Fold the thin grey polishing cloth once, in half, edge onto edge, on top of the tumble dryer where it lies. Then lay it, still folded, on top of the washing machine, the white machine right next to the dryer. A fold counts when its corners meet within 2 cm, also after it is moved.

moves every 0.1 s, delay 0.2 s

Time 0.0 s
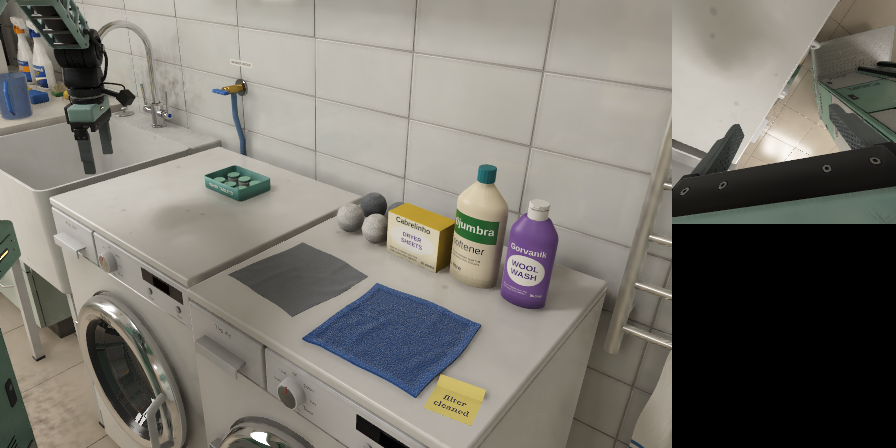C527 R375609531500600500507500400110e382506459

hold
R509501501500498500500
R524502503500496500500
R543505504500492500500
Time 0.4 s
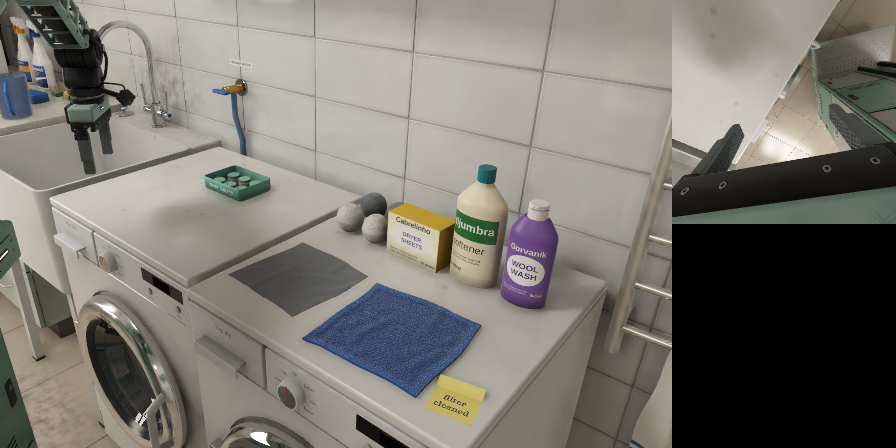C527 R375609531500600500507500400110e382506459

R558507504500489500500
R567508499500487500500
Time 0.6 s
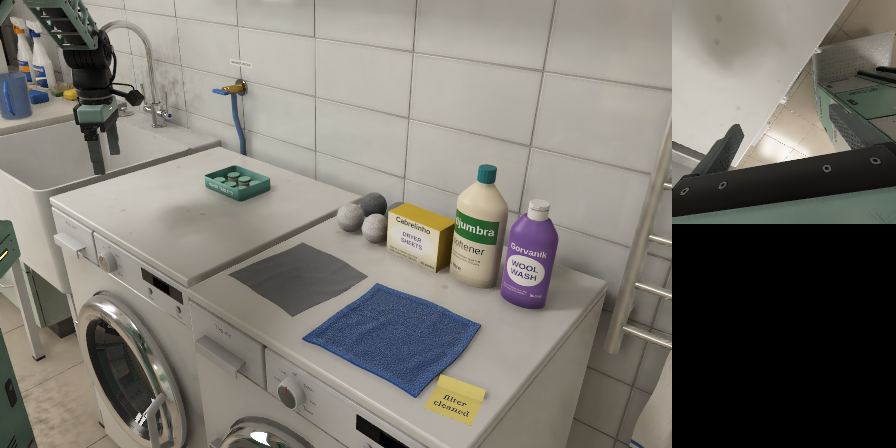C527 R381610532500600500511500401110e385507459

R569508492500487500500
R568508482500487500500
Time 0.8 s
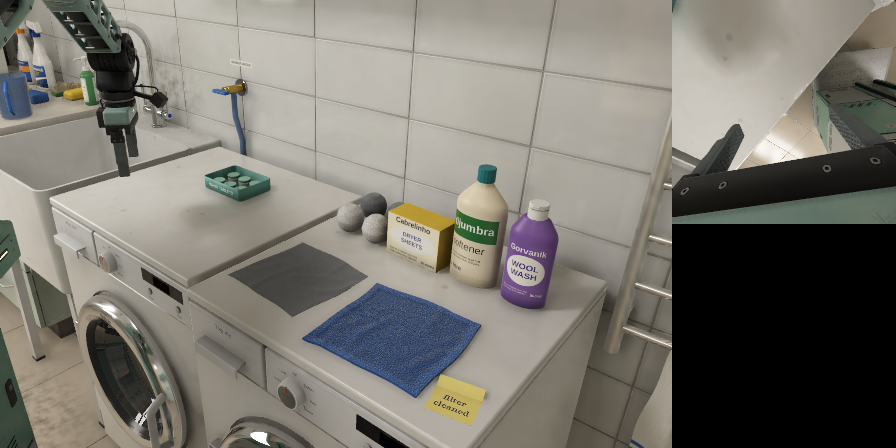C527 R393612533500600500519500402110e391508460

R565508472500487500500
R561507465500487500500
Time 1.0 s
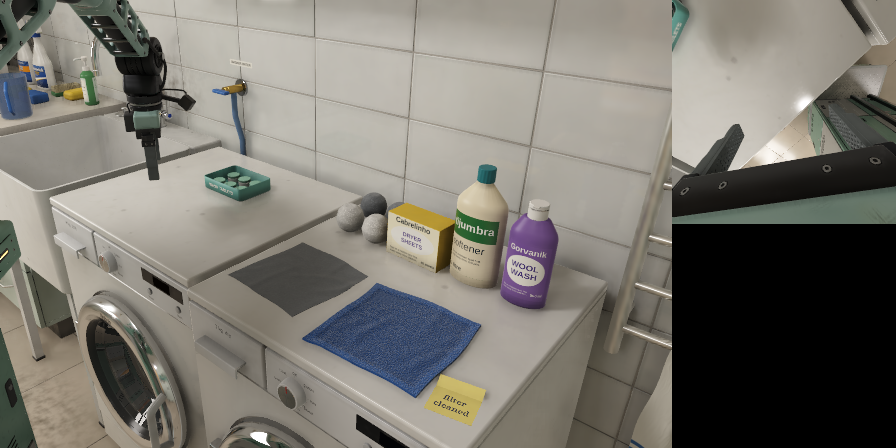C527 R407613531500600500528500404110e399510459

R560508461500487500500
R558508458500487500500
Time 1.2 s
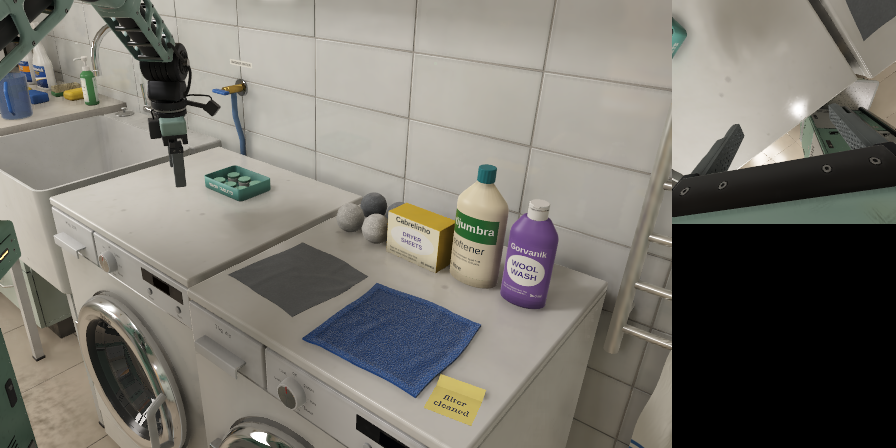C527 R419615525500600500536500407110e408509457

R556508456500487500500
R553508453500487499500
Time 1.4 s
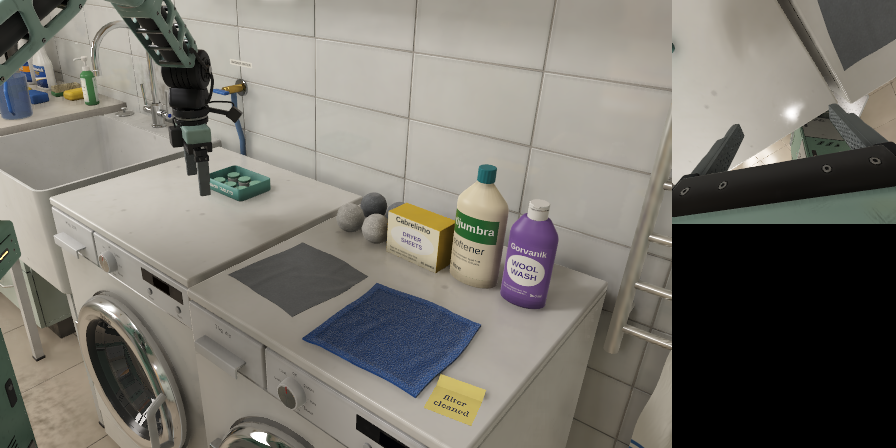C527 R432617518500600500544500410110e415506453

R551508450500487499500
R546509448500487500500
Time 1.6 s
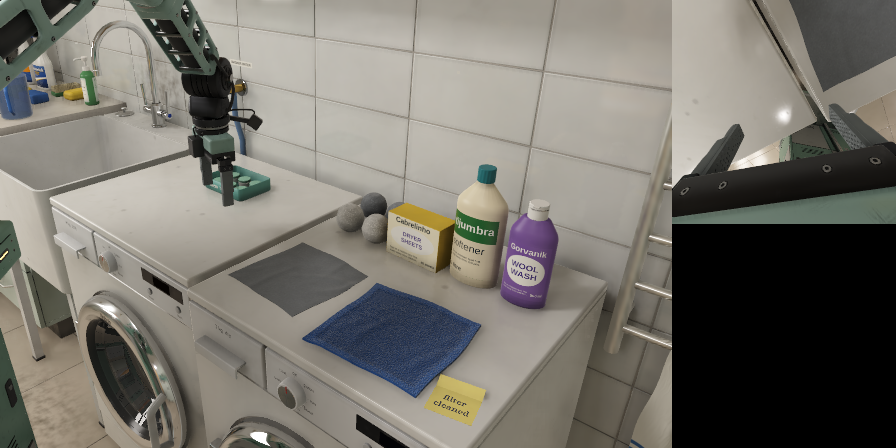C527 R445619507500600500554500416110e427504446

R542508447500488500500
R533507453500490500500
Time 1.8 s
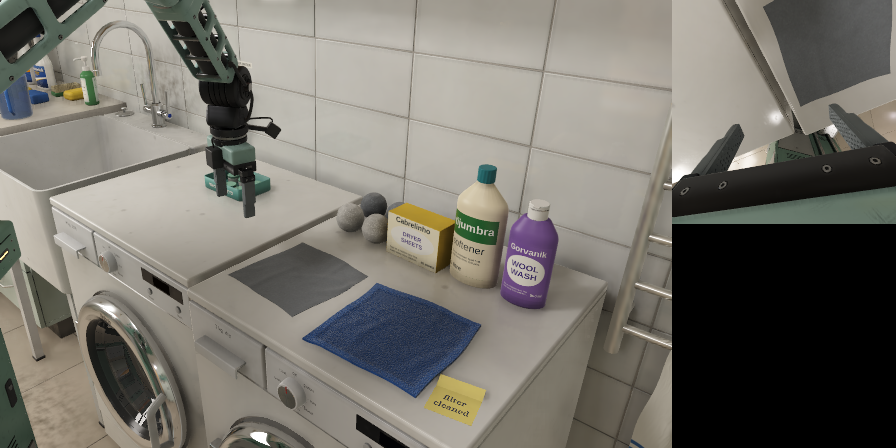C527 R455621497500600500561500421110e433502440

R524505463500493500500
R514503477500495500500
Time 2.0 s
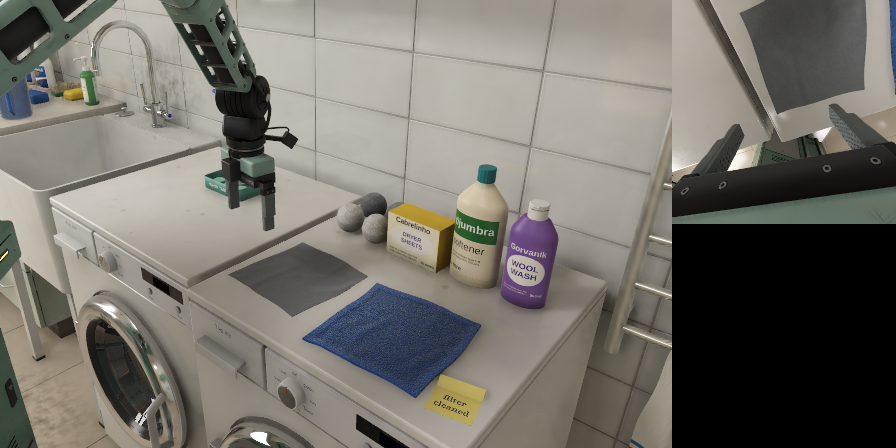C527 R461622489500600500566500425110e436501437

R506500490
R501499498
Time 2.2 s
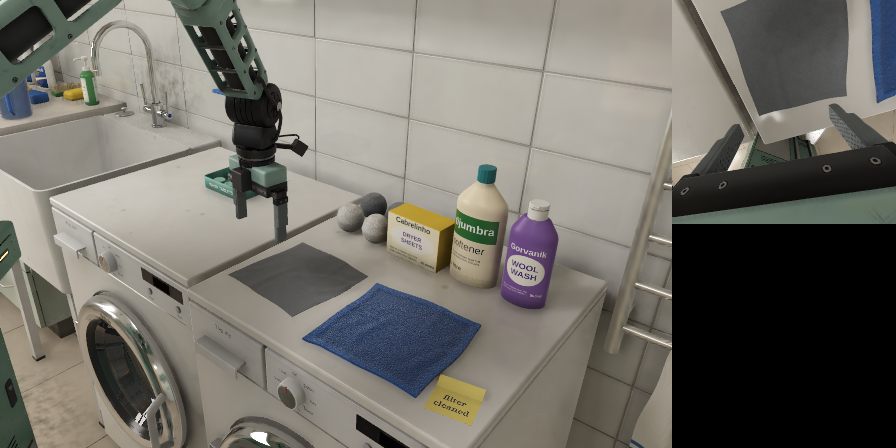C527 R465623483500600500569501428110e441500433

hold
hold
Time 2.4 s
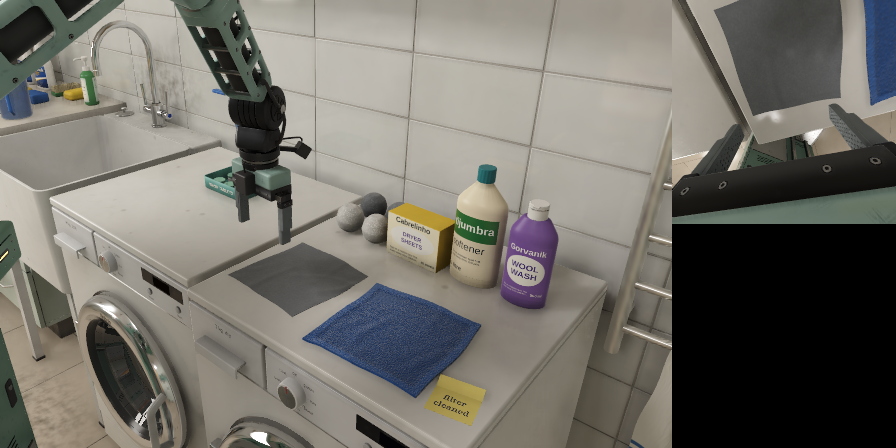C527 R466623481500600501570501429110e442500431

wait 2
R498499500
hold
R498498500
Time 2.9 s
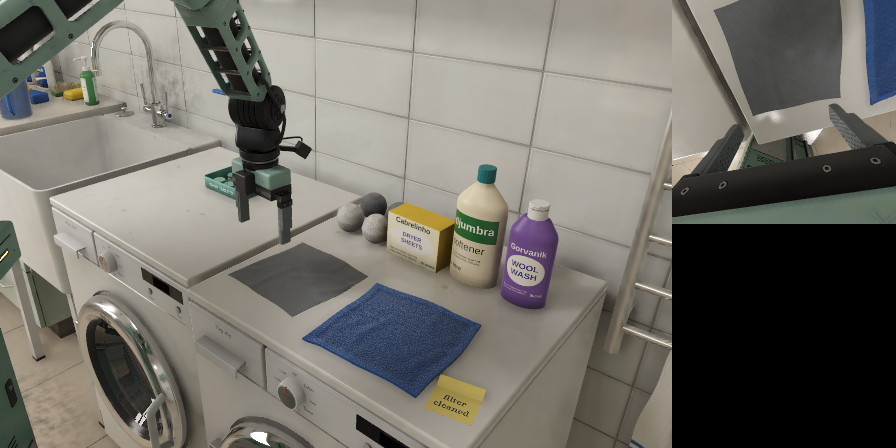C527 R466623481500600500570500429110e442500431

hold
R499499500
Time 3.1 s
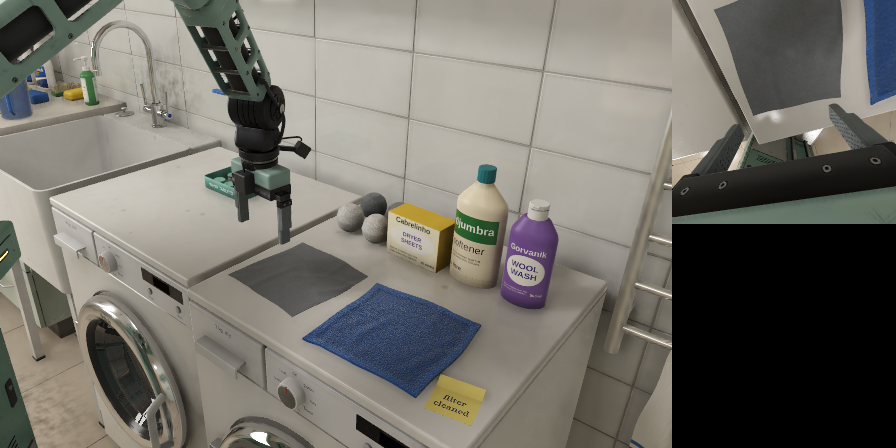C527 R466623481500600500570500429110e442500431

hold
R499501502500500500486
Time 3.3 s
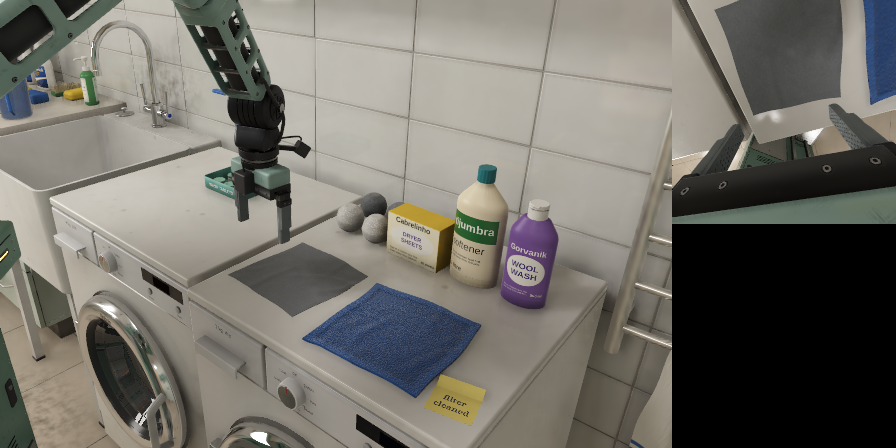C527 R466623481500600500570500429110e442500431

R497507511
R494515522500500500461
R491525535
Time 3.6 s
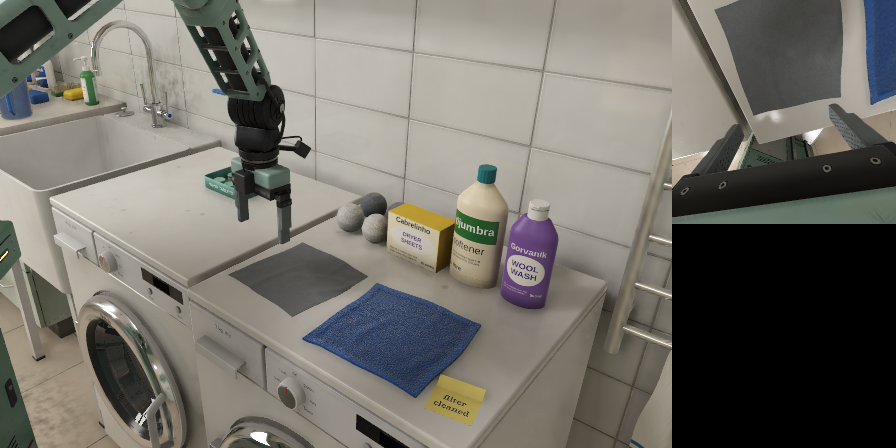C527 R466623482500600500570500429110e442500431

R490528540500500500464
R490525536e497534524
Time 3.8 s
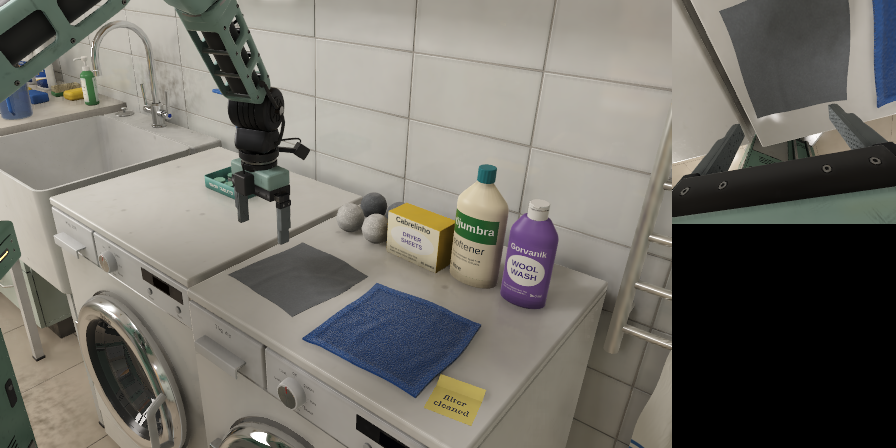C527 R465626486500600500570501429096e442503434

R493517526e498525516
R496508513e499513508
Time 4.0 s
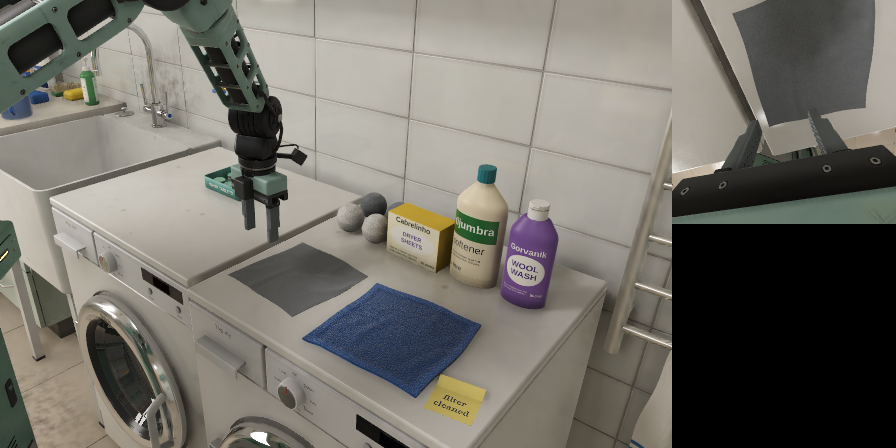C527 R463632493499600500570500429060e441510440

Re499504503
hold
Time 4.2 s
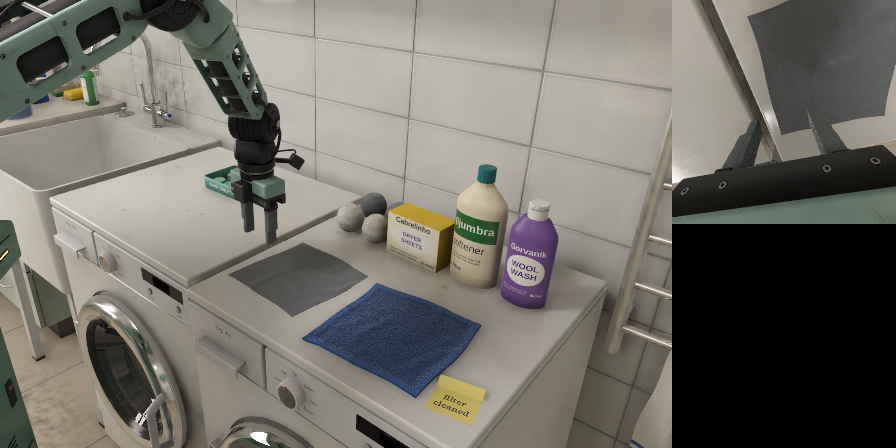C527 R462636499499600500570500429060e440516444

hold
hold
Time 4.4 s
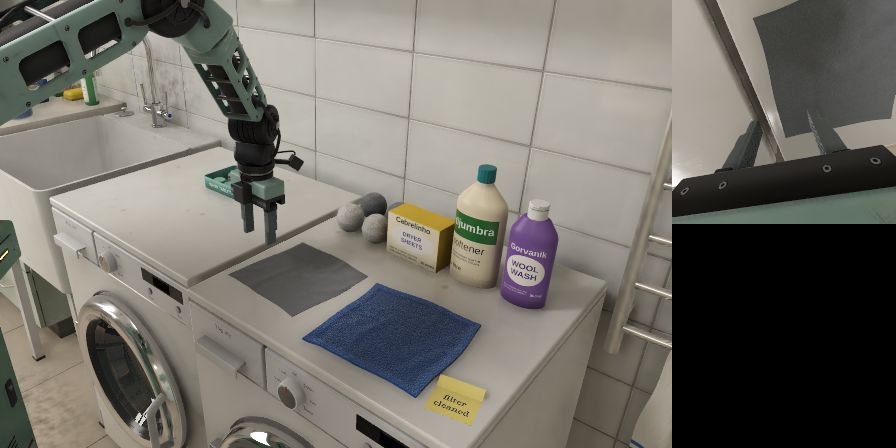C527 R462636500499600500570500429060e440517444

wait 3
R506506501500500499474
R513515503
R517526505
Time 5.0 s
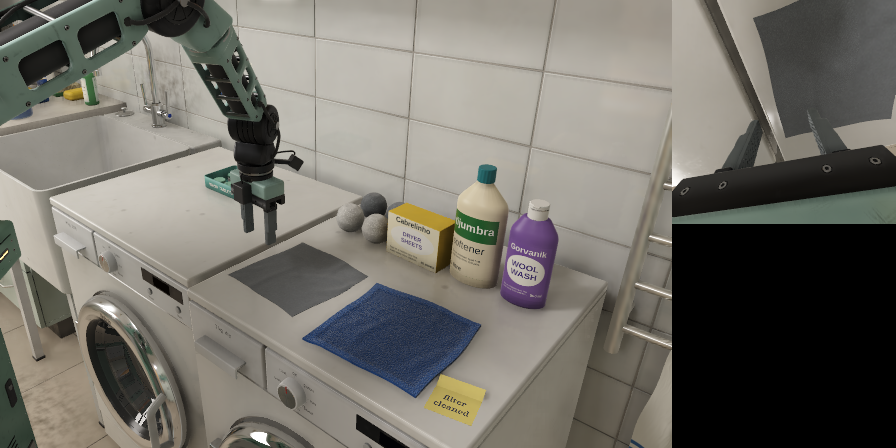C527 R462636500499600500570501429060e440517444

R516531505
R510530503
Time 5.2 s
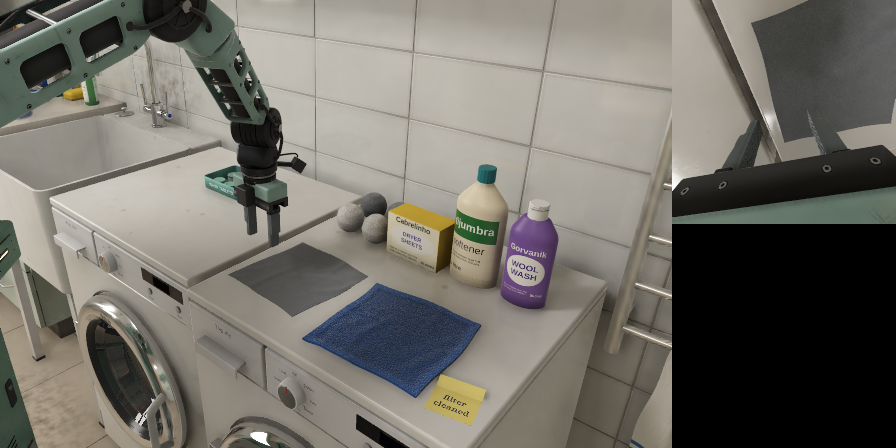C527 R464639501500600500570500429060e441520445

R505522501
R501514501
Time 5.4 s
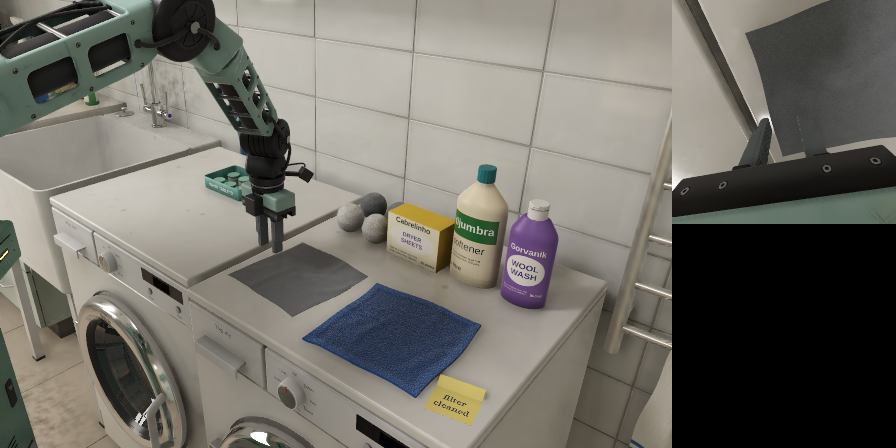C527 R467645502500600500570500429034e443527446

R500510500
R499505500500501500500
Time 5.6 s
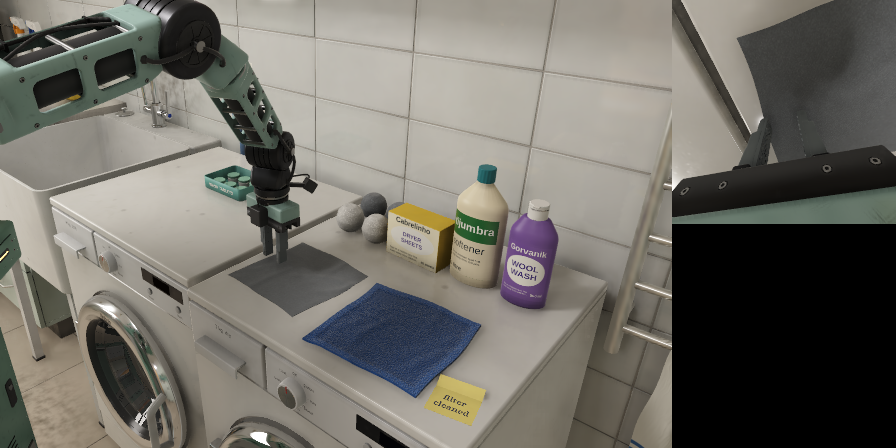C527 R469650502500600500570500429034e443532447

R499503499500501500490
R499503499500501500490
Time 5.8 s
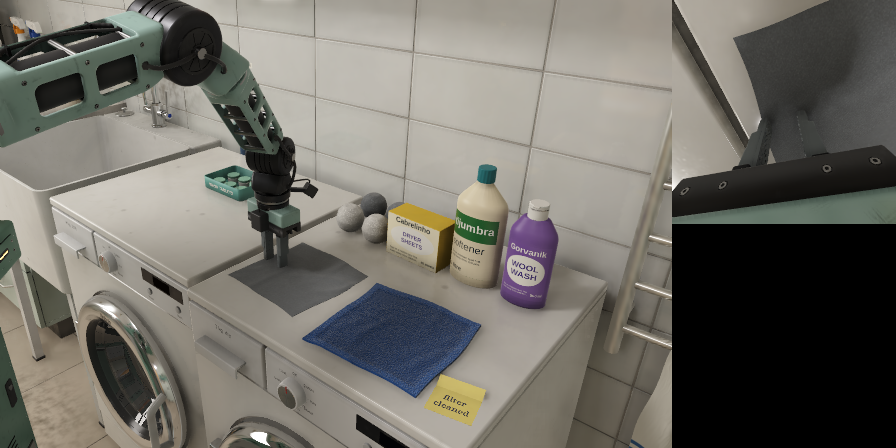C527 R469652503500600500570500429034e444533447

R499503499500501500490
R499503499500502500500
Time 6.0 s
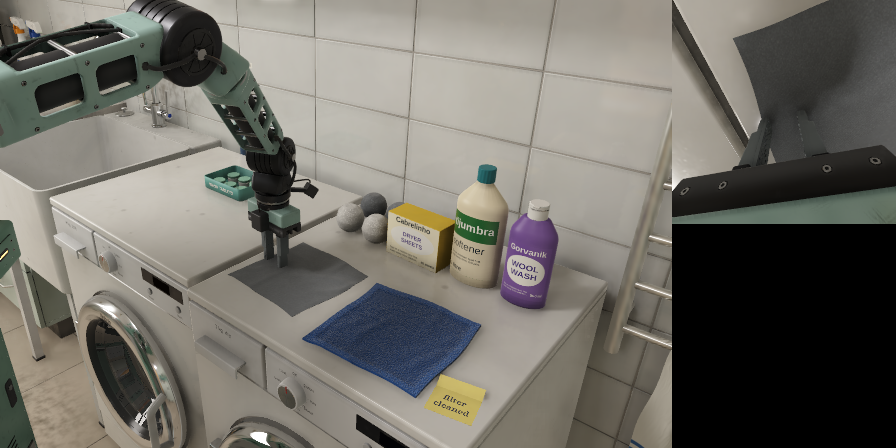C527 R469652503500600500570500428034e444533447

hold
R498503499499501500490
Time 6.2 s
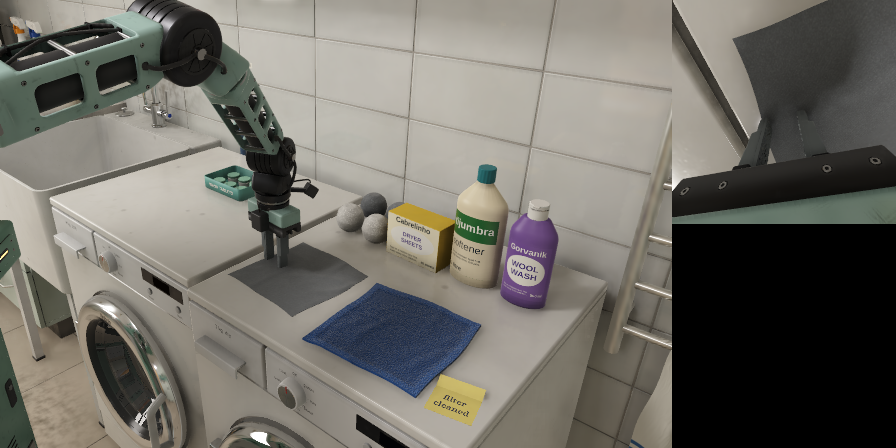C527 R469652503500600501569500428025e444533447

R498503499499501500490
R498503499500501500490
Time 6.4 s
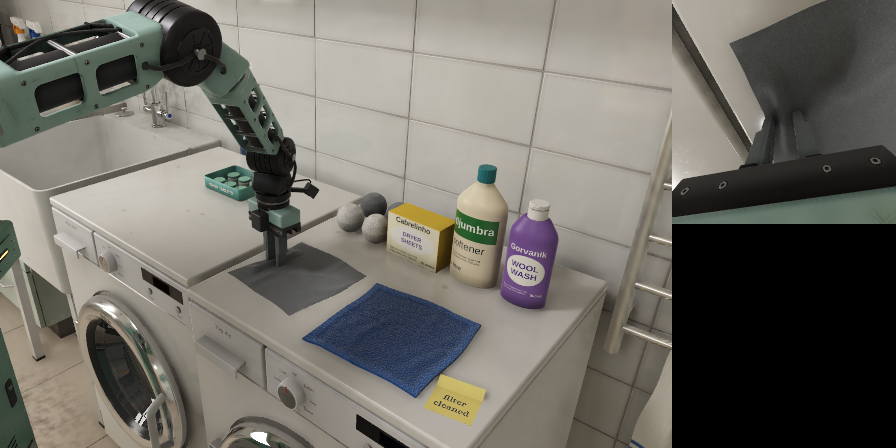C527 R469652503500600501568500427024e444533447

R499503498500501500500
R499503498500501500490
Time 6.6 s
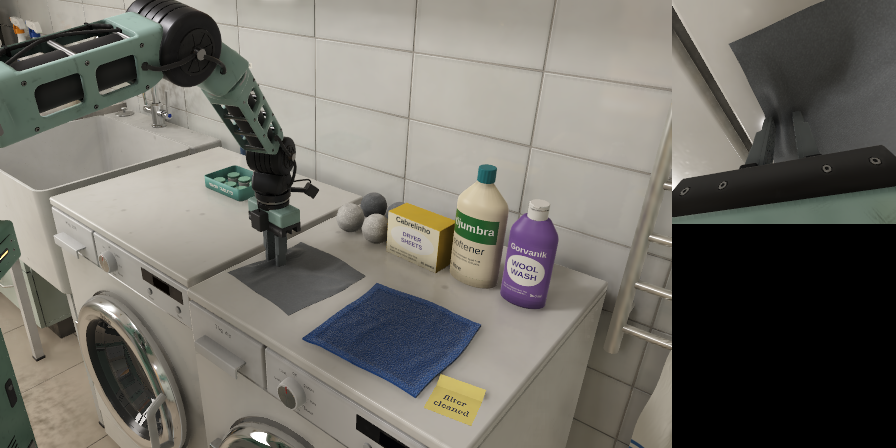C527 R469652503500600500568500427023e443534448

R499503498499501500493
hold
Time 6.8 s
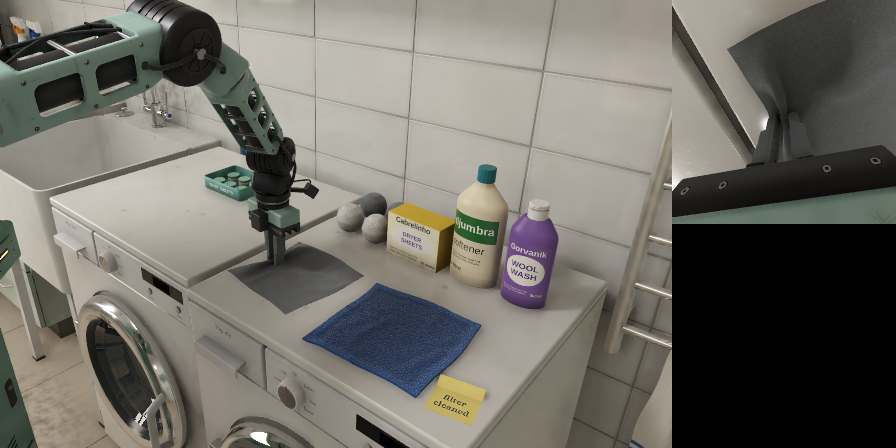C527 R469652503500600501567500426009e443533447

hold
hold
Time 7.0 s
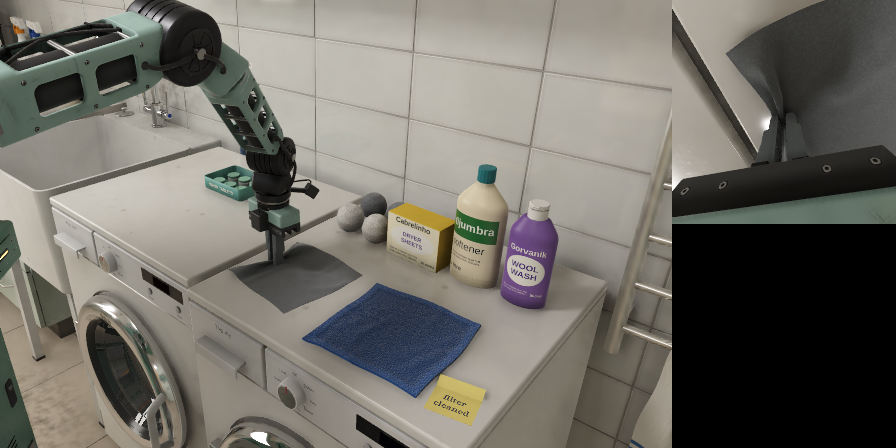C527 R469652503500600500567500426007e443533447

hold
R500495497500498500500
R502487495500497500500
R508479491500497500500
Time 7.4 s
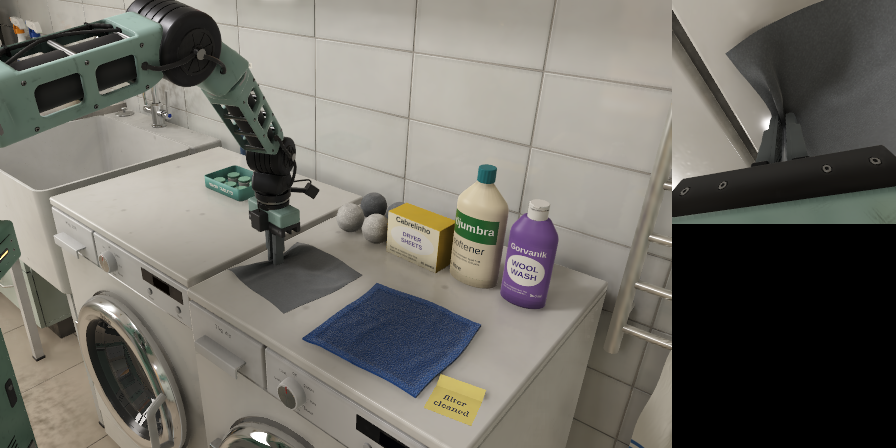C527 R469652503500600500567500426007e443533448

R513477485500498500500
R519482478
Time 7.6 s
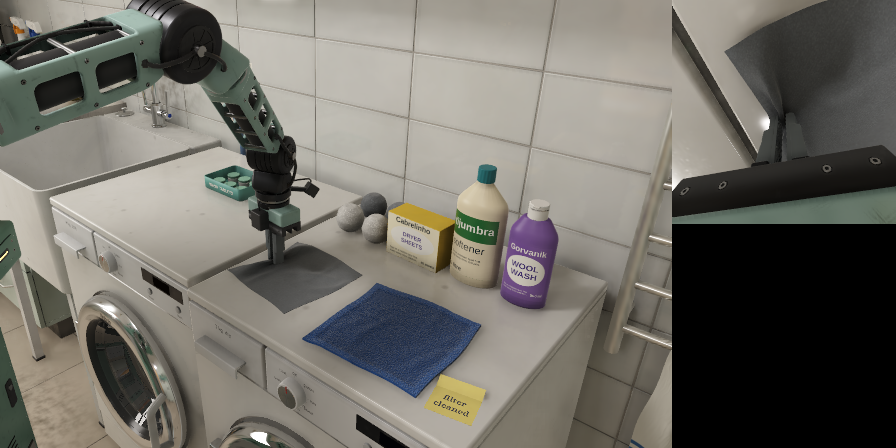C527 R469650502500600500569500427007e444531447

R522489475
R524496474
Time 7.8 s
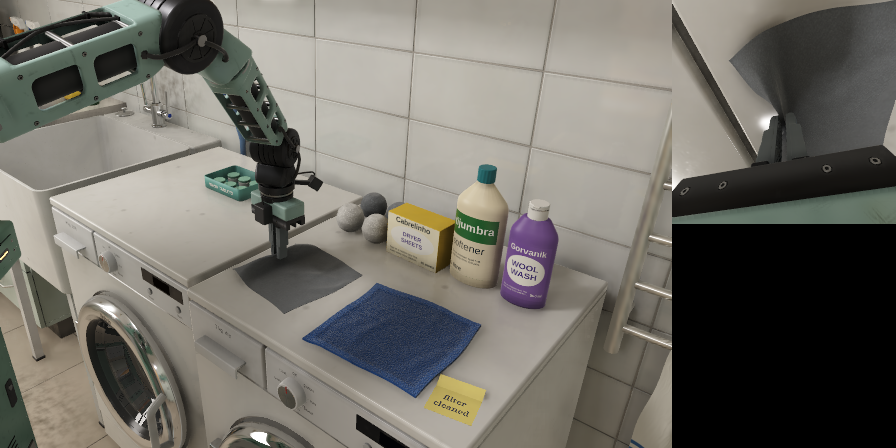C527 R472646499500600500570500428007e445528444

R523499475
R518502480
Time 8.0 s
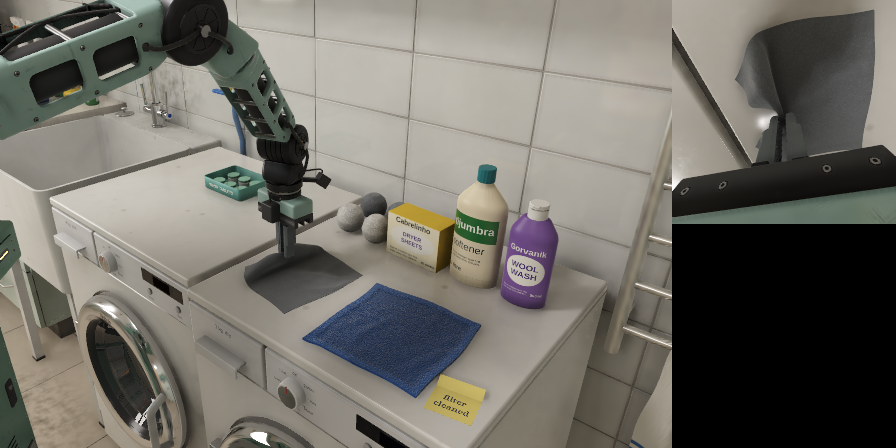C527 R476644495500600500570500428007e448525441

R513503486
R506503493
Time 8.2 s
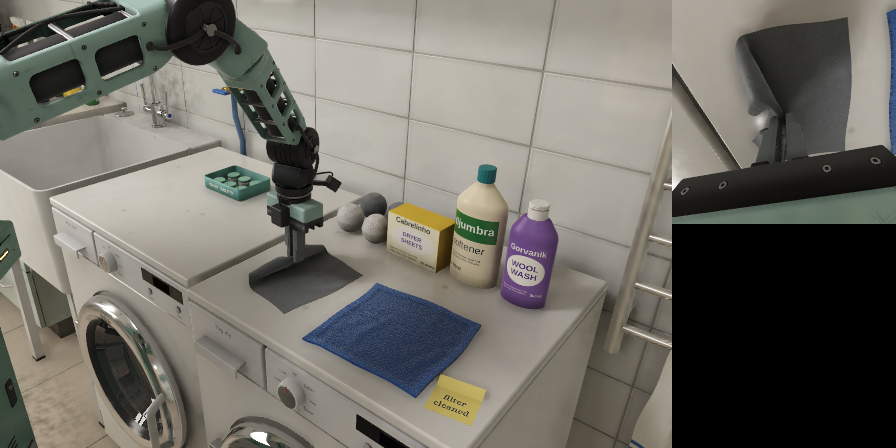C527 R481644490500600500570500428007e451524438

hold
hold
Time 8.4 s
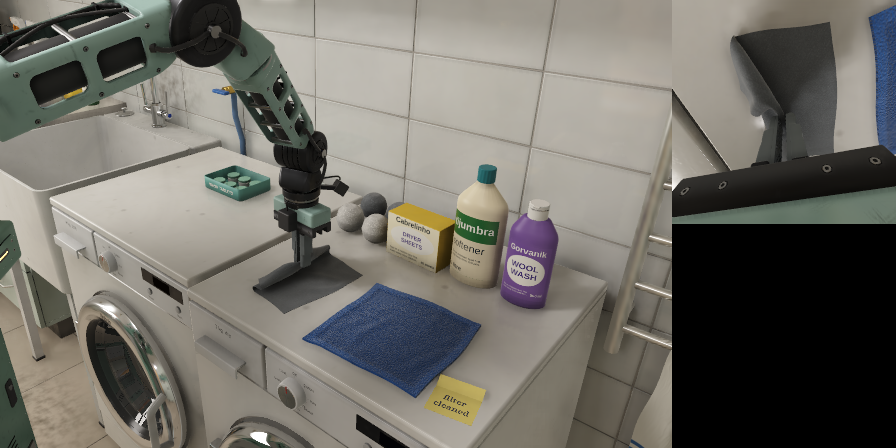C527 R484644487500600500570501428007e453525436

hold
hold
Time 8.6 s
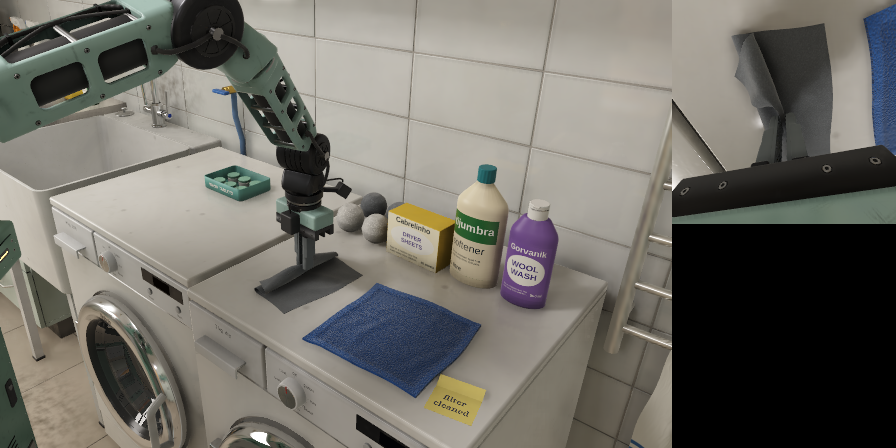C527 R485645486500600500570501428007e453525435

hold
R501501497500501500500
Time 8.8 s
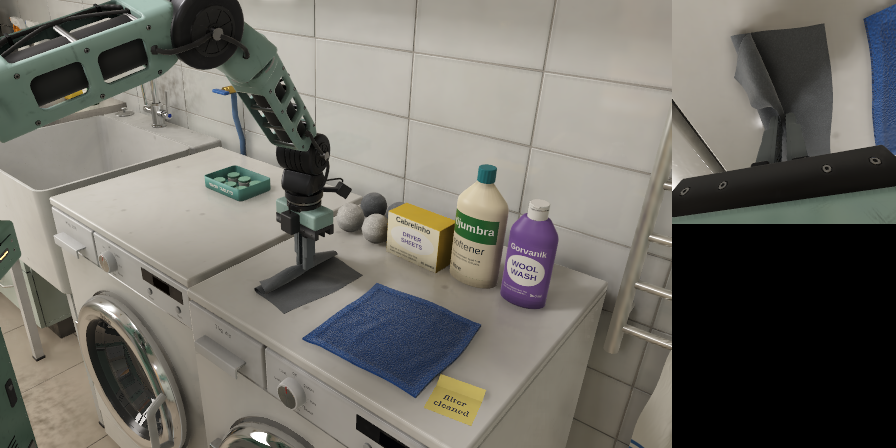C527 R485645486500600500570500428007e453525435

R503503494500502500500
R505508492
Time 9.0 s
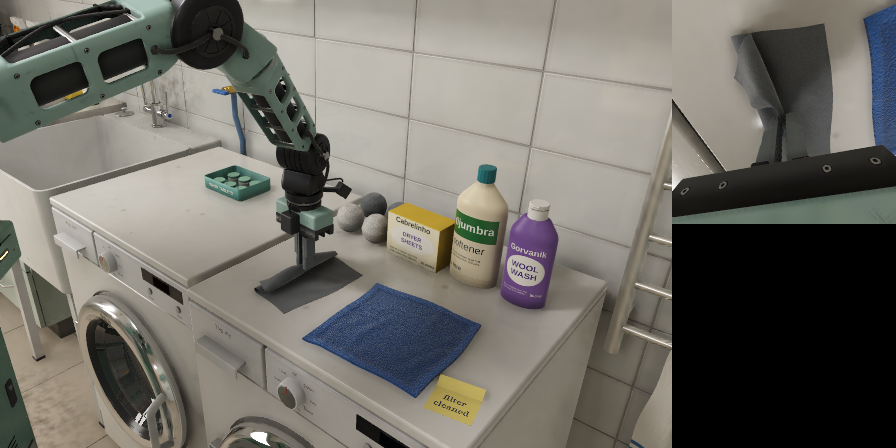C527 R485645486500600500570500428007e453525435

R506511492500502500500
R504511494
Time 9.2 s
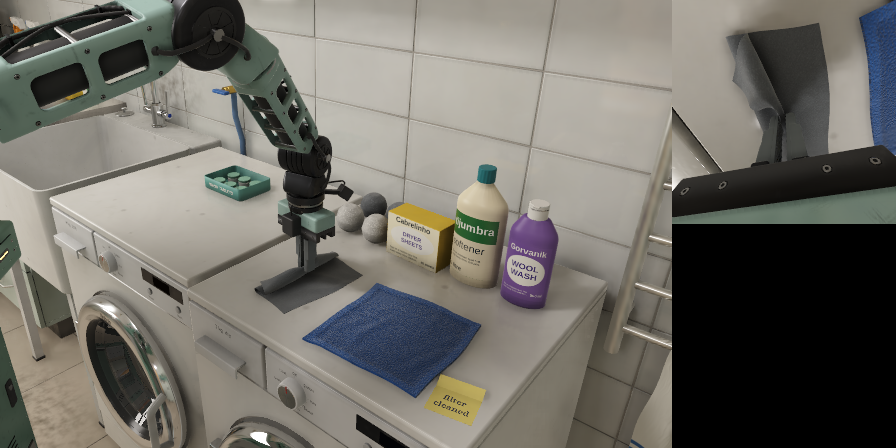C527 R486646485500600500569500427007e454525435

R502508497500501499511
R500504499
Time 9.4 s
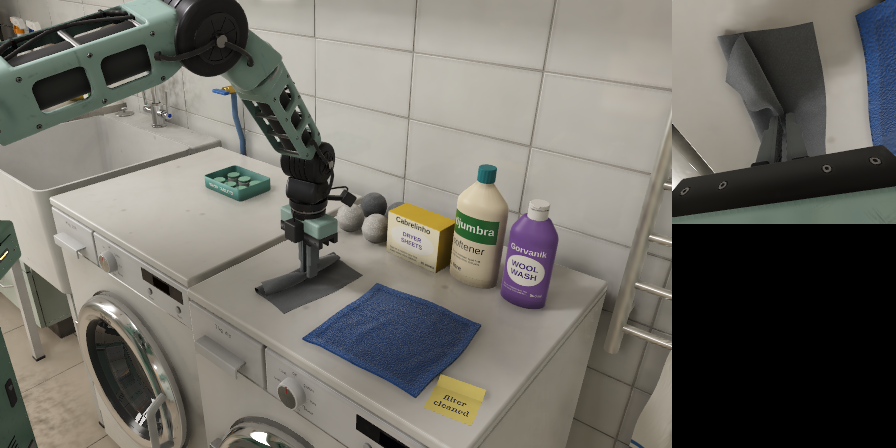C527 R487648483499600500568501426007e455527434

hold
hold
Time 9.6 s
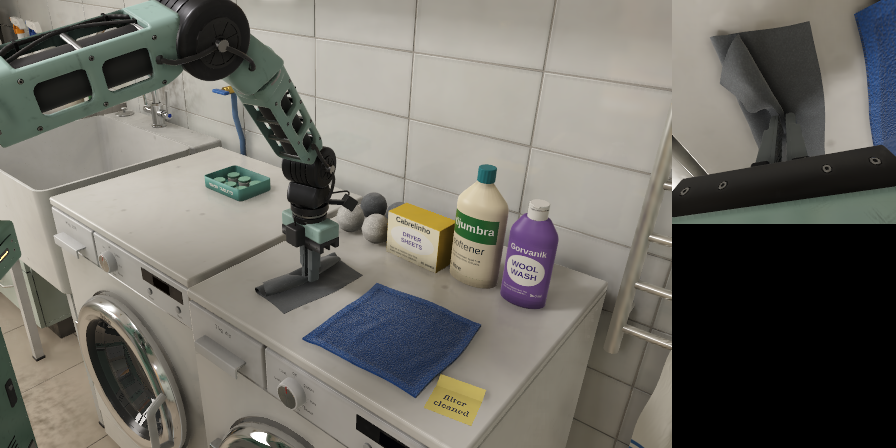C527 R488650483500600500567500426007e455528435

hold
hold
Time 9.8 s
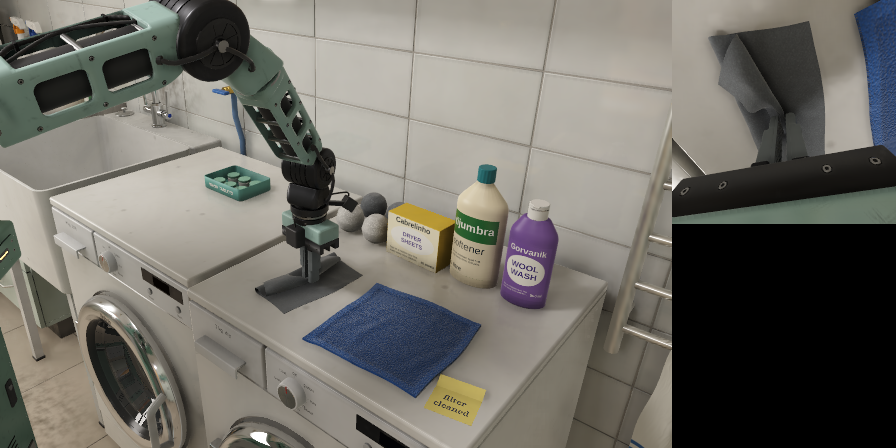C527 R488650483500600500567500426012e455529435

R499497500500500500488
R498488502
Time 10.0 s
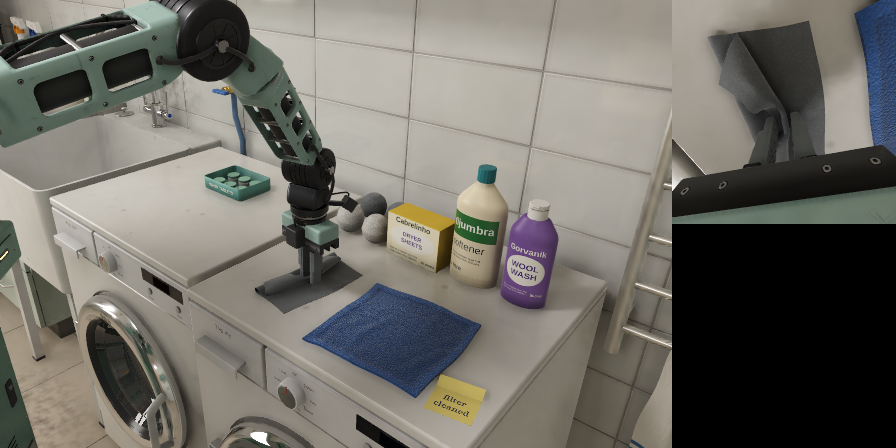C527 R488650483500600500567500426018e455529435

R496481505499500500500
R491491511498500498500
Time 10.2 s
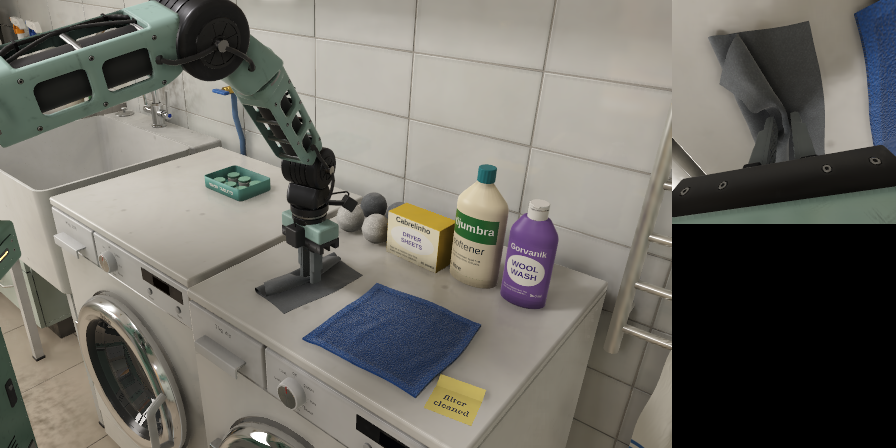C527 R488650483500600500567500426018e455528435

R488509515497500497500
R490519512
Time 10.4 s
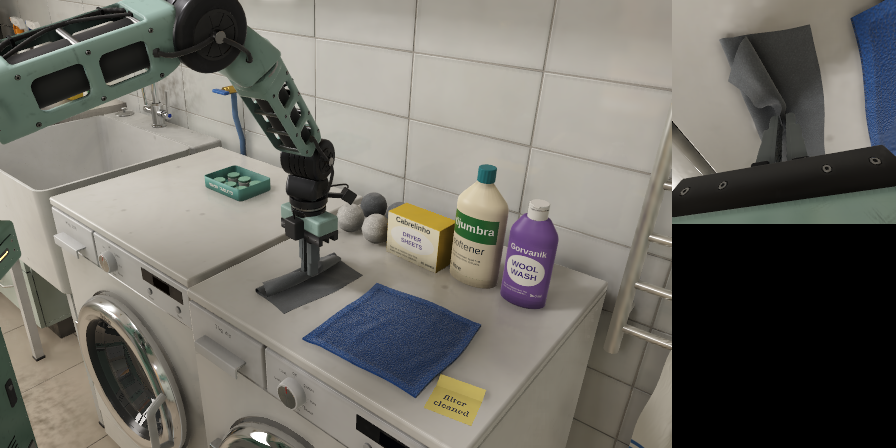C527 R487646484500600500567499426007e454526435

R495516505499500499517
R499509500
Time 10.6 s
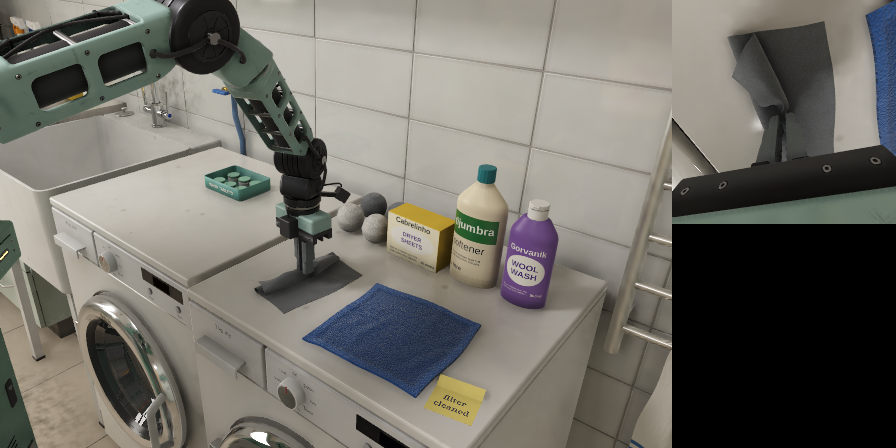C527 R484649487502600497567496426007e451527438

R500504499500499500537
R502501496
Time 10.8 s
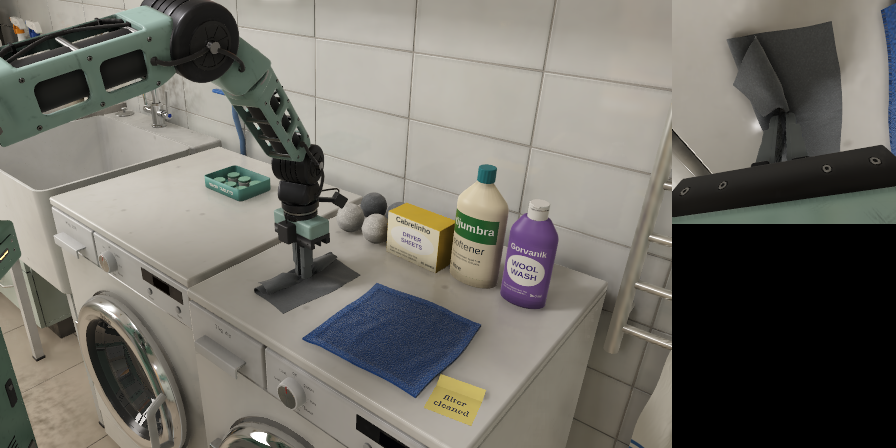C527 R484652488503600497567496426007e451530440

R505501492500500500540
R507501490500500500536
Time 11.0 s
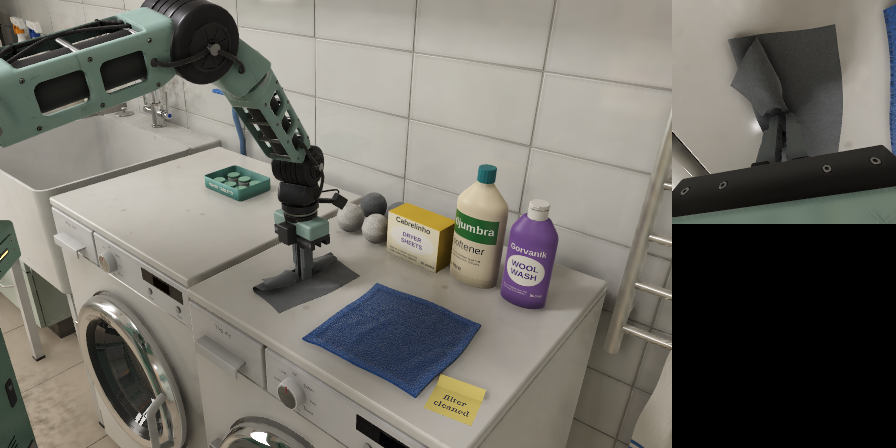C527 R484652488503600497568496427012e451531440

R507501490500500500537
R507501489
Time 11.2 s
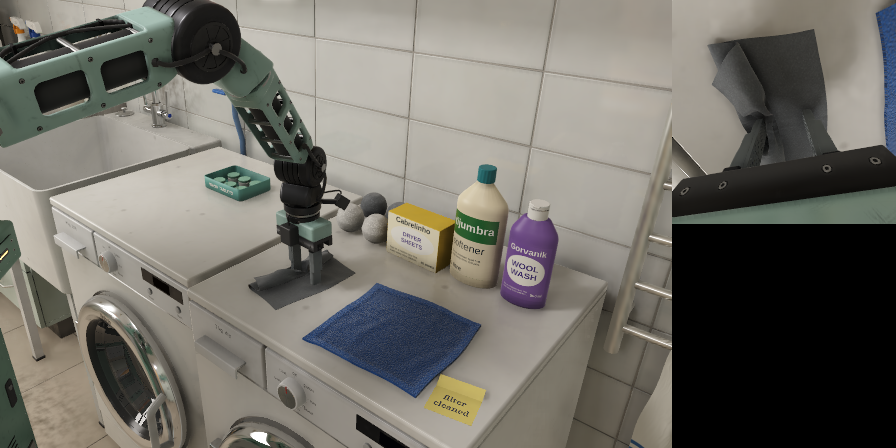C527 R486652486503600497568496427060e451531439

R507501489
R509501488
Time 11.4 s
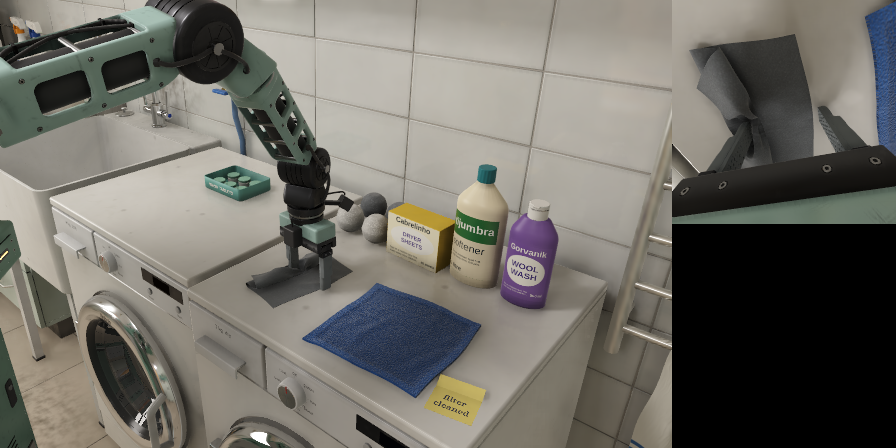C527 R487652484503600498568497427084e453530438

R508501490
R505501493
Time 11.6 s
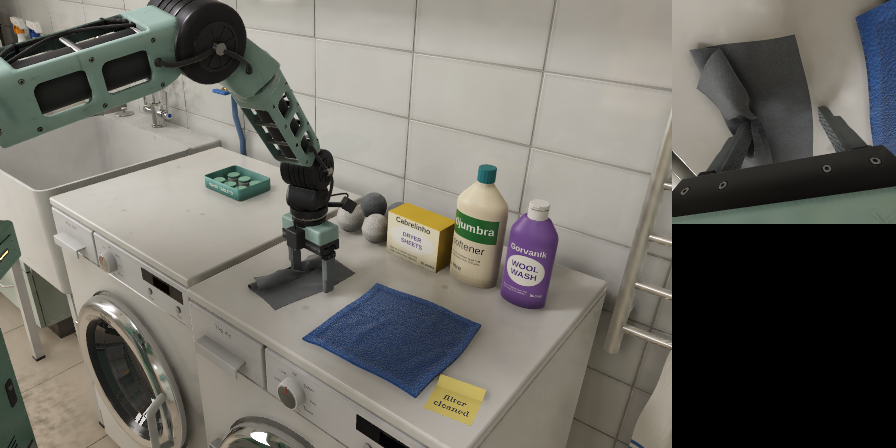C527 R489652483503600498568497427084e454530437

R502501496
hold
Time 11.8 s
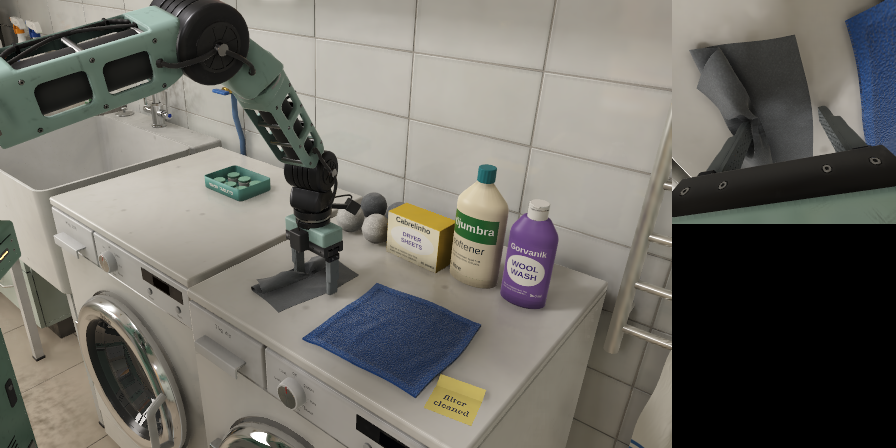C527 R490652481502600498568497427084e455530436

hold
hold
R500490498e501494497
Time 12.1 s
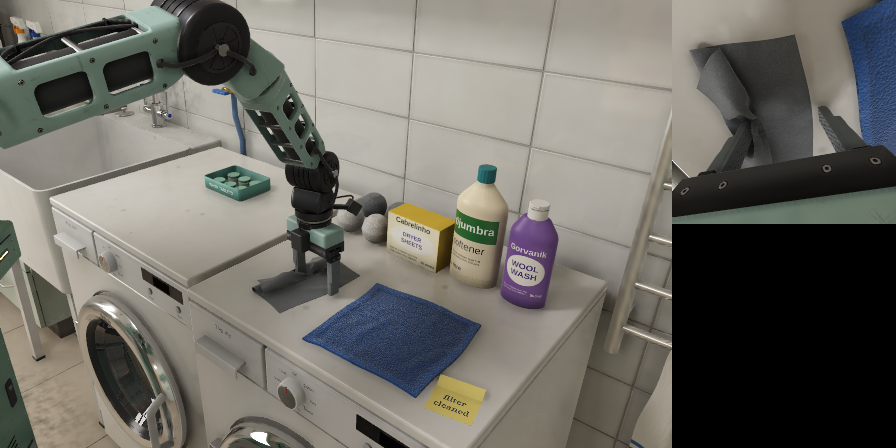C527 R491652481502600498568497427084e455530435

R498480499499500500491
R489469503500500500500
R477468506501500502486
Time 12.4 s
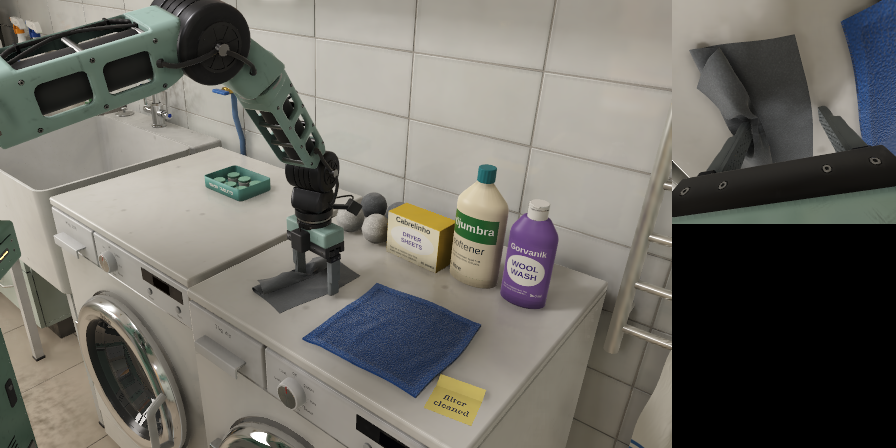C527 R491651481502600498568497427084e455529435

R474475508502500502500
R477486507502500502500
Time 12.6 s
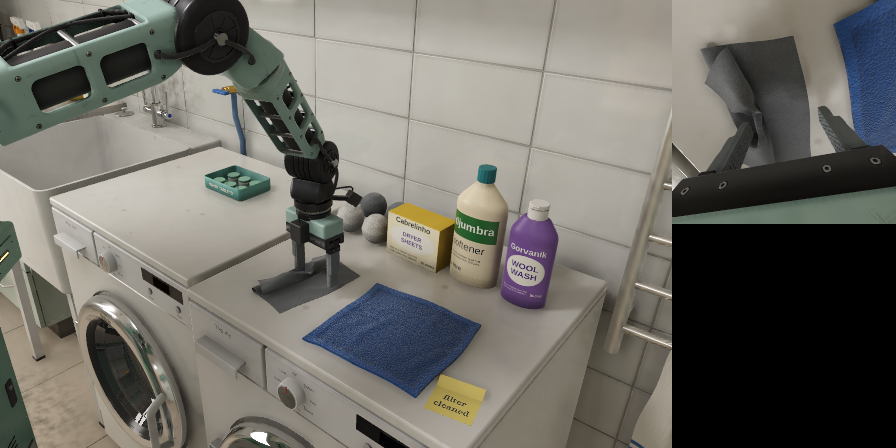C527 R489645481502600498568497426083e455525434

R486495504
hold
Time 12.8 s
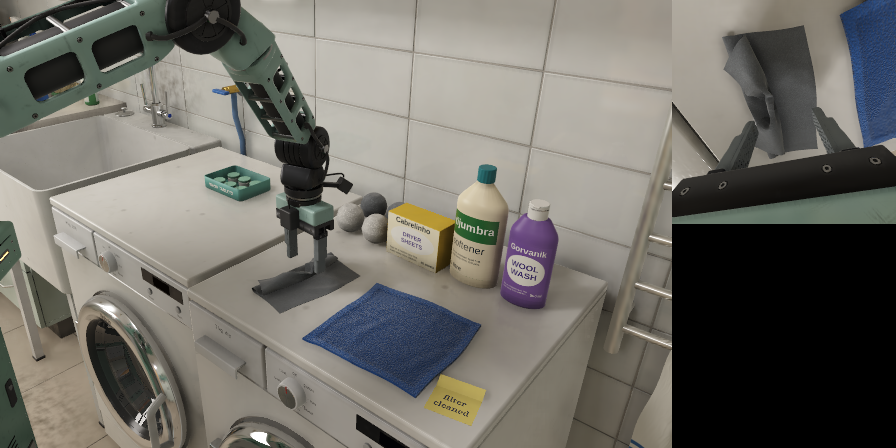C527 R484640482501600499568499426070e452519433

R498499500
hold
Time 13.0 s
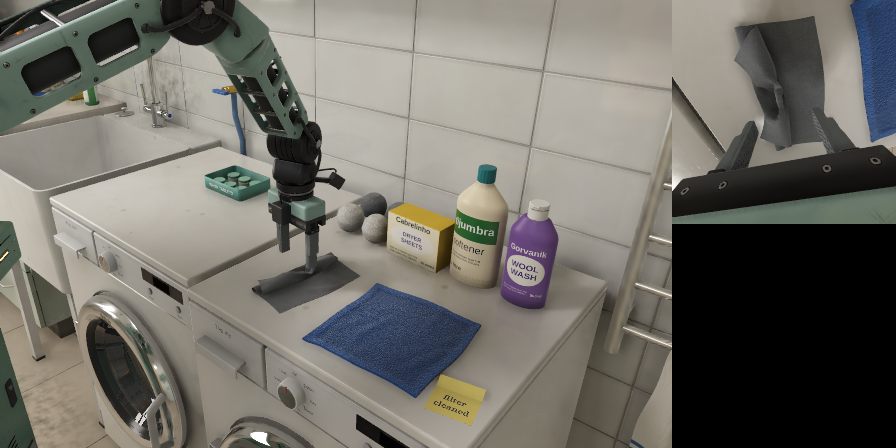C527 R481639483500600500568500427070e451517434

R499499500
R501502501500500500460
R504507504
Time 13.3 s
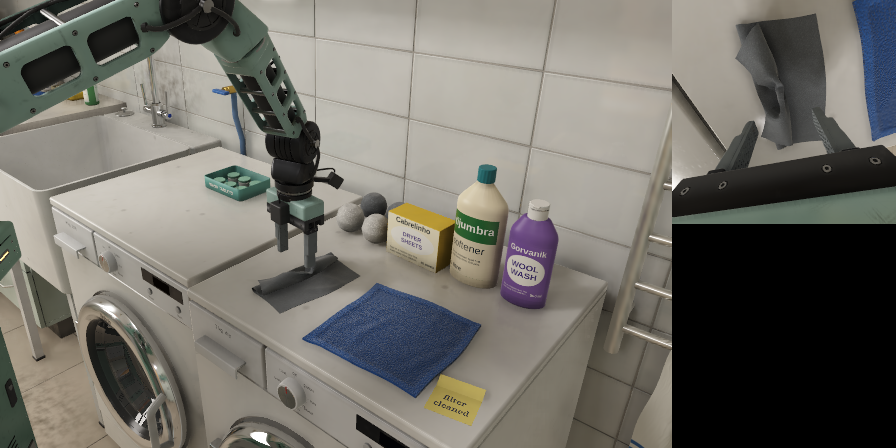C527 R481639483500600500568500427070e451517434

R506514506
R507520507
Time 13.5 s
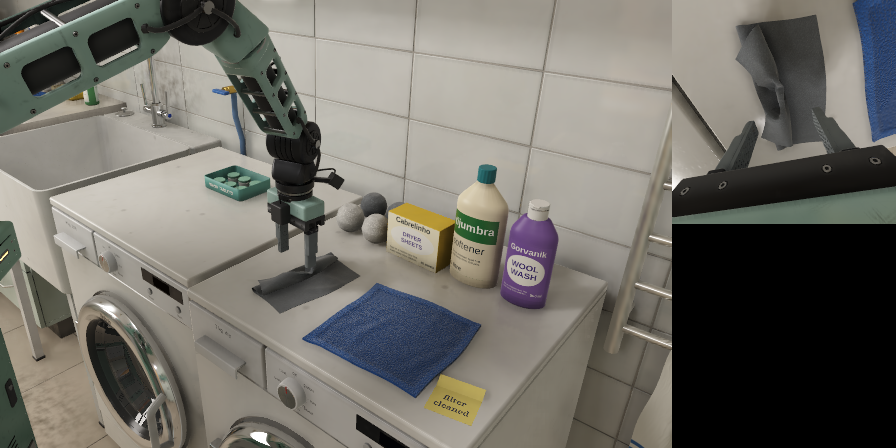C527 R481639484500600500568500427070e451517434

R505522505
R503520503
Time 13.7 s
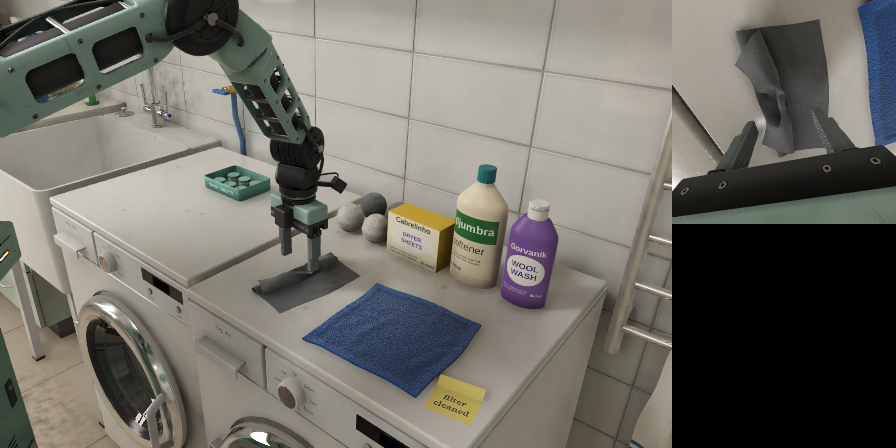C527 R483642485500600500568500427069e452521435

R501516501
R500512500
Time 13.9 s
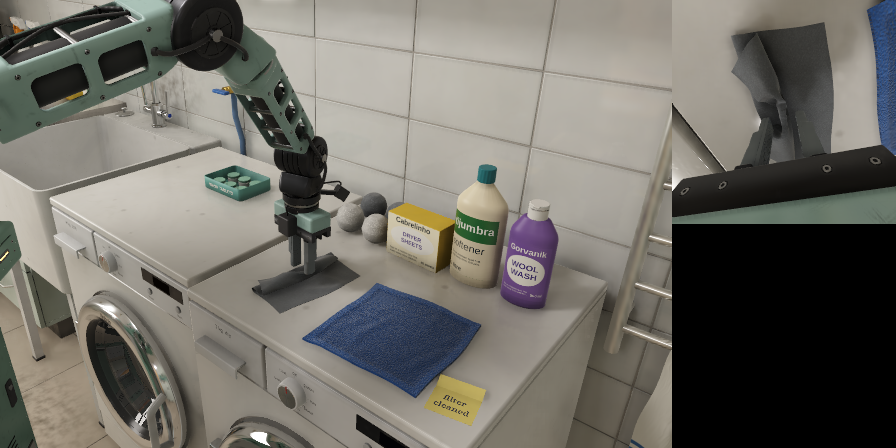C527 R484647486500600500568500427030e453526436

R499507500500501500494
hold
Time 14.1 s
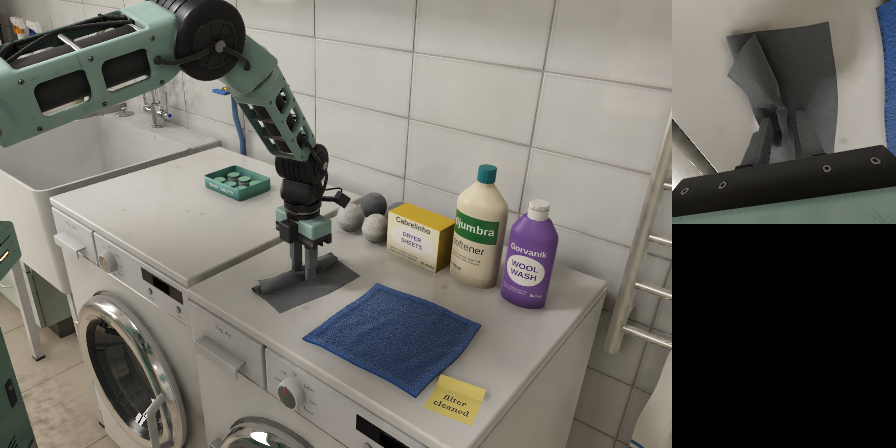C527 R484650486500600500568500426030e453529437

R499499500500502500491
hold
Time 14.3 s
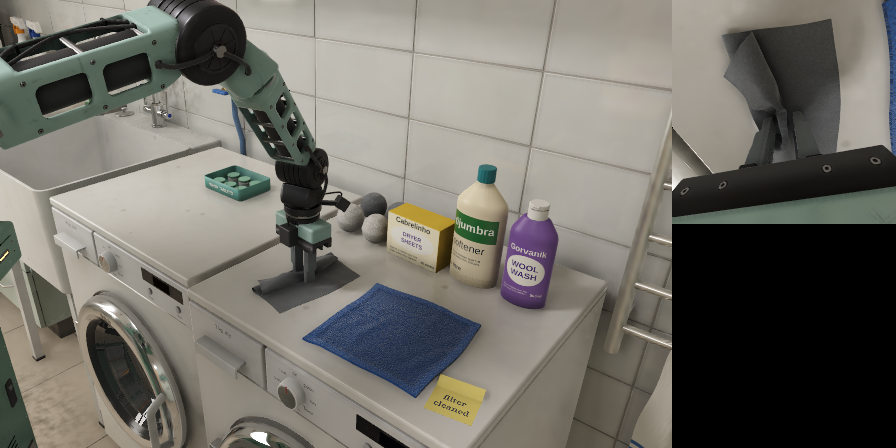C527 R484652486500600500567500426024e454530437

R499499500500501499492
R499499500500501499500
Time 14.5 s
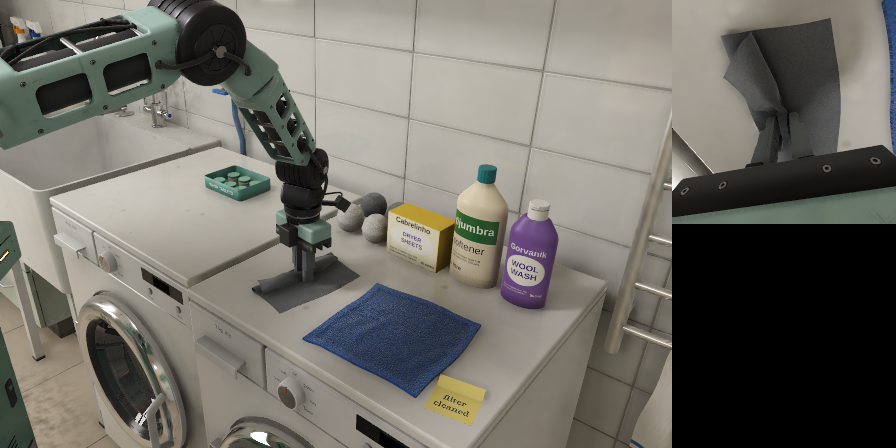C527 R484652486499600500566500425015e454530437

hold
R499499500500501500500
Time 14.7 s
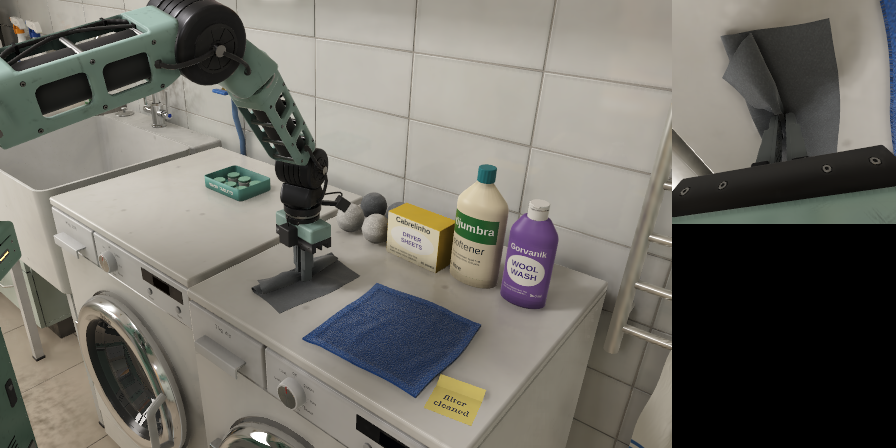C527 R484652486500600500566500425007e453530437

hold
R499499500500501500500
hold
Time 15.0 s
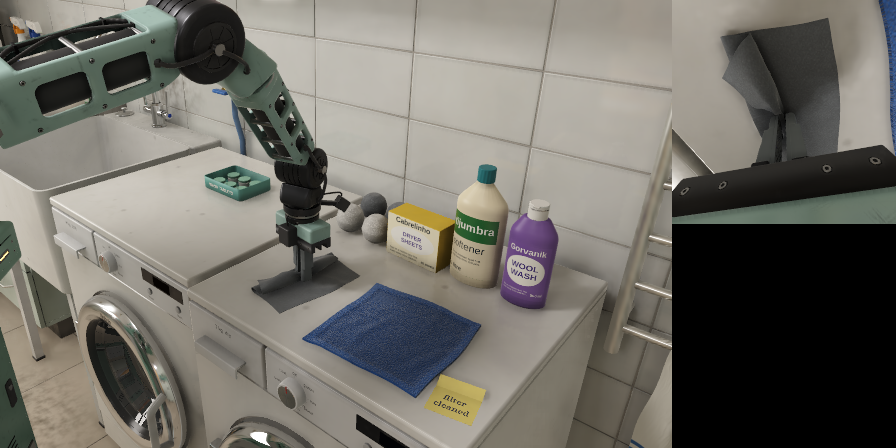C527 R484652486500600500565500424007e453530437

hold
R499496499500499500500
R500493498500497500500
R501489496500497500500
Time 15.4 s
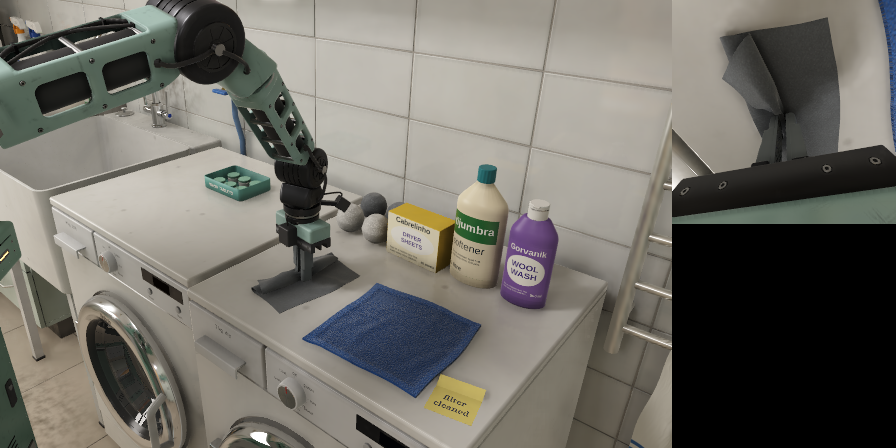C527 R484651486500600500565500424007e453530437

R501488493500498500500
R501490492500499500500
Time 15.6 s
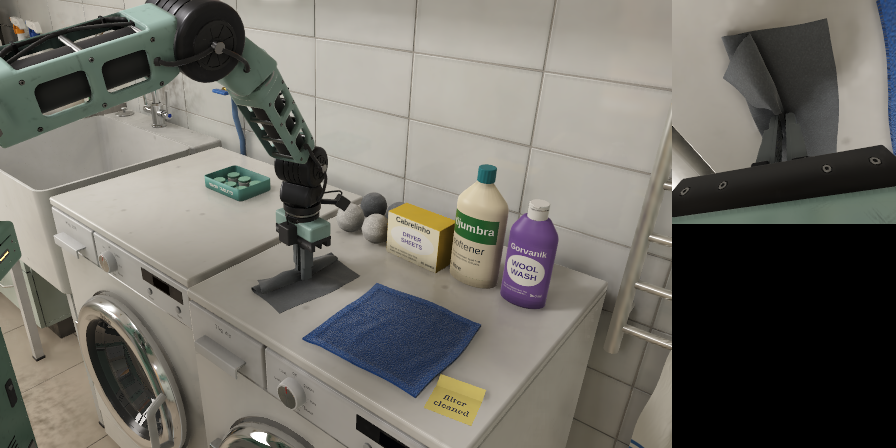C527 R484650486500600500566500425007e453529437

R502494493
hold
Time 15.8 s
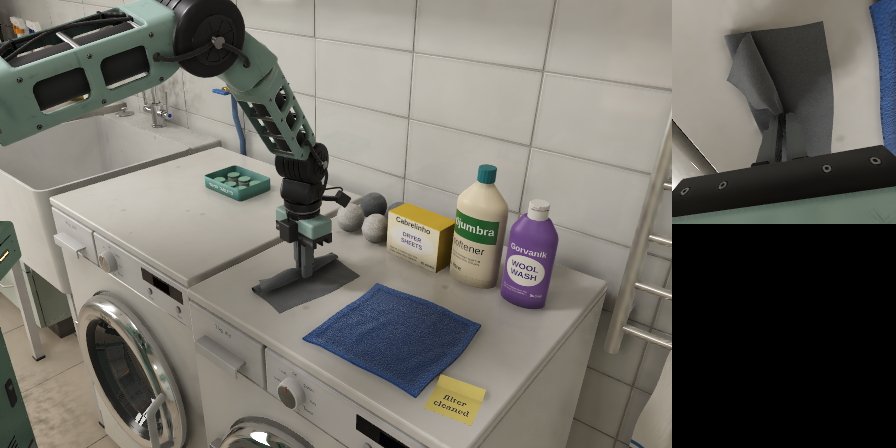C527 R484648485500600500567500426007e453527436

hold
hold
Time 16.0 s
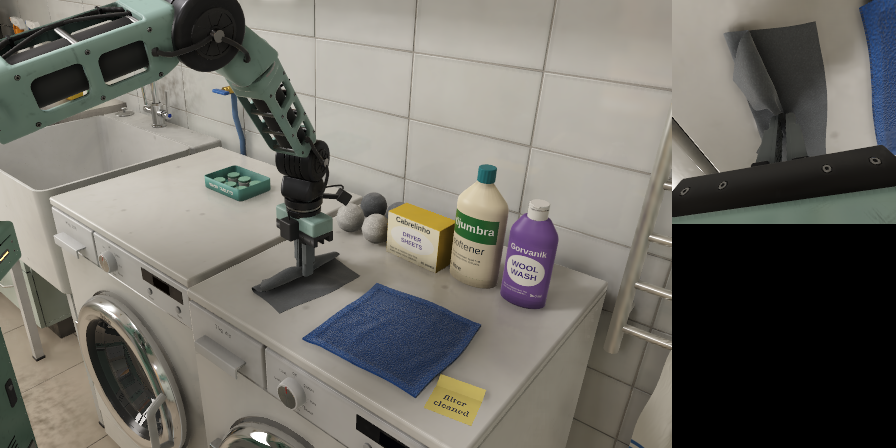C527 R485647484500600500567500426007e454526435

hold
R501501496
R503504493
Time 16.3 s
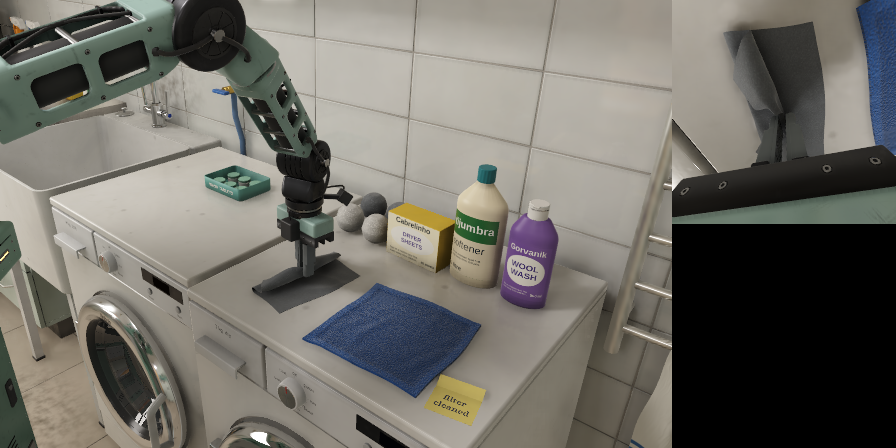C527 R485647483500600500567500426007e454525435

R503507493
R502508496500500500515
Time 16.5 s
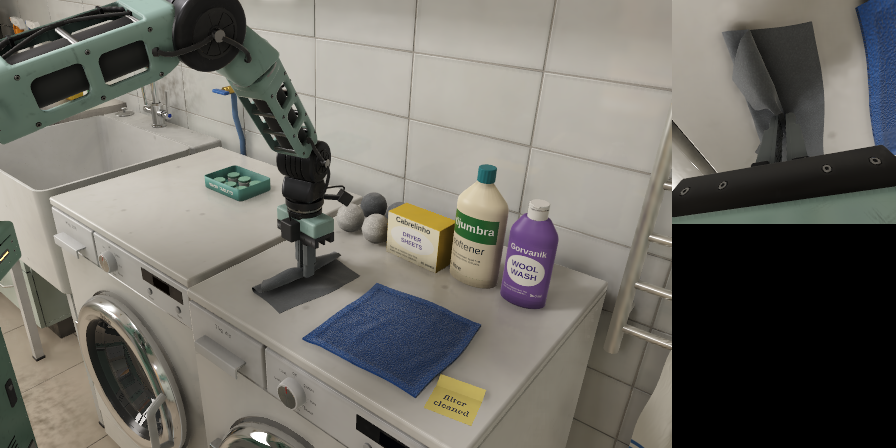C527 R486647482500600500567500426007e454525435

R501506498
hold
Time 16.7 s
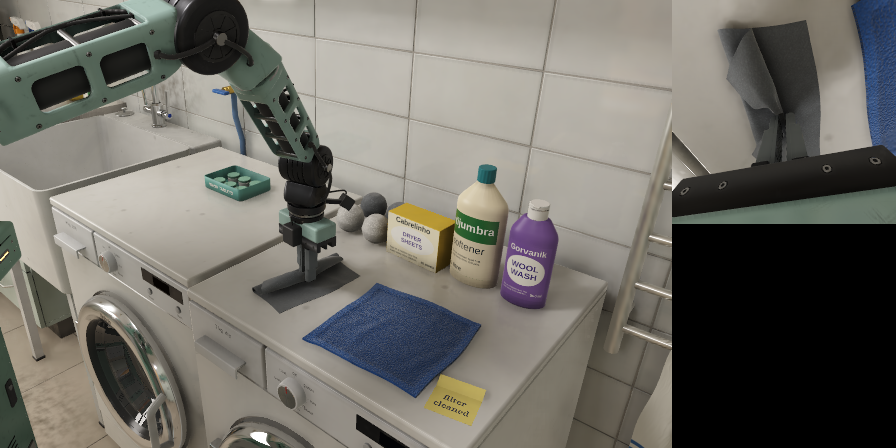C527 R486649481500600500568500426007e455527434

hold
hold
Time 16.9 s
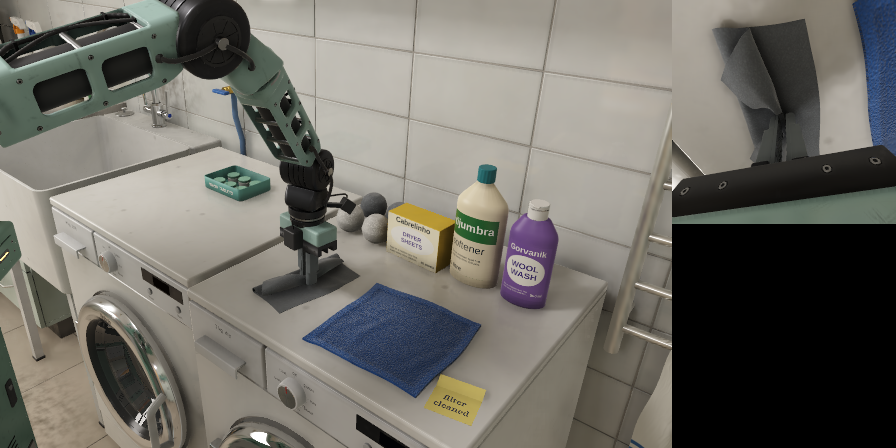C527 R487650481500600500568500426007e455528434

hold
R499498499
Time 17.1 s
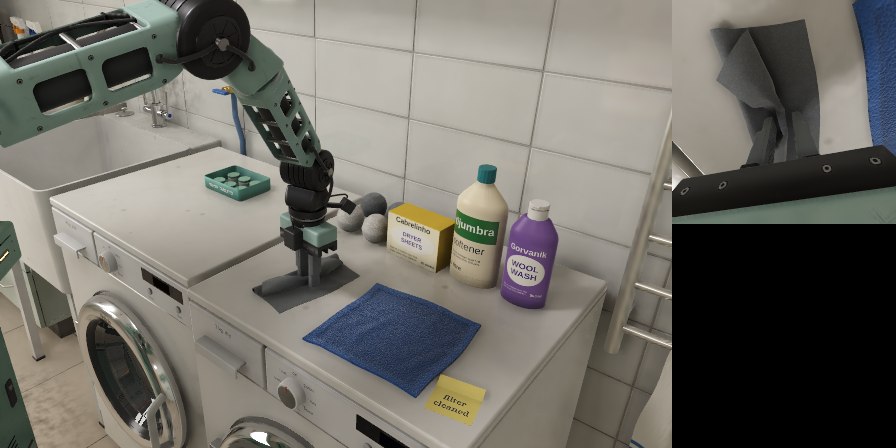C527 R487650481500600500567500426022e455528434

R499492499
R499486500
R498481502
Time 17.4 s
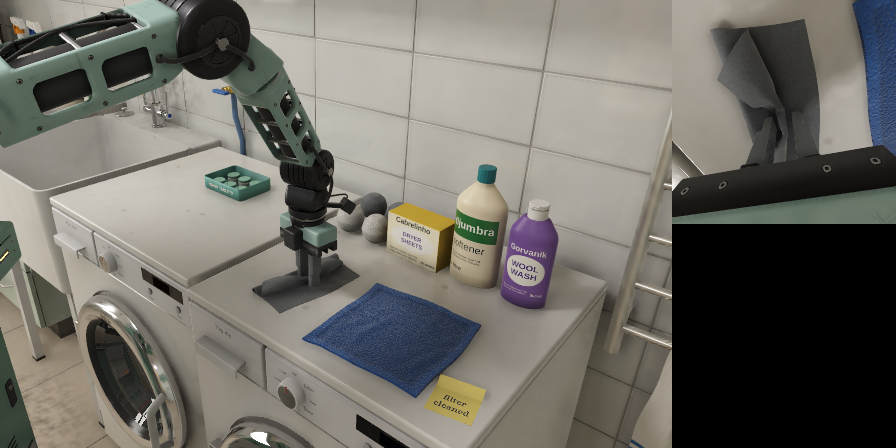C527 R487650481500600500567500426022e455528434

R498482502
R498488502
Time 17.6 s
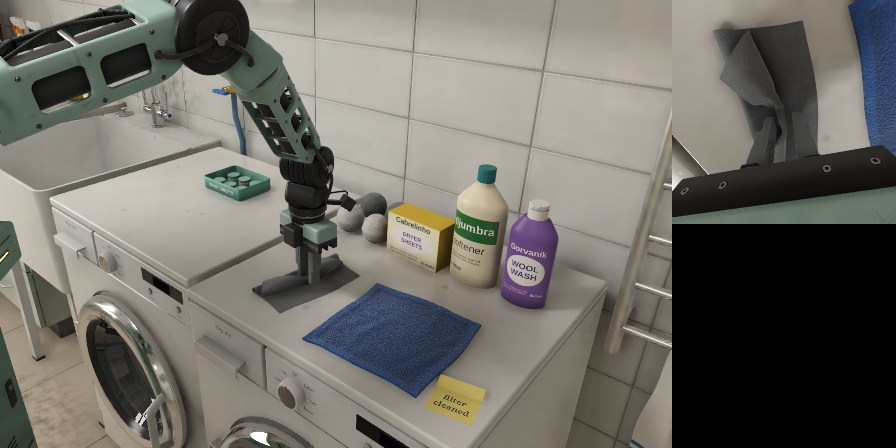C527 R487647481500600500567500426022e455524433

hold
hold
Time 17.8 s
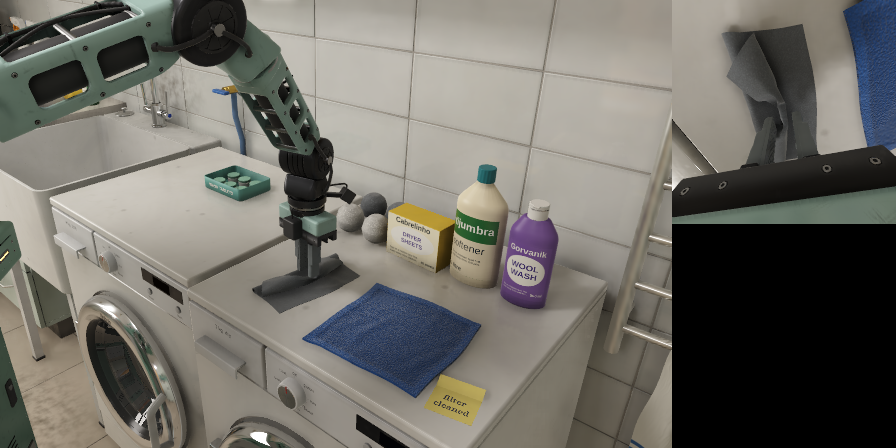C527 R487644481500600500567500426022e454523433

hold
R494499507499500499485
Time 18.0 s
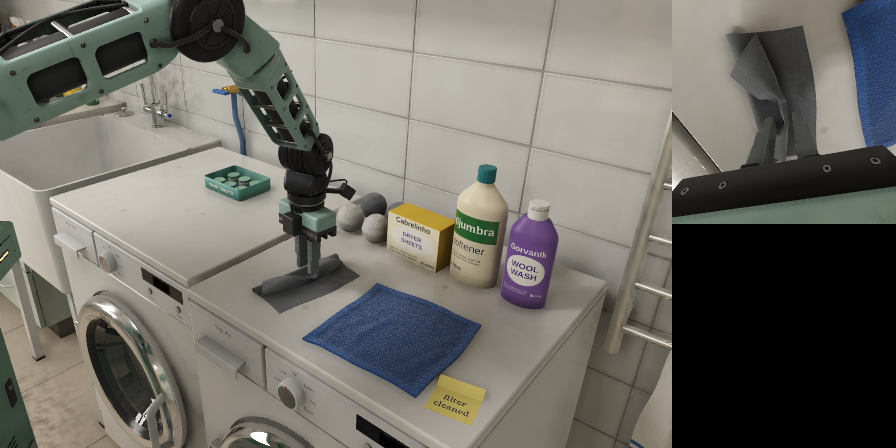C527 R486643482500600500567500426022e454522433

R490502514498500498500
R488512515498499497500
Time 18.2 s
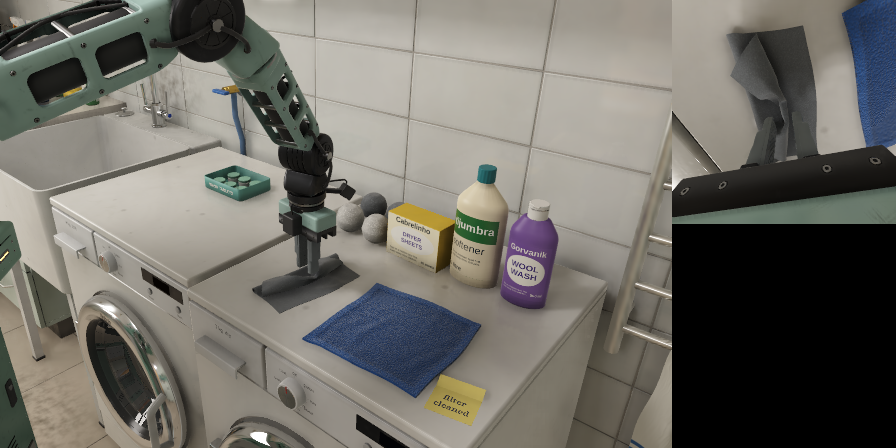C527 R486643482500600500567500426022e454522433

R492523509498500498500
R495523505
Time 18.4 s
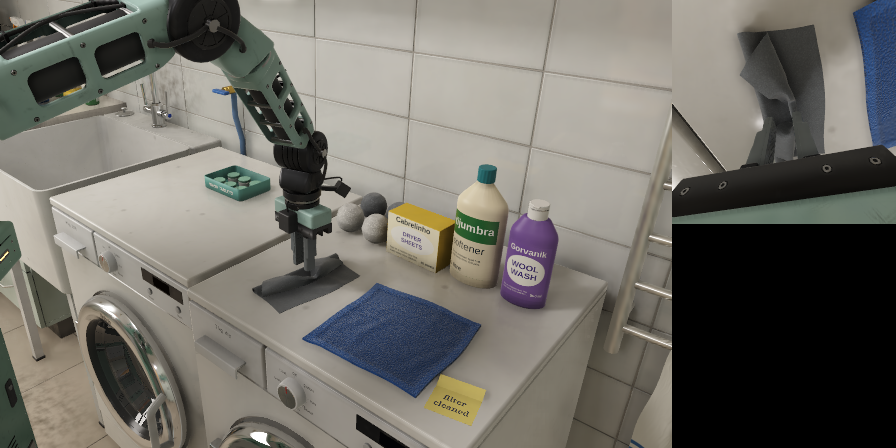C527 R484644485501600498568498426022e452523436

R498516502500500499510
R500507500500499499519
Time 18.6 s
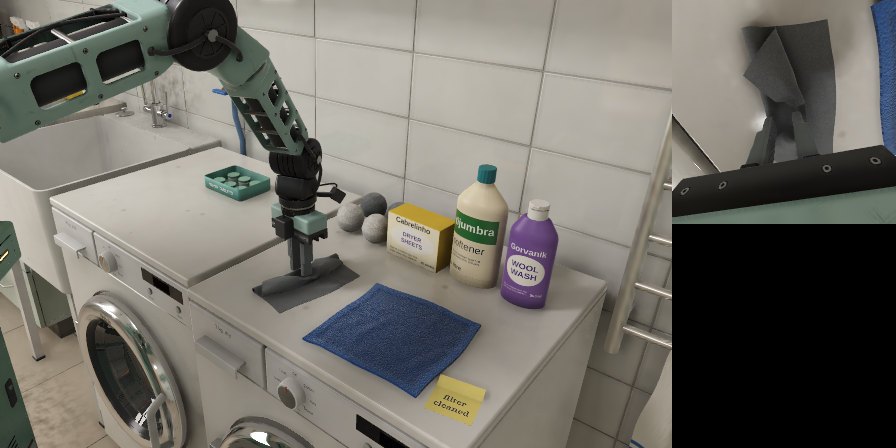C527 R483649486502600497568496426014e451526439

R500502499500499500539
R503501495
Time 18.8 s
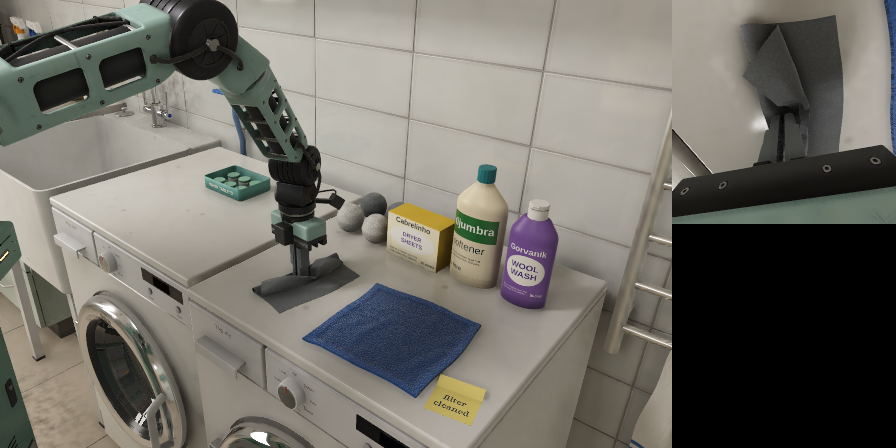C527 R483652487503600497568496426004e450530440

R505500492500501500540
R507500490500501500540
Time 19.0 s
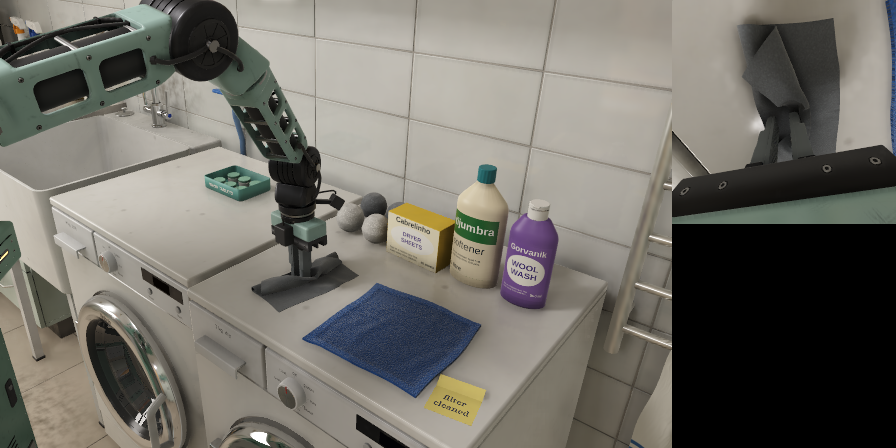C527 R483652487503600497568496427027e450530440

R507501490500500500537
R508501490
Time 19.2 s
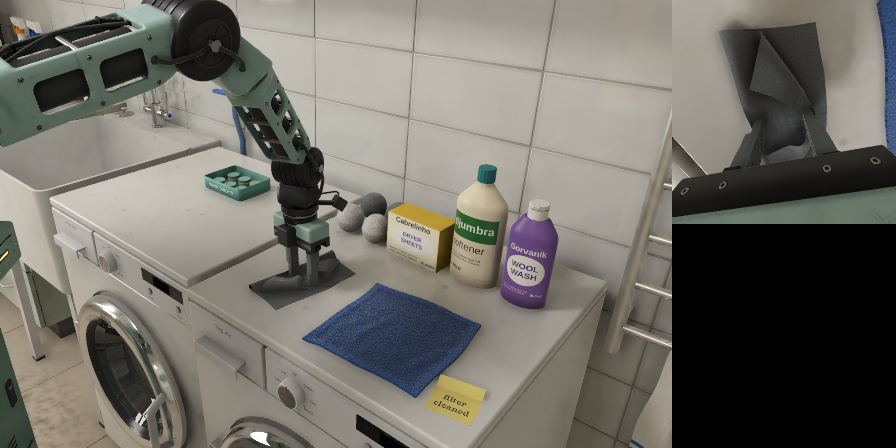C527 R484652485503600497568496426061e451530439

R508501489
R508500489
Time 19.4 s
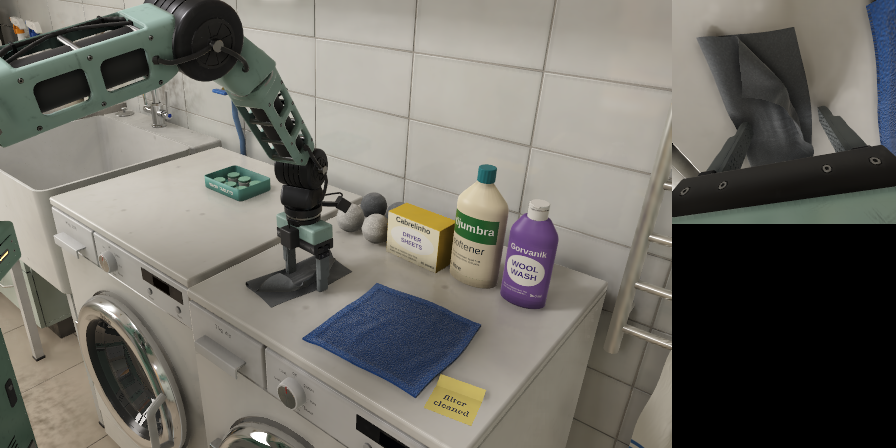C527 R486652483502600498568497427084e453529437

R508500489
hold
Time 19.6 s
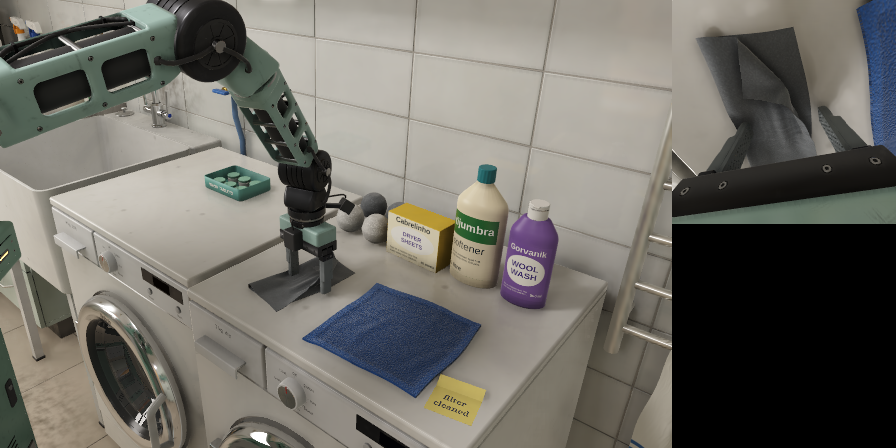C527 R488652482502600498568497427084e454529436

R502500496
hold
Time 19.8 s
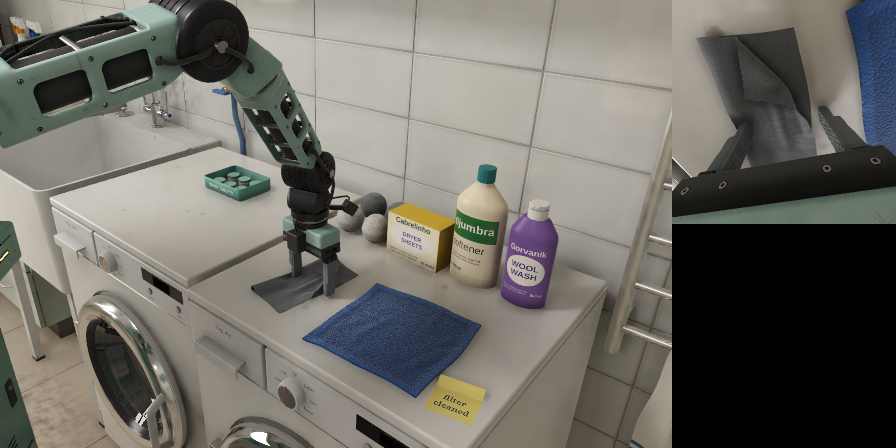C527 R489652480502600498568497427084e455529435

hold
R499489500499499499460
R498479501499496499460
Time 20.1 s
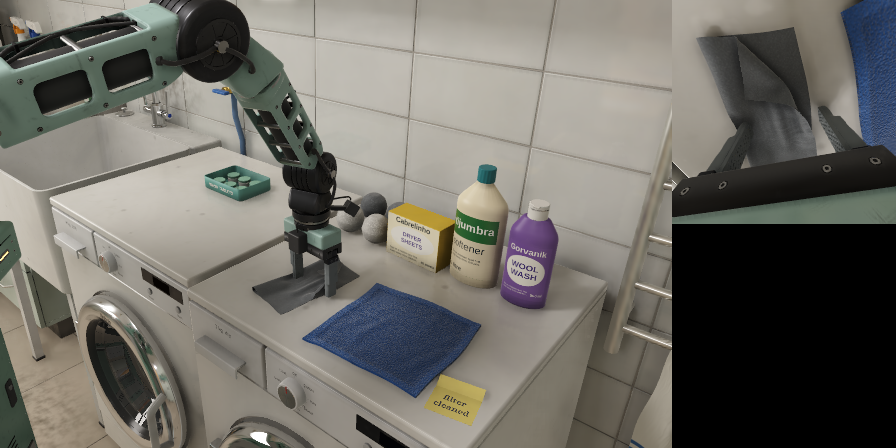C527 R489652480502600498568497427084e455529435

R496478506500484499460
R493486510500471500500
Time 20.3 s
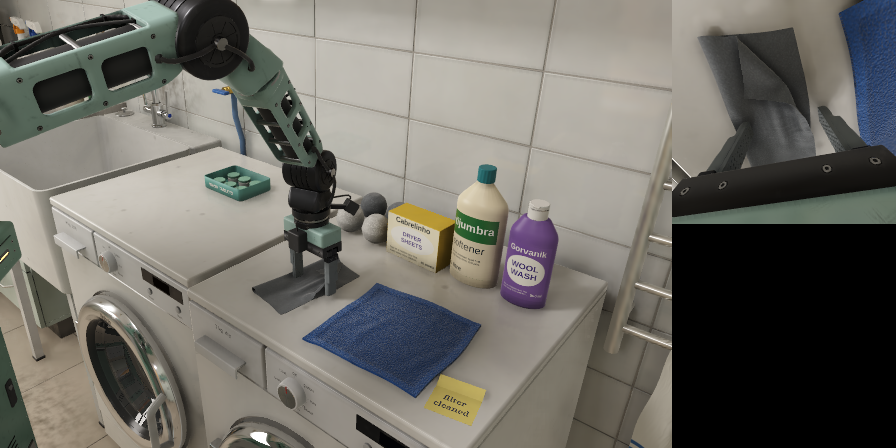C527 R489649480503600497568496427084e455528435

R492492512500464500460
R492495511500462500463
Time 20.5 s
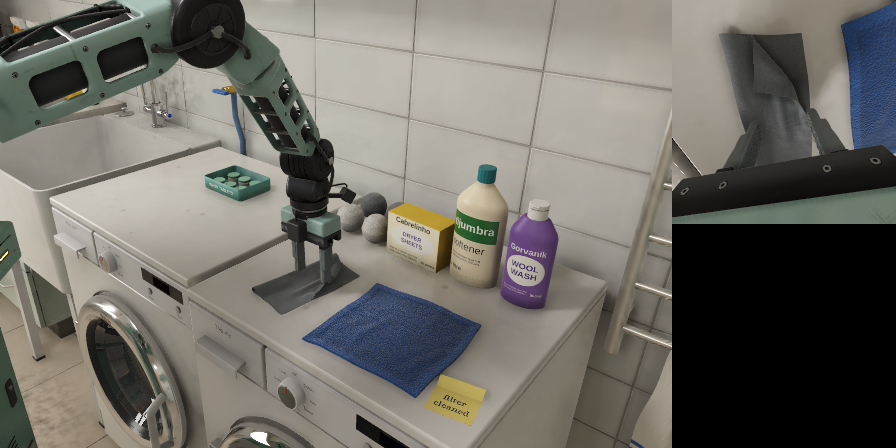C527 R489646481504600497577496437045e454525434

R494497508500461500500
R495501506500463500500e509506492
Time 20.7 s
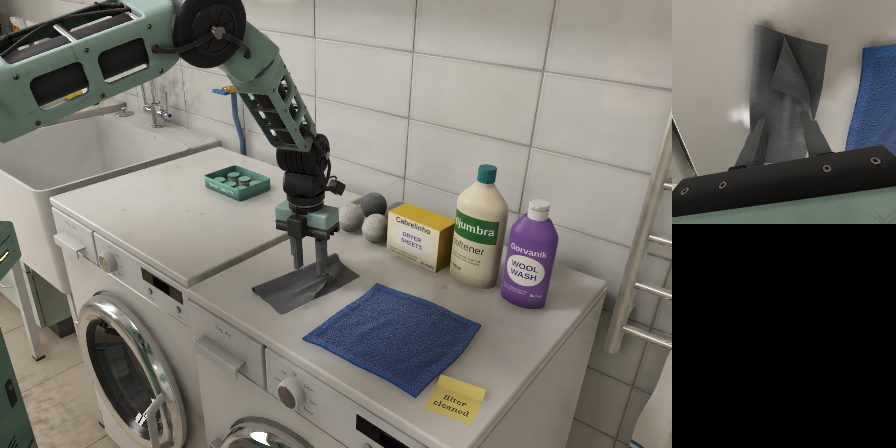C527 R487644483504600498591496458024e454524434

R497510504500471500500
R498519501500481500500
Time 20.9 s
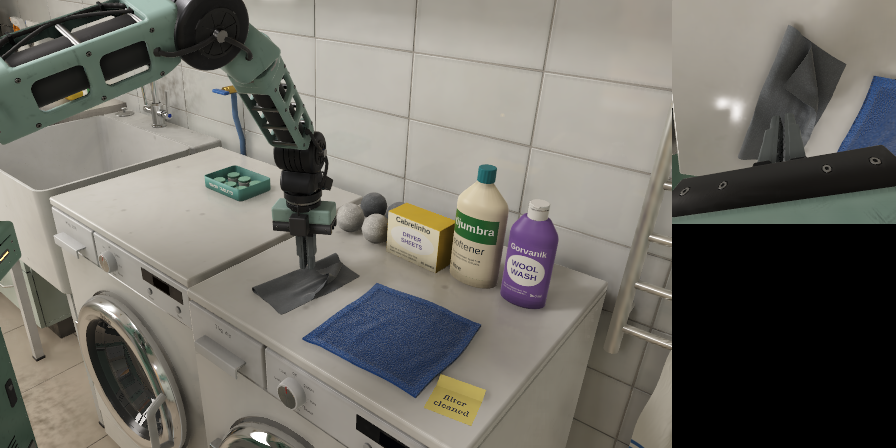C527 R486644485504600499599496484005e455524433

R498521500500490500500
R499516500500496500520
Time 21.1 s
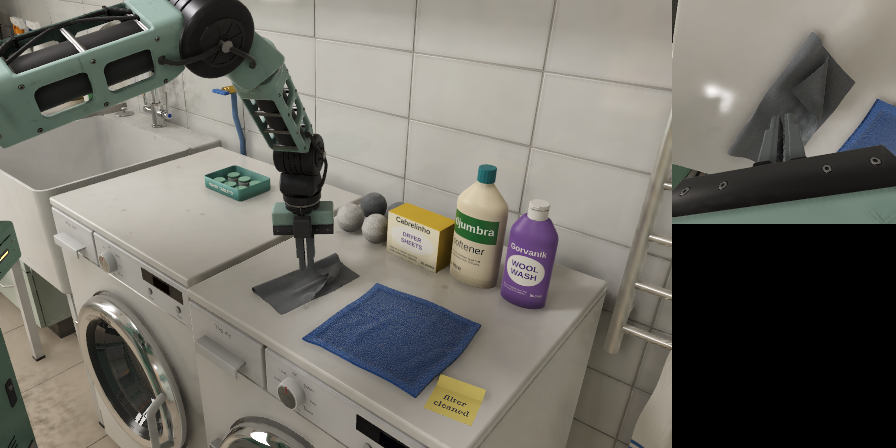C527 R486647485504600500600496502005e457526431

R499508500500499500500
R500502500500499500540
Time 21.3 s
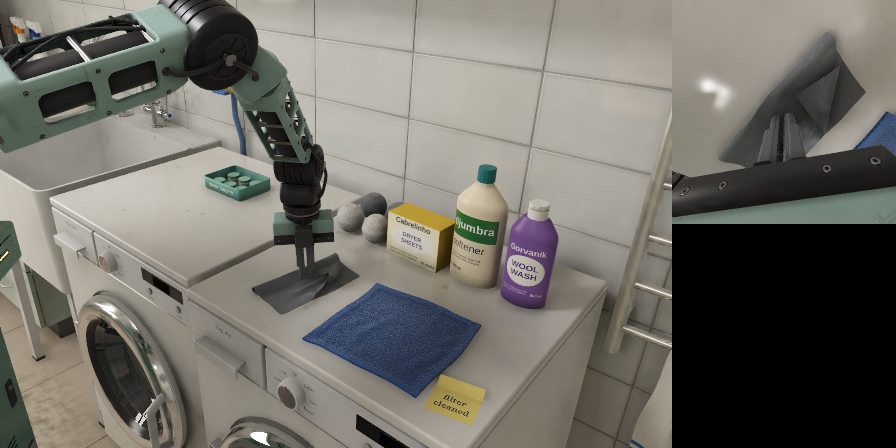C527 R486651485504600500600496508005e458530431

R504501500500500500500
R509500500500501500540
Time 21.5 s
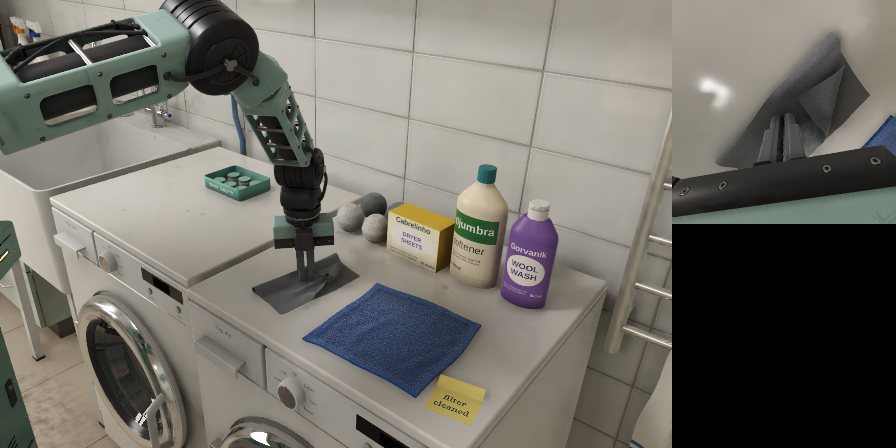C527 R486652486504600500600496509005e458532432

R511501500500501500540
R512501500500501499540
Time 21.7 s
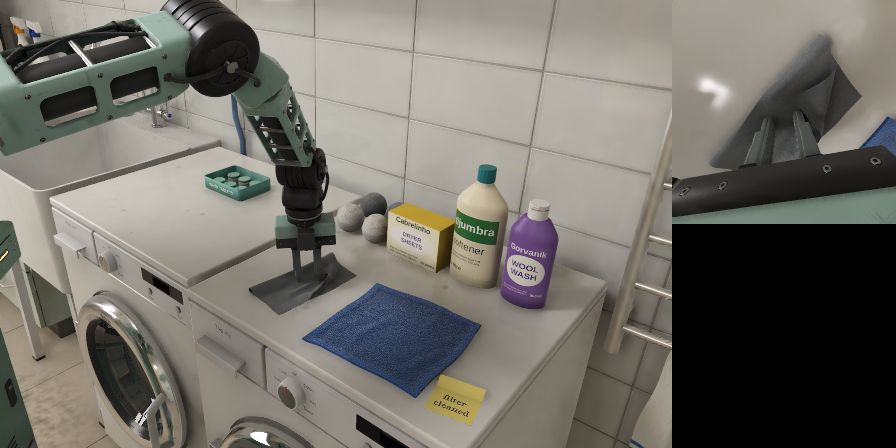C527 R487652486504600500600496509040e459532432

R512501500500500499521
R512501500500500499521
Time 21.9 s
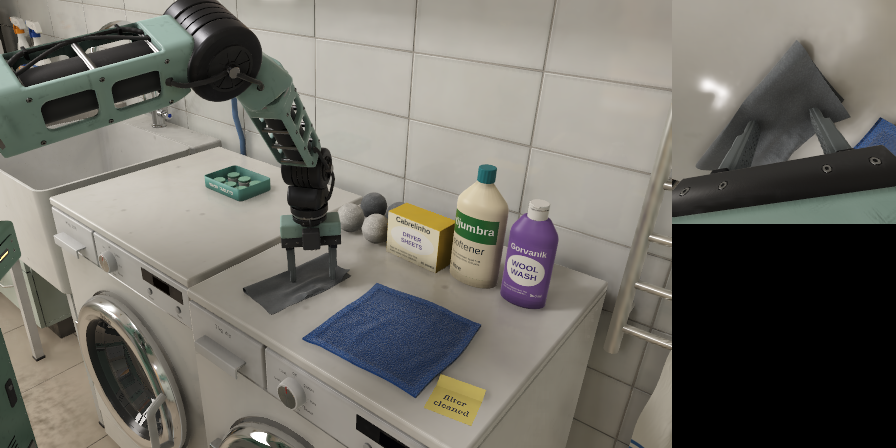C527 R489652486504600500600496508079e459533431

R513501500
R512501500
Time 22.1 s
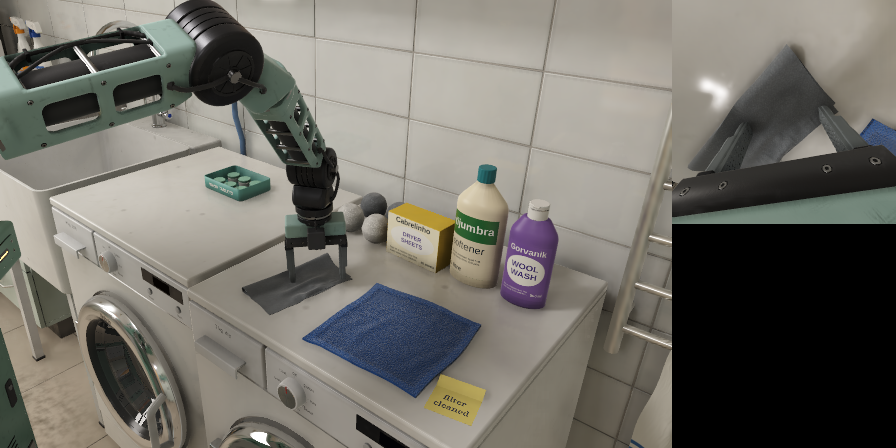C527 R492651486504600500600496508100e460534431

R513500500
R512498500
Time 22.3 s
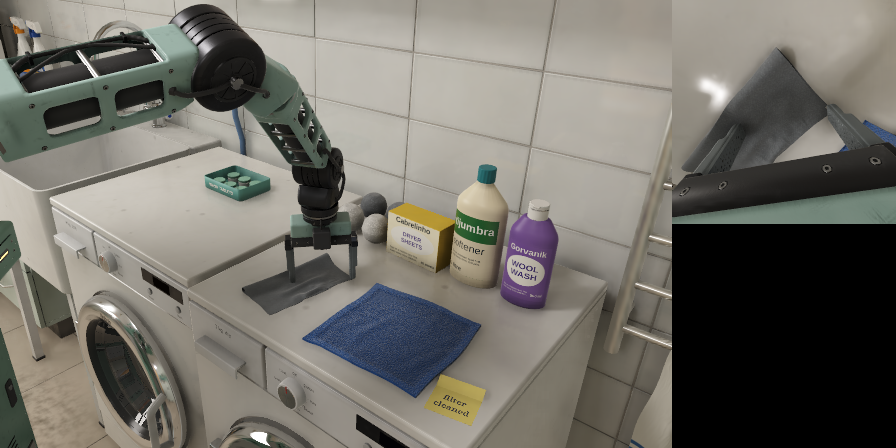C527 R494651486503600500600497509106e461536430

R508486501
R502471500500503499500
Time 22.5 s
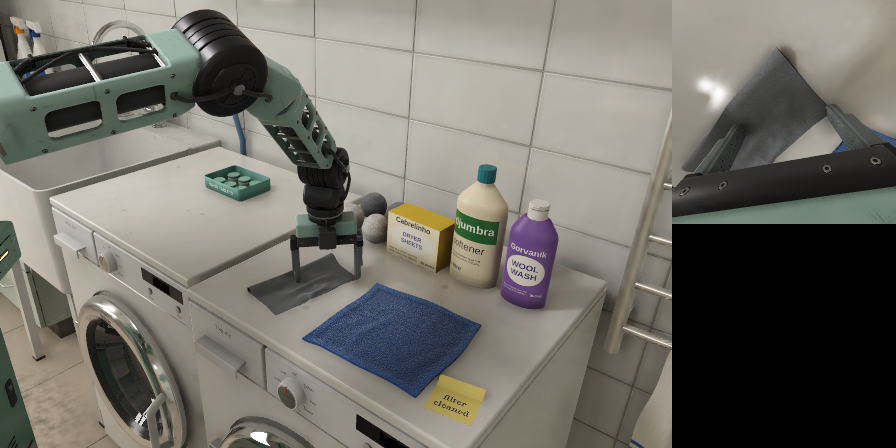C527 R497651486504600500600496509106e461538430

R493459498500512500500
R484458494500523501500
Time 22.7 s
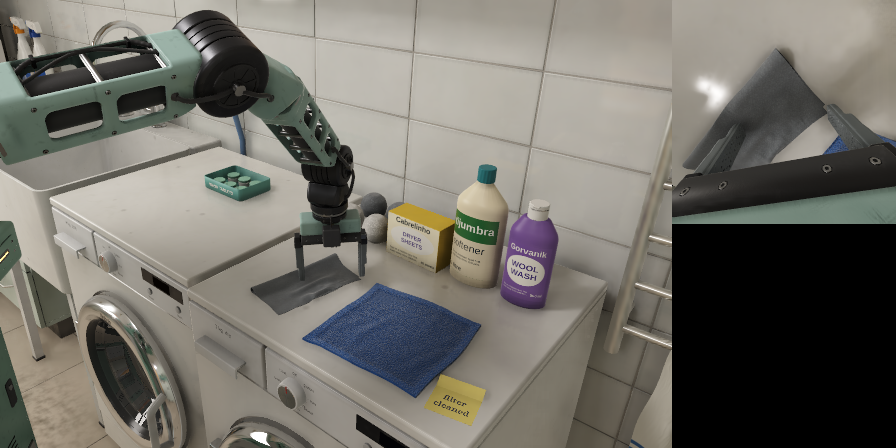C527 R498649486504600500600496508106e461538429

R477467493500532502500
R473476492500537502504
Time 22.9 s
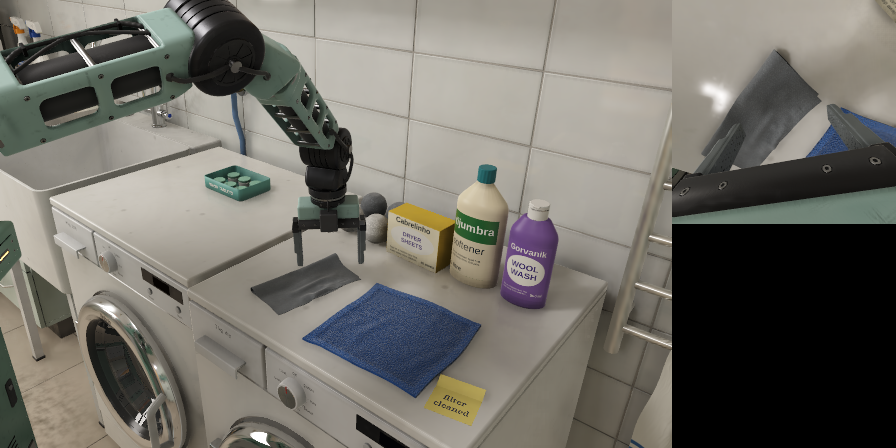C527 R497640486504600500600496498106e461531429

R471486491501539502500
R472490492501538501500
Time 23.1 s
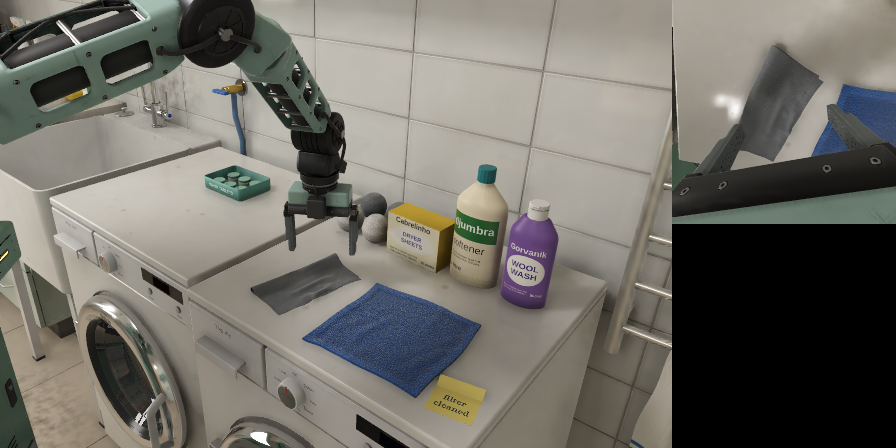C527 R492634484502600499597497475106e458522428

R476495492501533501500
R481497495500526501500
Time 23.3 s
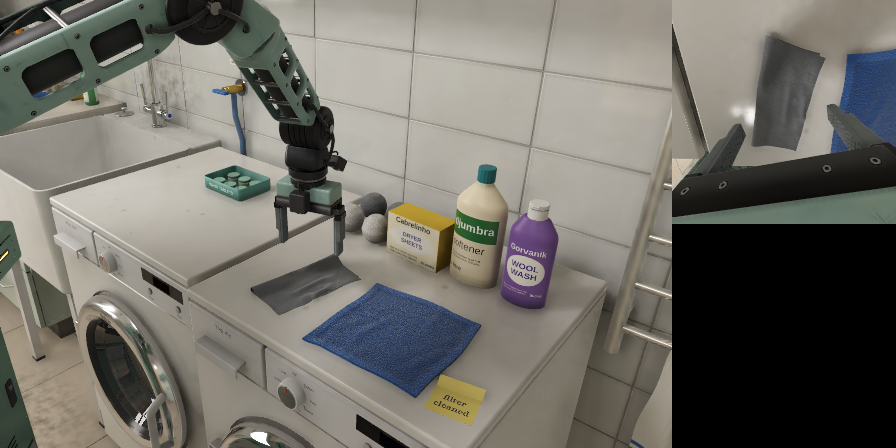C527 R487632482501600500587499451106e455516429

R489498496500515501500
R495499498500506501500
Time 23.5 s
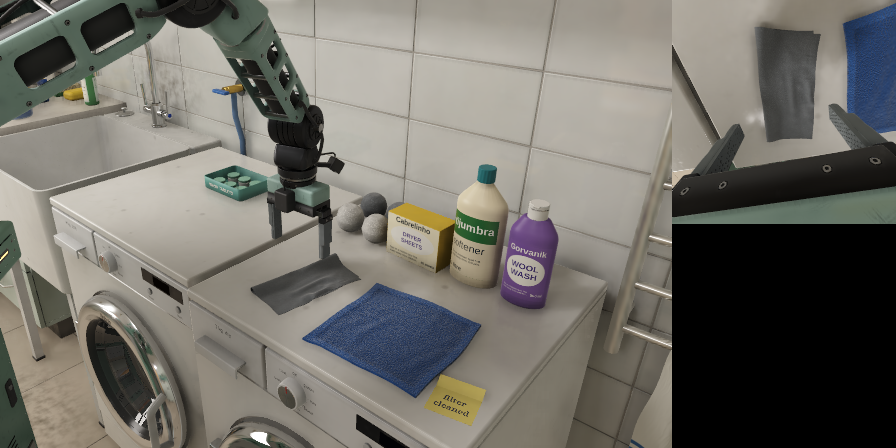C527 R482631481501600500574499433110e452512430

hold
hold
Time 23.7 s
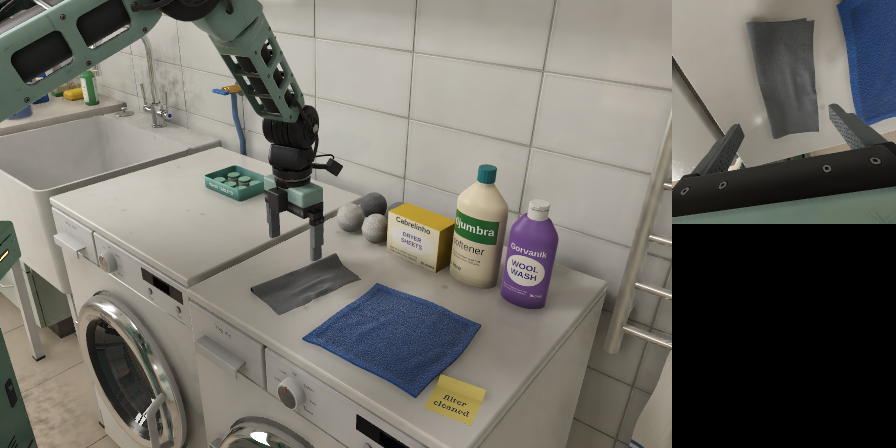C527 R480631480500600500568500427110e450510431

hold
hold
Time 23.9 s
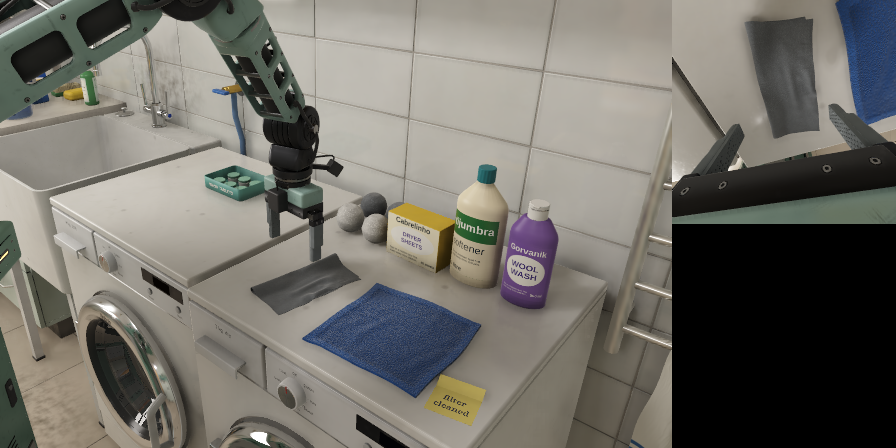C527 R480631480500600500568500426110e450510430

hold
R499504507500501500460
R500511515500503500460
R500520521500504500460
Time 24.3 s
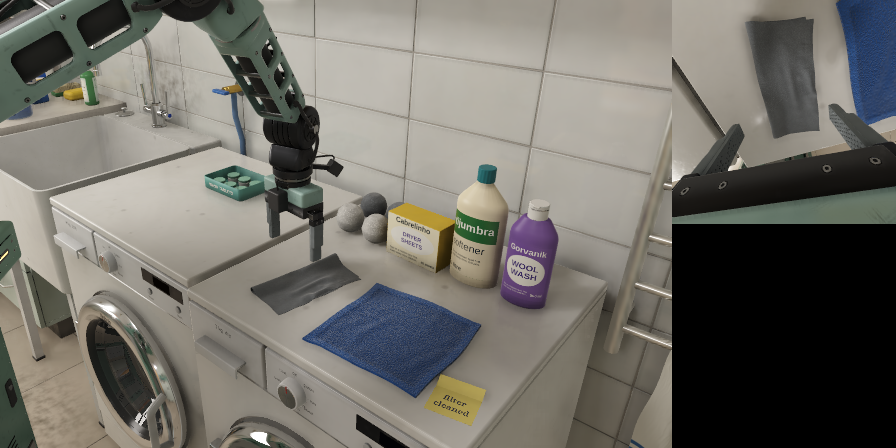C527 R480631480500600500568500426110e450510430

R500526521500504499460
R499532515500503499460e503532513
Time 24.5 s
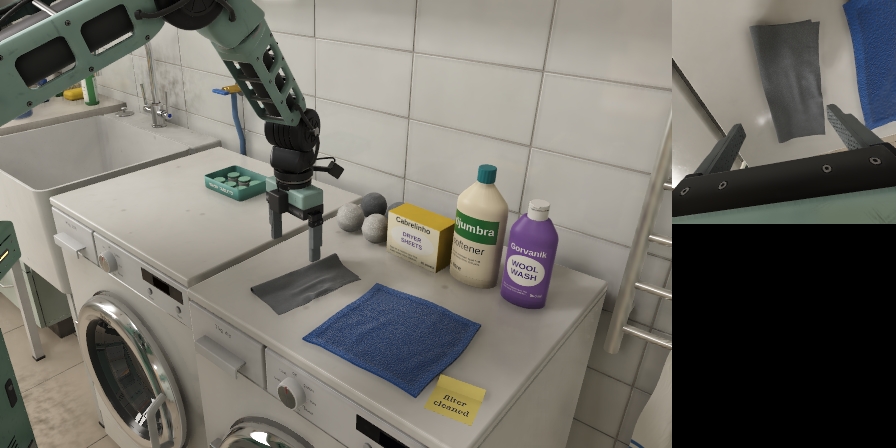C527 R481634484499600500566500425089e450513432

R499534508500501500460e505531508
R500530501500500500460
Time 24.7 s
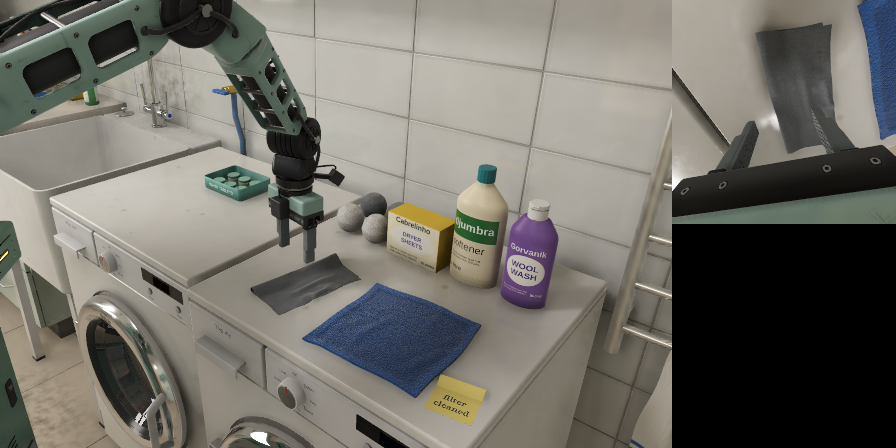C527 R481640488500600500564500423070e450519436

R499521500501500500460
R499514500
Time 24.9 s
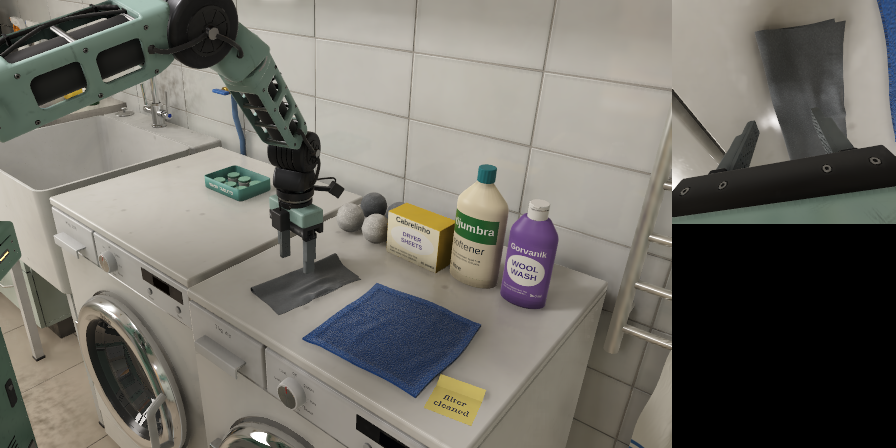C527 R481647489499600499563500423052e451525438

R499510500
R499505500
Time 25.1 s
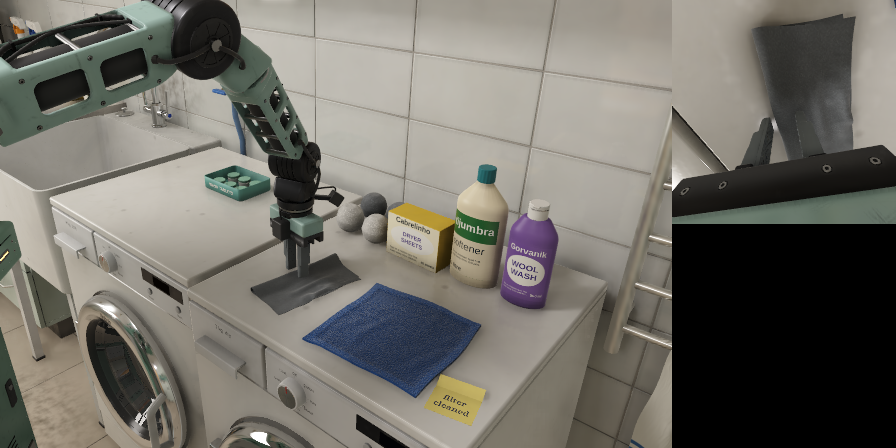C527 R481650489500600500563500423030e452529439

R498502500500501500494
hold
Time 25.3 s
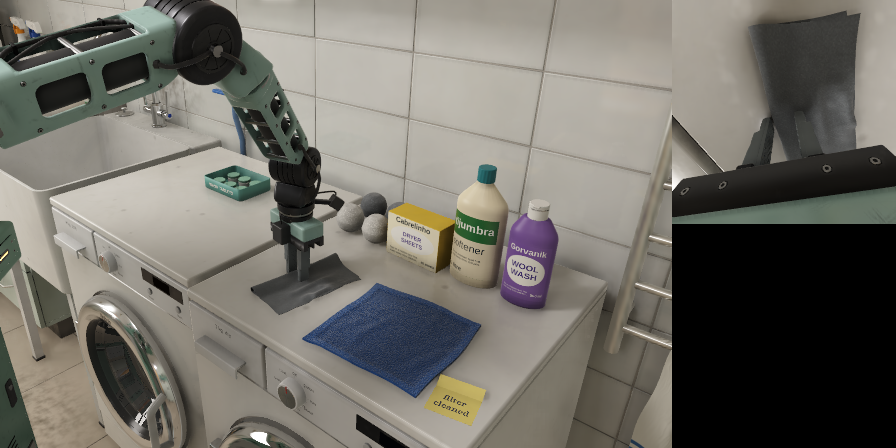C527 R481652489500600500563500423028e452531439

R498502500500501500490
R499502500500501500500
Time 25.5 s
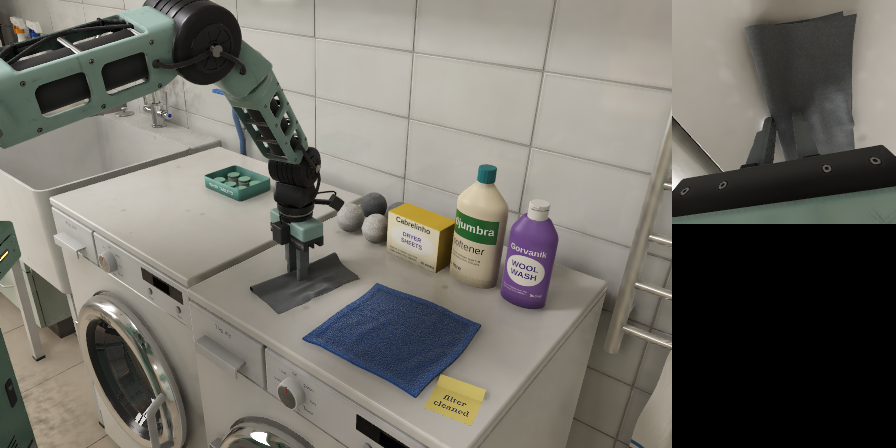C527 R481652489500600500563500422022e452531439

R498501500500501500494
R498501500500501500500
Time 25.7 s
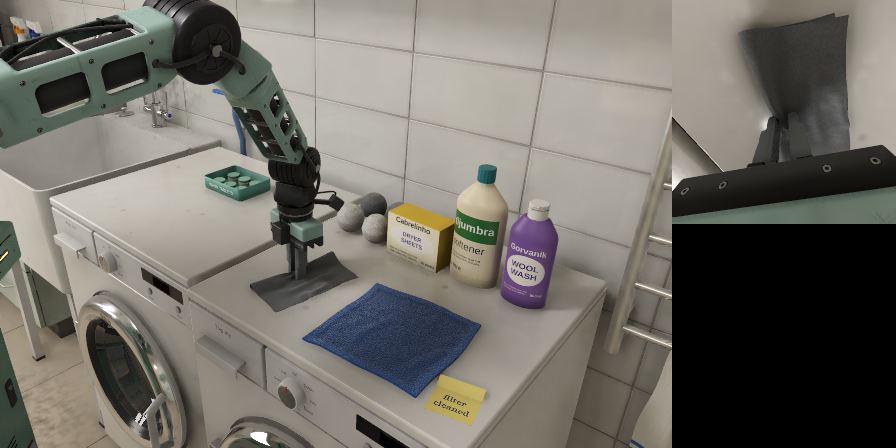C527 R481652489500600500562500422013e452531439

R498502500500501500495
hold
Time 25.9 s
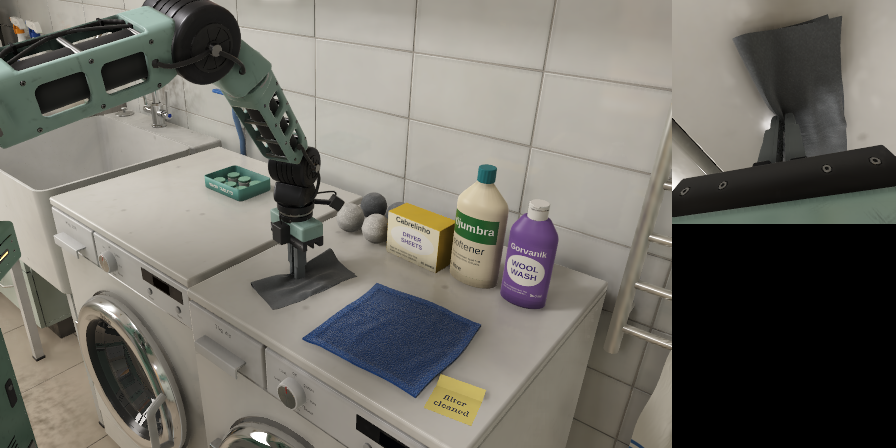C527 R481652489500600500562500421005e451531439

R499501499500501501500
hold
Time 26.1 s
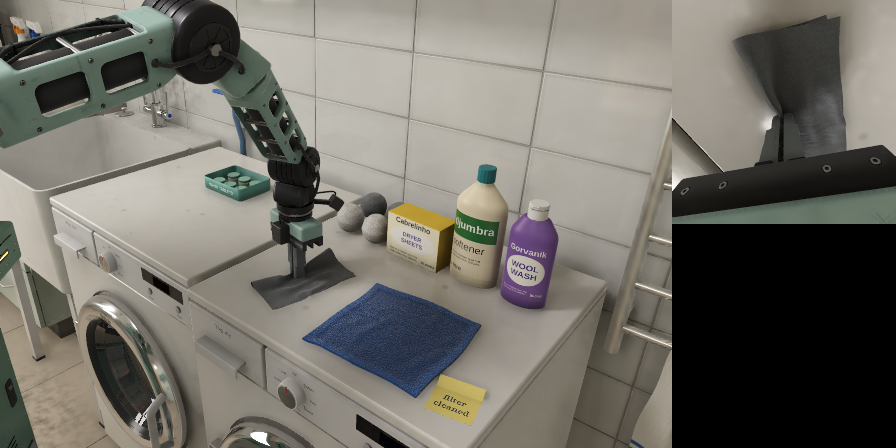C527 R481652489500600500561499421002e451531440

R499502500500501500500
hold
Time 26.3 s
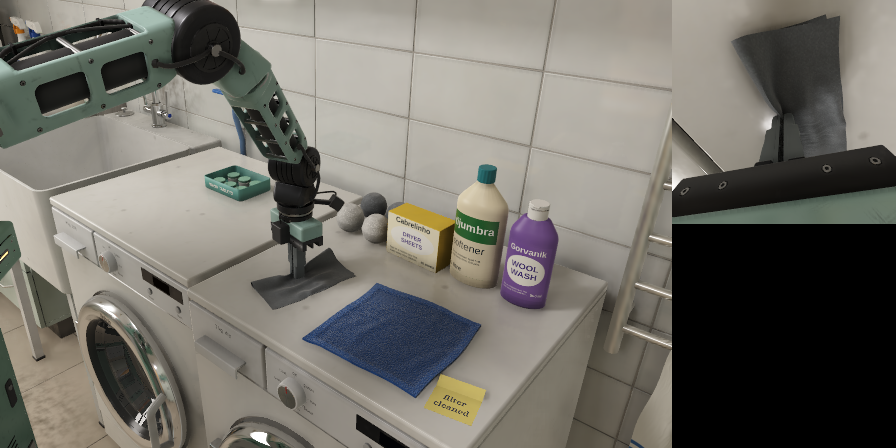C527 R481652489500600500561500421002e451531440

hold
R494492504
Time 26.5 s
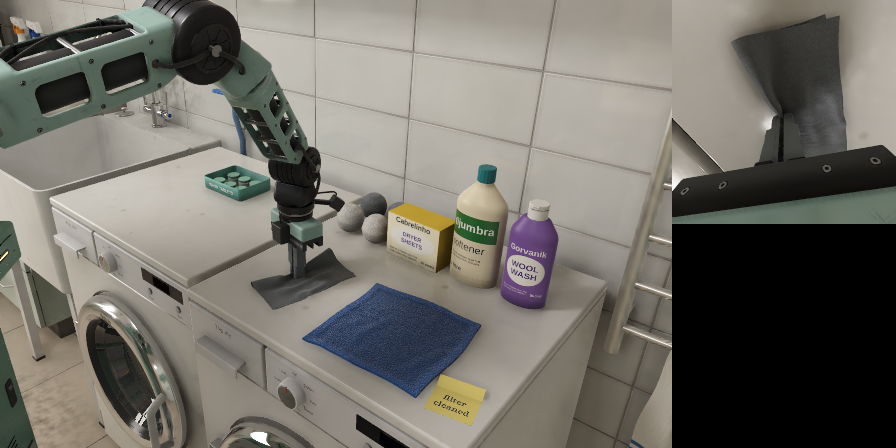C527 R481652489500600500560500420002e451531439

R487483509501499500500
R476478520501497500500
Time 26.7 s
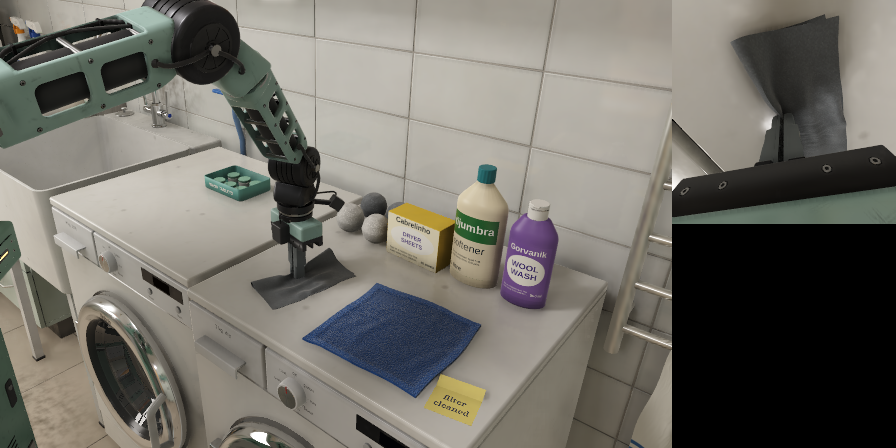C527 R480652490500600499560500420002e451530440

R468482528500496500500
R462488535500496500500
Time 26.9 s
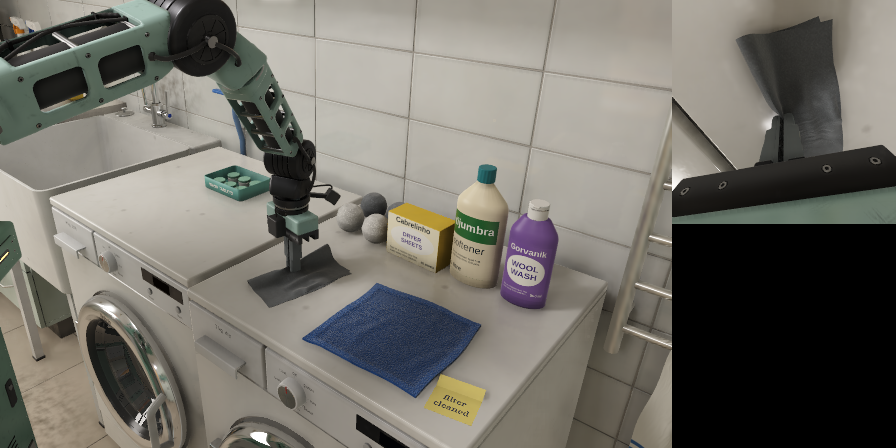C527 R476647493500600500562500421002e448527441

R459494537500496500500
R459499536500496500500
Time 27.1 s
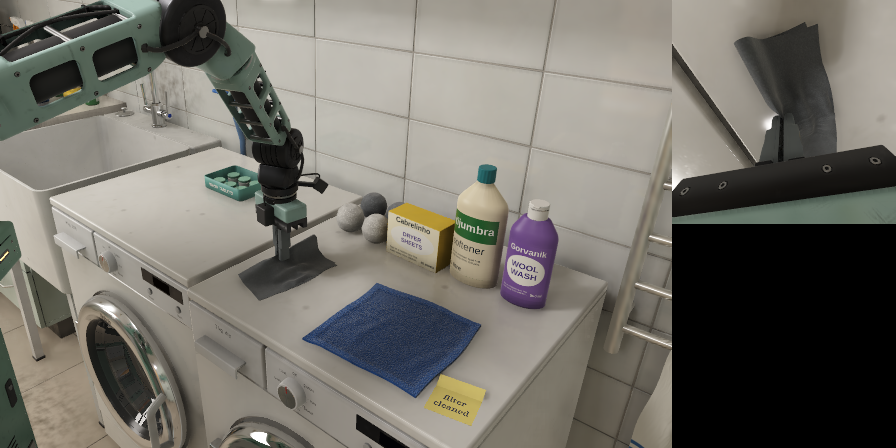C527 R471645498500600500563500423002e446526443

R458500537500495500500
R459500537500495500500
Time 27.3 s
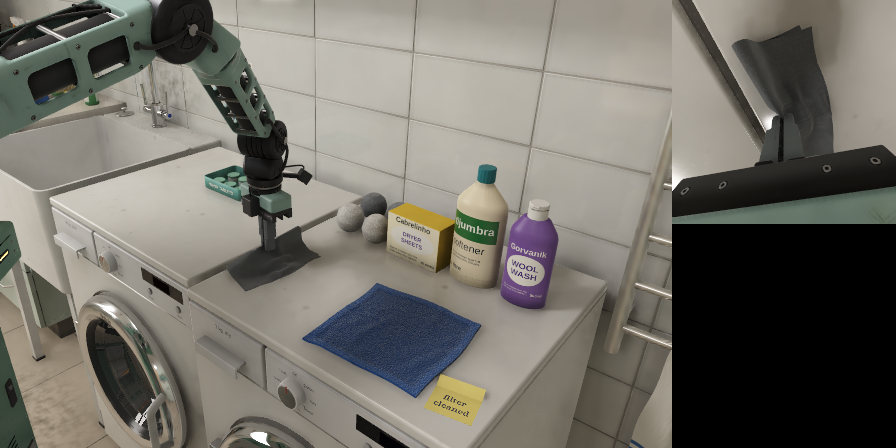C527 R463644505500600500565500424002e441526447

R459499537500496500500
R459502536500496500500
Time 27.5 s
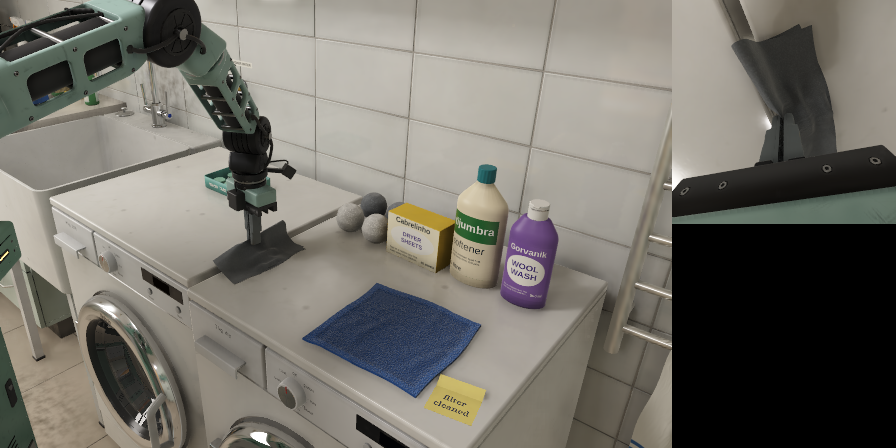C527 R455645512500600500568500427002e436528451

R459505536501496500500
R461510534501496500500
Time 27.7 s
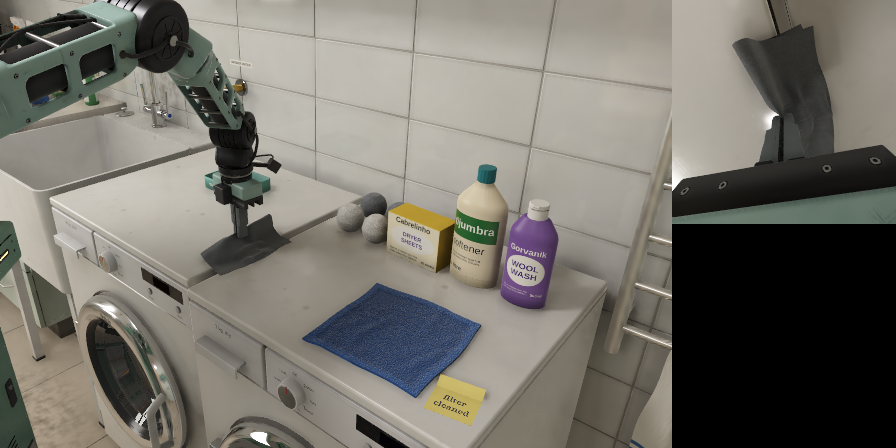C527 R447645519500600500570500428002e431531455

R465513531501496500500
R472513525500497500500
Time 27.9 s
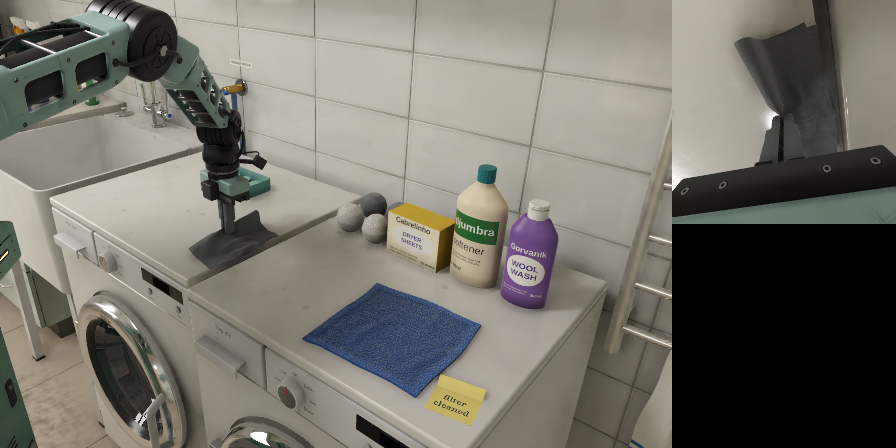C527 R439646526500600500572500430002e425535459

R480511518500498500500
R489506509
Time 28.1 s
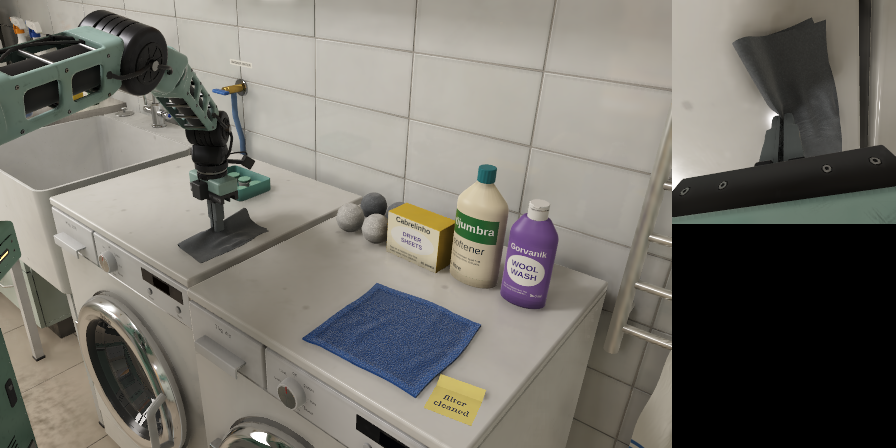C527 R432649532500600500574500432002e420540462

R495502503
hold
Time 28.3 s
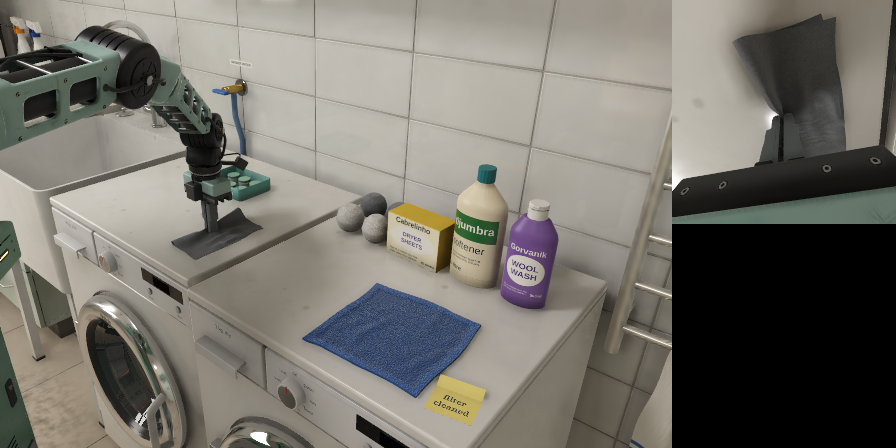C527 R429651535500600500574500433002e417546464

hold
hold
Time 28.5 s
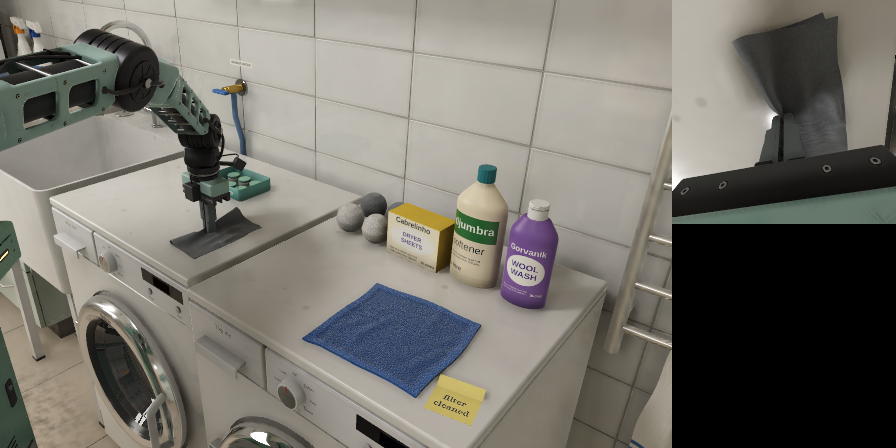C527 R428651536500600500574500433002e416547464

R501499499500499500516
R501498499500499500517
R500489499500500500500
R499477499500500500537
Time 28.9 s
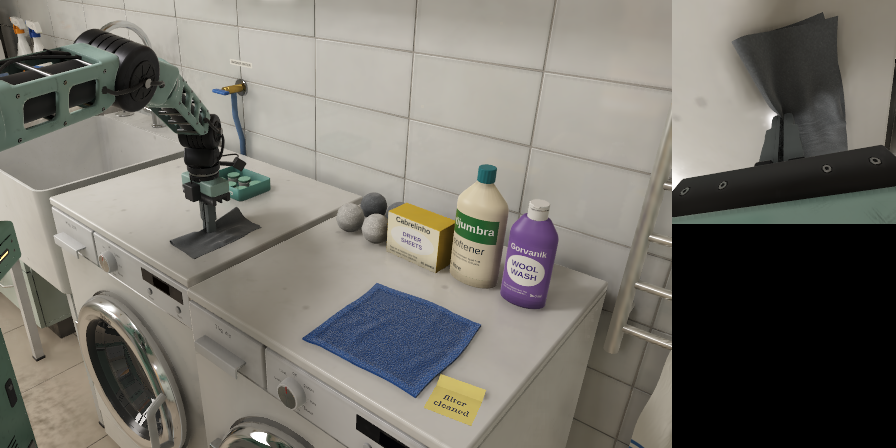C527 R428651536500600500575500434002e416547464

R499463496
R498456490500500500540
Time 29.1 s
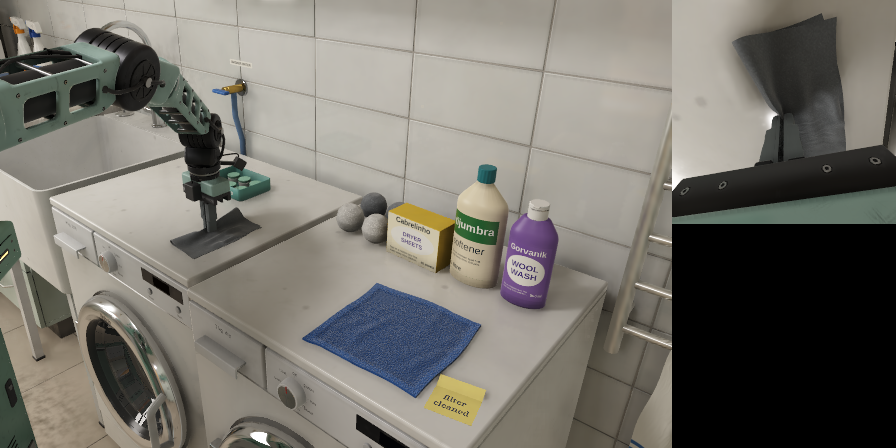C527 R428650536500600500575500434005e416546464

R496456482500500500540
R495461476500500500540
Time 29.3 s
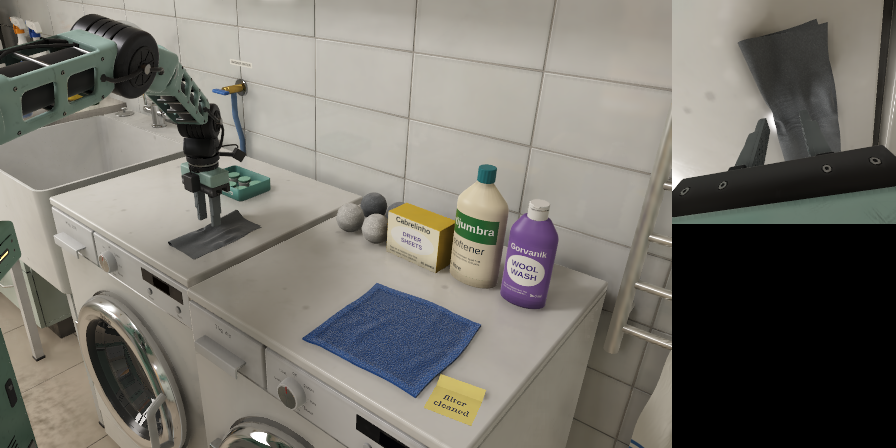C527 R428644535500600500575500434039e417540464

R495471476500500500531
R497480480
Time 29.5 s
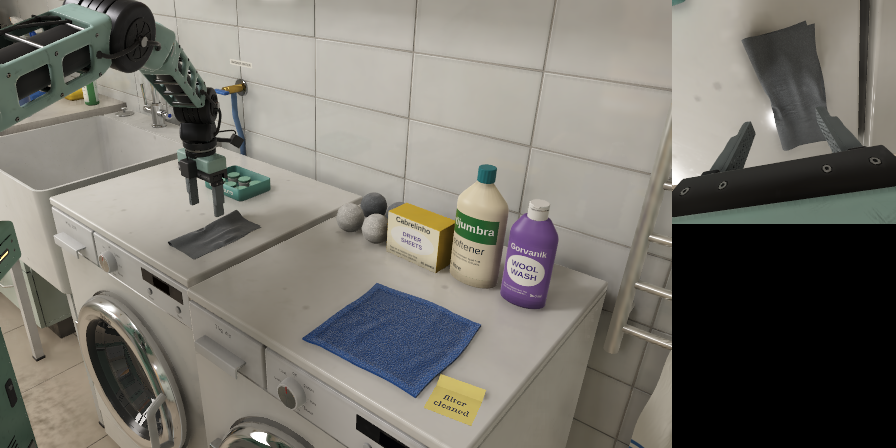C527 R428635532500600500575500434079e417529461

R498490488
R499495495
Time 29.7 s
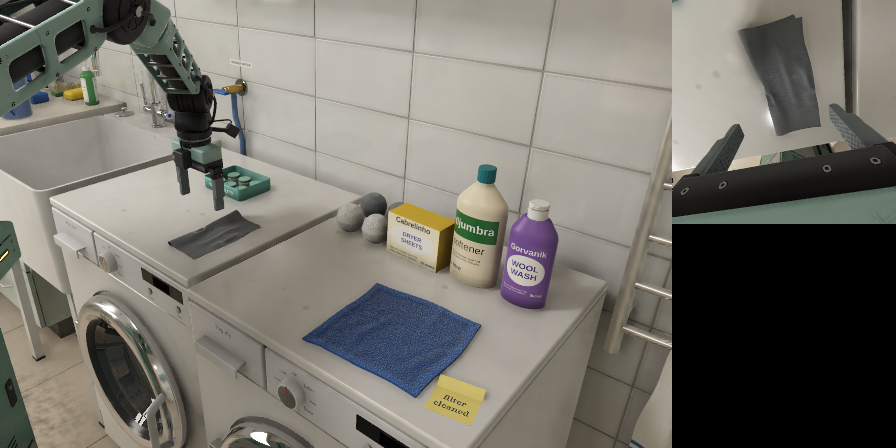C527 R427628526500600501575500434110e418518457

hold
hold
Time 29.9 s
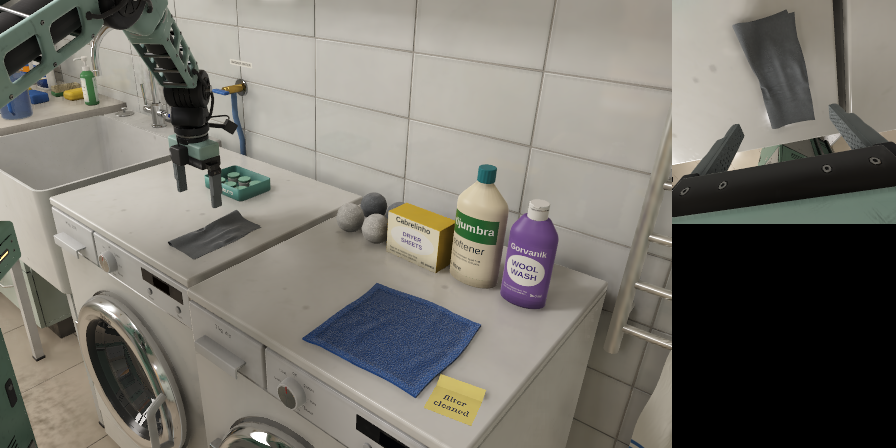C527 R427626525500600501575500434110e418516457

hold
hold
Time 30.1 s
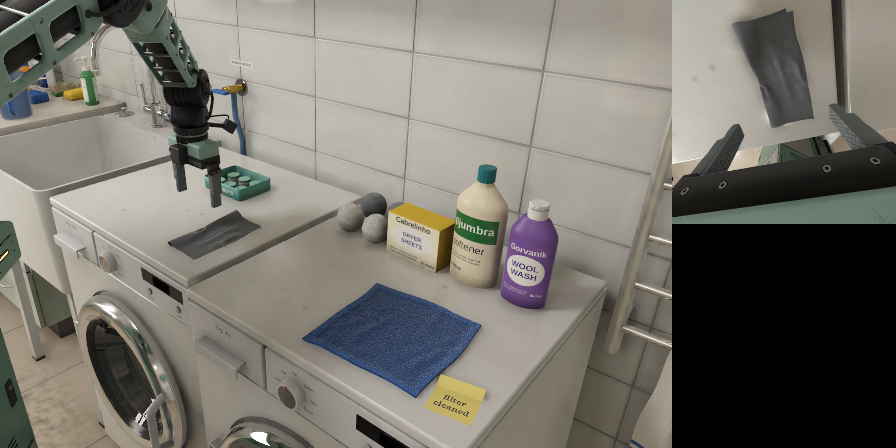C527 R427626524500600500575500434110e418516457

hold
hold
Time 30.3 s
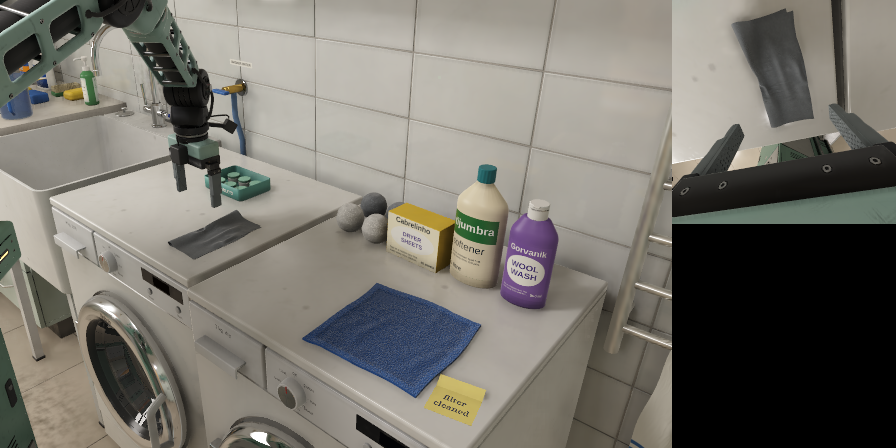C527 R427626524500600500575500434110e418516457

hold
hold
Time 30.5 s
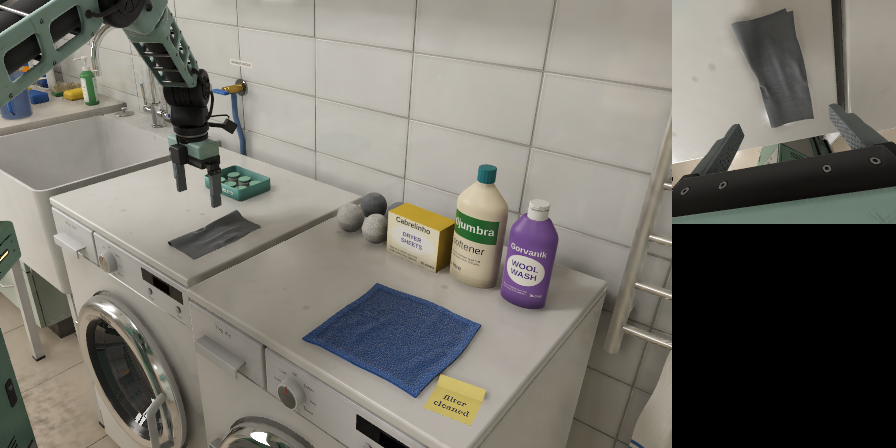C527 R427626524500600500575500434110e418516457

hold
hold
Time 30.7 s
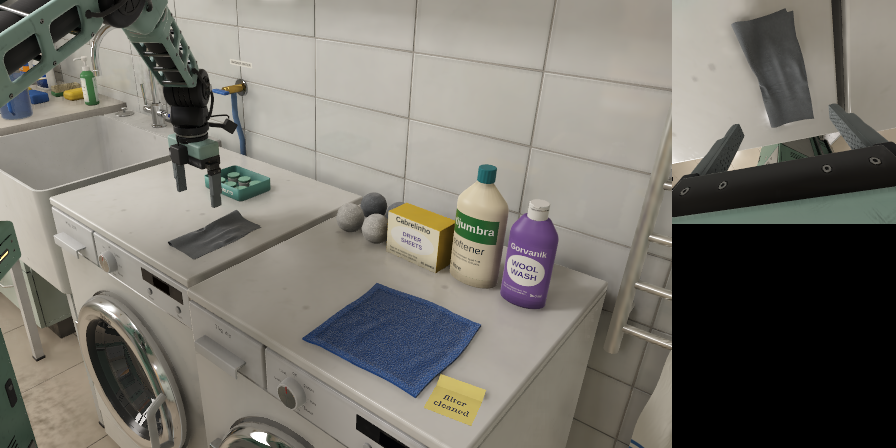C527 R427626524500600500575500434110e418516457

done
